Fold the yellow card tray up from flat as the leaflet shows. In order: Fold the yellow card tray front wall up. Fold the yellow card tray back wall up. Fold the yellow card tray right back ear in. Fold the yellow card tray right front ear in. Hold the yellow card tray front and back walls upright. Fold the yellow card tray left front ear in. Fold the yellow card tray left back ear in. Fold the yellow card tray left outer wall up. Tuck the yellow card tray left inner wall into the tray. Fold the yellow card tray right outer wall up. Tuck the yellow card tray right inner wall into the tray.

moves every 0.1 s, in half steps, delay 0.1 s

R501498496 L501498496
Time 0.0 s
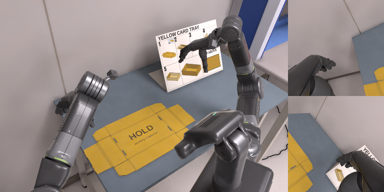C543 R560650459500600500420500559096t515488623i521606624m504606625r487607622l472604602e621666440 L452659390500600500580500440096t515512623i521394624m504394625r487393622l472396602e453640304

R501500498 L501500498
Re517492492 L499502498e500496500
Re529482485 Le501490496
Re541470478 L501498496e504482493
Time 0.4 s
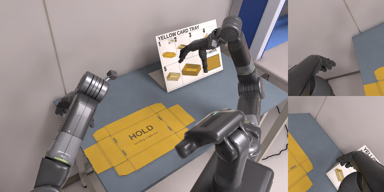C543 R560650459500600500420500559096t515488623i521606624m504606625r487607622l472604602e622666440 L452659390500600500580500440096t515512623i521394624m504394625r487393622l472396602e453640304

Re546466476 Le504480493
Re547462474 L501498496e504480493
R499498498e542462475 Le504480493
R499496498e535466479 Le504482495
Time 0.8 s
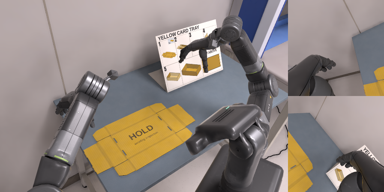C543 R560650459500600500420501559096t515488623i521606624m504606625r487607622l472604602e630659436 L452659390500600500580500440096t515512623i521394624m504394625r487393622l472396602e453636302

R499496496e525476484 L499498498e503488497
Re515488492
hold
hold
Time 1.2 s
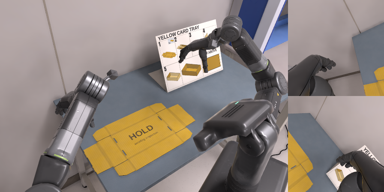C543 R560650459500600500419501559096t515488623i521606624m504606625r487607622l472604602e635654433 L452659390500600500580500440096t515512623i521394624m504394625r487393622l472396602e454633301

L501496496
hold
hold
hold
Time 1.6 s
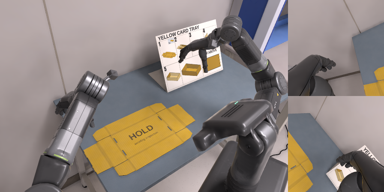C543 R560650459500600500420500559096t515488623i521606624m504606625r487607622l472604602e635654433 L452659390500600500580500440096t515512623i521394624m504394625r487393622l472396602e454634301

L502498499502500499500
L508502500504500493500
L516506500506502487500e497502495
L524510503507502481500e497502495
L532512505511502476500e496502493
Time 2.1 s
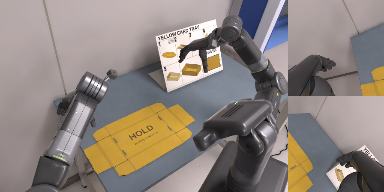C543 R560650459500600500420500559096t515488623i521606624m504606625r487607622l472604602e635654433 L454659390504600502580498440096t515512623i521394624m504394625r487393622l472396602e453634301

L540514507513502468500e493508488
L548512507515502463500e492512485
L556510507517500455500e491514487
L564504508517498447500e490516483
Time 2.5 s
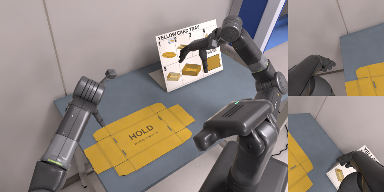C543 R560650459500600500420500559096t515488623i521606624m504606625r487607622l472604602e635654432 L462663392524597509577486438096t515512623i521394624m504394625r487393622l472396602e452635298

L567498504519496441500e489518480
L572486502518494435500e489516474
L575476500518490428500e489518474
L571464497516488419500e488522470
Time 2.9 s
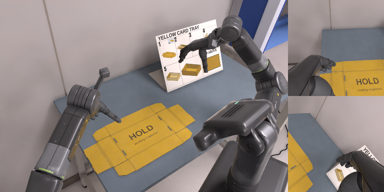C543 R560650459500600500420500559096t515488623i521606624m504606625r487607622l472604602e635654432 L477662394559578521569465437096t515512623i521394624m504394625r487393622l472396602e450639294

L566452496514484414500e488526470
L555438495510480405500e489522466
L541426493505478400500e489524464
L523418492502476397500e491526466
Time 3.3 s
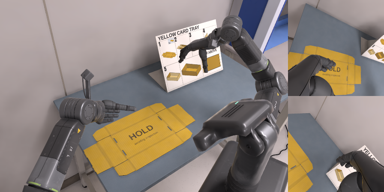C543 R560650459500600500420500559096t515488623i521606624m504606625r487607622l472604602e635654432 L492652395588531535547436439096t515512623i521394624m504394625r487393622l472396602e447643288

L503412490497474391500e491528464
L479414492494472388500e492526460
L452414493489468383500e493524457
L429416495486466378500e495518457
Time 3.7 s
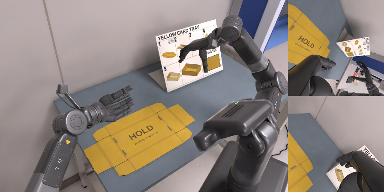C543 R560650459500600500420500559096t515488623i521606624m504606625r487607622l472604602e635654432 L494632395580468551501417445096t515512623i521394624m504394625r487393622l472396602e446648281

L406422494483464375500e497516460
L386440493480464370500e498514462
L375466486480464370500e499514458
L371496480478466369500
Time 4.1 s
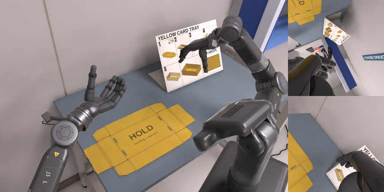C543 R560650459500600500420500559096t515488623i521606624m504606625r487607622l472604602e635654432 L474615395518431570447433448096t515512623i521394624m504394625r487393622l472396602e445650273

L377524474478466371500
L386552468477468373500
L403574462476468379500e503508466
L421592455475468383500e504510464
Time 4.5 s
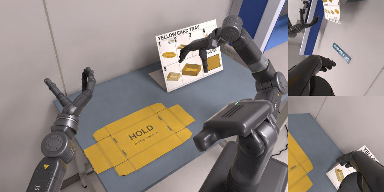C543 R560650459500600500420500559096t515488623i521606624m504606625r487607622l472604602e635654432 L446620392447461575422486438096t515512623i521394624m504394625r487393622l472396602e445652265

L442604448474468387500e505508468
L460612441473468391500
L480612436472468399500
L500606434472470407500
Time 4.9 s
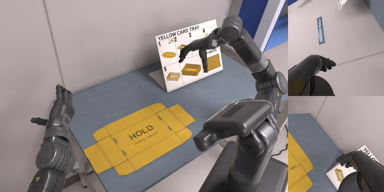C543 R560650459500600500420500559096t515488623i521606624m504606625r487607622l472604602e635654432 L432643382426528562445529421096t515512623i521394624m504394625r487393622l472396602e446654258

L516600430470470413500
L526590428470470421500
L534580431470472429500
L539568434472476436500
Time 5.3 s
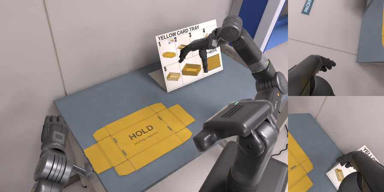C543 R560650459500600500420500559096t515488623i521606624m504606625r487607622l472604602e635654432 L434666368448577537483533407096t515512623i521394624m504394625r487393622l472396602e447655251

L543556437472478444500
L541546443474482453500
L537536448476484460500
L533528455480486467500
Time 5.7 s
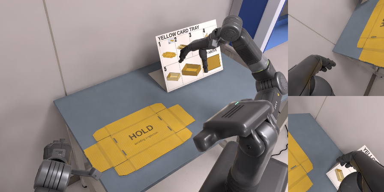C543 R560650459500600500420500559096t515488623i521606624m504606625r487607622l472604602e635654432 L443680354479597514508517402096t515512623i521394624m504394625r487393622l472396602e449655248

L529520464484488475500
L520514472489492480500
L514508481491496487500
hold
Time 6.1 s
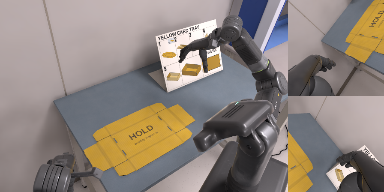C543 R560650459500600500420500559096t515488623i521606624m504606625r487607622l472604602e635654432 L449684347496600503518504402096t515512623i521394624m504394625r487393622l472396602e449655245

hold
L501498498
hold
hold
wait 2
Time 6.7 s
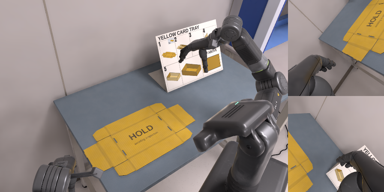C543 R560650459500600500420500559096t515488623i521606624m504606625r487607622l472604602e635654432 L451685345500600500519500402096t515512623i521394624m504394625r487393622l472396602e449655245

L499498498
hold
hold
L499498498
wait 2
L501498498
R494500498500496500500
R480506497498490499500
R458516494497478497500
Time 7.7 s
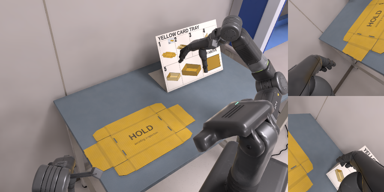C543 R559650459500600500419500558096t515488623i521606624m504606625r487607622l472604602e635654432 L451685345500600500519500402096t515512623i521394624m504394625r487393622l472396602e449655245

R434526490497466497500
R411536483495454496500
R393544474495444496500e420516534
R376550461495436496500e408516532
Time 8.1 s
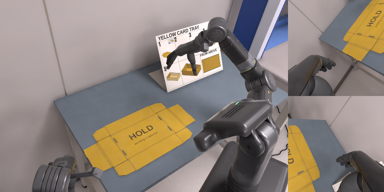C543 R545656457503600497407504536096t515488623i521606624m504606625r487607622l472604602e627656437 L451685345500600500519500402096t515512623i521394624m504394625r487393622l472396602e449655245

R365554448495430496500e392514530
R360556436496428499500e383516523
R360558423498426501500e382518515
R361558409498426506500e380514506
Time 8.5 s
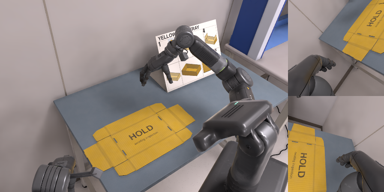C543 R522666448507600495400507495096t515488623i521606624m504606625r487607622l472604602e606659443 L451685345500600500519500402096t515512623i521394624m504394625r487393622l472396602e449655245

R370556401500430506500e378510497
R383552399500434508500e385510488
R396550398500438508500e393508482
R414544407500448508500e408506478
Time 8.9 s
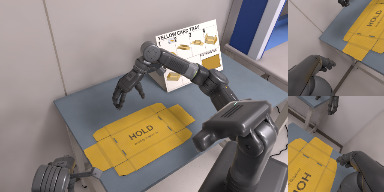C543 R493679427505600498418503443096t515488623i521606624m504606625r487607622l472604602e581662443 L450685345500600500519500402096t515512623i521394624m504394625r487393622l472396602e449655245

R431536418502458509500e423504478
R449526432502466507500e439502479
R465520449501476504500e457502484 L502498499500498500500
R481510470501486504500e476500491
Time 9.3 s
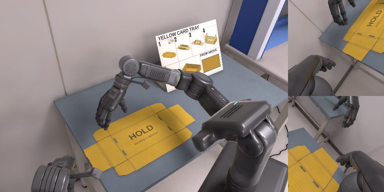C543 R479686412502600500437501422096t515488623i521606624m504606625r487607622l472604602e565662439 L450685345500600500519500402096t515512623i521394624m504394625r487393622l472396602e449655245

R493504488
hold
hold
hold
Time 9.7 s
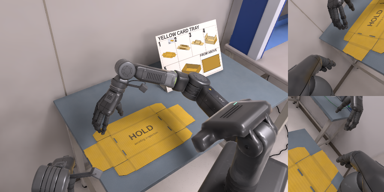C543 R477687409500600501441500420096t515488623i521606624m504606625r487607622l472604602e562662438 L450685345500600500520500402096t515512623i521394624m504394625r487393622l472396602e449655245

hold
L502498501
R504498499
R504496499
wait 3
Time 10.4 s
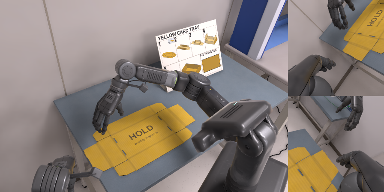C543 R477687409500600500440500420096t515488623i521606624m504606625r487607622l472604602e562662438 L450685345500600500520500402096t515512623i521394624m504394625r487393622l472396602e449655245

hold
Li499500500m500507500r500502500
Li497500500m500533494r500520501l501508504
Li495500500m501555473r501552487l503537506
Li495500500m502551457r502562457l507561486
Lm502528461r502542447l506553460
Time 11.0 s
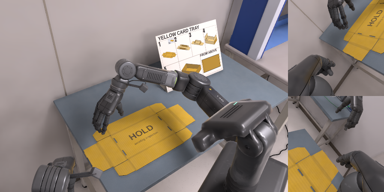C543 R477687409500600500440500420096t515488623i521606624m504606625r487607622l472604602e562662438 L450685345500600500520500402086t515512623i518395624m504429618r488418621l473409608e449655245

Lr502514461l505527456
Lm500503492r501501487l501504474
Lm500500494r500500498l500500492
Lr500500498
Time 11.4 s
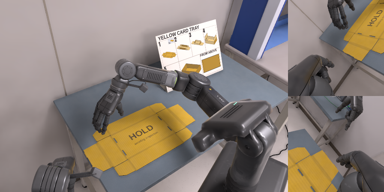C543 R477687409500600500440500420096t515488623i521606624m504606625r487607622l472604602e562662438 L450685345500600500520500402072t515512623i515395624m506457579r490460569l479462565e449655245

Rm500499500 Ll500500498
Ri498500500m500485500r500492501l500499501
Ri496500500m500453485r500462496l502480507 Lr500500498l500500498
Ri495500500m501445465r502437471l505448498 Ll500500498
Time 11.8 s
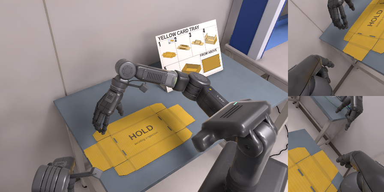C543 R477687409500600500440500420096t515488623i521606624m504605625r487607622l472604602e562662438 L450685345500600500520500402072t515512623i515395624m506456574r490460567l479461563e449655245

Rm502458453r502447450l507438471
Ri498500500m502482464r502474451l505459452 Ll500500498
Rm501495483r501495473l502486462
Rm501499495l500500483
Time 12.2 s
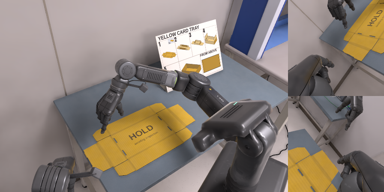C543 R477687409500600500440500420071t515488623i516604624m506544580r489540576l479538578e562662438 L450685345500600500520500402072t515512623i515395624m506456574r490460566l478461560e449655245

hold
Rm500500499r500501499l501501497
Rl501500498
Rl500500499 B500500498
B500499488
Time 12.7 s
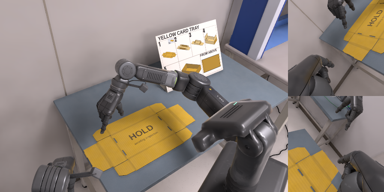C543 R477687409500600500440500420072t515488623i515606624m506544575r490540567l479539560e562662438 L450685345500600500520500402072t515512623i515395624m506456574r490460566l478461559e449655245

B499497471
B498495454
B497493442
B497492436
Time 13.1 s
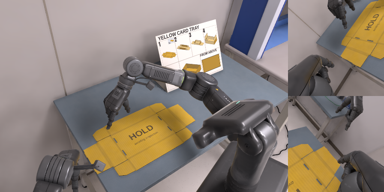C543 R486687416500600501434501424072t515488623i515606624m506543574r490540567l478539560e573662439 L454685354500600500512500401072t515512623i515395624m506456574r490460566l478461559e446655255

B497492433
B498493438
R501498498 B498495446
B499496461
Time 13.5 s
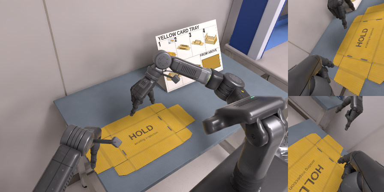C543 R510687432500600500421500438072t515488623i515606624m506543574r490540567l478539560e599662437 L468685377500600500493500400072t515512623i515395624m506456574r490460566l478461559e440655281

B499498479
hold
hold
hold
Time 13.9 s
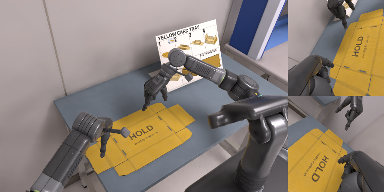C543 R521687437500600500417500444072t515488623i515606624m506543574r490540567l478539560e610662435 L474685385500600500486500401072t515512623i515395624m506456574r490460566l478461559e439655291

hold
hold
hold
hold
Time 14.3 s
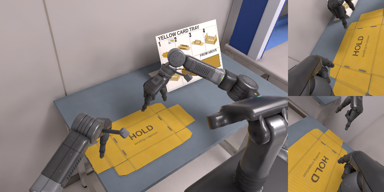C543 R520687437500600500417500444072t515488623i515606624m506543574r490540567l478539560e610662435 L473685385500600500486500401072t515512623i515395624m506456574r490460566l478461559e439655291

hold
R503510497498500499500 L528514504502500501500t500499500i500505501
R505524495497500497500 L556530507504500499500t500494502i500512502
R506536493495500496500 L582544511506502500500t500488501i500516497
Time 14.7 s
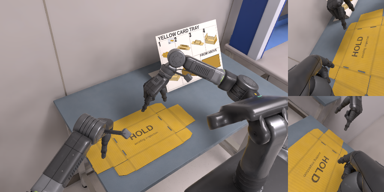C543 R520688436500600500417500444072t515488623i515606624m506543574r490540567l478539560e610663435 L475686385500600500486500401071t515512623i515396624m506456574r490460566l478461559e439655291

R507536491495500496500 L590548513506500500500t500486501i500514494
R507540490493500496500 L596552512506500500500t500489498i500512487
R507538490493500496500 L597552510507500498500t500491493i501510486
R507538490493500496500 L597548510509500498500t500489486i500504492
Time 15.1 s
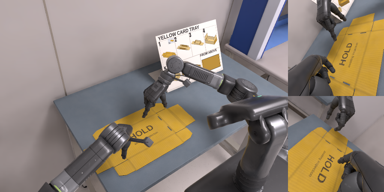C543 R521696435504600495417500444072t515488623i515606624m506543574r490540567l478539560e610667435 L494697388500600505486505401044t515496624i515418615m506456574r490460566l478461559e440660300

R507536491495500496500 L596550512509502498500t501490484i501503495e519532574
R507538491495500496500 L598550513506502500500t499496491i500501498
R507538491495500496500 L594550512506500500500t500499498i500500499
R506532493495500496500 L578542509506500500500t499497500i500504499m500500499r500500499
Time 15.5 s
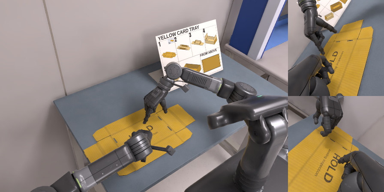C543 R522704433506599491417500444072t515488623i515606624m506543574r490540567l478539560e611671434 L513707391501600509485510402031t516486609i516423608m506456574r490460566l478461559e443666314

R504522495497502497500 L556530507504500499500t500498498i500500499m500501500r500500501
R501510496 L531516502502500499500
R501504496498500499500 Lt501500498i500498500m500500501r500500501
hold
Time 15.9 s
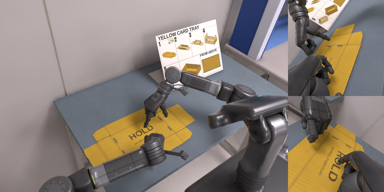C543 R523709432508599489417500445072t515488623i515606624m506543574r490540567l478539560e611674434 L523713392502599512485512402029t516484607i516423607m506457574r490460566l478461559e448674325

hold
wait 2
R499496498
hold
hold
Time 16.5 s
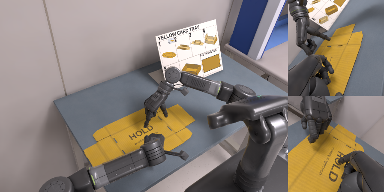C543 R523709432508599488417500444072t515488623i515606624m506543574r490540567l478539560e611674434 L523713392502599512485512402029t516484607i516422607m506456575r490460566l478461559e448674325

hold
R501512496 L502514501
R501528496502500501500 L501530502501500502500
R501534496e504510499 L501538504
R501528498 L499530502
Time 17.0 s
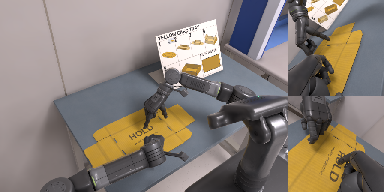C543 R523711432508599489417500444072t515488623i515606624m506543574r490540567l478539560e611675433 L523716392502599512485512402029t516484607i516422607m506456575r490460566l478461559e449676325

R501520498 L500524500
R501516496 L498518499
R501514496 L499510502
R502514499 L499508504
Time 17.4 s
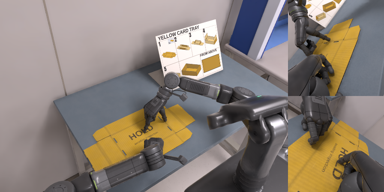C543 R523716432508599489417500444072t515488623i515606624m506543574r490540567l478539560e612676433 L523721393501599513485513402029t516483607i516422607m506456575r490460566l478461559e449679324

R502516501 L496508507
R502520501 L493508510
L490508514e499496498
R502520501 L489506516t499500500
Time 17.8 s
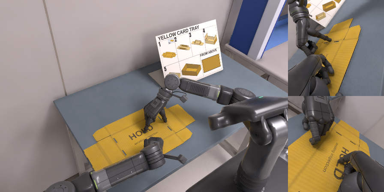C543 R523717431507599489417500444073t515486623i516606624m506543574r490540567l478539560e612677433 L522721394501599512485512402029t517483607i516422607m506456575r490460566l478461559e450679325

Rt500502501 L492504512
Ri499499500 Lt498500500
L496500505t497499500
Rt500503501 L495496505
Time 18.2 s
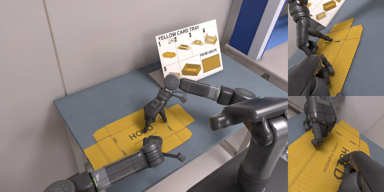C543 R523717431507599489417500444074t515486622i515606624m506543574r490540567l478539560e611677433 L522721395501599512485512402030t518485607i516422607m506456575r490460566l478461559e449678325

Rt499504501 L495488505
L494482507t497498499
Ri500498501 L496476507t497498499
Rt498504502 L493474509t496498498
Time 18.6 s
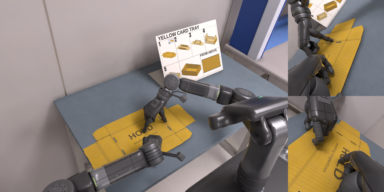C543 R523717431507599489417500444073t516486622i515606623m506543574r490540567l478539560e611677433 L521719396501599512485512402031t517485608i516422607m506456575r490460566l478461559e449677325

L493472510t499499499
L493472510t501500500
Rt498505501 L492472512
Ri501497501 L492474512t502501500
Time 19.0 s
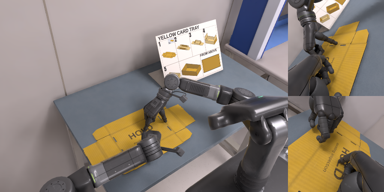C543 R523717432507599489417500445074t516486623i515606623m506543574r490540567l478539560e611677433 L520714398501599513485513402028t514483606i516422607m506456575r490460566l478461559e449674326

Rt498506501 L489474516
L489476518
Rt498507502 L488478520
Rt497507502 L489480518
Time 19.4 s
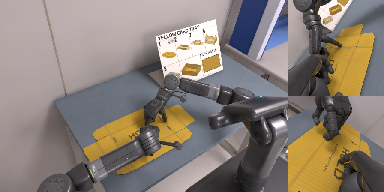C543 R523717432507599490417500445074t516486622i515607623m506543574r490540567l478539560e611677433 L518710400501599513485513402029t516483607i516422607m506456575r490460566l478461559e448671326

Ri501496501 L499474502e497478503
Rt497508502 L511466484
Ri501496501 L524474465
Rt497509503i501494502 L531490457
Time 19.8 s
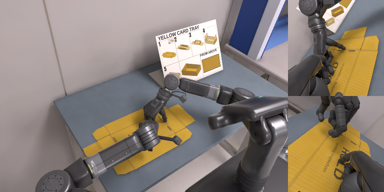C543 R523717432507599489417500445074t516486622i515607623m506543574r490540567l478539560e611677433 L518704401501599513485513402029t516483607i516422607m506456575r490460566l478461559e448667327

Ri501492503 L524500467
Ri501490503 L510500486
Rt497510502i501489503
Ri501488503
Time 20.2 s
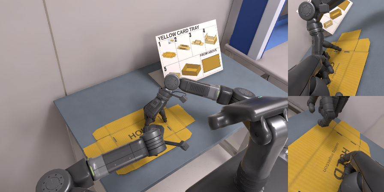C543 R523717432507599489417500445074t516486623i515606623m506543574r490540567l478539560e611677433 L522703395501599513485513402029t516483607i516422607m506456575r490460566l478461559e448667328

Rt497510503i501487504
Ri501486504
Rt496512503
L502500501
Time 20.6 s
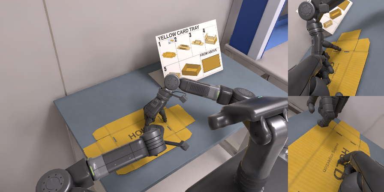C543 R522717431507599489417500445073t515486622i515605624m506543574r490540567l478539560e612677433 L522703395501599513485513402029t516483607i516422607m506456575r490460566l478461559e448667328

Ri501487503
hold
Rt497512503
Rt497513503
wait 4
Rt496512502 L503518497
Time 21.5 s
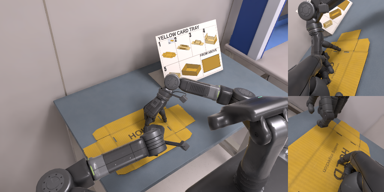C543 R523717431507599489417500445073t515486622i515605624m506543574r490540567l478539560e612677433 L522703395501599513485513402029t516483607i516422607m506456575r490460566l478461559e448667328

Rt496511502 L505538491499502498500
Rt496510502 L505552483
Rt496509502 L503550482
Rt496508501 L500546492
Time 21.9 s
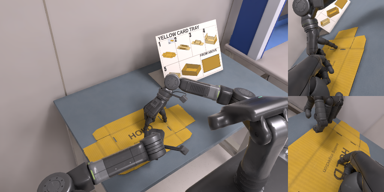C543 R523717431507599489417500445073t515486622i515604624m506543574r490540567l478539560e612677433 L523710394502599512485512402029t516483607i516422607m506456575r490460566l478461559e448671326

L496538501e499518489
L494534507
Rt496507501 L496530505
L499526504
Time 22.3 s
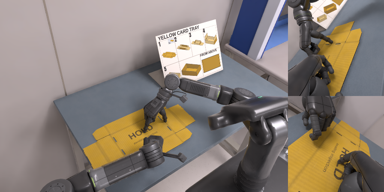C543 R523717432507599489417500445072t515487622i515604624m506543574r490540567l478539560e612677433 L522718393502599512484512402029t516483607i516422607m506456575r490460566l478461559e448676324

Rt496506501 L499520502500502500500
L497510503
L495510505
L492510508
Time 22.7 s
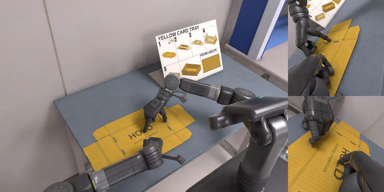C543 R523717431507599489417500445072t514486622i515604624m506543574r490540567l478539560e612677433 L522721393502599512484512402028t516483606i516422607m506456575r490460566l478461559e449678324

L490510512
L487510515t499501500
L487510515t498501500
Rt497506501i502487503 L491508510
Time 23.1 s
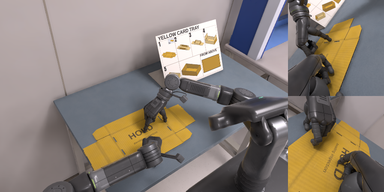C543 R523717431507599489416500445072t514486622i515604624m506543574r490540567l478539560e612677433 L521721395502599512484512402029t517483606i516422607m506456575r490460566l478461559e449677324

hold
Rt498506501 L494502507t497500500
L494498507t496500500
L494490507
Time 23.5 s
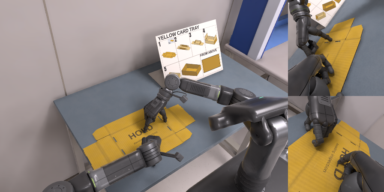C543 R523717431506599489416500445072t514486622i515604624m506543574r490540567l478539560e612677433 L521721396502599511484511402030t518484607i516422607m506456575r490460566l478461559e449677324

L493482504
Ri502488503 L492476506t496498499
L494474507
L493470510
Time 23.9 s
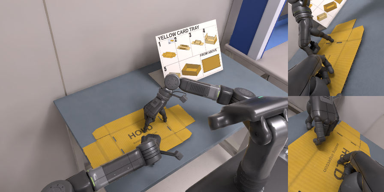C543 R523717432507599489416500445071t515487622i515603624m506543574r490540567l478539560e612677433 L520719396502599512484512402031t516485608i516422607m506456575r490460566l478461559e448676324

L490466514t497497498e496472505
L489464518e496470505
L488466521t497496497
L487470523
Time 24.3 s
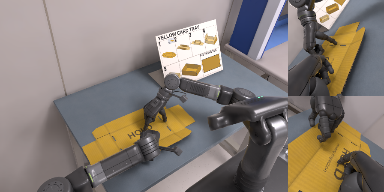C543 R522717432506599490416500445071t515487622i515603624m506543574r490540567l478539560e612677433 L519714398502599512484512402031t516486608i516422607m506456575r490460566l478461559e448672324

L487474525t497495497
L484476527t497495497
L487478525
L495470511t497496497
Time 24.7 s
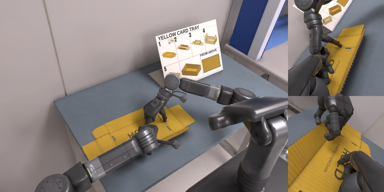C543 R522717432506599490416500445071t515487622i515603624m506543574r490540567l478539560e612677433 L517709401502599512484512402030t516485607i516422607m506456575r490460566l478461559e448669325

L506462493
L521468470
L529488454t502502500
L522500465t503503501
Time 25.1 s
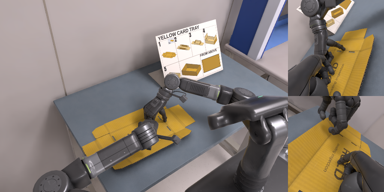C543 R522717432506599489416500445071t515487622i515603624m506543574r490540567l478539560e612677433 L517703400502599512484512402025t513480605i516422607m506456575r490460566l478461559e447666326

L509500484t503503501
Rt497505500 Lt501502501
hold
hold
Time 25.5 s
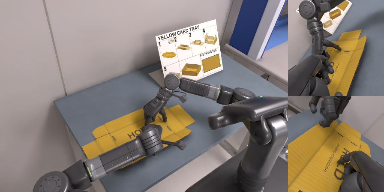C543 R522717432506599489416500445071t515487622i515603624m506543574r490540567l478539560e612677433 L520703396502599512484512402028t516483606i516422607m506456575r490460566l478461559e447666326

hold
hold
hold
R504508499499500498500 L501498498500508500500t499503502i499498502
R502496501499502498500 L502498494498518501500t499508510i499492511e493486488
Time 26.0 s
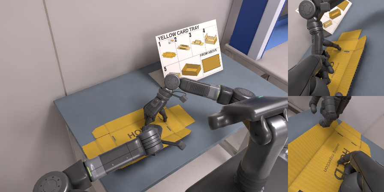C543 R522717432507599489416500445071t515487622i515603624m506543574r490540567l478539560e612677433 L520703395502599512483512402029t516483607i516422607m506456575r490460566l478461559e447666325

R492486506501504498500 L502496492498526501500t500511515i499487518
R484478512t500500501 L503494490497530503500t499515514i500488514
R474478518502504501500t502497501 L503492488497532503500t499517508i500485506
R469484520i498510498 L501492488495534503500t503515502i501487499
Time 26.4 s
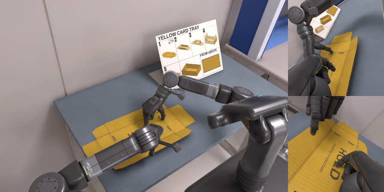C543 R520714434507599489415500447062t513491623i517592627m506543574r490540567l478539560e610676433 L520703394502600510466510407052t515498623i515407625m506456575r490460566l478461559e446664323

R466494524504502501500t502498500i498513497 L501494488496534501500t501509499i500490498
R464498523i498511497 L501496490496532501500t500506499
R464500523503500503500 L503496488498532501500
R467504520 L503498488497532503500
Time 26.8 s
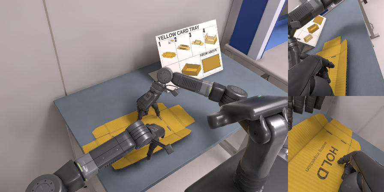C543 R513713439507599490414501448071t515488623i515604624m506543574r490540567l478539560e603674433 L521702392503600506445506416071t515512623i515395624m506456575r490460566l478461559e445662321

R479508515 L503500488497534503500
R490514506502500501500 L503502488495532503500
R498516501 L503508488495532503500
R501518498 L503516488495532503500
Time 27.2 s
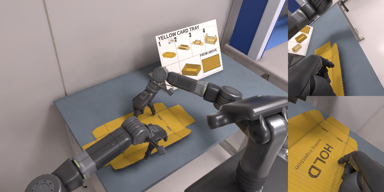C543 R509715442506599491415500448071t515488623i515605624m506543574r490540567l478539560e597674432 L521702390502600503428503431072t515512623i515395624m506456575r490460566l478461559e445661320

R501520498 L503534488495532503500
R501520498 L503550490498528501500e505524505
L500564494498518501500
Ri500501500 L498560501500508500500
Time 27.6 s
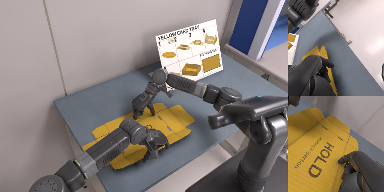C543 R509717442505600492414500448073t515486622i515605624m506543574r490540567l478539560e596676431 L522710388500600500415501447072t515512623i515395624m506456575r490460566l478461559e446665322

Rt500502501 L491542510
L486512519500500500500
R504518499i500502499 L485480525
Rt499503501 L484458527
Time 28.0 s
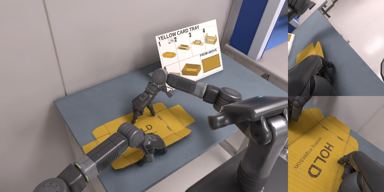C543 R509717442505600492414500448073t516486622i515604624m506543574r490540567l478539560e596676431 L520717390500600500414500448072t515512623i515395624m506456575r490460566l478461559e446669322

Rt499504501 L481450532
Ri500503499 L478456535
L476466541
Ri500503499 L475476545t497499500
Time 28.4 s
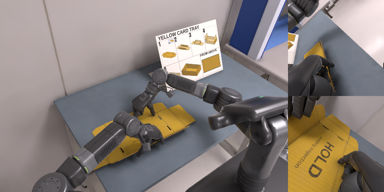C543 R509717442505600492414500448073t515486622i515605624m506543574r490540567l478539560e596676431 L516708396500600500414500449072t517513623i516395624m506456575r490460566l478461559e447666324

Rt500504501 L472488546t496499500e509490521
Rt500505501 L471496546
L474502542t496498500
Ri501502499 L477506539t496498500i498499499
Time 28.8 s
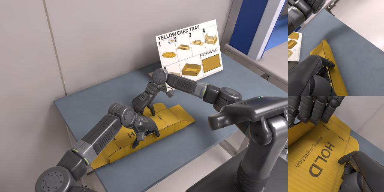C543 R509717442505600492414500448073t515487622i514606623m506543574r490540567l478539560e596676431 L512706404500600500414500449072t517513622i517395624m506456575r490460566l478461559e448664328

L478512535i497498499
Rt500505501 L478516533t495499500i496498499
Ri502502500 L479520530t496502498i496497498
L482522526t496503498i496498499
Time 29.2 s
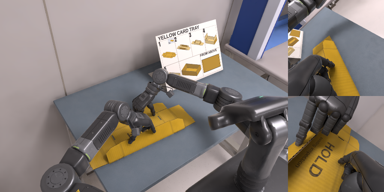C543 R509717442505600492414500449072t515488623i514606623m506543574r490540567l478539560e596676431 L508709411501600500414500449072t515512622i517394624m506456575r490460566l478461559e450666332

L486522521i496499499
Ri502500500 L486526519
Lt495502499
Ri502499501 Lt494501499
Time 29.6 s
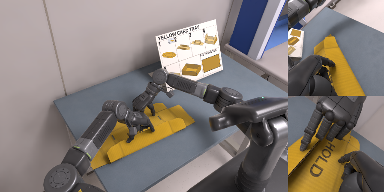C543 R509717442505600493414501449072t514488623i515608623m506543574r490540567l478539560e596676431 L507710413502600501413502450074t517515621i519395624m506456575r490460566l478461559e452668333

Ri503498501 L490522512t493500499
L491520510t493500499i493498498
Rt502504501i502497502 Lt492500499i492498498
L492518508
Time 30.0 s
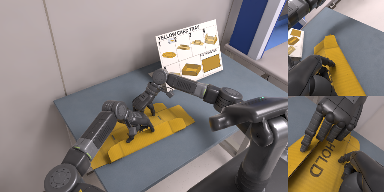C543 R509717442505600493414501449072t514488623i515608623m506543574r490540567l478539560e596676431 L507711413502600501413502450074t517515621i519394624m506456575r490460566l478461559e452668333

Ri502496502 L493510504t491500499i491499498
Rt503504501 L496500499i491499498
L501488488i490499498
L508480477i491502499e489478487
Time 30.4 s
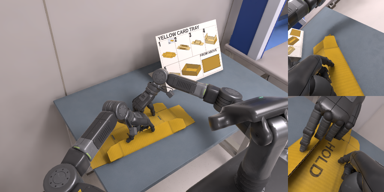C543 R509717442505600493414500449072t515488623i515606623m506543574r490540567l478539560e596676431 L507711413502600500414501450075t514515621i516393623m506456575r490460566l478461559e451668333

Ri502497501 L515480467i495505501
Ri501496501 L523484461t502499502i498507502
L524492459t506498503i500509503
Rt500504501 L523496461i500508503
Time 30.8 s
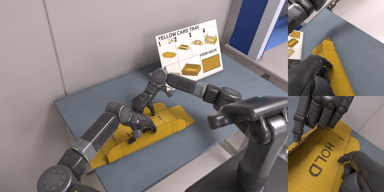C543 R509717442505600492414501449072t516488623i516607623m506543574r490540567l478539560e596676432 L510707406501600500414501449073t510514621i510396623m506456575r490460566l478461559e449665330

Ri500495502 L523500463t504499501i501507502
L522504467i502505501
Rt500505501 L517502478i503499500
L507500490i503492499
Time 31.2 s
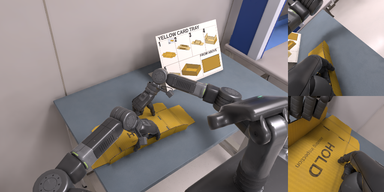C543 R509717442505600492414500448073t516487622i516606623m506543574r490540567l478539560e596676432 L514707399500600500414500448067t515512623i512405626m506456575r490460566l478461559e447665326

Rt499505500i500495501 Li502491498
hold
Li501498499
Rt499506502i500494502
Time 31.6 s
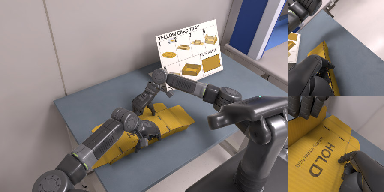C543 R509717442505600492414501448073t515487622i515607623m506543574r490540567l478539560e596676432 L515707399500600500414500448070t515512623i515399625m506456575r490460566l478461559e447665326

R505512497i500492503e504500501 L503500497
R505508497i501490503 L505500495
R502506494t500506501i501489503 L500496492
R494506490i501489503 L493492488
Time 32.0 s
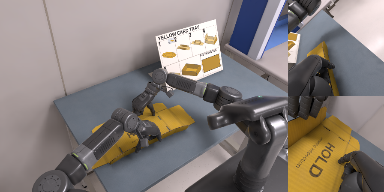C543 R509717442505600492414500448072t515487622i515605624m506543574r490540567l478539560e596675432 L515707398500600500414500448070t515512623i515399625m506456575r490460566l478461559e447665326

R485506486i501489503 L486488484
R480508482t500504501i501491502 L483486481
R480510482t500501500i501494501 L482486483
R484512483t500497500i501499500 L483488485
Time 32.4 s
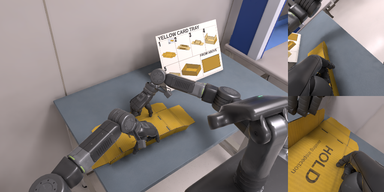C543 R506716440504600491414499449060t515492623i515592627m506543574r490540567l478539560e595675431 L512705395500600500414500448070t515512623i515399625m506456575r490460566l478461559e446664322

R491514489t500496500i501502500
Rt500496500i501505500
Ri500506499 L500498500
Ri500507499
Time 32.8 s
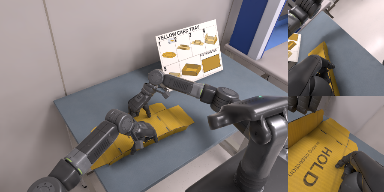C543 R504716439503600491414498448064t515488623i516590627m506543574r490540567l478539560e593675431 L511704394500600500414500448070t515512623i515399625m506456575r490460566l478461559e445664320

Ri500507498
Ri500508498
hold
Ri500506499 L499498496
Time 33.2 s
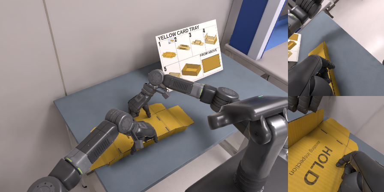C543 R504716439503600491414498448066t515488623i516594626m506543574r490540567l478539560e593675431 L511704394500600500414500448070t515512623i515399625m506456575r490460566l478461559e445664320

hold
hold
Ri499503499
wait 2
R500488500502506494500t500506501i499499501 L498478499e499484502
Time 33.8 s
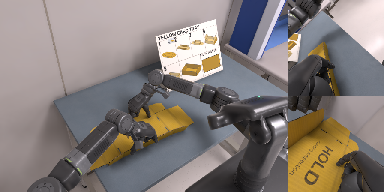C543 R504717439504600491414498448067t515488623i516596626m506543574r490540567l478539560e593675431 L511704394500600500414500448070t515512623i515399625m506456575r490460566l478461559e445664320

R497466503504514495500t500512502i499492499 L495458503e501474504
R494460513505524495500t500515501i499488492 L486450515
R493472519505534495500t500513496i500491491 L473458528
R495492524506540493500t500510491i501492485 L462476539
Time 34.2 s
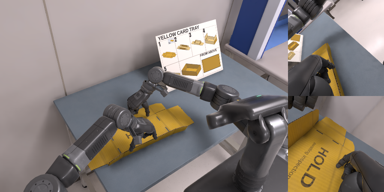C543 R503712440505600492410501456052t515499625i515587624m506543574r490540567l478539560e593672431 L509698395500600500414500448070t515512623i515399625m506456575r490460566l478461559e445660320

R493498525508542494500t500511484i500497493 L455488550
R492502527507540496500t501508487i501497492 L454498552
R493502525505540495500i500498496 L455504550
R493500525505542495500t500505499i501496499r500500499 L459518543
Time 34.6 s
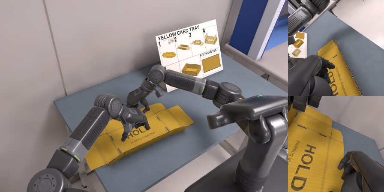C543 R501712445508600495402507482033t516513610i515580611m506543574r490540567l478539560e595670432 L501695404501600500414500448070t515512623i515399625m506456575r490460566l478461559e446660325

R493502525507542496500t501514497i502487497m500500497r500500497l501501498e495482503 L466532534e509512519
R491502526507540496500t499502499i500498499m500500499r500500499l501500500 L478550521e506518510
R493504525507538496500t500507497i501494497m500500498r500500498l501501498 L491560510
R493502519505532495500t500493500i499507501m500500502r500500501l500500501 L499556502
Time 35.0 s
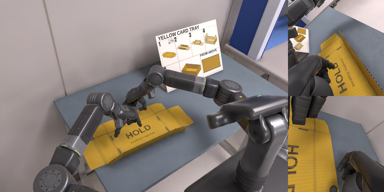C543 R500712450510599496401510507020t516522608i517571607m506544573r490540565l479539559e595667433 L494699411501600499414500449070t515512623i515398625m506456575r490460566l478461559e448662328

R496500513505524497500t500495500 L501542498
R498498508502514499500 L501520498
Ri500502500
L502498499
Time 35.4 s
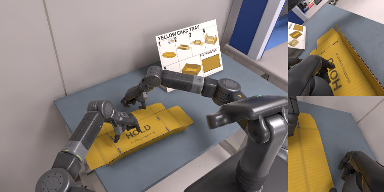C543 R499713454511599497405512528028t516517607i516577608m506543574r490540566l479539559e593665432 L493710412500600500414500448070t515512623i515398625m506456575r490460566l478461559e449667328

hold
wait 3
L502496499
hold
hold
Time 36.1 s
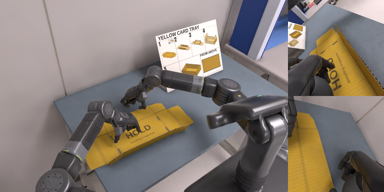C543 R499713455512599497405512529029t516517607i516577608m506543574r490540566l479539559e593665432 L493710412500600500414500448070t515512623i515398625m506456575r490460566l478461559e449667328

L502498499
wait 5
R518500511500502500500 L514502510500502500500
R533506522500504500500 L525504522500504500500
R532516519 L524512519500504500500
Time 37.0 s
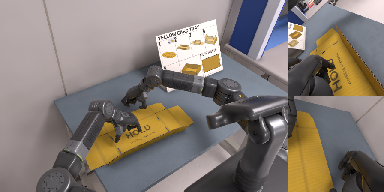C543 R501713456512599497405512529029t516517607i516577608m506543574r490540566l479539559e594665433 L495710413501600500414500449070t515512623i515398625m506456575r490460566l478461559e449667329

R517526507 L510518507
R504530495 L503522497
R502528492501500498500 L499522496502500501500
R502522492 L501520496
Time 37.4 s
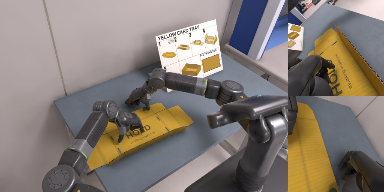C543 R504719457512599497405512530029t516517607i516577608m506543574r490540566l479539559e597668433 L497714415500600500413500450070t515512623i515398625m506456575r490460566l478461559e451669332

R504518495 L501516498
R504510495 L502514499
R504508493 L500514500
R507506490 L501516498i500496499e501502502
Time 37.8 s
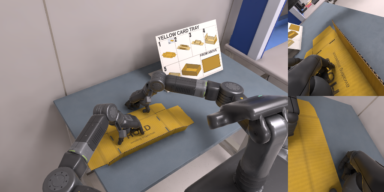C543 R504721457511599497405512530028t516517607i516577606m506543574r490540566l479539559e598670433 L497717415500600501413501450071t515513623i515398625m506456575r490460566l478461559e451671331

R508506488 L501520498i500495498
R510506486 L501522498
R510506488i499501502
R507506491e506496502 Lt500498501i500496499
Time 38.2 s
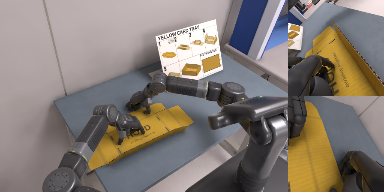C543 R505721455511599497405512531028t516517607i516577606m506543574r490540566l479539559e599670433 L497718415501600501413501450072t515514622i515396624m506456575r490460566l478461559e451671331

R505504495 Li500497499
R503500497i500500502 Lt500497501
R503496497i500499502 Lt500496501
R503490497
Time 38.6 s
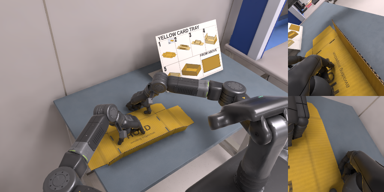C543 R505720454511599497406512531029t516517607i516579608m506543574r490540566l479539559e600669433 L497718415500600501413501450074t515514622i515395624m506456575r490460566l478461559e451671332

R504484495
R504478495i500497500 Lt500495502
R504472493i501496499 Lt500494502
R505468489i501495498
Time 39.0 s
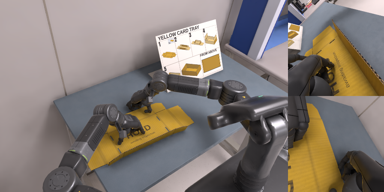C543 R506718454512599497406513531030t516517607i515581610m506543574r490540566l479539559e600668434 L497718415500600501413501450074t516514622i515395624m506456575r490460566l478461559e451671332

R506466485i501494497 Lt499494502i500496499
R507466481i501493497 Lt499493502
R508466479i501493496
R509468476i501492496
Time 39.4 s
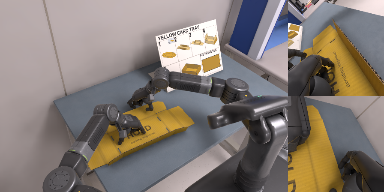C543 R507713452513599497406513531030t516517607i515581610m506543574r490540566l479539559e601666434 L497718415500600501413500451074t516514623i516393623m506456575r490460566l478461559e451670331

R510472472
R512476472i501493497 Lt499493501
R511480474i501493497 Li498500500
R501474490
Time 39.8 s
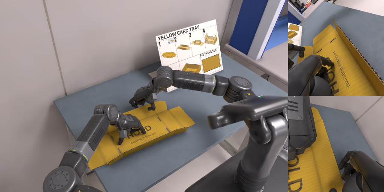C543 R509708448512599497406512531029t516517607i516578607m506543574r490540566l479539559e604664435 L497718415500600501413500451074t515513622i516392623m506456575r490460566l478461559e451670332

R491468510 Li498501500
R478472533e471482498 Lt499496500i498502500
R473490544i499502502e466488495 Li498503500
R480502534i499505503 Li498503501
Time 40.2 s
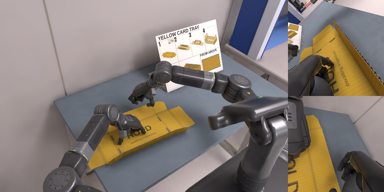C543 R507703451512599497406513530026t516517607i517572605m506543574r490540566l479539560e602661435 L497718415499600500413499451074t515512622i516391622m506456575r490460566l478461559e451670332

Li498504501
Lt499494502i498505502
Ri500501500 Li498507502
Li498508502
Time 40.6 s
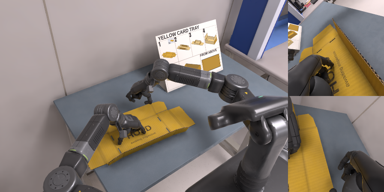C543 R505704454512599496406513530028t516517607i516577608m506543574r490540566l479539560e599661434 L497718415499600501413500451074t515514622i515392623m506456575r490460566l478461559e451670332

Lt500494501i499508502
Li499509502
R499500502 Li499511503
Li499512503
Lt499493502i499514504
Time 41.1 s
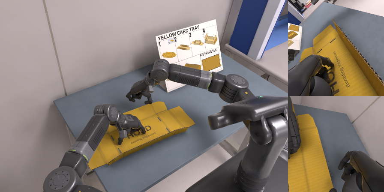C543 R505704454512599497406513530029t516517607i516577608m506543574r490540566l479539560e599661434 L497718415500600501413500451074t515514622i515393623m506456575r490460566l478461559e451670332

Li499515504
hold
hold
Lt499492502
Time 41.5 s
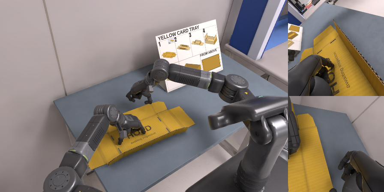C543 R505704454512599497406513530029t516517607i516577608m506543574r490540566l479539560e599661434 L498718415501600501413501451074t515515622i515395624m506456575r490460566l478461559e451671332

hold
Li500513503
R498498499500496500500t499496504i499504504 L497516497
R498496501501488502500t499491511i499509512 L497508497498500501500
R497494503503480505500t500488515i499514517 L500498494498502501500
R496492505505474505500t501485513i500512512 L505488491
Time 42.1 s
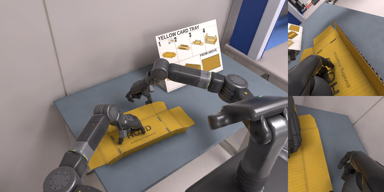C543 R505704455511599498404512525039t515511615i515585617m506543574r490540566l479539560e599661434 L498717415500600501413501451070t515512622i515397624m506456575r490460566l478461559e451670332

R496490505507472506500t501483507i500515504 L511480484500502500500i501510502
R495490503507470506500t502485501i500513499 L515480477500502500500t501502500
R496492501507470506500t500491499i501509498 L517484469t501504500i501492499
R495492503507470506500t499495499i501503499 L517492467i500487498
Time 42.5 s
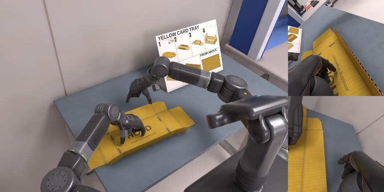C543 R504702456507600504400507506068t517491624i515604624m506543574r490540566l479539560e599662434 L500714412500600500412501452062t514509623i515408627m506456575r490460566l478461559e450669330

R495494505507470506500 L519498468i500488497
R496496505507468506500 L519502470
R497498503505468505500 L516506473
R497498503507470506500 L509510482
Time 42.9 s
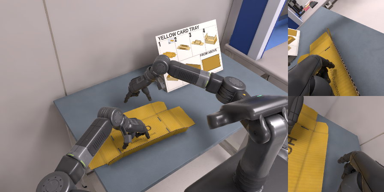C543 R502701458502600509401503485072t515488623i515606624m506543574r490540566l479539560e597664434 L503714406500600500412500452070t515512623i515397624m506456575r490460566l478461559e448669327

R496502505507470506500 L505514491
R497510503507470506500 L501518498e500502500
R497522503505470505500 L500518500
R497538503505472504500 L500516500
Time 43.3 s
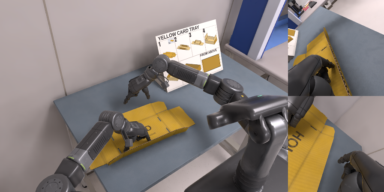C543 R501703459496599513406501465072t515488623i515606624m506543574r490540566l479539560e595666433 L504717405500600500412500452071t515512623i515396624m506456575r490460566l478461559e448670325

R495550503505476504500e483522493 L501520498i500498499
R496560501503486503500e489524495
R501554498 Li500497499
R508530488
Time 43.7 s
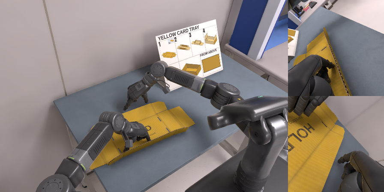C543 R500713459492599515412500452072t515488623i515606624m506543574r490540566l479539560e592670432 L504718405501600501412501452072t515514623i515397624m506456575r490460566l478461559e448670325

R514502479500500500500 Li500496499
R515474475498500499500
R516460473495498496500 Lt500498501
R519456468491498493500 Li499496499
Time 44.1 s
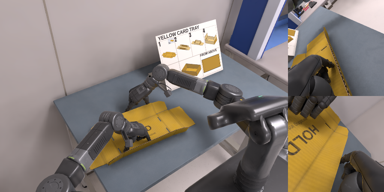C543 R502713456492599514412499453071t514488623i514606623m506543574r490540566l479539560e596672432 L504718405500600501412501452072t515513623i516395624m506456575r490460566l478461559e448670325

R521460462488500492500
R525468457486500492500t502499500 Lt499497501
R527478456486500492500t503499500i502500501
R525486455486498492500i503500500
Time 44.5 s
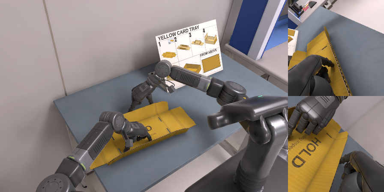C543 R507706449496600507412500453072t513487623i513605623m506543574r490540566l479539560e599669433 L504718405500600500412500452074t516514623i516393623m506456575r490460566l478461559e448670326

R523496456486498492500t503500500
R520502460486500492500 Lt499496501
R518508464486500492500i504502499e510504501 Li499501500
R517514467486498492500e510504501
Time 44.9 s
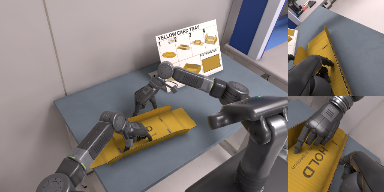C543 R511706441501600498412500453071t515487623i514603624m506543574r490540566l479539560e602670434 L504718405500600500412500453074t515513623i516392622m506456575r490460566l478461559e448670326

R517518467488498492500i504504499 Li499502501
R516522471t501501500 Lt499495502i498503501
R513522475i504504499
R510524480i504504499 Li499504501
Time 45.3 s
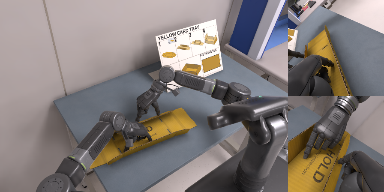C543 R514709436504600491412500453071t516488623i515604624m506543574r490540566l479539560e605671434 L504718405500600500412500453074t515514623i516392623m506456575r490460566l478461559e448670326

R509522484 Lt499494502i499504501
R506522485 Li499506502
Li499507502
Ri506502500 Lt499493502i499509502
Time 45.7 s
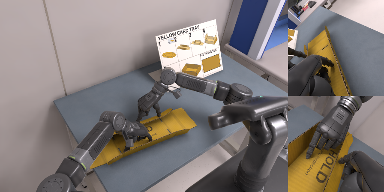C543 R515710435503600492412499453072t513488622i513606623m506543574r490540566l479539560e607672434 L504718405500600500412500453074t515514622i515393623m506456575r490460566l478461559e448670326

R503518488t504501500 Li499510503
Rt505502500 Li499511503
R503514490t506504501i507502500 Lt499492502i499513503
R499504496t508503501i507501500 Lt499491503i499514504
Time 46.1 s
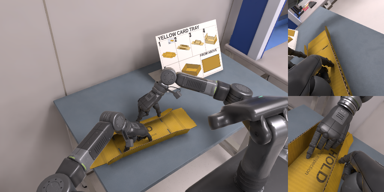C543 R515710435503600492412499453072t512488622i513607623m506543574r490540566l479539560e607672434 L504718405500600500412501453074t515514622i515394623m506456575r490460566l478461559e448671326

R493494502t509503501 Li499515504
R489484511502498501500t507503501i507500501
R483478522507498504500 Lt498490503
R479480531511498505500t501502500i503499501 Lt498489503
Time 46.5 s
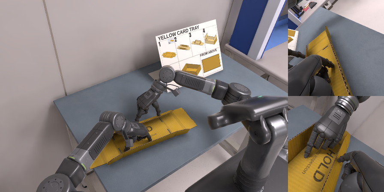C543 R513708437504600493412500453070t519490623i519608623m506543574r490540566l479539560e605672434 L504718405501600501412501453073t515514622i515396624m506456575r490460566l478461559e448671326

R478486535512498508500t498499501i503498501
R480494536514498508500t496497500i500499500 Lt499489503i500513503
R480500534515500506500t496497500i499499500 Lt499489503
R480502534513500506500i497499500 Lt499489503
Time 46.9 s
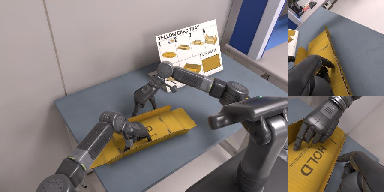C543 R510706443499600500412499452071t518489623i521606624m506543574r490540566l479539560e602670434 L504718405501600501412501452072t515513623i515396624m506456575r490460566l478461559e448671326

R482502528511500505500
Ri497500500 Lt499488503
Ri497500500 Li501513503
R500498500
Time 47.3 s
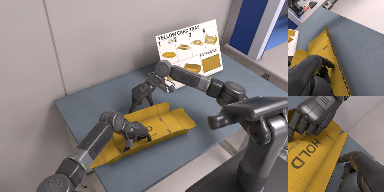C543 R506706449496600507412500452072t516488623i517606624m506543574r490540566l479539560e599670433 L504718405501600501412501452072t515513623i515396624m506456575r490460566l478461559e448671326

hold
hold
Lt499488503
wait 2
R512500508 Lt498487503
R533502524498500499500e522496504
R556502538496502499500e538496506
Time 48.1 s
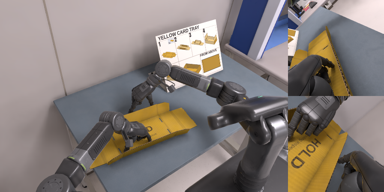C543 R507706450496600507412500452072t516488623i515606624m506543574r490540566l479539560e599670433 L504718405501600501412501452072t515513623i515396624m506456575r490460566l478461559e448671326

R571502543496502499500e548498507
R581502544495502496500
R585502545495502496500
R587502547495502496500
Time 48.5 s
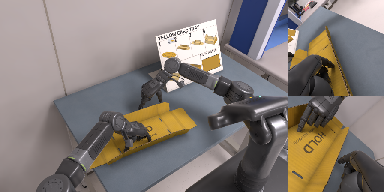C543 R520707457497600505412500453072t516488623i515606624m506543574r490540566l479539560e608669434 L504717405501600501412501452071t515513623i515397624m506456575r490460566l478461559e448670325

R587502547495502496500
R583500544
R577500538497502497500
R564502516e542494499 Lt498488503
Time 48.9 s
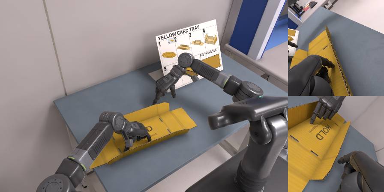C543 R537708467499600501411500454072t516488623i515606624m506543574r490540566l479539560e618670434 L504717405501600501412501452071t515513623i515397624m506456575r490460566l478461559e448670325

R550502485 Lt498489503
R533502457 Lt498490503
R520506443 Lt498490502
R505508437
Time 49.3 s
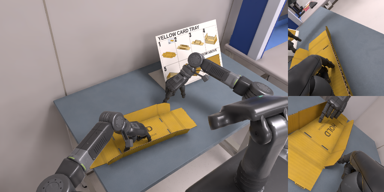C543 R548708465500600501411500455072t516488623i515605624m506543574r490540566l479539560e628670433 L504717405501600501412501452071t515513623i515397624m506456575r490460566l478461559e448670325

R491510435
R476504444i501501500
R464502450 Lt498491502
R456500463 Lt498492502
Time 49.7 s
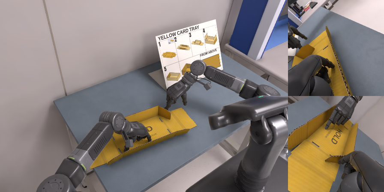C543 R547710454500600501411500455071t516488623i514604624m506543574r490540566l479539560e634672432 L504717405501600501412501452072t515513622i515397624m506456575r490460566l478461559e448671325

R450500469i501503499e469498508 Lt498493502
R450498480 Lt498493501
R453498489i500503499
R465500499i500503499 Lt498493501
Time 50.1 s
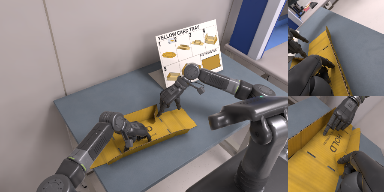C543 R538710448500600500411500455071t516488623i516604624m506543574r490540566l479539560e628672433 L504717405501600501412502452072t515514622i515398625m506456575r490460566l478461559e448671325

R476500504i500503499 Lt498494501
R487498503
R496496501i499502499 Li501512503
R512496495
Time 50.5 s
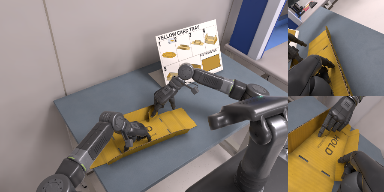C543 R533710448500600500411500455072t516488623i516607623m506543574r490540566l479539560e623672434 L504717405501600501412501452072t515513622i515397624m506456575r490460566l478461559e448670325

R530498488i499501500
R545500488
R552500494i499500500
R553500504
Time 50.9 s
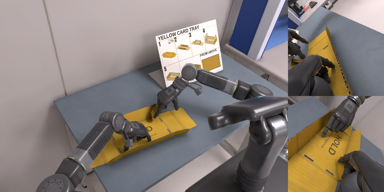C543 R537710446500600501411500455072t516488623i515607623m506543574r490540566l479539560e629672433 L504717405501600501412501452071t515513622i515397624m506456575r490460566l478461559e448670325

R554502515i500499501
R549500526
R542498537
R528498533
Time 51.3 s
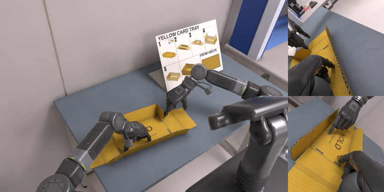C543 R548710449500600501411500455072t516488623i515606623m506543574r490540566l479539560e637672431 L504717405501600501412501452071t515513622i515397625m506456575r490460566l478461559e448671325

R512498516e502492501
hold
hold
hold
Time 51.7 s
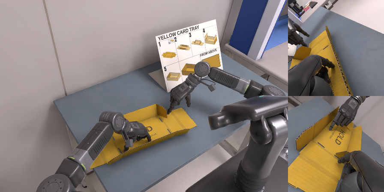C543 R552710453500600500411500455072t516488623i515606623m506543574r490540566l479539560e639671430 L504717405501600501412501452071t515513622i515397625m506456575r490460566l478461559e448670325

hold
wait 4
R497468497
R500440494
R508426477
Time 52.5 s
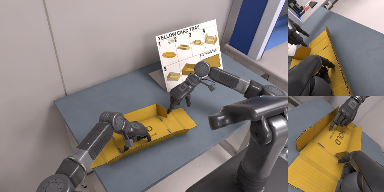C543 R552708453500600500411500455072t516488623i515606623m506543574r490540566l479539560e639670430 L504717405501600501412501452071t515513622i515397625m506456575r490460566l478461559e448670325

R523438455
R536460431 Li500512503
R544486419e565486475
R548500412498500499500 Li500512502
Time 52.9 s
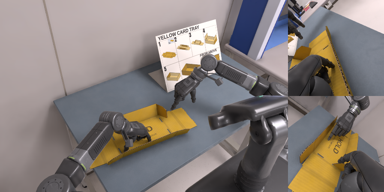C543 R556696445500600501411500455072t516488623i515606623m506543574r490540566l479539560e644666429 L504717405501600501412501452071t515513622i515397625m506456575r490460566l478461559e448670325

R550504410
R545512413 Li500511502
R538526423
R525550449
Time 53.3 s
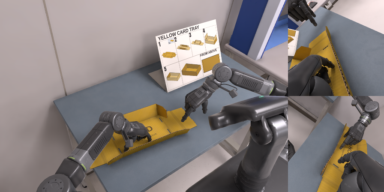C543 R565697427500600501411500455072t516488623i515606623m506543574r490540566l479539560e658664422 L504717405501600501412501452071t515513622i515397624m506456575r490460566l478461559e448671325

R512564480
R495550517 Li501512503
R484524543
R469508552
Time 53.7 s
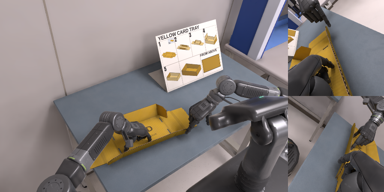C543 R569707422500600500411500455072t516488623i515606623m506543574r490540566l479539560e663666418 L504717405501600501412501452071t514513622i514397624m506456575r490460566l478461559e448671325

R460508547i500499500e457510527 Lt499495501
R450508536 Li501511503
R445506524i499500500 Li502511503
R441502510 Lt500495501
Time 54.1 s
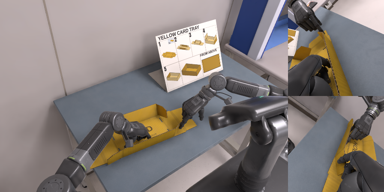C543 R562709431500600500411500455071t516488623i516604624m506543574r490540566l479539560e655668423 L504717405501600501412501452071t514513622i515398625m506456575r490460566l478461559e448671325

R442500498i498502499
R445498482
R450496471i499503498
R460496466i500504499
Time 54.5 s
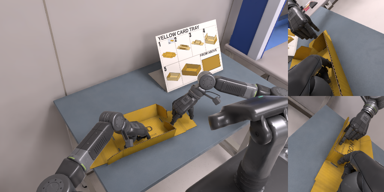C543 R551710432500600500411500455071t516488623i515603624m506543574r490540566l479539560e645671428 L504717405501600501412501452071t515513622i516398625m506456575r490460566l478461559e448671325

R469498469i500502499
R482500474i500499500
R491500481i501497501
Ri501498501 Li500511502
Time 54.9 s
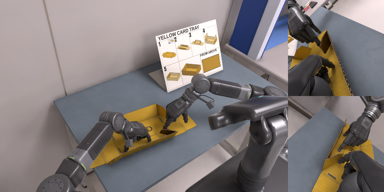C543 R545710426500600500411500455071t516488623i514604623m506543574r490540566l479539560e640672430 L504717405501600501412501452071t515513622i516397625m506456575r490460566l478461559e448670326

R498500501i501497501
R501500519i501496501
R507500535i501496501 Lt499495501
R519498543i501496501
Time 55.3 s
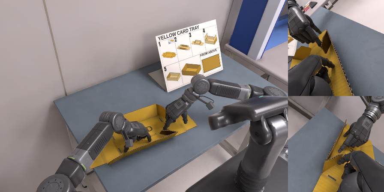C543 R544710426500600500411500455069t516488623i515601625m506543574r490540566l479539560e640672430 L504717405501600501412501452071t515513622i515397624m506456575r490460566l478461559e448671326

R527498543i501497501
R537498539i500503500e527488491
R545498531i499507499
R552498521i499507498
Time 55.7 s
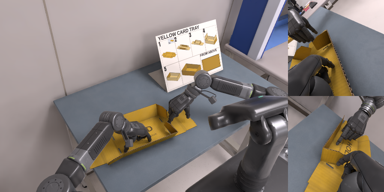C543 R549710434500600500411500455068t516488623i516598626m506543574r490540566l479539560e643671429 L504717405501600501412501452071t515513622i515397624m506456575r490460566l478461559e448670325

R549498510i500504499
R532498503
Ri500503499
hold
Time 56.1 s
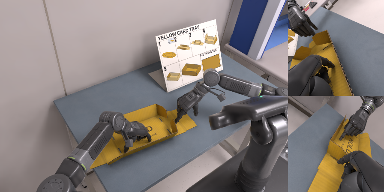C543 R559710437500600500411500455071t516488623i515604624m506543574r490540566l479539560e651669425 L504717405501600501412501452071t515513622i515397624m506456575r490460566l478461559e448670325

hold
R501466498
R499432498500502500500
R491416495500512500500
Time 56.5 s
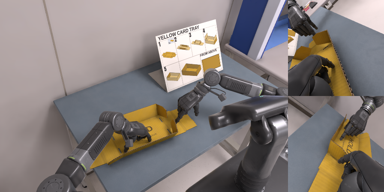C543 R559709437500600500411500455072t516488623i515606624m506543574r490540566l479539560e651669425 L504717405501600501412501452071t515513622i515397624m506456575r490460566l478461559e448670325

R479428492499524502500
R472452488501534502500
R471476486501538502500
R471492486501540502500
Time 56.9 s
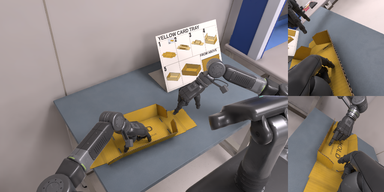C543 R556694436499600501405499468072t516488623i515606624m506543574r490540566l479539560e650665426 L504717405501600501412501452071t515513622i515397624m506456575r490460566l478461559e448670325

R471498486501540504500e504490499
R471500486501540504500
R471500486501540504500
R469500485503540505500
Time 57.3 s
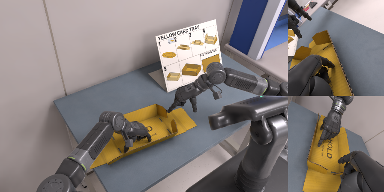C543 R550693433497600502400497495072t516488623i515606624m506543574r490540566l479539560e651663426 L504717405501600501412501452071t515513622i515397624m506456575r490460566l478461559e448670325

R471500486501540504500
R471498484501540504500
R471498484501540504500
R469500483501540502500
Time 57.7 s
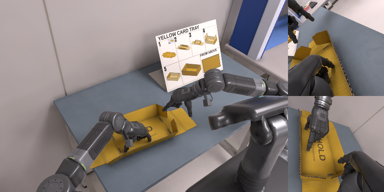C543 R545693431495600504403494522072t516488623i515606624m506543574r490540566l479539560e647663428 L504717405501600501412501452071t515513622i515397624m506456575r490460566l478461559e448670325

R469500485501540502500
R469500485501540502500
R469500485501540504500
R467500485501540504500e437498518
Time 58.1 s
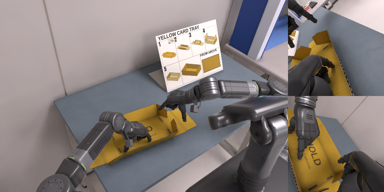C543 R539693428494600506412492548072t516488623i515606624m506543574r490540566l479539560e639664431 L504717405501600501412501452071t515513622i515397624m506456575r490460566l478461559e448670326

R467500485503540505500
R469500485503540503500
R469502485501542502500
R471502484501540504500
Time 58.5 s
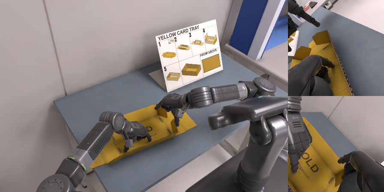C543 R533694425493599509429488570072t516488623i515606624m506543574r490540566l479539560e625664434 L504717405501600501412501452071t515513622i515397624m506456575r490460566l478461559e448671326

R471502484501540504500
R477500487501532502500
R482500491502524501500
R491500495 Lt500495501
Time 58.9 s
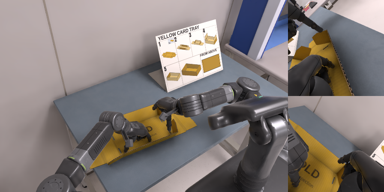C543 R527694423493599512450486586072t516488623i515606624m506543574r490540566l479539560e610665435 L504717405501600501412501452071t515513622i515397624m506456575r490460566l478461559e448671326

R497500497500504500500
hold
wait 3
R500500500
R502500501
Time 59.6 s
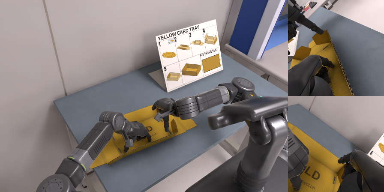C543 R526694422493599512455486588072t516488623i515606624m506543574r490540566l479539560e607665435 L504717405501600501412501452071t515512622i515397624m506456575r490460566l478461559e448671326

hold
R500500500
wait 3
Rt500499500i500501500
Rt500494498i501507497m499503510r500500504l500500501
Rt499486493i503516491m498521531r499507526l501498512 Lt499495501
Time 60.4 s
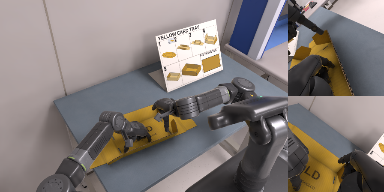C543 R526694422493599512455486588072t516488623i515606624m506543574r490540566l479539560e607665435 L504717405501600501412501452071t515512622i515397624m506456575r490460566l478461559e448671326

Rt500480488i505521486m498561539r495540547l497516538
Rt502482486i505518487m499575524r493577538l493557541
Ri503511489m500565501r498576514l490583512
Rt500495494r500552492l493569486
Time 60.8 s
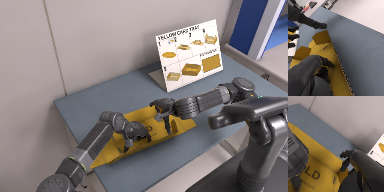C543 R526694422493599512455486588096t516468612i520624613m504596617r483577614l476555599e607665435 L504717405501600501412501452071t515512622i515397624m506456575r490460566l478461559e448671326

Rt498498498m500513495r504520491l498534479
Rt498499499r503509494
Ri503497504m500495507r500495506l500503497
Ri505508495m500497506r497502501
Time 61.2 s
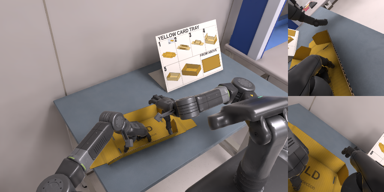C543 R526694422493599512455486588096t515464607i521630607m504630608r487628606l469624585e607665435 L504717405501600501412501452071t515512622i515397624m506456575r490460566l478461559e448671326

Ri505509493m500499504r497503500
Ri503511491m500504500r498508496
Ri501507494m500505499r499506497
Ri501505496m500505499r499505497
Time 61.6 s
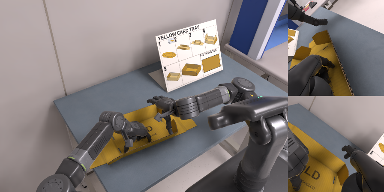C543 R526694422493599512455486588096t515463606i526639601m504629614r484631607l470624585e607665435 L504717405501600501412501452071t515512622i515397624m506456575r490460566l478461559e448671326

Ri500502498m500505499r499505497
Rm500505499r499505497
Rm500505499r500504497
Rm500505498r500505496
Rm500506498
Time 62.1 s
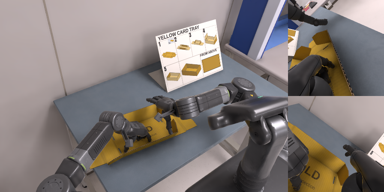C543 R526694422493599512455486588096t515463606i527643597m504638612r483640601l469624585e607665435 L504717405501600501412501452071t515512622i515397624m506456575r490460566l478461559e448671326

Rm500506497r500504497
Rm500506497 Li501512503
Rm500506496
Rm500506496
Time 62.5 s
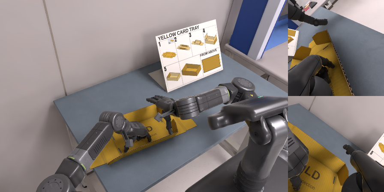C543 R526694422493599512455486588096t515463606i527643597m504646608r483645597l469624585e607665435 L504717405501600501412501452071t515512622i515397624m506456575r490460566l478461559e448670326

Rm500506495
hold
R500506500502500501500
R501520498508502502500
R501534496509502505500
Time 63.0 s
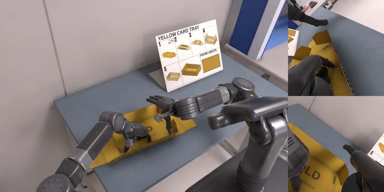C543 R526695422493599513455485588096t515463606i527643597m504654602r483645598l469624585e607665435 L504717405501600501412501452070t515512622i515397625m506456575r490460566l478461559e448670326

R499542498507500504500e505520497
R499542504e509516498
R498534508502500501500
R494520513
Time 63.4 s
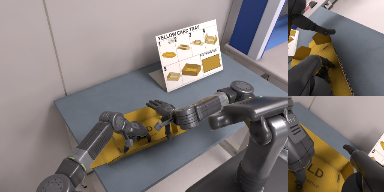C543 R526703423491598518456480587096t515463606i527643597m504654602r483645598l469624585e608669434 L504717405501600501412501452070t515512623i515397625m506456575r490460566l478461559e448670326

R488506520
R487498525m500500499
R486500527496500499500
R487506525489500495500m500500499
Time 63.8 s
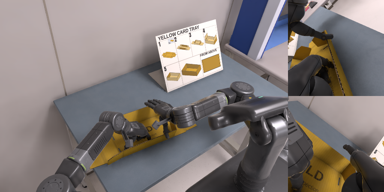C543 R525704426491598518456480587096t515463606i527643597m504653602r483645598l469624585e608670434 L504717405501600501412501452070t515512623i515397625m506456575r490460566l478461559e448670326

R490512520482500491500
R494518513477500487500
R496522507475500487500
R499522504478500490500 Lt500496501
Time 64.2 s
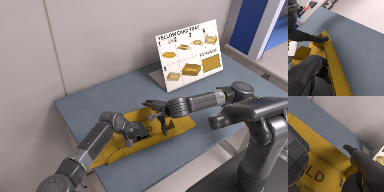C543 R523707429498600504455496589096t515463606i527643597m504653602r483645598l469624585e608670434 L504717405501600501412501452070t515512623i515397625m506456575r490460566l478461559e448670326

R499516504483500493500
R499512504491502495500
Rr499501498
Ri500497503m501500501r498503495
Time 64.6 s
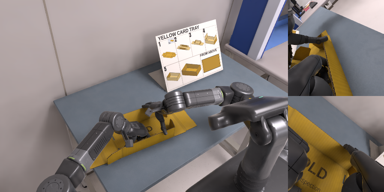C543 R523709429503600493455507589096t515463606i527645595m504654601r483647596l469624585e607671434 L504717405501600501412501452070t515512622i515398625m506456575r490460566l478461559e448671326

Ri500496504m501499502r497504494
Ri500495505m501498503r499499500
Ri500493507m500497504r501496505
R502506501t500505506i494480517m499461523r507472521l502495506
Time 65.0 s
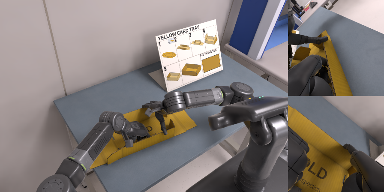C543 R523709429503600493455507589096t515463606i527644595m505654601r481649591l469624585e607671434 L504717405501600501412501452070t515512622i515398625m506456575r490460566l478461559e448671326

R502506499502500501500m499452524
R505508495502500501500t500503503l502495505e504498499 Lt501495501
R505508495504500501500t500504501i498494503m500478506r502493503l501496504e504498499
R504504495508500502500t499507504i499497500r500498501l501492507e504498501
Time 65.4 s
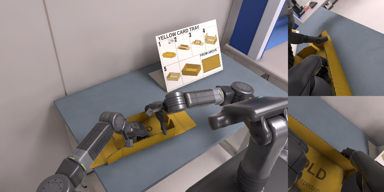C543 R523708429502600495455505589096t516464607i521625612m504620622r487622612l471618591e608670434 L504717405501600501412501452070t515512623i516398625m506456575r490460566l478461559e448671326

R504504495508500502500t499510507l500491508
R504504495506500502500
R503508497t499509506m500488503l500495504
R502512499t499508505
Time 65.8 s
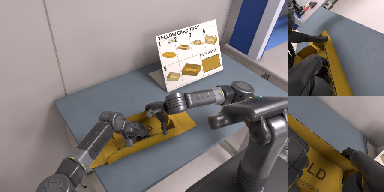C543 R523707429501600497455503589096t516465608i521623611m504620622r487622612l472612597e608669434 L504717405501600501412501452070t515512623i516397625m506456575r490460566l478461559e448670326

hold
hold
R503510497 Li500511502
Lt500496500
hold
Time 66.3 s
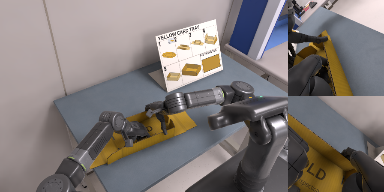C543 R523708429502600497455503589096t516464607i521623611m504620622r487621612l472611598e608670434 L504717405501600501412501452070t515512623i516397624m506456575r490460566l478461559e448670326

L497516495
Rm500488503r500497502l500498501 L488494492t500495502
Rr500499500l500497502 L478464490t500496501
Rr500497502l500498501 L463434483i500509502
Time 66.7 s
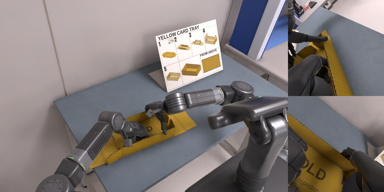C543 R523708429502600497455503589096t516464607i521623611m504620622r487621613l472610598e608670434 L502717404501600500412500452064t515509623i515404626m506456575r490460566l478461559e448670325

R504510495 L456412477t500503500i500494499
R502510494505498504500r501496502l499502498 L446416464t500504500i500488498e480458459
R498510493r501495502 L439426452i500488497
R491512493505496504500 L434446438500498500500
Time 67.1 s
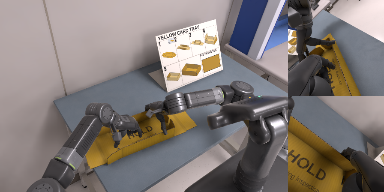C543 R523708429501600498455503589096t515464607i521623611m504620622r487620613l472607601e608669434 L493701399500600500412500452069t515512623i515399625m506456575r490460566l478461559e444664319

R488512492504494501500 L436464426
R488512492504492501500l499504497 L436480418500496500500
R488510492505492504500l499505497 L441492413498494499500
R488512492505492504500 L444498412498494499500e493494400
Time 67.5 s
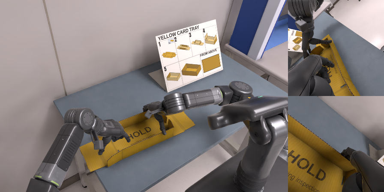C543 R521708428502600497452503588096t514464606i521623611m504620622r487620613l472606601e607670434 L481695387500600501413501451071t515512623i515395624m506456575r490460566l478461559e440661303

R488512492505492504500r500496502 L448504413498494499500e499492400
R490512493t501509507 L460518437
R491512493505494504500 L479534465
R495512496 L493528488
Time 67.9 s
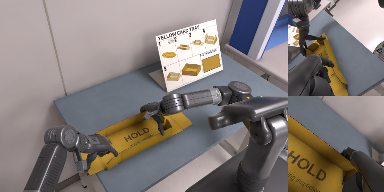C543 R518708427501600498448503585096t514464607i521623611m503620621r487620613l472608600e605669434 L470697370501600501415501447071t515512623i515395624m506456575r490460566l478461559e439660284

L499512498
Rt501508505
hold
hold
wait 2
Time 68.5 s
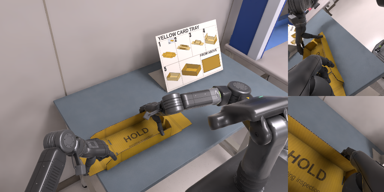C543 R518708427501600498447503585096t514464606i521623611m503620622r486620613l471608600e605670434 L470699369501600500415501447071t515512623i515395624m506456575r490460566l478461559e440662283

L501500502
hold
L499500502
Rr501495502 L499500502
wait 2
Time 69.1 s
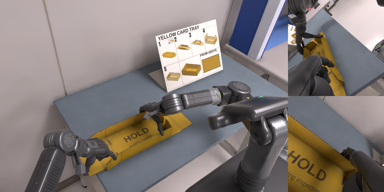C543 R518708427501600498447503585096t514464606i521623611m503620622r486620613l471608600e605670434 L470700369501600500415501447071t515512623i515395624m506456575r490460566l478461559e440662283

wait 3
L510512503499498502500
L517528507499496502500
L515540506
L505542505
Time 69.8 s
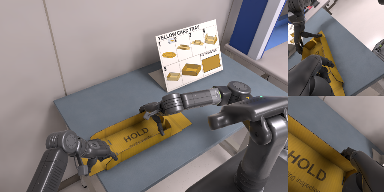C543 R518708427501600498447503585096t514464606i521623611m503620622r486620613l471608600e605670434 L471702370500600500416500446071t515512623i515395624m506456575r490460566l478461559e440662283

L487528515
L473514530
L472506546
L483508553
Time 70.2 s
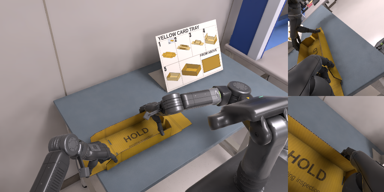C543 R518708427501600498447503585096t514464606i521623611m503620622r486620613l471608600e605670434 L469708373500600500416500446071t515512623i516395624m506456575r490460566l478461559e440665286

L496508557
L509506558i498499500e501500554
L522504554i498498499
L532500550i497495498
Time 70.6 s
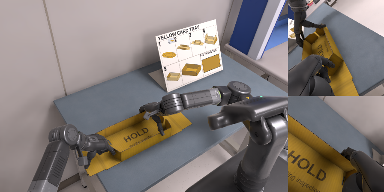C543 R518708427501600498447503585096t514464606i521623611m503620622r486620613l471608600e605670434 L467710382500600500416500446070t515512623i517397624m506456575r490460566l478461559e440666296

L544498543i497490496
L552498535i497485495
L552498521i499488496
L542498507i500495498
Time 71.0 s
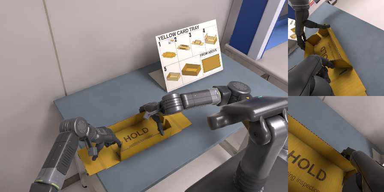C543 R518708427501600498447503585096t514464606i521623611m503620622r486620613l471609599e605670434 L475710392500600500416500446071t515512623i514395623m506456575r490460566l478461559e441667305

L530498498i501500500
L520498495i502503501
Li502505502
L500500500i502506502
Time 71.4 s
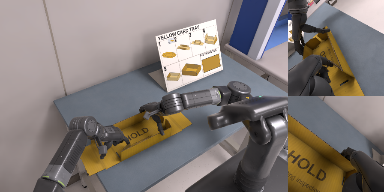C543 R518708427501600498447503585096t515464606i521623611m503620622r486620613l471609599e605670434 L481710393500600500416500446073t515512623i514392622m506456575r490460566l478461559e441667307

L482500503i501507502
L465498507i501506502
L451496503i501506502
L449498496i501505502e498492493
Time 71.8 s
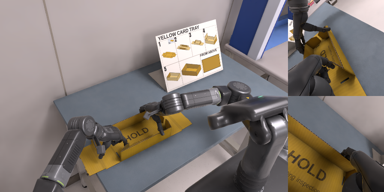C543 R518708427501600498447503585096t515464606i521623611m503620622r486620613l471609599e605670434 L478710394500600500416500446069t515512623i515400625m506456575r490460566l478461559e441667307

L449498484i500497500
L451498474i499492498
L458498465i499492498
L465498461
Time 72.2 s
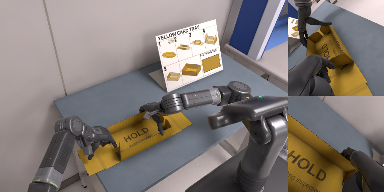C543 R518708427501600498447502585096t515464606i521623611m503620622r486620613l471609599e605670434 L468710391500600500416500446069t515512623i516399625m506456575r490460566l478461559e441666304

L478498473i500497499
hold
hold
hold
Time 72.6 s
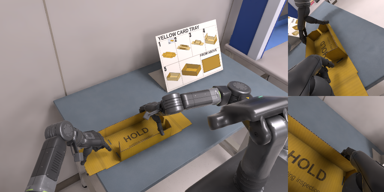C543 R518708427501600498447502585096t514464606i521623611m503620622r486620613l471609599e605670434 L463710386500600500416500446071t515512623i515394624m506456575r490460566l478461559e440666298

L502466501
L499438504
L485426525
L468440549e506472560
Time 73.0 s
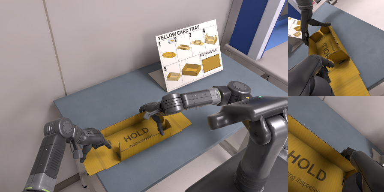C543 R518708427501600498447502585096t514464606i521623611m503620622r486620613l471609599e605670434 L463705386500600500416500446071t515512623i515394624m506456575r490460566l478461559e440665299

L452464574e513476580
L443488584
L439508585
L441522577
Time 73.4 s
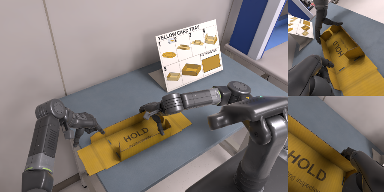C543 R518708427501600498447502585096t514464606i521623611m503620622r486620613l471609599e605670434 L456697397500600500416500446071t515512623i515394624m506456575r490460566l478461559e442660314

L461548549
L484568518
L503556482
L515526461e479512448
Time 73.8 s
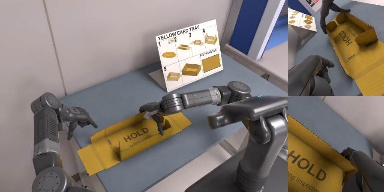C543 R518708427501600498447502585096t515464606i521623611m503620622r486620613l471609599e605670434 L446703410501600500416500446071t515512623i515394624m506456575r490460566l478461559e448663327

L529508454
L542508462
L553510473
L556506485
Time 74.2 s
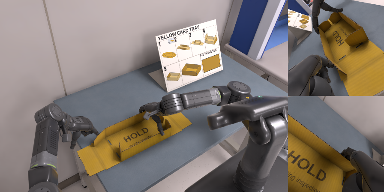C543 R518708427501600498447502585096t514464606i521623611m503620622r486620613l471609599e605670434 L450709403500600500416500446071t515512623i515395624m506456575r490460566l478461559e444666316

L559504498
L557500510i502497499
L558498524i503492498
L553496534i503489497
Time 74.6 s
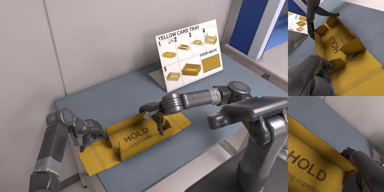C543 R518708427501600498447502585096t514464606i521623611m503620622r486620613l471610599e605670434 L461710401500600500416500445067t515512623i514403626m506456575r490460566l478461559e443667314

L540496536i501491497e511494536
L526498532i500494498
L514498525
L508498517i499498499
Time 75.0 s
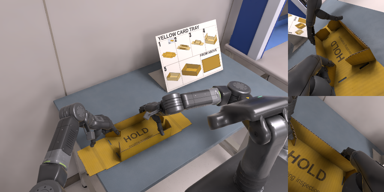C543 R518708427501600498447502585096t515464606i521623611m503620622r487620613l471610599e605670434 L469710407500600500416500446072t515512623i517393623m506456575r490460566l478461559e445666320

hold
L501498498i498499500
L497498481i498500500
L494498463
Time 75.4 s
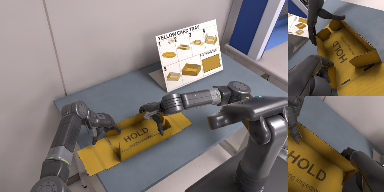C543 R518708427501600498447502585096t515464606i521623611m503620622r487620613l471610599e605670434 L470710410500600500416500446073t515512623i516391623m506456575r490460566l478461559e446667322

L486498453i499501501
L478498452i499502501
R501512498504500501500 L466500457i500502501
L458500463
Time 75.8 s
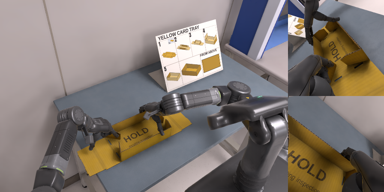C543 R518708427501600498447502585096t515464606i521623611m503620622r487620613l471610599e605670434 L468710402500600500416500446072t515512623i515393623m506456575r490460566l478461559e443667314

L452500472
L453498481e496492484
L468498487
hold
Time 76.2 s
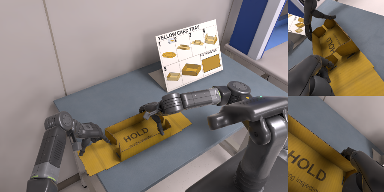C543 R518708427502600498447503585096t515464606i521623611m503619622r487620613l471610599e604670434 L459710396500600500416500446072t515512623i515394623m506456575r490460566l478461559e442667309

hold
hold
L499498496501500498500t500495501i500505502
L495498488504500495500t500489501i500511502
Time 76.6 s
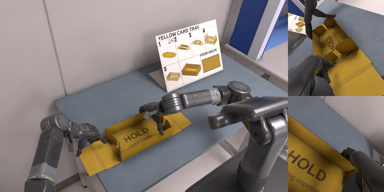C543 R518708427502600498447503585096t515464606i521623611m503619622r487619614l471610598e604669434 L457710395500600500416500446072t515512623i515394624m506456575r490460566l478461559e441666308

L491498479506500493500t500489501i500511502
L491498474507500491500t500489500i500511499
L489500474507500490500t500490494i500510492
L488498476507500490500t500488487i500511488
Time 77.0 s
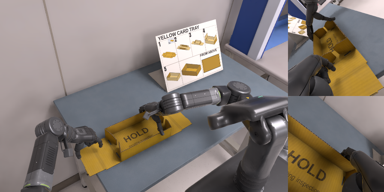C543 R518708427502600498447503585096t515464606i521623611m503619622r487619614l471610598e604669434 L455710391505600504416506446050t515498624i515409625m506456575r490460566l478461559e441667304

L488500476505500489500t500489483i501511484
L488500476505500491500t500496491i500504493
L489506480507500491500t500496494i501503494
L492510483507500491500t500495498i500503500m500500499r500500499
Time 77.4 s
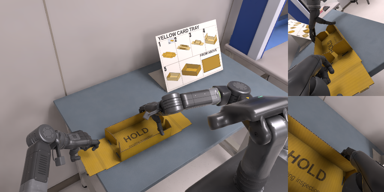C543 R518708427502600498447503585096t515464606i521623611m503619622r487619614l471610598e604669434 L453710387512599508417514447032t516486609i515421610m506456575r490460566l478461559e440669298

L496514491505500491500t500499498i500501498
L499514498504500495500t500497499i500503499
L502510501t500492499i501508497m500500497r500500497l501499498
Lt500499499i500501499m500500501r500499500l501500500
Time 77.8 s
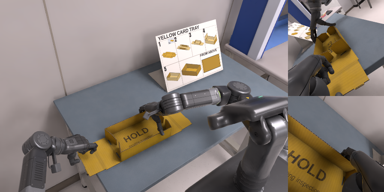C543 R518708427502600498447503585096t514464606i521623611m503619622r487619614l471610598e604669434 L452713385517598511418520447028t516483607i516423608m506456574r490460566l478461559e440672295

Lt500503500i499497500m500500501r500500501
hold
hold
Li500499500
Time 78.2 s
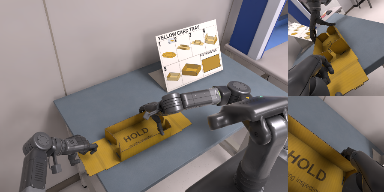C543 R518708427502600498447503585096t514464606i521623611m503619622r487619614l471610598e604669434 L452713385517598512418520447028t516483607i516423608m506456574r490460566l479461559e441672295

L500500500501500498500
L500508500505500491500
L500520500509502482500
L500530500512502479500
L501534502514500479500
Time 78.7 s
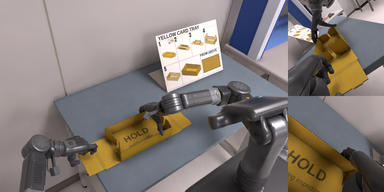C543 R518708427502600498447503585096t515464606i521623611m503619622r487619614l471610598e604669434 L452715385523596514419527448029t516483607i516423608m506456574r490460566l479461559e441674295

L505532504514500481500
L507528504511500482500
L514518508507500490500e503512505
L521508512
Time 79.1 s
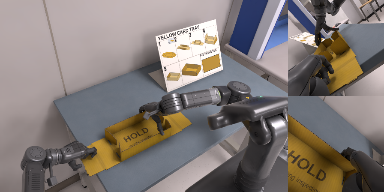C543 R518708427502600498447503585096t514464606i521623611m503619622r487619614l471610598e604669434 L453722386536591522423542452029t516483607i516423608m506456574r490460566l479461559e443681295

L527498516
L525492515
L520486512497500503500
L514478510496500505500
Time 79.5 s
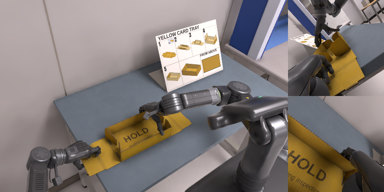C543 R518708427502600498447503585096t514464606i521623611m503619622r487619614l471610598e604670434 L458722389537590524424544452029t516483607i516423608m506456574r490460566l479461559e443681296

L510476507495500509500
L512474508492500512500
L520472510492500512500
L527468514493500509500
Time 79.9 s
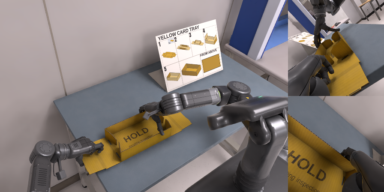C543 R518708427502600498447503585096t514464606i521623611m503619622r487619614l471610598e604670434 L459719390533592521422539451029t516484607i516423608m506456574r490460566l479461559e442678297

L531464517498500501500
L534462520504500495500
L530462519510500488500
L526466518511502482500t501498499
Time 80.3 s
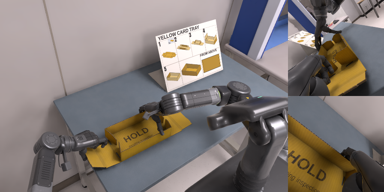C543 R518708427502600498447503585096t514464606i521623611m503619622r486619614l471610598e604670434 L464712393530594519421535449030t516484607i516423608m506456574r490460566l479461559e441676298

L520478512508502486500
Lt500498499
hold
hold
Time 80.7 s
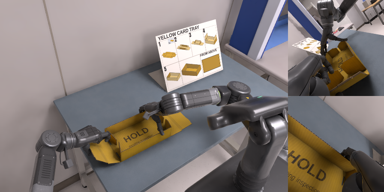C543 R518708427502600498447503585096t514464606i521623611m503619622r487619614l471610598e604670434 L467707395537590524424544452028t517483606i516423608m506456574r490460566l479461559e442677299

L513486506501500498500t499502502i499498502e499494502
L522476510503500497500t499509510i499492510e499492504
L524480511503500497500t498515516i499487517e499494504
L517496507503500497500t496518515i500487514
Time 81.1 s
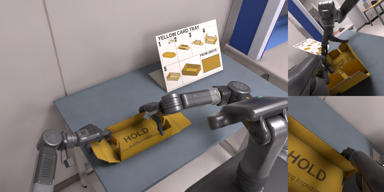C543 R518708427502600498447503585096t514464606i521623611m503619622r487619614l471610598e605669434 L469705396538589524425545452033t516486610i515419612m506456574r490460566l479461559e442676300

L513504506503500497500t500518507i501485506
L511504505504500495500t499514500i500489500
L511504505t504509498i500490498
L511502505503500497500t505505499
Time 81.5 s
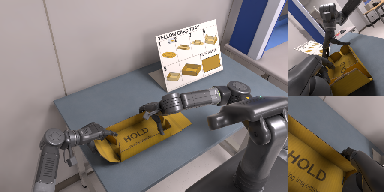C543 R518708427502600498447503585096t514464606i521623611m503619622r487619614l471610598e604670434 L471704397541588526426548453066t513509623i515400625m506456574r490460566l479461559e442677300

L517494507t504502500
L523484508t502499500
L528474512
L529468516497498503500t500497500
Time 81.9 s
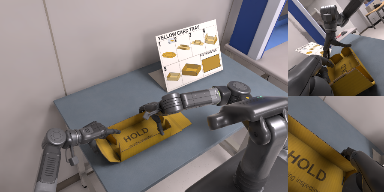C543 R518708427502600498447503585096t514464606i521623611m503619622r487619614l471610598e604670434 L474703399542587527427550454073t517514622i515395623m506456574r490460566l479461559e442677301

L530468521496498505500t500497501
L533470524496500507500
L535474524495500509500t500497501
L535478522493500510500t501497500e500474529
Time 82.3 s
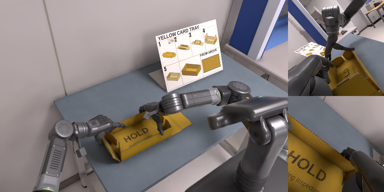C543 R518708427502600498447503585096t514464606i521623611m503619622r487619614l471610598e604670434 L479697402540588525425547453071t517511623i515395623m506456574r490460566l479461559e442675305

L537484523493500510500t502497500e502472532
L539488523493500510500
L537492523495500511500t502498500
L530492519495500509500t502499500
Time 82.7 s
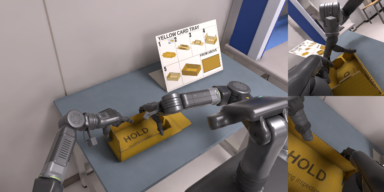C543 R518708427502600498447503585096t514464606i521623611m503619622r487619614l471610598e604670434 L486694407533592521422539451069t519509623i515395623m506456574r490460566l479461559e443670311

L523494513496500505500t500497500
L515494506t499494501
L497498495502500499500t498493501
L482500484504500495500
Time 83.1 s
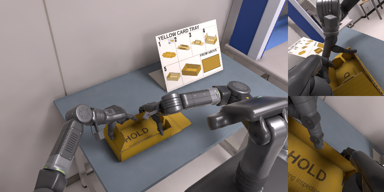C543 R517708427502600498447503585096t514464606i521623611m503619622r486619614l471610598e604670434 L489694409529594518421534450075t520515621i515395623m506456574r490460566l479461559e443668315

L467508476504500493500t497494501
L458512472505500491500
L453518468507500491500
L457518469507500491500e494514461
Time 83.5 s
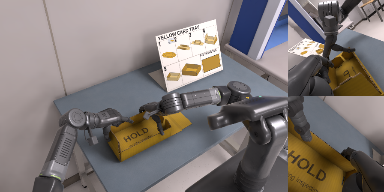C543 R518708427501600498447503585096t515464606i521623611m503619622r487619614l471610598e604670434 L484695405532592520422538451069t517509622i515395623m506456574r490460566l479461559e442670310

L472512480t499499500
hold
hold
Lt499502501
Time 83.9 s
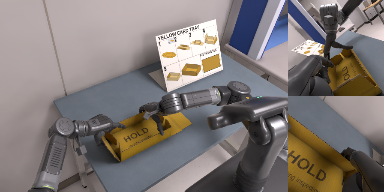C543 R518708427502600498447503585096t515464606i521623611m503619622r487619614l471610598e604670434 L478698401536590523423543452068t516508622i515395623m506456574r490460566l479461559e442672304

hold
hold
Lt499498500
L493492494t500498500
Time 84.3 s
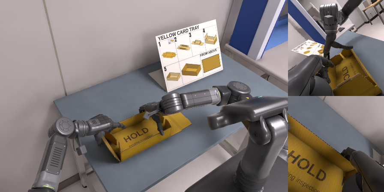C543 R518708427502600498447503585096t515464606i521623611m503619622r487619614l471610598e604670434 L478698401536590523423543452070t515511623i515395623m506456574r490460566l479461559e442672304

L475476485t500498500
L456460473499500502500t500502500
L440456460496500505500t500503500
L429462455490500507500t500503500
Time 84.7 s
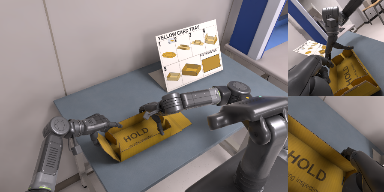C543 R518708427502600498447503585096t515464606i521623611m503619622r487619614l471610598e604670434 L473694399535591523423542452068t515509623i515395623m506456574r490460566l479461559e441671302

L421470457483500508500e495468495
L424480466480500505500e498470508
L438488476481500501500e500476516
L460494487485500500500
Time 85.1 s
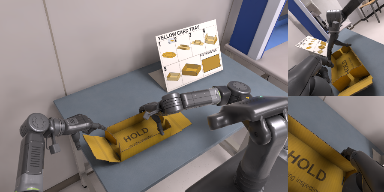C543 R518708427502600498447503585096t515464606i521623611m503619622r487619614l471610598e605669434 L458688390531594515422534448072t515512623i515395623m506456574r490460566l479461559e440665300

L481496495
hold
hold
hold
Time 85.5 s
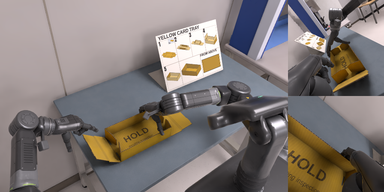C543 R518708427502600498447503585096t515464606i521623611m503619622r487619614l471610598e605669434 L452687388532594509422531446072t515512623i515395623m506456574r490460566l479461559e440663302

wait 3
Li502500501m500500508r500500503l500500501
Li504500501m499491529r499500519l501502510
Li505500501m498465546r497479547l499495533
Li504500500m498441540r496452552l495466547
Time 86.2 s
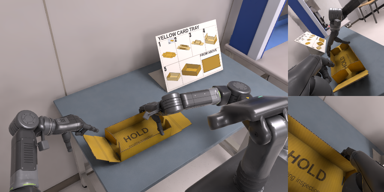C543 R518708427502600498447503585096t515464606i521623611m503619622r487619614l471610598e604669434 L452687388531595509422531446073t515512623i518394624m505454594r490462578l480463566e440663302

Lm499455522r498439534l491436532
Lm500473503r500453509l492444511
Lm500488499r501480499l497467494
Lr500490498l501489494
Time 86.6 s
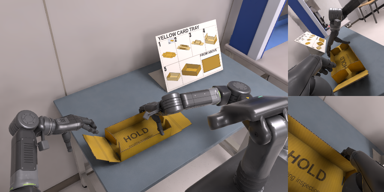C543 R518708427502600498447503585096t515464606i521623611m503619622r487619614l471610598e604669434 L452687388531595509422531446096t515512623i521398625m504400625r487399623l471403606e440663302

Rt501505504m501494502r500498501 L493500496500502500500t500496501i500502500m500506500r500502499l502508504
Rt500501501m500499500r500499500l500501500 L471504484t500491501i500508500m500513500r500509499
Rt500500499i500501499m500501499r500501499 L458514478500502500500t500487501i500508499m500513500r500511500l500511504
Ri500502498m500501499r500501499l500502499 L469530483t500487500i501506498m500512500r500512500l500510501
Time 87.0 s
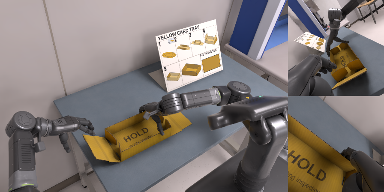C543 R518708427502600498447503584096t515463606i521623611m503620621r486620613l471611598e604669434 L449688386532594509421531447085t515505624i520405627m504405625r488403622l473409609e440663302

Rm500501498r500502498l500502498 L491546495t500488500i501507499m500512500r500512500l500509500
Ri500502499m500502498r500503498l500502498 L503554503501500498500t500488500i500511500m500512500r500512500
Rt501501501l501501499 L505554504503500497500t500488500i500513500m500505500r500510500
R502510499i500500501m500502499 L505548504504500493500t500496500i500506500m500505500r500505500e503522497
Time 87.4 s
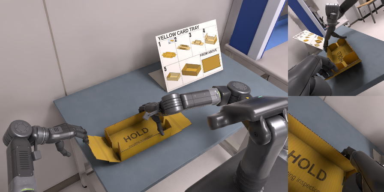C543 R517708427502600498447503584096t514463605i521625609m503623619r486623611l472612597e604670434 L446697385533594509421532447057t515490624i521416625m504420625r488418622l473420609e440667302

Rt501501502i500498501 L516540509508498488500t500497500i500505500r500502500e503524497
Rl500502498 L538532521512498479500i500501500e504532499
Rt503501502r501499500 L556520530516498473500t500491499i500505500m500497502
Rt505501502i501498502m501499501l499503497 L569518536517500469500t500498500i500501500m500492503
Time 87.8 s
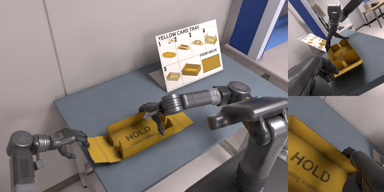C543 R518708427502600498446503584096t511463605i520626609m503625618r486625610l473611597e605670434 L449703388542589517427545448044t515485624i521422625m504431622r488428620l473420609e441672300

Ri501497502m501498501l499504496 L574512541516500471500m500489504r500493502
Rt505500501r501498501l498505496 L564500545515498475500m500496500r500498500e518552517
Ri501496502 L562494544514498479500e521552522
Rm501497501l498505496 L560490540510500486500t501489500m500501500e519542522
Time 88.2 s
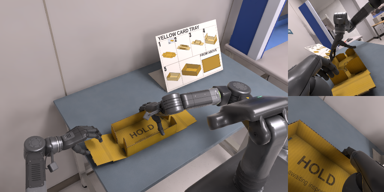C543 R518708427501600498447503585096t513463606i520626609m503625618r487625609l472612596e605670434 L460705395556579525436560452056t514493624i521423625m504421626r488422622l473420609e443681302

Ri501496502l500501499 L553484532505500491500t502487500m500501500
Ri501495503r500498501 L550482529t503485500
Rt504501501m500498501r499500500l501498501 L546486528t503486499
Rt504501501l500499501 L541490524
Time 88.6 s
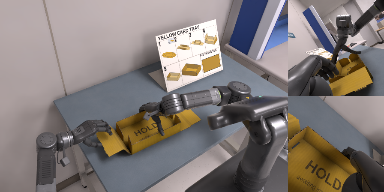C543 R518708427501600498446503584096t514463606i521624610m504624618r487623610l471615594e605670434 L471702402561574529440566455046t515484624i521423625m504423625r488422621l473420609e446686306

Rt504501501 L534496520500500500500t500499500
L525500513499500504500t499505501
L518502509495502511500t499506501
L514504508488502521500t499505500
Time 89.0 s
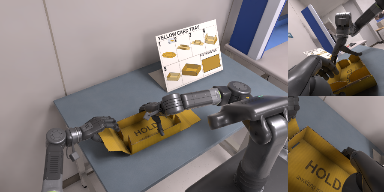C543 R518708427501600498446502584096t516463605i521624610m504624618r486623610l471614595e605670434 L477701406560575528440566455042t516480624i521423625m504423625r488422621l473420609e447687308

Rt502501501m499498501 L512506508481504530500
L512510508478504533500t500502500e491456524
L511512505478504533500
L511514505478504535500
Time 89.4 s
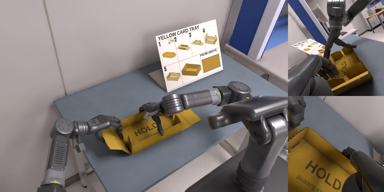C543 R518708427501600498446502584096t515463605i521624610m503624619r486623610l471614595e605670434 L479704407544588516427546449047t515485624i521423625m504423625r488422621l473420609e446681312

Rt502502502 L509512505481504530500
Rm500498501 L506506502491502518500t500499500
Rt501502502
Ri500496503 Lt500498500
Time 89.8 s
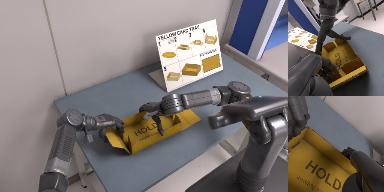C543 R518708427501600498446502584096t515463605i521624610m503624619r486623610l471614595e605670434 L479706407529595506420528447047t515485624i521423625m504423625r488422621l473420609e445675317

Lm500499501
L502502501t500499500i500501500m500500501r500501500l500501500
Rt501501501 L504508501493502509500i500505500m500504501r500504500l500504500
Ri501496502 L504516499486502521500
L504518499482502526500i500504500m500505500r500504500l500504500
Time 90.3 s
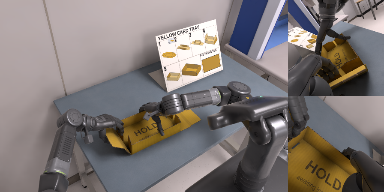C543 R518708427501600498446502584096t515463605i520624611m503624619r486623610l471614595e605670434 L479707407527596505419526447044t515484624i521425625m504425625r488423621l473422609e445674317

Rt502501501 L504522499482504528500i500504500m500504500r500504500l500504500
L504530499480504528500t500494500i500501500m499501500r500506501l500507500
L502538499480504528500t501492499i500502500e508478529
L501548496478502527500t501491499i500502500m499501500r500506500l500505500
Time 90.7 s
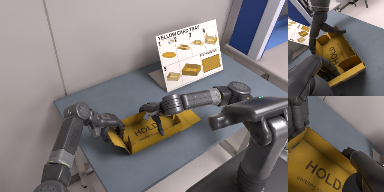C543 R518708427501600498447502585096t514463605i521624611m503624619r486624610l471614595e605670434 L479707407511599497416508447039t515484624i521430625m505430625r488428621l472428609e446669322

L499556496476502525500t500493499i500503499m499502500r500506500l500503500
L497562495476502518500i500503500
L496566493477500514500
R496502505500500500500r501500500 L495504505501500498500
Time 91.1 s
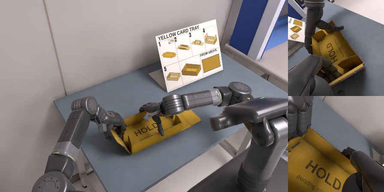C543 R518708427501600498447502585096t515463605i521624610m503624619r486624610l471614595e605670434 L480706407499600493414495448028t515476623i521432625m505434624r488433621l472433609e447664326

Rt500501501i500495503
Ri500495502m500497500 L496504505
Lt501496500i500503500m500502501l500503500
R502502499502500501500m501499500r499500500
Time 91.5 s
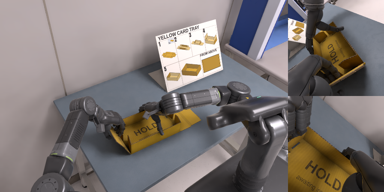C543 R517708428501600497447503585096t515463605i521623611m503623619r487624610l471614595e605670434 L479706408501600496414499449026t515475623i521433625m504433624r488435622l472433609e447665325

Rt499500501 Li500503499m500502500l500504500
Ri500497502 Lt500497500i500504499m500504500l500503500
Rt499503502i500504498m501492502r501500501l500504496 L499506498m500503500
R502504494t500506506i500506497r501498502 L490500493497500497500t500499500i500501500m500501500l500499500
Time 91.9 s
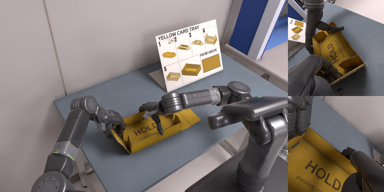C543 R518708428502600497447503585096t515462605i521623611m504623618r486624610l471614595e604670434 L479705408500600494414497449021t516472623i521435625m504435625r488435622l472437609e447665325

R504506493503500503500 L477492487498500491500t500501500i500498501m500499500r500499500l500498500
R505508491505498504500t500504504m500494501 L466480482500500485500t500503500m500498500r500498500l500497500
R505510491t499503501i500498501m500490502l501496504 L460470478500502484500t500504500i500497500m500497500r500497500l500497500
R504512493506500502500m501488504 L461462477503502482500t500504500i500497500m500497500r500497500l500496500e491492479
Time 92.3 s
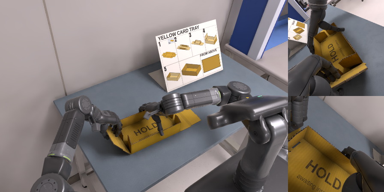C543 R518708427501600498446502584096t516465609i521628608m504624617r487624611l471618591e605670434 L475704407505600494414501449023t516472623i521434626m504433625r488434622l472436609e446666323

Rt498502501m501488504 L463456477505500483500t500505500i500494499m500495499r500495500l500494500
L463454477507498483500t500511501i500488500m500490500r500488500l500487500
R504512493t500504503 L465456478509498484500t500516501i500484500m500485500r500487500l499481500
L463460477509498484500t500519500i500482500m500483500r500485500l500481499
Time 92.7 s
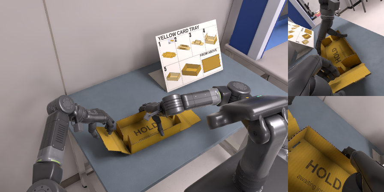C543 R518708427501600499447501585096t515464606i521626609m503623617r487623611l472614595e605670434 L469697403516599496415512449032t515477624i521430625m504429625r488430622l472430609e444664319

L463462477509498484500t500519500i500483500m500482500r500482500l501483497
Rl499500500 L466472480508498486500t500516500i500485500m500484500r500482500l501488496
L476480483507498490500t500509500m500490500l500492496
L486488490
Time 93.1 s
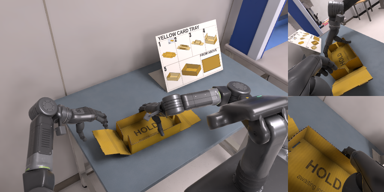C543 R518708427501600499447501585096t515463606i521626609m503623617r487623611l472614595e605670434 L461689399528596503418526449082t515502624i521405626m504405625r488405622l472405607e443665314

L497494495l500498499
hold
hold
Rt501504503i499500500m501488504r500498501l500501499
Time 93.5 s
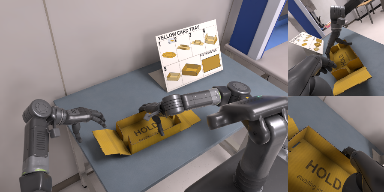C543 R518708427501600499446502584096t515463606i521626609m503623617r487623611l472614595e605670434 L459687397530595505419528449089t515505624i521401626m504401625r488400622l472402606e442665313

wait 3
L502498499
Ri501499501l499502498
hold
L502498499
hold
L496502493503500497500
L475514476508498488500
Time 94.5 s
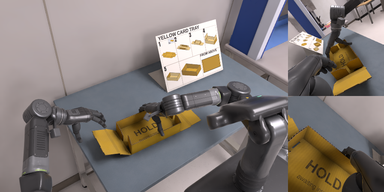C543 R518708427501600499446501584096t515463606i521626609m504623618r487623611l472614595e605670434 L459687397530595505419528449089t515505624i521401626m504401625r488400622l472401605e442665313

L456530465514496481500
L448550463514496479500e497536466
Ri499500500r500498501 L457564469514498479500e502538478
L472574480512498480500e507542490
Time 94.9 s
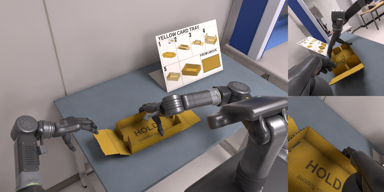C543 R518708427501600499446502584096t515463606i521626609m504623618r487623611l472614595e605670434 L451695391541590513424542450089t515505624i521401626m504401625r488400622l472401605e442670307

L487572488509498484500e509542496
L501564496505498489500e508536500
L512552503504500495500
L520538510
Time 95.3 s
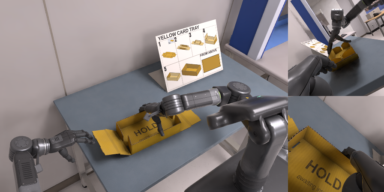C543 R518708427501600499446502584096t515463606i520626609m504623618r487623611l472614595e605670434 L449708390550584519430553452089t515505624i521401626m504401625r488400622l472401605e443678305

L525522513
L527502514
L529486514
L529474516
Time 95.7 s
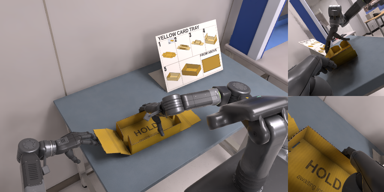C543 R518708427501600499446502584096t515463606i520626609m504623618r487623611l472614595e605670434 L453712392551584519430553453089t515505624i521401626m504401625r488400622l472401605e444681306

L529468516
L533464517
L538464519
L542466522e498488508
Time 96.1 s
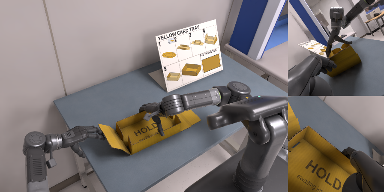C543 R518708427501600499446502584096t515463606i520626609m504623618r487623611l472614595e605670434 L459706396550584519430553453089t515505624i521401626m504401625r488400622l472401605e444680306

L545472525e499490510
L545482525501500496500e503498513
L542488522
Rt502505504i501499501 L525494513m500499500
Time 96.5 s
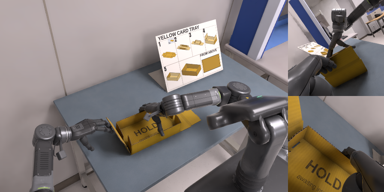C543 R518708427501600499446502584096t515463606i520626609m504623618r487623611l472614595e605670434 L467702400552583519430554453089t515505624i521401626m504401625r488400622l472401605e444679308

hold
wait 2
Rt500504503i499500499l500499500
L506498502502498499500t500495500i500504500m500504500r500504500l500504502
L516496509508496492500t500490500i500509500m500510500r500510500l500509504
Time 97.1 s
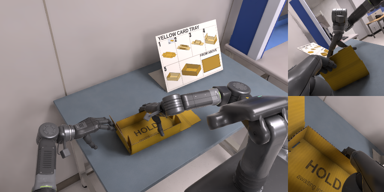C543 R518708427501600499446502584096t516463606i521626610m504623618r487623611l472614595e605670434 L469701402552583519431554453089t515505624i521401626m504401625r488400622l472401605e444679309

Ri501500501l499502498 L528494518510494486500t500488500i500511500m500512500r500512500l500511504
L539494523511496484500t499489500i500511500m500512500r500512500l500511502
L546496528510498486500t499488500i500511500m500512500r500512500l500511500
R504510495503500503500 L549498532507498490500i500510500m500505500r500506500l500503500
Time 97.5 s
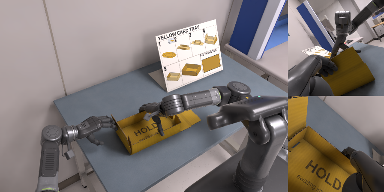C543 R518708427501600499446502584096t515463605i521627609m504623618r487623611l472613596e605670434 L474700405557578526436562454065t515493624i521413626m504414625r488412622l472413610e445683309

Rt501505504 L547500534t500497500i500504500m500505500r500505500l500503500
L543500531501500498500t500498500i500503500r500503500e509504526
L539500525t501496500i500501500m500502500e506500522
L534502520499500502500t501488498i500506499m500502500e505498518
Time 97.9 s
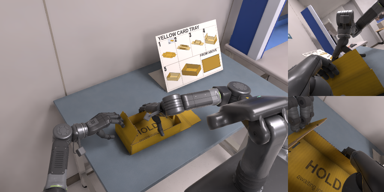C543 R518708427501600498446502584096t516463605i521627610m503622618r487623611l472613596e605670434 L483700411561574529440567456047t515486625i521423625m504424625r488421622l472419609e448686313

R504510495 L527506514498500506500t500499500i500499500m499496501
L520506510496502507500m499494502
Rm502489503l499503497 L514506508492502512500m499493502
L514506508488502520500m500495502
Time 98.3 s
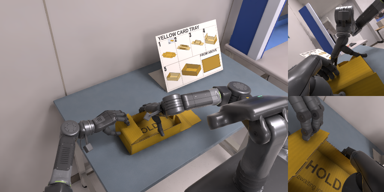C543 R518708427501600498446502584096t516463606i521626610m503622618r487623611l472613596e605670434 L487701414559576528438565455042t515481624i521424625m504425624r488422622l472420609e448685316

L511506505485502523500t500501500m500496501
L508504502489502516500m500498501
hold
Rt499506504 L502500499
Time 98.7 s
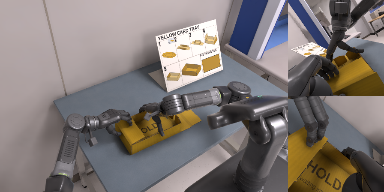C543 R518708427501600498446502584096t516463606i521627610m504622618r487623611l472613596e605670434 L489703415550584521431553452047t515484624i521423626m504420626r488422622l472420609e448681319

Lm501501500
Rt500505504m501491503l500502499 Li500502500m501502500r500502500
Rt500502502m501496501r500499500l500501499 L504506499493502510500i500505500m500508500r500505500l500506500
Rt501500501m500501500r500501500l500500499 L508512500485504523500i500505500m500512499r500505500l500509500
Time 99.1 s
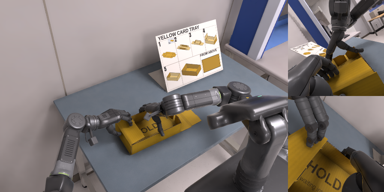C543 R518708427501600498447502585096t516463605i521626610m504622618r487623611l472614595e605670434 L489703415550584521430553452047t515484624i521423626m504420626r488422622l472420609e448681319

Ri500501499m500501499r500501499l500501500 L508516502481504532500i500505500m500507499r500505500l500504500
Ri500502498m500501499r500502498l500502499 L506516502480504536500t500496500i500502500m500503499r500506500l500504500e502452532
Ri500502498m500500499l500501500 L504518499478504533500t501492499i500503499m500502499e503454532
Rt499501500l500501500 L504518499479504531500r500501500e507458533
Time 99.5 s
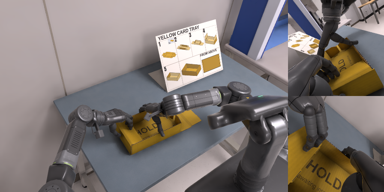C543 R518708426501600498446502584096t516462605i521628608m503626616r487625609l472616593e605670434 L489706415531595508420530448039t515482624i521429625m504426625r488429622l472428610e448674323

L504520499481502530500t501493499i500503499m500503499r500502500l500503500
L504518501484502529500i500503500
Rt500501501i500499501 L504518501484504527500t500496500l500503500
Rm501498500 L504522501482504526500i500503500m500502500r500502499
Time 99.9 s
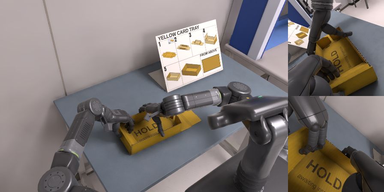C543 R518708426501600498446502584096t515463605i521629607m503626616r487626609l472615594e605670434 L489710414511599496415507448031t516476624i521432625m504429624r488430622l473431609e449667329

L504522501485502523500t500496500i500503500
Ri500498501r500499501 L503518503486502519500t500494499i500504500m500503500r500502500l497501500
Rt500501502m501497501 L501514502490500514500t500492498i500504499m500503500r500500501l497502500
Ri500497502 L501512502493500509500t500491498i500505499m500503500
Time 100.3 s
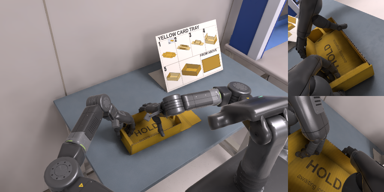C543 R518708426501600498446502584096t516462605i521630607m504627615r487627608l472615594e605670434 L489713414496599487414490450027t515475624i521435625m504432624r488432621l474433609e452663335

Rt500502502m501496502r501497502 Lt501490498i500505499m500503500r500502500l497502500
Ri500496503 Lt502489498l496501500
Rm501495502 Lt502488498i500503500m500502500l496502500
Ri500496503r501496502 Lt502491498i500501500r500502499
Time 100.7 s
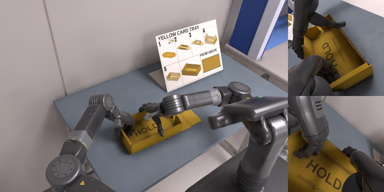C543 R518708426501600498446502584096t517463605i521630607m504627615r487627609l472615594e605670434 L489714414493599486414487451022t515473624i521438624m504435624r488434622l474435609e453662336

Rt499502502i500495504m501494503 Lt502494499i500500501r500501500l496502500
Li500499500m500499500
L498504501t503482495i500506498m500502499r500501500l495501500
Ri500494503m500494502r500496502 L494504500t503480495i499507498m500503499r500502499l495500500
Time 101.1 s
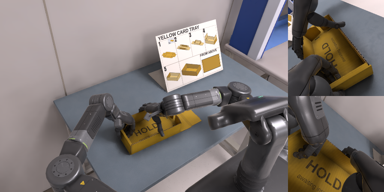C543 R518708427500600498447502584096t517463605i521629608m504626616r487626609l472615594e605670434 L489714414492599486414486451023t515474624i521437625m504435624r488435622l474436609e453662336

L492504500t503479494i499508498m500504499r500503499l495501500
Ri500494504m500493502 L493502502t503480494i499508498m500504499l495503500
L493502502t504480494i500509498l495504500
Rt499502502 L494502500500494494500t504480494i500508498m500503500l495504500
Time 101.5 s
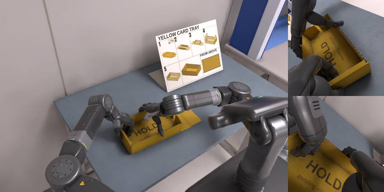C543 R518708427501600498447502584096t516463605i521629608m504626615r487626609l472615594e605670434 L488714413492599486413486452012t515468623i520442624m504440623r488438621l474436609e453662336

Ri500494504 L494502500501492490500t504480493i500508497m500503500r500501500l494504500
Rt498502502i500493504r501496503 L496500501503492488500t504479493i500508497m500504500l494504500
Rm501493503 L497500503506494487500t504479492i500509497m500504499l493504500
L497500503506494485500t505478492i499510497r500501500
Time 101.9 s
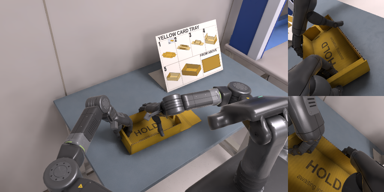C543 R518708427500600498447502584096t516463606i521629608m503626615r487626609l472615594e605670434 L487714413495599487413490451005t515464622i521444624m504443623r488439621l474440609e452663334

Rm501492503r501495502 L497500503504492487500t505477490i499512495m501505498
Ri500493504 Lt505475489i499512495r500502500l492501500
Li500513494l491501500
Lt506474488i500514494r500502500
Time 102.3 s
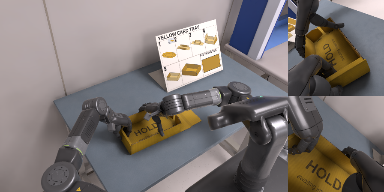C543 R518708427501600498447502585096t516463606i521628608m504626616r487626609l472615594e605670434 L487714413500599490413495451004t515463622i521445624m505444623r488441621l474441609e451665332

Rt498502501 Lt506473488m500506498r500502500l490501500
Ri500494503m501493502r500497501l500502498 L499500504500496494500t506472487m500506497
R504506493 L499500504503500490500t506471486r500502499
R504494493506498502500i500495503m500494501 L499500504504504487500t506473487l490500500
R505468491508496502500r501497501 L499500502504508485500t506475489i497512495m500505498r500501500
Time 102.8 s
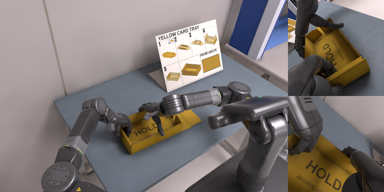C543 R518708427501600498447502585096t516462604i521628608m504626615r487626608l472615594e605670434 L487714413501600491412496452004t515463623i523445624m504444623r488443620l474442609e451666332

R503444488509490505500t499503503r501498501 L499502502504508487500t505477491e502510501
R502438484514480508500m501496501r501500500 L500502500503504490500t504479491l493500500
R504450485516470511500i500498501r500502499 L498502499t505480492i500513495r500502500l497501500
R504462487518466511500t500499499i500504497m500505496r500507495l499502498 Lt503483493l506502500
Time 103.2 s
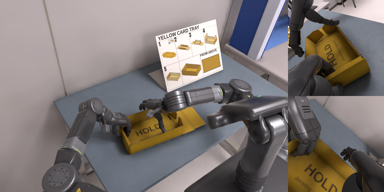C543 R518702426500600500444500583096t515464606i521625610m503622616r488623609l472615594e606667435 L487714413507600493409503458004t516462623i520444625m504443624r488442621l468442610e451667332

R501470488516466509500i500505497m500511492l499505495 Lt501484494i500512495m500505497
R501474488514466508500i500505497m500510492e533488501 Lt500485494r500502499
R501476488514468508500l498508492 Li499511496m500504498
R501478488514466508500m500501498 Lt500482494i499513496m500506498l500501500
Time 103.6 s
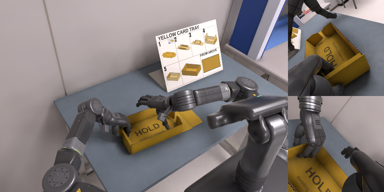C543 R518694424491599512425486565096t515464606i521629608m504630610r488630605l472618591e612664435 L487715413508599493410505457004t518463623i521444625m504444623r487444621l472443610e451668332

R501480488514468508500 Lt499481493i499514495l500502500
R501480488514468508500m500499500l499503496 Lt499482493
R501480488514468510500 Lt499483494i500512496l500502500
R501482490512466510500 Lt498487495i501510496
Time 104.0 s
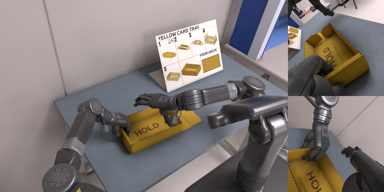C543 R518690422483597519414476544096t515464606i521630607m504631608r488630605l470623586e618664435 L487715413509599493410505457004t517463623i520444625m503444624r487444620l472445610e451667332

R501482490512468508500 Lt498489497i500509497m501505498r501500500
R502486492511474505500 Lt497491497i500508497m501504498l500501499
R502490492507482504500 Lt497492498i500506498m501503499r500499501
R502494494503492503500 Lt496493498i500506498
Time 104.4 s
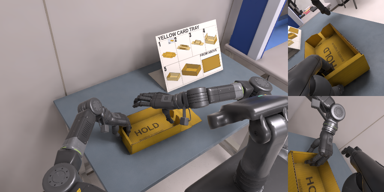C543 R518686420473594523408468523096t515464606i521630607m504630608r488630605l470623586e625664434 L487715413509599493410505457004t517464624i521444625m504444624r488444620l472446610e451667332

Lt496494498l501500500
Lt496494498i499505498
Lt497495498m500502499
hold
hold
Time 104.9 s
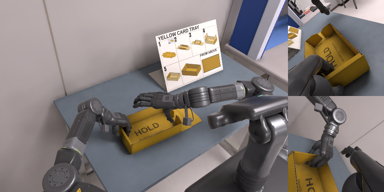C543 R518686420471593523408467519096t515464606i521630607m504630608r488630605l470623586e626664434 L487715413509599493410505457005t516465624i521444625m504444624r488443621l473446609e451667332

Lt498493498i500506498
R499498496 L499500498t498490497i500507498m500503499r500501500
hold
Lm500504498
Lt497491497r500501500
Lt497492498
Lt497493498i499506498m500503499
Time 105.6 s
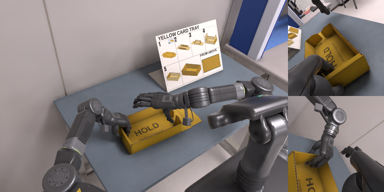C543 R517686419471593523408467519096t515464606i521630607m504630608r488630605l470623586e626664434 L487715413509599493410505457005t516464624i521444626m504445624r488444621l473446609e451667332

Rt500501501i499498502m500497502
Rt500506507i497492508m500476508r499487506l499499501
Rt501513512i495484513m500435498r499447508l502473518
Rt499520514i495480514m501425477r501417482l506434512
Rt502517510i497483509m502443461r503429457l509421480
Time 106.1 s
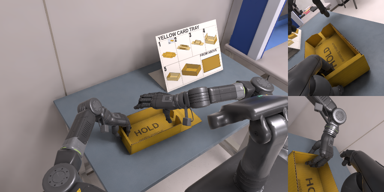C543 R517686419471593523408467519096t515473615i517619617m504583613r487595614l471607599e626664434 L487715413509599493410505457005t516464624i521444626m504445624r488444621l473446609e451667332

Rt502511505m502476470r502464459l507446458
Rt500505502l503482465
Rm501498494l501499483
Rr501500498
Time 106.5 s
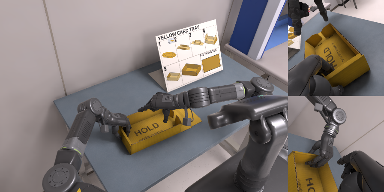C543 R517686419471593523408467519072t516487623i515602625m506545577r490540570l479539564e626664434 L487715413509599493410505457005t516464624i521444626m504445624r488444621l473446609e451667332

Rm500499498r501500498l500501497 Lt498494498i500505498
R501498498500498500500t500504501i500497501r500500496l500500499 Lt498495498m500502499
R494498492502494501500t500505502i500495501 Li500504498
R489500487505488504500 Lt498496499i500504499
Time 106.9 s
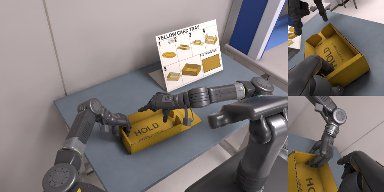C543 R517686419471593523407467518068t515489623i515600625m506544574r490540567l479539560e626664434 L487715413509599493410505457005t516465624i521444625m504445624r488445621l473446609e451667332

R483502481507482504500t500507501i500497500 Lt498493498i500505498
R481504480509480505500t500505500i500497499 Lt498489497i500507498m500503499r500501500
R479504478509480505500e491502502
R481504478509482505500i500496499e491502502 Lt498490497
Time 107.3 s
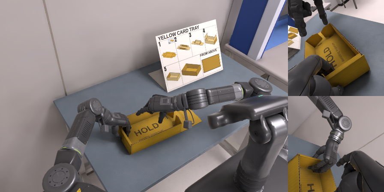C543 R514687416466591524407464505057t515497626i515595626m506544574r490540566l479539560e625665434 L487715413509599493410505457005t516464624i521444625m504445624r488445621l473446609e451667332

R481504478509482507500t500502499i500494498e492504500 Lt498492498i499506498
R479506480509480507500t500504500i500493495 Lt498494498i499505498
R479504480509480505500t500505500i500494492 Lt498495498m501502499
R479504480509480505500t500505499i500496492 Lt498496499i500504499m501501500
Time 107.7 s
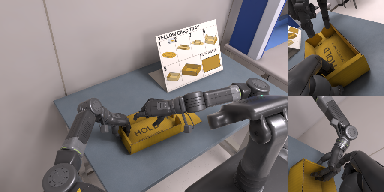C543 R509688412460588524409461491050t515500624i516587622m506544574r490540566l479539560e623666434 L487715413509599493410505457005t515465624i521444625m504445624r488445622l473446609e451667332

R479502478509480505500t500505497i500496492 Li500503499
R479504478509480505500t500506493i500496492 Lt499494498i500505498m500501499
R479504478509480505500t499505493i500495493
R479504478507480504500t499504493i500495496 Lt499496499i500504499m500501499
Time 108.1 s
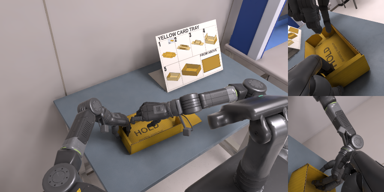C543 R505689408454585524412459476040t516507620i516580611m506544574r490540566l479539560e620666435 L487715413509599493410505457006t515465624i521444625m504444624r488445621l473446609e451667332

R477506477507480506500t500505492i501495498 Lt499494499
R475508478509482507500t501504492i501496499 Lt499490497i500506498m500503499
R472512475509482505500t501504493i501495500
R468516472507482504500t501504495i501495500 Lt499492497
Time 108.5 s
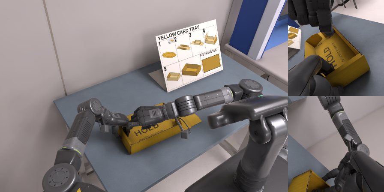C543 R499690404448582522418458462031t516513610i517575607m506544574r490540566l479539560e617667435 L487715413509599493410505457005t515465624i521444625m504445624r488445621l473446609e451667332

R464524473505486504500t500505497i500495500 Lt499493498i499505498
R462532473503492503500t500505499i500495500 Lt499494498m500502499
R469528479t500505500i500495500
R481518486t501504500i501495500
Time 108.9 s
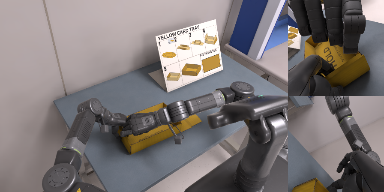C543 R492696399445581520422458454022t516519606i517568608m506544574r490540566l479539560e609670434 L487715413509599493410505457005t515465624i521444625m504445624r488445621l473446609e451667332

Rt501504500i501495500 L501498498t499493498
R499500498t501504500i501495500 Lt500492498i500506498m500503499
Rt500504500i500495500 Lt500491498
Rt500504500i500495500
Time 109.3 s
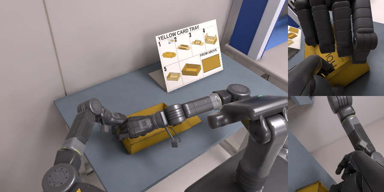C543 R490697398444581520422458454014t517524607i518562608m506543574r490540566l479539560e606673434 L487715413509599493410505457005t515465624i521445625m504445624r488445621l473446609e451667332

Rt500504500i500495500 Lt499493498
Rt501505500i501495500 Lt499494498i499505498m500502499
Rt501505500i501495500 Lt499496499i499504499m500501500
Rt501505500i501495500
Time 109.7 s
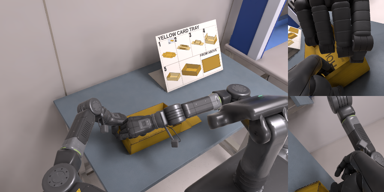C543 R490697398444581520422458454005t517530607i519556608m506543574r490540566l479539560e606673433 L487715413509599493410505457005t515465624i521444625m504445624r488445621l473446609e451667332

Rt500504500i500495500 Lt500496499i500503499
Rt500504500 Lt500497499
Rt500504500 Lm501500500
Rt500504500 Lt500498499i500502499
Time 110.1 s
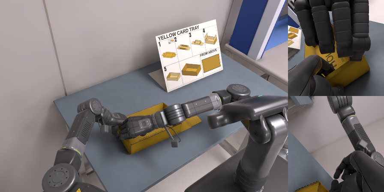C543 R490697398444581520422458454000t518535607i519551608m506543574r490540566l479539560e606673434 L487715413509599493410505457006t515466624i521444625m504445625r488445621l473446609e451667332

Rt500504499 Lt500497499
Rt500505499 Lt500495499i500504499m500501500
Rt500505499 Lt500492498i500505499m499502499
R502502499t500502500i500499499 Lt501490497i500506498
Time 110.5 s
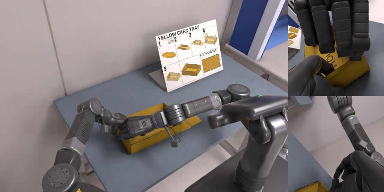C543 R490697398444581520422458454000t518539607i519551608m506543574r490540566l479539560e606673434 L487715413509599493410505457006t515466624i521444625m505444625r488445621l473446609e451667332

R502510499t500505497i501494496m500500499r500500499l500500499 Lt500492498m500502499
R503516497t502512492i503487491m500500497r500500497l500500497 Lt500494498i499504498
R501518498t503520486i504481485l501500497 Lt500495499i499504499
R501516498t504522484i505480484m500500497r500500497 Lm500501499
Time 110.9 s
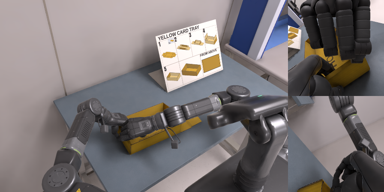C543 R490700398444581520422458454000t517540606i519550607m506543572r490540564l478539558e607674433 L487715413509599493410505457006t515465624i521444625m504445625r488445621l473446609e451667332

R501516498m500500497r500500497l501501498
R502514499t504521485i505482485m500500497l501500498 Lt500496499i500503499
R502512499t503519486i504483486m500500497r500500497l500500498 Lt500497499m500501500
R502514499m500500497r500500497l500500498
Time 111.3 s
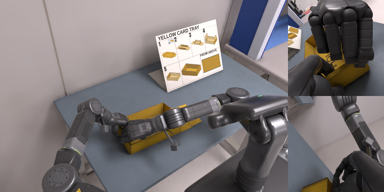C543 R490702398444580520422457454000t517541606i519550608m507544569r490540561l479540555e607677433 L487715413509599493410505457006t515465625i521444626m504444624r488445621l473446609e451667332

R501518498m500500497l500500498 Lt500497499i500502499m500500501
R501518498t504519486m500500497r500501498l500501498
R500518500t504520485i504482485m500501498
Rt504521484i504481484m500501498r500501499l500501499
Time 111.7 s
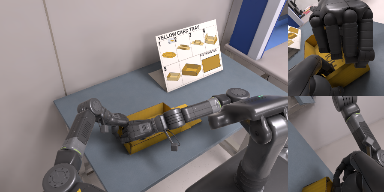C543 R490703398444580521422457454000t517541606i519551607m507544565r490540558l479540553e607677433 L487715413509599493410505457007t515466624i521444625m504444625r488445621l473446609e451667332

Ri505480484r500501499l500501499
Rr500501499l500501499 Li500503499
Rm500500499r500501499l500501499
R500518500r500501499 Lt500499500i500501500
R501520498 Lt500501500i500499500r500499500
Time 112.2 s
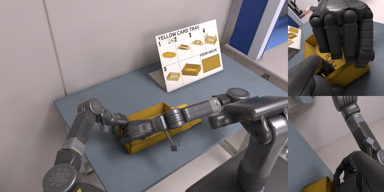C543 R490703398444580521422458454000t517542606i519551607m507545563r490542557l478542551e607677433 L487715413509599493410505457007t515466624i521444625m504444625r488445621l473446609e451668332

R500524500r499501499 Li500498500m500498500r500498500l500498500
R500526500r499501499 Lt500502500i500498500m500497500r500497500l500497500
R500530500i505480484 Lt500502500i500497500m500497500r500497500l500496500
R500532500i505481485 Lt500505500i500494500m500494500r500494500l500494500
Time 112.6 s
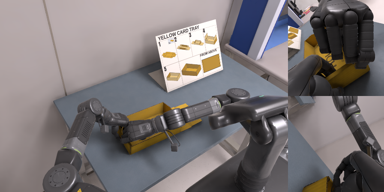C543 R490703398444580521422457454000t517542606i519551607m507545563r490543556l478542551e607677432 L487715413509599493410505457011t515468625i521442626m504442625r488443621l473444609e451668332

Rt505520485 Lt500509500i500489500m500489500r500488500l500487500
Rt505520484i505479484 Lt500514500i500485500m500485500r500489500l500483500
Ri505479484 Lt500516500i500483500m500484500r500486500l499485501
R500530500 Lt500515500i500484500m500484500r500484500l500484500
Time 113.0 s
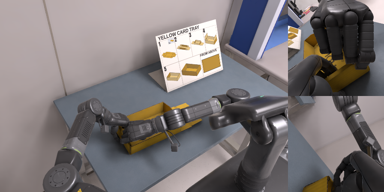C543 R490703398444580521422457454000t516543606i519552607m507545563r490543556l478542551e607678432 L487715413509599493410505457036t515479625i521429626m504429625r488431621l473428609e451668332

R500518500 L498492499t500509500r500486500
R500504500 L498486499l501493499
R499486498 L498474499l500496500
R499468496e496474507 L498466499
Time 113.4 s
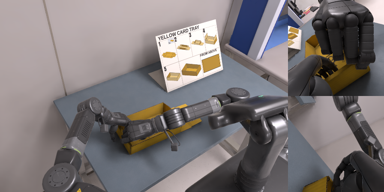C543 R491703398445581521422458454000t517543606i519551607m507545563r490543556l478542551e607677433 L487714413509599493410505457060t515491625i521416626m504416625r488416622l473416609e451667332

R499466496e496474505 L501470498
R503482497t504520485i504480485e499486502
Re500498500
Rt504518487i504482487
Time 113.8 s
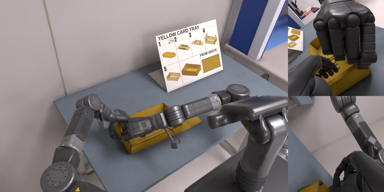C543 R490699398445581520422458454000t517542606i519551607m507545563r490543556l478542551e606673434 L486709413509599493410505457060t515491625i521416626m504416625r488415621l473413610e451665332

Rt503515489i503485489m500500501r500500501
Rt503514490i503486490m500500502l501499501
Rt503515489i503485489r500500502
Rt503516488i503485488r500500501 L502498499
L502498499
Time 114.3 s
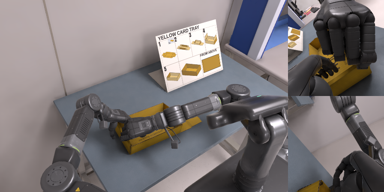C543 R490699398444581520422458454000t517542606i520551608m507545565r490542558l479541552e606673434 L487709413509599493410505457060t515491625i521416626m504416625r488415621l473413610e451665332

Rt503517488i503484488
Rt504519486i504482486 L502498499
Rt504518486i504483486r500500499
Rt504518487i504483487
R504494499
R515472506t502510493i502491492m500500501r500500502l500500501
R529444516t500493500i499510499m500501504r500500504l501499504 L502496499
R555432534501500498500t498479501i497523500m500500505r500498507l501497505 L502480499
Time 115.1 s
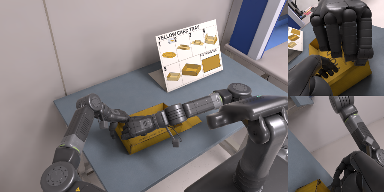C543 R492696399444581520422458454000t517542606i520551607m507545565r490542558l478541553e607672434 L487709413509599493410505457060t515491625i521416626m504416625r488415621l473413610e451665332

R578440549499500496500t498476502i497522501m500500506r500498506l500499506 L502462499
R591460561495498488500i498518501m500499505r500499504 L506446500
R592476565491496481500t500491500i499508500m500499504r500500502l500500502 L515440500501498502500
R590486571486496475500 L530448504503498505500
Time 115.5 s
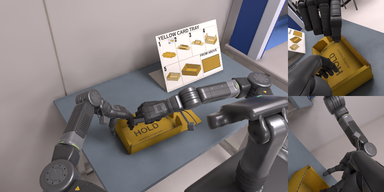C543 R507686408448584519420461454026t515519607i517575608m507544572r490540565l478539559e623659435 L487702413509599493410505457060t515491625i521416626m504416625r488415621l473413610e451663333

R588492570485496471500r500500501 L545464509505496505500e506472510
R586494572484496468500t501500499 L559484510507494506500
R588494572484494468500 L563494511506494508500
R588502570485494473500 L563510511506494508500
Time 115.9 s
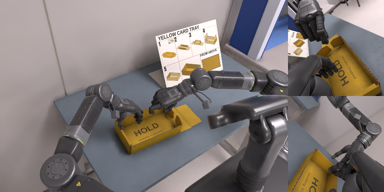C543 R523685421463592510415471456029t516516607i516577608m507544574r490540566l479539559e638653432 L495696415505600496411503455060t515491625i521416626m504416625r488415621l473413610e451657334

R588510570488494476500 L559520512506494508500
R586518570491494479500 L542538507
R586522570493494481500e530504488 L520550502
R588526570493494481500 L505552497502500501500e500522500
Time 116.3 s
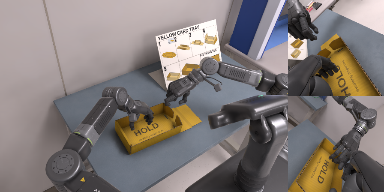C543 R543687436479598500413481454029t516517607i516577608m507544574r490540566l479539559e645655429 L507701418500600500412500452060t515491625i521416626m504416625r488415621l473413610e454658337

R587526568495494482500 L499540496
R572520553496496486500 L499520496
R555516540497496489500
R531508523
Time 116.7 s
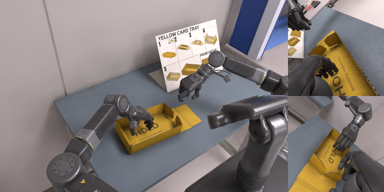C543 R560692449489599495413488452029t516517607i516577608m507544574r490540566l479539559e650656427 L507708418500600500412500452060t515491625i521416626m504416625r488415621l473413610e453662337

L499498498
hold
R499498496
hold
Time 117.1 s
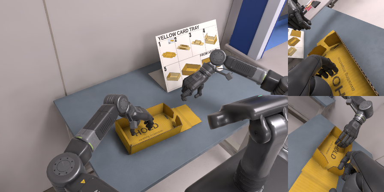C543 R562693451491599495413489451029t516517607i516577608m507544574r490540566l479539559e650656427 L507708418500600501412500452060t515491625i521416626m504416625r488415621l473413610e453662337

hold
hold
L499498498
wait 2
R502510501 L495514495
R508522502 L492530492501502498500
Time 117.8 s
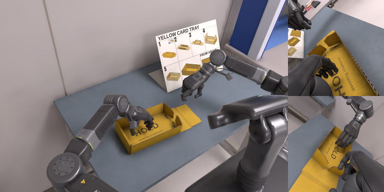C543 R563693451491599495413490451029t516517607i516577608m507544574r490540566l479539559e650656427 L507708418500600501412500452060t515491625i521416626m504416625r488415621l473413610e453662337

R513532506 L494536492
R515534506500502500500 L497526497
R517534505 L501520498
R517536505 L501516498
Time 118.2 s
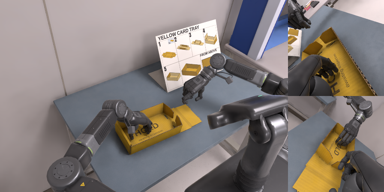C543 R565700452491599495413489452029t516517607i516577608m507544574r490540566l479539559e652658426 L506715417501600500412501453060t515491625i521416626m504416625r488415621l473413610e453666336

R517536505 L501516496
R515538504 L499514498
R513538504e505504497 L499520498
R510536503 L497524497t501499500
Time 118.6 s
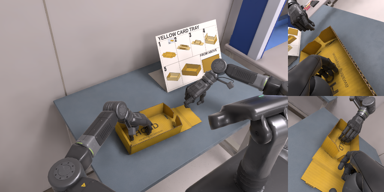C543 R569708454491599495413489452029t516517607i516577608m507544574r490540566l479539559e654661425 L506716417500600501412501452061t515492625i521416626m504416625r488415621l473413610e453667336

R503528503 L497524497498500499500
R499524502 Lt500498500
Li499500500
R498504499 Lt501497500
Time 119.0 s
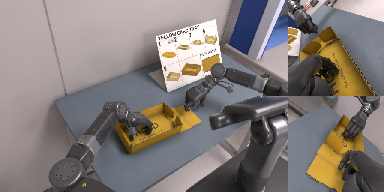C543 R570714454491599495413489452029t516517607i516577608m507544574r490540566l479539559e654662425 L506716418500600501412501452061t515492624i521416625m504416625r488415621l473413610e454667337

Li499499500
Lt501496500m500498501
hold
Lt501495500
L497524497
R498496501 Lm500498501
Lt501495501
Lt501494501
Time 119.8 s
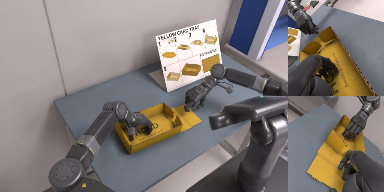C543 R570714454491599495413489452029t516517607i516577608m507544574r490540566l479539559e654662425 L506717418501600501412501453061t515492624i521416625m504416625r488415621l473413610e454667336

hold
Lm499497501
hold
R496508501501502498500 Lt500493500
R494528500 Li499500500
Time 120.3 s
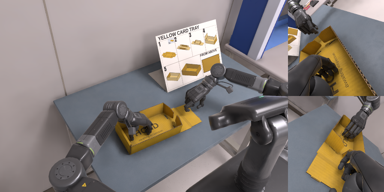C543 R570714454491599495413489452029t516517607i516577608m507544574r490540566l479539559e654662425 L506716418500600501412500453061t515492624i521416625m504416625r488415621l473413610e454667337

R492538498
R490534497
R492522498 Lt501493500
R492514498
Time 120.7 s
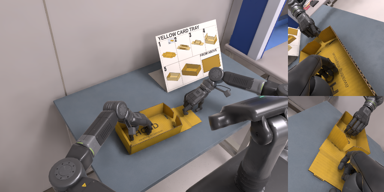C543 R569720454491600495412490453029t516517607i516577608m507544574r490540566l479539559e653664425 L506716417500600501412500453061t515492624i521415625m504416625r488415621l473413610e454667337

R495510496
R491510493t499499500 Lt501493500
R490510493 Lt501492500
R488508492 Lm500497502
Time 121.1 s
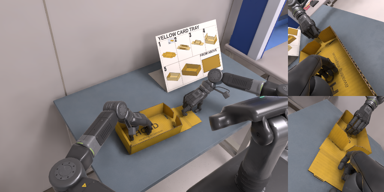C543 R568721454492600496412491453029t516517607i516577608m507544574r490540566l479539559e652664425 L506716417500600501412500453061t515492624i520415625m504416625r488415621l473413610e454667337

R487508494 Li500501501
R487506494
R491504495
R495498496
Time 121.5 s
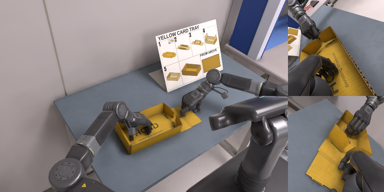C543 R566721453492600496412491453029t516516607i516577608m507544574r490540566l479539559e651665426 L506716417501600501412501453061t515491624i521415626m504416625r488415621l473413610e454667336

R497492497 Lt501491500i500501500
R496486499t501501500
R496480499 Li500501499
R494478498
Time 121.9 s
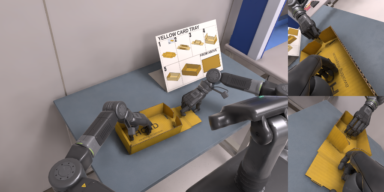C543 R566719453492600496412491453030t516515607i516577608m507544574r490540566l479539559e651664426 L506716418501600501412501453061t515492624i521416626m504416626r488415621l473413610e454667336

R493474496
R487470494 Li500499500m499497501
R482464491t500502499
R477462487e493484504 Lt501490500m499496501
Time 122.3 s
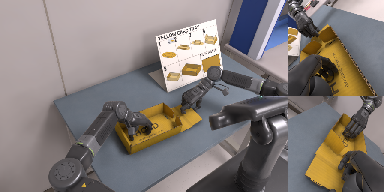C543 R565715453492600495412490453030t516515608i516577608m507544574r490540566l479539559e651663426 L506716418500600501412501453060t515492624i521417625m505416625r488415621l473413610e454667336

R470462481t500503498e490482506
R464464480t500504498
R461468477 Lm498496501
R462472479t500501499
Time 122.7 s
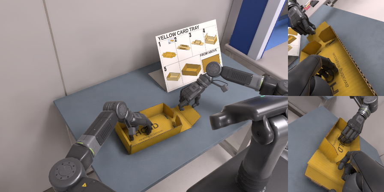C543 R561708450491600496412490453029t516517607i516577608m507544574r490540566l479539559e650660427 L506716418500600501412501453061t515491624i521416625m504415625r488415621l473413610e454667336

R469476485t500499500
R476484489 Lt500491499
R496496499 Lm499498501
R523510513
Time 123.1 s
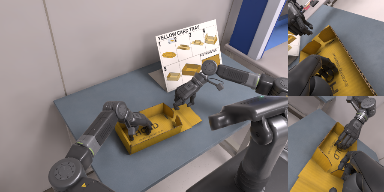C543 R554703447492600495412490453028t517518606i516577608m507544574r490540566l479539559e646659428 L506716417500600501412500453060t515490624i521415625m504415625r488415621l473413610e454667336

R547526526
R556542530 Lt501491500
R552550529 Li501501501m499499502
R541554524
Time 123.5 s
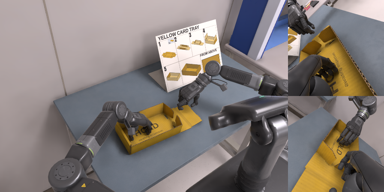C543 R562708450491600495412490453028t517517606i516577608m507544574r490540566l479539559e650661427 L506717417500600501412501453061t515491624i521415625m504415625r488415621l473413610e454667336

R527550516e510508494
R512546510 Li501500500m498498501
R503536505 Lt500492501
R496522499
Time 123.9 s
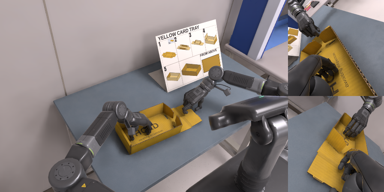C543 R568718454491599495412490453028t517517606i516577608m507544574r490540566l479539559e653663425 L506716418501600501412501453058t515489624i521417626m504416626r488415621l473413610e454667336

R491508495 Lt500493501
R484502491t500499500 Li500499500
R475502487 Lt500494500
R467500483t499499500
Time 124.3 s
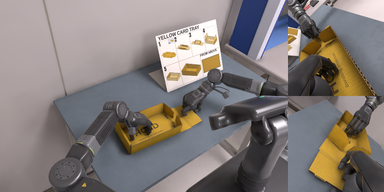C543 R567721453491600495412490453028t516517606i516577607m507544574r490540566l479539559e652664426 L506716418500600501412500453058t515489625i522416626m503416625r488415621l473413610e454667337

R464490480496500505500t499499500 Lm500498501
R459474476492500514500 Lt500494499i500498499m500497501
R457458475488500521500t499504499
R458450478484498529500t499506498 Li499494500m500494501
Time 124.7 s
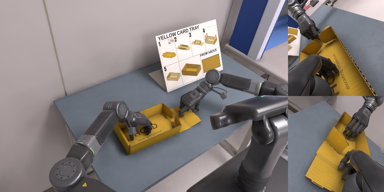C543 R563719451488599494412487454034t516511608i516577608m507544574r490540566l479539559e651665426 L506716418500600501412500452058t515492625i522420625m503419625r488415621l473413610e454667336

R462454479483498533500t499507498 Lm500492502
R476458489482500534500t500504499 Lt501490500i499497501m500492502
R483466493484500529500e505504497 Li499498500
Re500500500
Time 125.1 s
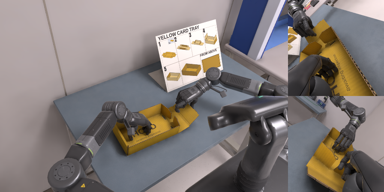C543 R555709447468593483418464456028t516517607i516577608m507544574r490540566l479539559e651667426 L505716417500600501412501452060t515491624i521415625m504417625r488415621l473413610e453667336

Rt500501499 Lm500492501
R498498499t500501500
R498498499 Lt501491500
R495496496t499497502i499502502 Li500500501m500491501
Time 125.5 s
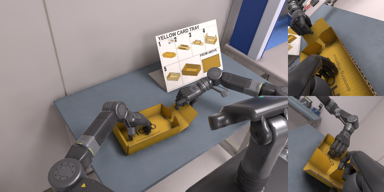C543 R554707447462590479421457457027t516518606i516577608m507544574r490540566l479539559e651667425 L505716418500600501412500452061t515491624i520414625m504417625r488415621l473413610e454667336

R480486488499500502500t498491510i499508510
R467474478496500505500t498485516i499513517 Li500501501m500492502
R467480478496500505500t496483515i500512514
R477494485496500505500t498485507i501515506
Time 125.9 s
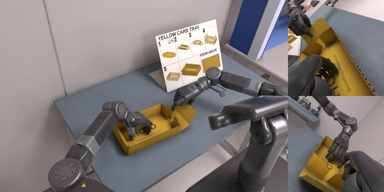C543 R551704445461589479421455458043t514507616i515587619m507544574r490540566l479539559e651667426 L505716418501600501412501452062t515491624i520415626m504412625r488415621l473413610e454667336

R488506492t499488500i500513500 Li501500499m500497501
R490508493497500503500t503492499i500511499 Lm500498501
R491506495498500506500
R491502493t506499500 Lm500499501
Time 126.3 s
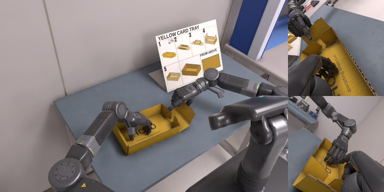C543 R547704443458588477423452458072t512488622i515606624m507544574r490540566l479539559e649668426 L506716418500600501412501452061t515490624i521416625m504413625r488415621l473413610e454667336

R488494492t505502501
R483482487t505503501 Lm500500501
R475472485t503503501
R472470482501500496500t502504501 Lm500501501
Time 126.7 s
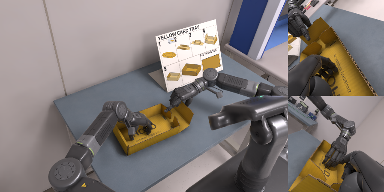C543 R545702441457587477424451458072t516487622i515604624m507544574r490540566l479539559e649668427 L506716418500600501412501452062t515491624i521416625m504413625r488415621l473413610e454667336

R466472480502500494500t502506501 Lt501491501
R463474477504502493500t501507502
R459478476504500493500t501507502e476478512 Lm500501502
R461484477505500491500t502506501 Lm500502501
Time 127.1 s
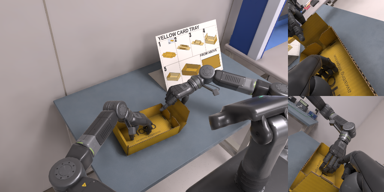C543 R539696438460589479422455458071t517488623i515604624m507544574r490540566l479539559e645666429 L506716418500600501412500452061t515491625i521416625m504414625r488415621l473413610e454667337

R459488476505500489500t502506501 Lt500495499i500502500m500501500
R461492477506502487500 Lt500490499i499505500m500503499
R462494479507502490500t501501500 Lt501484498i499508500m500504499
R465494484507500491500t501500499 Lt501484499m500505500
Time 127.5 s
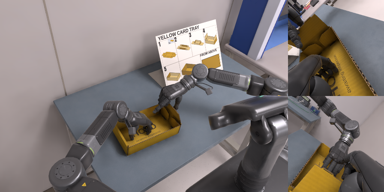C543 R532694434466592481419462456067t518492623i515604624m507544574r490540566l479539559e639662431 L506716418500600501412500452061t515492624i521417625m504414625r488415621l473413610e454667337

R476494489 Lt501488499i500505500m500503500
R489496495t500502500 Lt501492500i500503500
R511500505498500501500t501503501 Lt501495500i500502500m500499500
R527502514497500503500t500503501 Lt501497500i500501500
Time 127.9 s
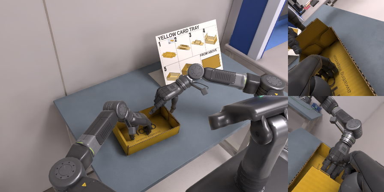C543 R528694432470594484417466455070t519489622i515604624m507544574r490540566l479539559e635660433 L506717418500600500412500452056t515489624i521417625m504418625r488415621l473413610e454667337

R542506522496500507500 Lt500498500
R545510525495500509500t499502500e541512487
R548516528495502509500 Lt500499501i500500501m500498501
R545518525496500507500
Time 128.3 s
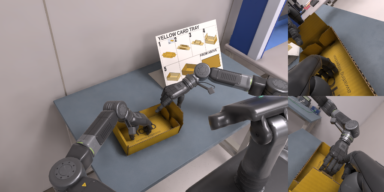C543 R536695436466592481419461456068t519491622i515604624m507544574r490540566l479539559e641662431 L506717418500600501412500452057t515489624i521417625m504418624r488415621l473413610e454667337

R529512516496500505500t498500500 Lt501499501
Rt498499501 Lt501500500
Rt497497501
Rt498497500
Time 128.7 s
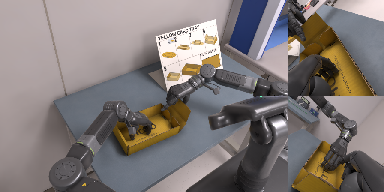C543 R541697439463591480420458457069t517490623i515604624m507544574r490540566l479539559e646664429 L506716418500600501412501452057t515490624i521418625m504417625r488415621l473413610e454667337

hold
Rt499499500
hold
hold
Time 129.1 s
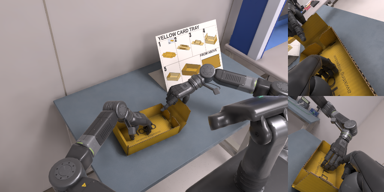C543 R541697439463591480420458457071t515487623i515604624m507544574r490540566l479539559e646664429 L506716418501600501412501452057t515490624i521418625m504417625r488415621l473413610e454667337

hold
R497500497t501501500
R508490502
R528474512
R551460527501500498500
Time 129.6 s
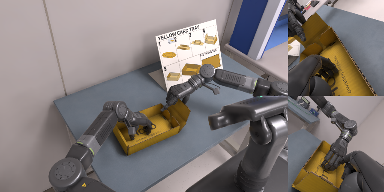C543 R542697439463591480420458457071t515488623i515604624m507544574r490540566l479539559e646664428 L506716418501600501412501452057t515490624i521418626m504417625r488415621l473413610e454667337

R565458535504500493500
R571464543503500488500e521474491
R571472551499500483500e509474496
R562480553493498481500
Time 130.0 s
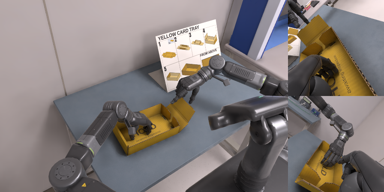C543 R554689446466592481418462457071t516488623i515604624m507544574r490540566l479539559e652660426 L506716418501600501412501452057t515490624i521418626m504417625r488415621l473413610e454667337

R546488544493498481500
R527494528494498486500
R511498513
R501498502499500498500
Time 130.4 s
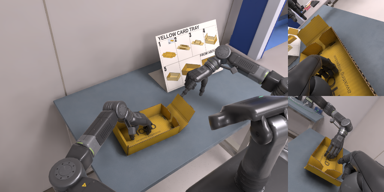C543 R564687454477595477415469457071t516488623i515604624m507544574r490540566l479539559e650658427 L506716418501600501412501452057t515490624i521418626m504417625r488415621l473413610e454667337

R498498499
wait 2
Rm500500501
Ri502501500m499500510r500499503l500500501
Ri504502500m498508530r499500522l501497511
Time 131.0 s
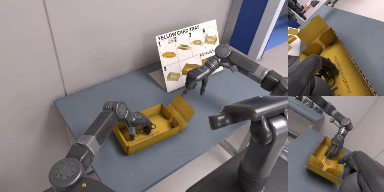C543 R565687455478595476415469458071t516488623i515604624m507543575r490540566l479539559e649658427 L506716418501600501412501452057t515490624i521418626m504417625r488415621l473413610e454667337

Ri505501500m498536546r497523549l500508536
Ri504501500m498559539r497551551l494538547
Rm499552520r498564531l492561532
Rr500540508l493553508
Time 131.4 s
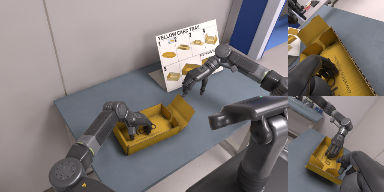C543 R565687455478595476415469458093t516488623i520604625m504587625r487573621l476559605e649658427 L506716418501600501412501452057t515490624i521418626m504417625r488415621l473413610e454667337

Rm500511499r501521498l499528494
Rr500508498l501511495
hold
Rl499507497
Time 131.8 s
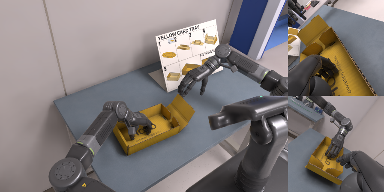C543 R565687455478595476415469458096t516488623i521606624m504606625r487606622l473599605e649658427 L506716418501600501412501452057t515490624i521418626m504417625r488415621l473413610e454667337

hold
R503502503
R524512517499500504500
R544526529496502507500
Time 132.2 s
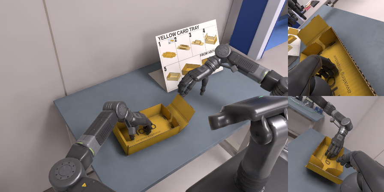C543 R565687455478595476415469458096t516488623i521606624m504606625r487607622l472604602e649658427 L506716418501600501412501452057t515490624i521418626m504417625r488415621l473413610e454667337

R552546529492502512500
R544560521491502516500
R524574509491502518500
R504572499492502514500e504526495
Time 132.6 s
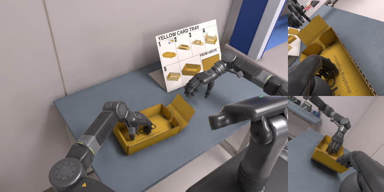C543 R575697460468591472418459461096t515488623i521606624m504606625r487607622l472604602e653662425 L506716418501600501412501452057t515490624i521418626m504417625r488415621l473413610e454667337

R488556492495500509500
R477532487497500503500
R464508482497500503500e494518500
R456490477496502505500e496516501
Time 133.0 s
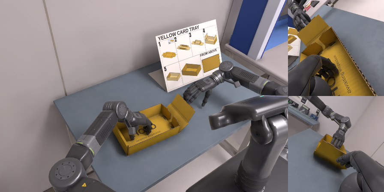C543 R572707459463588469420453463096t516488623i521606624m504606625r487607622l472604602e652667425 L506716418501600501412501452057t515490624i521418626m504417625r488415621l473413610e454667336

R453480476498502508500e496516501
R455478477496502507500e494514500
R455480475496500507500e491514502
R461484477496500507500e494514500
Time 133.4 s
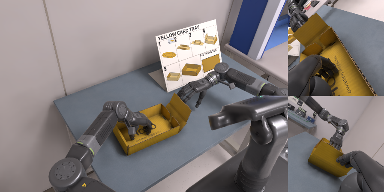C543 R563703454458585467422448465096t516488623i521606624m504606625r487607622l472604602e651670425 L506716418501600501412501452057t515490624i521418626m504417625r488415621l473413610e454667337

R475490485
hold
hold
hold
R481496493496502505500t499509502i500497501m500496500r500497500l500498501
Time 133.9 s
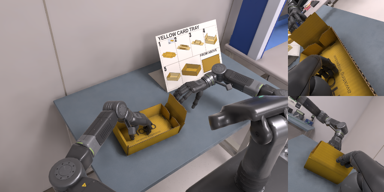C543 R559702452456583466423446465096t516488623i521605624m504606625r487607622l472604602e650672425 L506716418501600501412501452057t515490624i521418626m504417625r488415621l473413610e454667337

R463494483492502512500t499515502i500492501m500491500r500491500l500494504e490528499
R453494476491502518500t500517501i500488501m500487500r500488500l500492504e487542496
R453498474491502516500t500512500i500488500m500488500r500488500e485546496
R450498478494502513500t500510499i500490499m500488500r500488500l500495502e477538500
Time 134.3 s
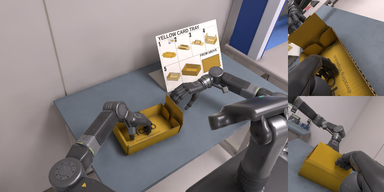C543 R552701449449578463428438469076t515504625i521594626m504595625r487596622l472598606e649676425 L506716418501600501412501452057t515490624i521418626m504417625r488415621l473413610e454667337

R446498479496500507500t500507500i500490500m500488500r500488500l500493503e470534502
R448498479t500508500i500488500m500488500r500488500l500488503e470532502
R454500479t500508500i500498500m500501500r500495500e473528501
R464502482t501521497i500493500m500499500r500497500l500493500e481518501
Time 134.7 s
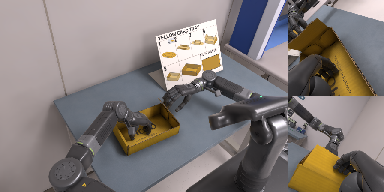C543 R543700445445574461431434471055t515513624i521582626m504582625r487583622l472590609e644683425 L506716418501600501412501452057t515490624i521418626m504417625r488415621l473413610e454667337

R469502483503500497500t503535491i499485498m500496500r500498500l500495500e485506502
R475506485504500493500t503534489i499481497m500492499r500497500
R482506489505500489500t499484503i500503500m500499501
R482506489509498482500t499476504m500499501
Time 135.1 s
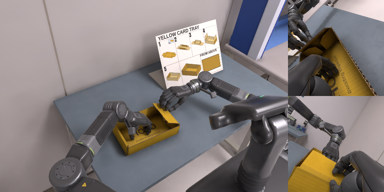C543 R538701442447576463429436470018t516538620i520565623m504577624r487579622l472580609e641685426 L506716418501600501412501452058t515491624i521419625m504417625r488415621l473413610e454667337

R481510486513496475500t499471504
R484514489517494467500t499486501m500502502
R490516493518494466500t500499500m500502502
R489516495520496464500t500504500m500502501
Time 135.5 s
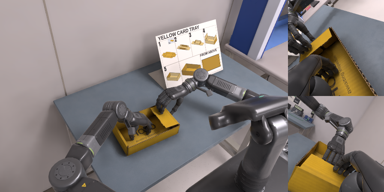C543 R535703441462587469420452463051t515511624i521577625m504577625r487578622l472580609e637681428 L506716418501600501412501452058t515491624i521418625m504416625r488415621l473413610e454667336

R489516495520496466500t500505500
R493510496513498477500
Rm501500500
hold
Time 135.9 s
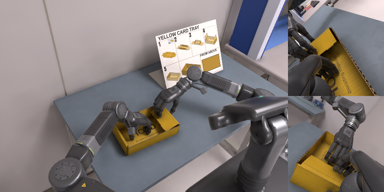C543 R534706440480596478414472457047t515516624i521578625m504579626r487578622l472580609e632676431 L506716418501600501412501452058t515490624i521418625m504416625r488415621l473413610e454667337

Rm501499500
Rm500498500
R501504498504498493500t500505500i500495500m500499500r500495500l500495500
R501510498509498482500e485480508
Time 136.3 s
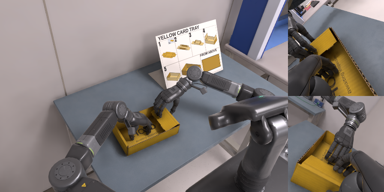C543 R535706440480596478414473457047t515516625i521578625m505579626r487578622l472580609e632676431 L506716418501600501412501452058t515491624i521418625m504416625r488415621l473413610e454667337

R499516498514496473500t500505500i500495500r500495500l500495500e474474511
R498520499514496471500t500504500i500501500r501500500l500495500e472476511
R500522500516496471500t500504500i500501500r500501500
R500520500516498473500t500504499i500498500m500498499r500499500l501498500
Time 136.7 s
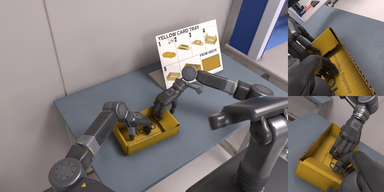C543 R535709440495599485412489454039t515522625i521573625m504579626r487574622l472574609e628672433 L506716418501600501412501452058t515491624i521419625m504416625r488415621l473413610e454667337

R498518499513498475500t500505498i500495499m500497499r500499500
R498518499512498479500t500505499i500494500m500497500l500499500
R499516498509498484500m500498500r500499500
R499510498505498489500
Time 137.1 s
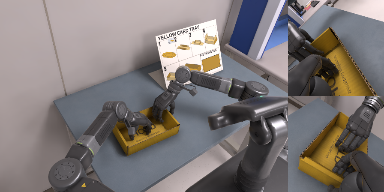C543 R536713441512599495413508452032t515527623i521571625m505576625r488574622l473572609e622669434 L506716418501600501412501452058t515491624i521418625m504416625r488415621l473413610e454667337

Rt500504499i500496499m500497499l500498500
R500502500t501506499i500495499r500499500
R500502500502500501500t501507499m500497500
Rt501508498i500495499r500498500
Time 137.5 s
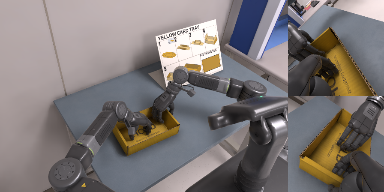C543 R536714441517598497414514452027t515529623i521569625m505573624r488573622l472569609e620668434 L506716418501600501412501452058t515491624i521418625m504416625r488415621l473413610e454667337

Rt500508498i500495499m500498500l500499500
Rt500510498i500494499m500497500r500498500l500498500
R500498500t501511498i500493499r500498500
R504498501t501512497m500498500
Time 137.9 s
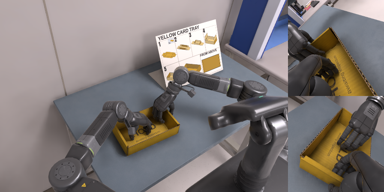C543 R536714441517598498413514452023t515530623i521567625m505570625r488571622l472568609e621668434 L506716418501600501412501452058t515491624i521419625m504417625r488415621l473413610e454667337

R505498504t501514496i499491498m500497499r500498499l500498500
R506500502t501514495i499489497m500496499r500498499
R505500504t501514496i499488497l500498500
R505500504498500501500t501514495i500487497m500495499
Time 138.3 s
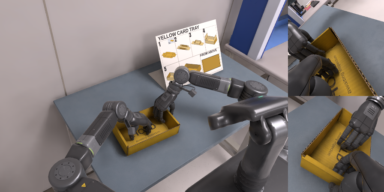C543 R537714441517599497413514452020t515534623i521567625m505569625r488569621l472566609e621668434 L506716418501600501412501452058t515490624i521418626m504416625r488415621l473413610e454667337

R507500504497500503500t502515495i500486496
R505500504496502505500t502515495i500485496m500495499r500499500l500499500
R506498502495502509500t501515495i499485496m500495499r500499500l500498500
R504498501495502511500t501515494i499485495m500495498r500499500
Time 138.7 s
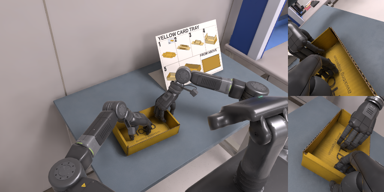C543 R538714442514599495413510452013t516538622i521565625m505566624r488568621l472565609e623669434 L506716418501600501412501452058t515490624i521418625m504416625r488415621l473413610e454667337

R502498501495502511500t502516494i499485495m500495498r500499500
R500498500t502516494i500485495m500495499r500498500l500499500
R498496499t502516494l500499500
Rt502517493i500486496r500498500l500498500
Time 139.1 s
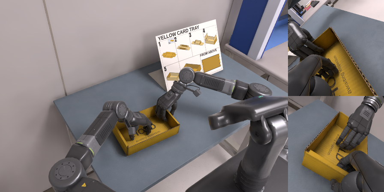C543 R538714442508599493412504453005t515541621i521560624m505562623r488566621l472563609e626671433 L506716418501600501412501452058t515491624i521419625m504417625r488415621l473413610e454667337

Rt502519492i499485495m500496499r500498500l500498500
R498498499500498500500t503521490i499484494m500495498r500498500l500498500
R498500499497494503500t503523489i499483493m500494498r500498500l500498500 L497518495
R498500499496490507500i499482493r500498500 L497506495
R501500498493486509500t503525488i498481492r500498500 L497480495e498482499
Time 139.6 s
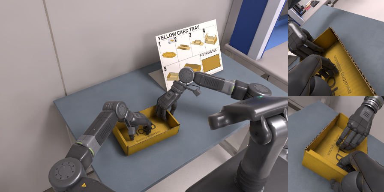C543 R538714442507599492413502451004t516541622i522560625m504560623r488563621l473560609e626671433 L506716418501600501412501452058t515490624i521418626m504416625r488415621l473413610e454667337

R501500498493486509500t502526487m500494498r500497500 L499446496i500498500e496464499
R501498496496490507500t502526487i498479492l500498500 L503408497502500501500t500501500e496450499
Rt503527486i499478491m500493497r500497499 L510394494506500500500e496452499
Rt503527486i499477490m500492497r500497499 L525402499516498496500e494464492
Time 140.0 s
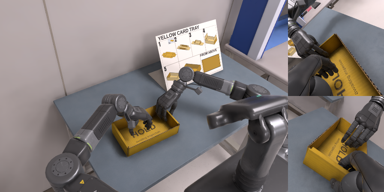C543 R538714442502599489417495444003t516542622i521560626m504560624r488561621l473559609e626673433 L506705418500600501412501452059t515490624i521416626m504416625r488415621l473413610e453662336

Rt502525487l500497499 L543426504527496493500e492480485
R501500498t502523489i499479491m500493497r500499500 L552448506536496491500
Rt501522490i499480492 L555464505536496491500
Rt501520491i500481492m501494497l501499500 L547476503531496492500
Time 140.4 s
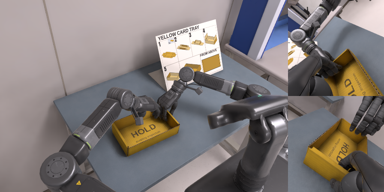C543 R538714442502599489417495444003t516542622i519560625m504560624r488559620l472557609e626673433 L514691419505598520413514452059t515490624i521416626m504416625r488415621l473413610e451656334

Rt501519492i501481493m501495498 L532484503523498492500
Rt501518492i500482493r500499500 L518490501514498496500
Rt500517493
Ri499483493
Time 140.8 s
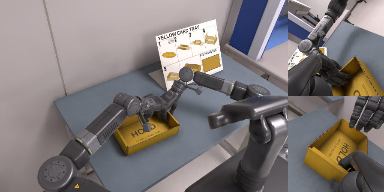C543 R538714442502599489417495444004t516541622i521560626m504560624r488559621l473557609e626673433 L520688421508594533415524453059t515490624i521416626m504416625r488415621l473413610e450658332

Rt499516494m500496498
Ri499484494
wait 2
Rt499515494 L499500498
Rt499514494
Ri499485494
hold
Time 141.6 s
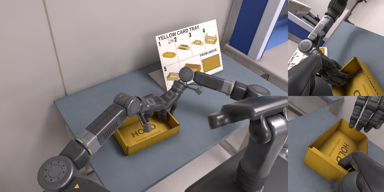C543 R538714442502599489417495444004t516541623i521560626m504560624r487559621l473557609e626673433 L520688421508594533415524453059t515490624i521416626m504416625r488415621l473413610e450657332

hold
Lt500501500i500499500
Lt500505501i499494501m500509498r500505499
Lt500512501i497486500m500527483r500523491l502516500
Lt500518499i495482498m501536464r502542469l506540487
Lt500516498i496485497m502529454r502537453l506546464
Lr502519460l503528455
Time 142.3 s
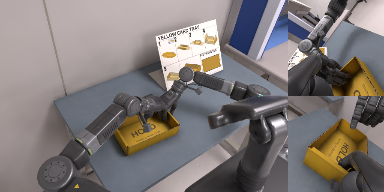C543 R538714442502599489417495444004t516541623i521560626m504560624r487559621l473557609e626673433 L520688421508594533415524453066t515505625i517400625m505449599r488450601l477444604e450657332

Ll501508468
Lm501500496l500499484
Lr500500498
Rt498515494i499484494m500495497 Lm500500499r500500498l501500496
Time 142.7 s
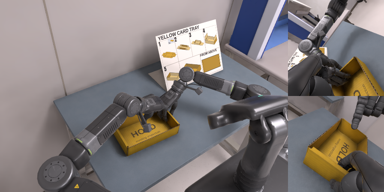C543 R538714442502599489417495444004t516541623i521560626m504560624r487559621l473557609e626673433 L520688421508594533415524453072t515512623i516394623m506456575r490460570l478461562e450658332

Lr500500498
Lr500500498
Rt499516493i498483493l499500500 L504500499502500499500t500491501i499511502r500500497
L512500501505500497500
L518502503507498498500t500492501i500510501
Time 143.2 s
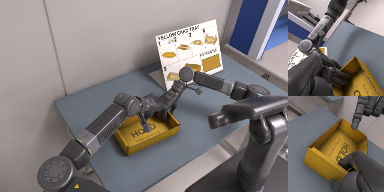C543 R538714442502599489417495444004t516541623i521560626m504559623r487559621l473557609e626673433 L521688421508594534415524453068t515510624i515397624m506457574r490460568l479461560e450658332

Rt499517493i500482493m501494497l501500500 L524502505511498499500t500494500i500506500
Rt499518493r500499500 L526504505511498497500t500494500i500505499
Rl501499500 L528502506511498497500i500506496
L528502506511498497500t500495498i500506493e504500507
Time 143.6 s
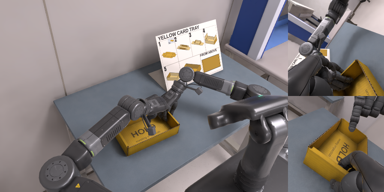C543 R538714442502599489417495444004t516541623i521560626m505559623r487559621l473558609e626673433 L525689422509592539416528454052t515499624i515409625m506457574r490460566l479461560e451659333

L529500506513498497500t500494493i500505492
Rt498516493i498483493 L528502506513498497500t500495493i500504492
L528502504511498497500t500497494i500504493
L530504504511498497500t500495491i501504493
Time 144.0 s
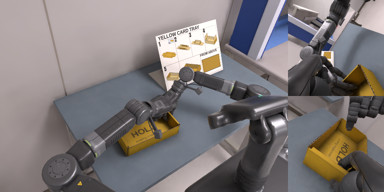C543 R538714442502599489417495444004t516541623i521560626m505559623r487559621l473557610e626673433 L530689424510588547417534455040t515492619i515417616m506457574r490460566l479461560e452659335

L531504507511498497500t500495491i501504494
L531506507511498497500t500495492i501504496
L531506507511500497500t500496495i500504498
L529508506511500499500t500495498i500505500
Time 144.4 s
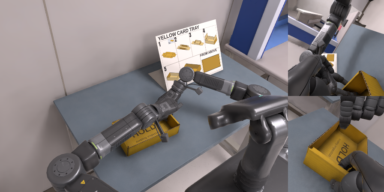C543 R538714442502599489417495444004t515541623i519560625m505559623r487559621l473557610e626673433 L537690426511584553419538456032t516486609i516422608m506457574r490460566l479461560e454663337

L527512508509498498500t501495499i501505500
L526514509t501495499i501505500
L524516511t501496500i501505500
L524516511502500501500t500497500i500505500
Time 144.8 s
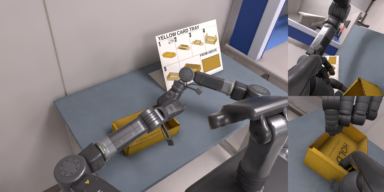C543 R538714442502599489417495444004t515541623i519560625m505559623r487559621l473557610e626673433 L542693428512581558419542458023t516480606i517428608m506457574r490460566l479461560e457669340

L522518510t500498500i500505500
L520516510t500498500i500505500
L515512506t501496500i501505500
L510508503t501496500i501505500
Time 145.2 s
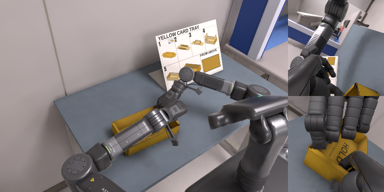C543 R538714442502599489417495444004t515541623i519560625m505559623r487559621l473557610e626673433 L547696431512581558419542458016t516477606i517434608m506457574r490460566l479461560e461673344

Lt501496500i501505500
L501500498t500496500i500505500
Lt500496500i500505500
Lt500496500i500505500
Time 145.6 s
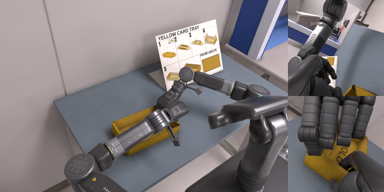C543 R538714442502599489417495444004t515541623i519560625m505559623r487559621l473557610e626673433 L548698431512581558419542458008t517472607i518440608m506457574r490460566l479461560e462674345

Lt500496500i501505500
Lt500496500i501505500
Lt500496500i500505500
L499496498t500496500
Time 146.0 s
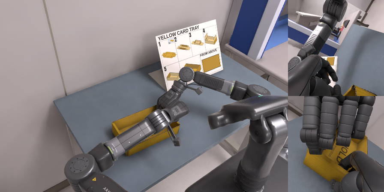C543 R538714442502599489417495444004t515541623i519560625m505559623r487559621l473557610e626673433 L548698431512581558419542458001t517467607i519446608m506457574r490460566l479461560e462674345

Lt500496500
Lt500496499i500501499
Lt500496499
Lt500495500
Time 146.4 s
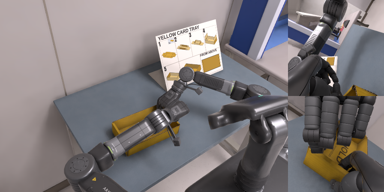C543 R538714442502599489417495444004t515541623i519560625m505559623r487559621l473557610e626673433 L548697431512581558419542458000t517462606i519449608m506457574r490460566l479461560e462674345

hold
L501504498t500499499i500503499
L501512498t502492495i502509495m500500498r500499498l500499498
L501518498t503484489i504516489m500500497r500500497l500500497
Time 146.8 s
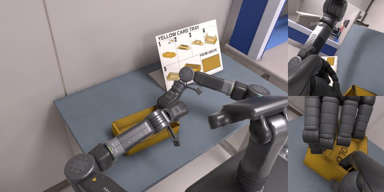C543 R538714442502599489417495444004t515541623i519560625m505559623r487559621l473557610e626673433 L548698431512581558419542458000t517460607i519448608m506457574r490460566l479461559e462674345

L499518498t504478483i505520482m500500497r500500497l501500497
L499516498t504478483i505520483m500500497r500500497l501500498
L499514496t504478483m500500497r500500497l501499498
Rt498515494i501482493r500499500l499500500 L501512496i505519484m500500497r500500497l500500498
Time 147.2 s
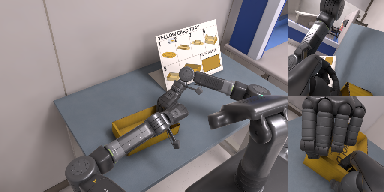C543 R538714442502599489417495444004t515541623i519560625m505559623r487559621l473557610e626673433 L548702431512580558419542458000t517459606i519450607m506457570r490460562l479461556e462677344

L501512498t504479484m500500497r500500497l500500498
L501512498t504479485i505518485m500500497r500499497l500500498
L499516498m500500497l500499498
Ri498484493r500498500l501500500 Lr500499498
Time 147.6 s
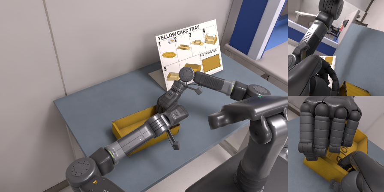C543 R538714442502599489417495444004t515540623i522559626m505559623r487559621l472558610e626673433 L548703431512580559419542459000t517459606i519450607m506457567r490460559l479460554e462678344

Lt504481486i504517486m500499498r500499498l500499499
Lt504481486i504518486r500499499l500499499
Lt504480485i505519485m500499499r500499499
Ri500483493r501497499l500499499 Lt504479484r500499499
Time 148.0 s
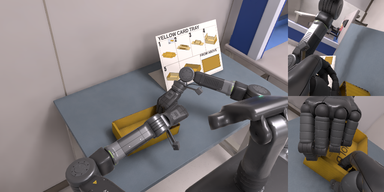C543 R538714442502599489417495444004t515540623i520559625m505559623r487558621l473558610e625673433 L548703431512580558419542459000t517458606i519449607m506456564r490459557l478459552e462678344

Rt499515494 Lt504480485r499499499
Rt499507498i500492498m500497499r500499500 L500516500
Rt499500500i499500500m500501500r499500500l500501501
Rt500499500i499501500r499502500l500502501 L498520499r500499500
Rt500499500i499502500m500502500r500502500l500503501 L498522499
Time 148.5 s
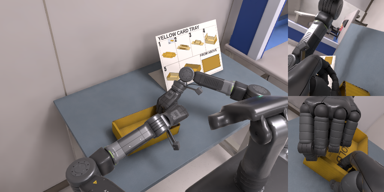C543 R538714442502599489417495444005t515540623i521560626m505559623r487558622l472557609e625673433 L548703431512580558419542459000t517458606i519449607m506455564r490458556l478459551e462678344

Rt500498500i500502500m500502500r500503500l500503500 L498526499
Rt500497500i500503500m500503500r500504500l500504500 L499528498
Rt500487500i500508499m500510501r500510500l500511500 L499528498
Rt500482501i500513500m500516502r501511500l499515500
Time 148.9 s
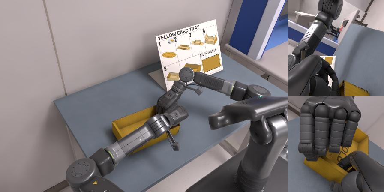C543 R538714442502599489417495444010t515537624i520562626m505562623r487561622l473561610e625673433 L548703431512580559419542459000t517458606i519449607m506455564r490457557l478459551e462679344

Rt500479501i500517500m500518502r501514500l500515500 L500528500
Rt500483500i501515500m499516500r500516500l500514499
R500494500t500489500m499509500l501509499 L500518500
R500488500m500503500r500507500l501506499 L498506499e498498499
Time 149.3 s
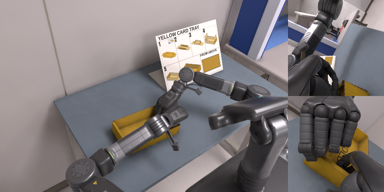C543 R538714442502599489417495444051t515515625i521580626m505582625r488578622l472579610e625673433 L548703431512580559419542459000t517458606i519449607m506455564r490457557l478459551e462679344

R500478500l500504500 L500488500e497488503
R500468500m500499500 L500468500e496476505
R501468498 L501462498t504482486i504518486
L502474494502500499500
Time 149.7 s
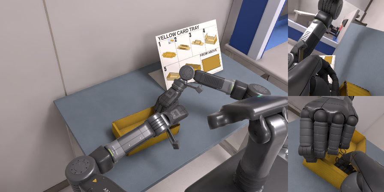C543 R538712442502599488417495444060t515509624i521584625m504585625r488584622l473586609e625672433 L548703431511581558419541458000t517458606i519449607m506455564r490457557l478459551e462676345

L499492496t504481486
R499498498 Lt504481485i504519485
Lt504481486i504518486
hold
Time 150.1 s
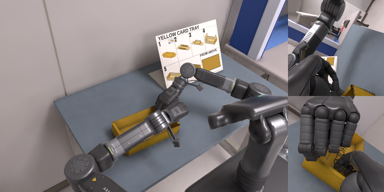C543 R538709442502599489417495444060t515509624i521584625m504585625r488585622l473587609e626671433 L548698431512580558420542458000t517458606i520449607m506455564r490457557l478459551e461674345

hold
R501498496 Lt504482486
R502496494
Lt504481485i504519485
Lt504480485
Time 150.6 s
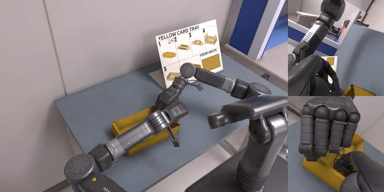C543 R538709442502599489417495444060t515509624i521584625m504585625r488585622l473587609e626671433 L548698431512580558420542458000t517458606i519449607m506455564r490457557l478459551e462674345

hold
Lt504481485
Lt504481486i504518486
R499492498 L493486494t504483490i503516490m500500501
R499478498 L481458486t502502511i498498511m500501504r500502503l500500501
R497460495 L461436477t499534520i495461520r500504505l501502506
R497450495e495474505 L440432462500500500500t493550514i495448514m500501508r500502505l500502504
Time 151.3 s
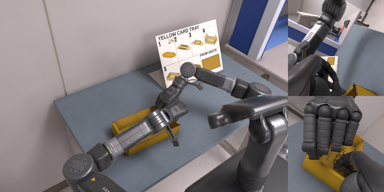C543 R538707442502599489417495444060t515509624i521584625m504585625r488585622l473587609e626670434 L547696431512580558420542458000t517459609i519450611m506456565r490458557l478459552e460672344

R499446496 L424440454494498500500t499544506i498457503r500500504
R503444497501502498500 L413452449485494500500t500526497i501479496m500500506r500500502l500500502
R509444496502506499500 L408464449477492502500r500500502
R514448494504508499500 L408474449470490502500r500500502
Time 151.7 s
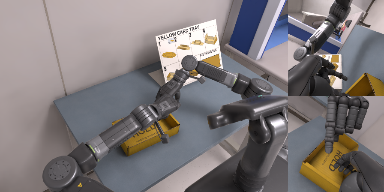C543 R538697442502599489417496444060t515509624i521584625m504585625r488585622l473587609e625665434 L532684423511583555420540455066t515508624i515398625m506457573r490460563l478461556e451660333

R521452493506512502500 L406480451466488503500r500500502l501500502
R524456490506514502500 L404484450464486502500r500500502e477470442
R527458491506516500500 L401484452464486502500e484470448
R527462491506516500500 L401484452464486502500
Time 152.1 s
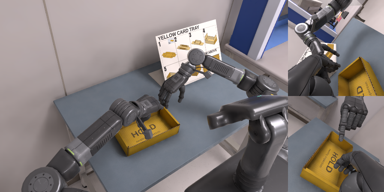C543 R542688441501600492413497451060t515509624i521584625m504585625r488585622l473587609e630661434 L513680412506593537424528441071t515512623i515395624m506457574r490460565l479461559e444653320

R527462491508518500500 L399482451464486502500
R527466491508518500500 L402484450462486502500
R525468492506516500500 L409482456466486503500
R519472493504512501500 L425486462472488503500
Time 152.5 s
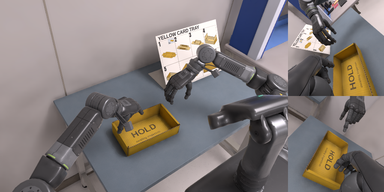C543 R547682440501600497408499460060t515509624i521584625m504585625r488585622l473587609e638658432 L496678403502598517429514431071t515512623i515395624m506457574r490460566l479461559e442649311

R512480493504508501500 L453492474483492501500e499488489
L477496487491496502500e500490494
hold
hold
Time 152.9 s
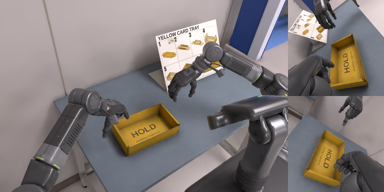C543 R550677439500600500405500467060t515509624i521584625m504585625r488585622l473587609e641656431 L482676396501600501434501425071t515512623i515395624m506457574r490460566l479461559e441647307

hold
hold
hold
hold
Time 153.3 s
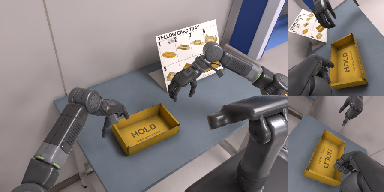C543 R550677439500600500406500467060t515509624i521584625m504585625r488585622l473587609e641656431 L482676396500600501434501425071t515512623i515395624m506457574r490460566l479461559e442646307

hold
hold
hold
hold
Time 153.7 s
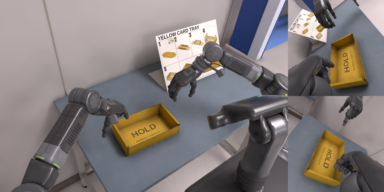C543 R550677439500600500406500467060t515509624i521584625m504585625r488585622l473587609e641656431 L482676396500600501434501425071t515512623i515395624m506457574r490460566l479461559e442646308

hold
hold
hold
hold
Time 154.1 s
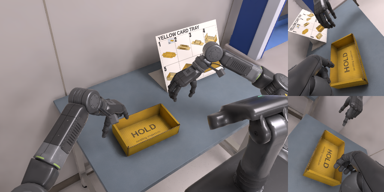C543 R550677439500600500406500467060t515509624i521584625m504585625r488585622l473587609e641656431 L482676396500600501434501425071t515512623i515395624m506457574r490460566l479461559e442646308

done
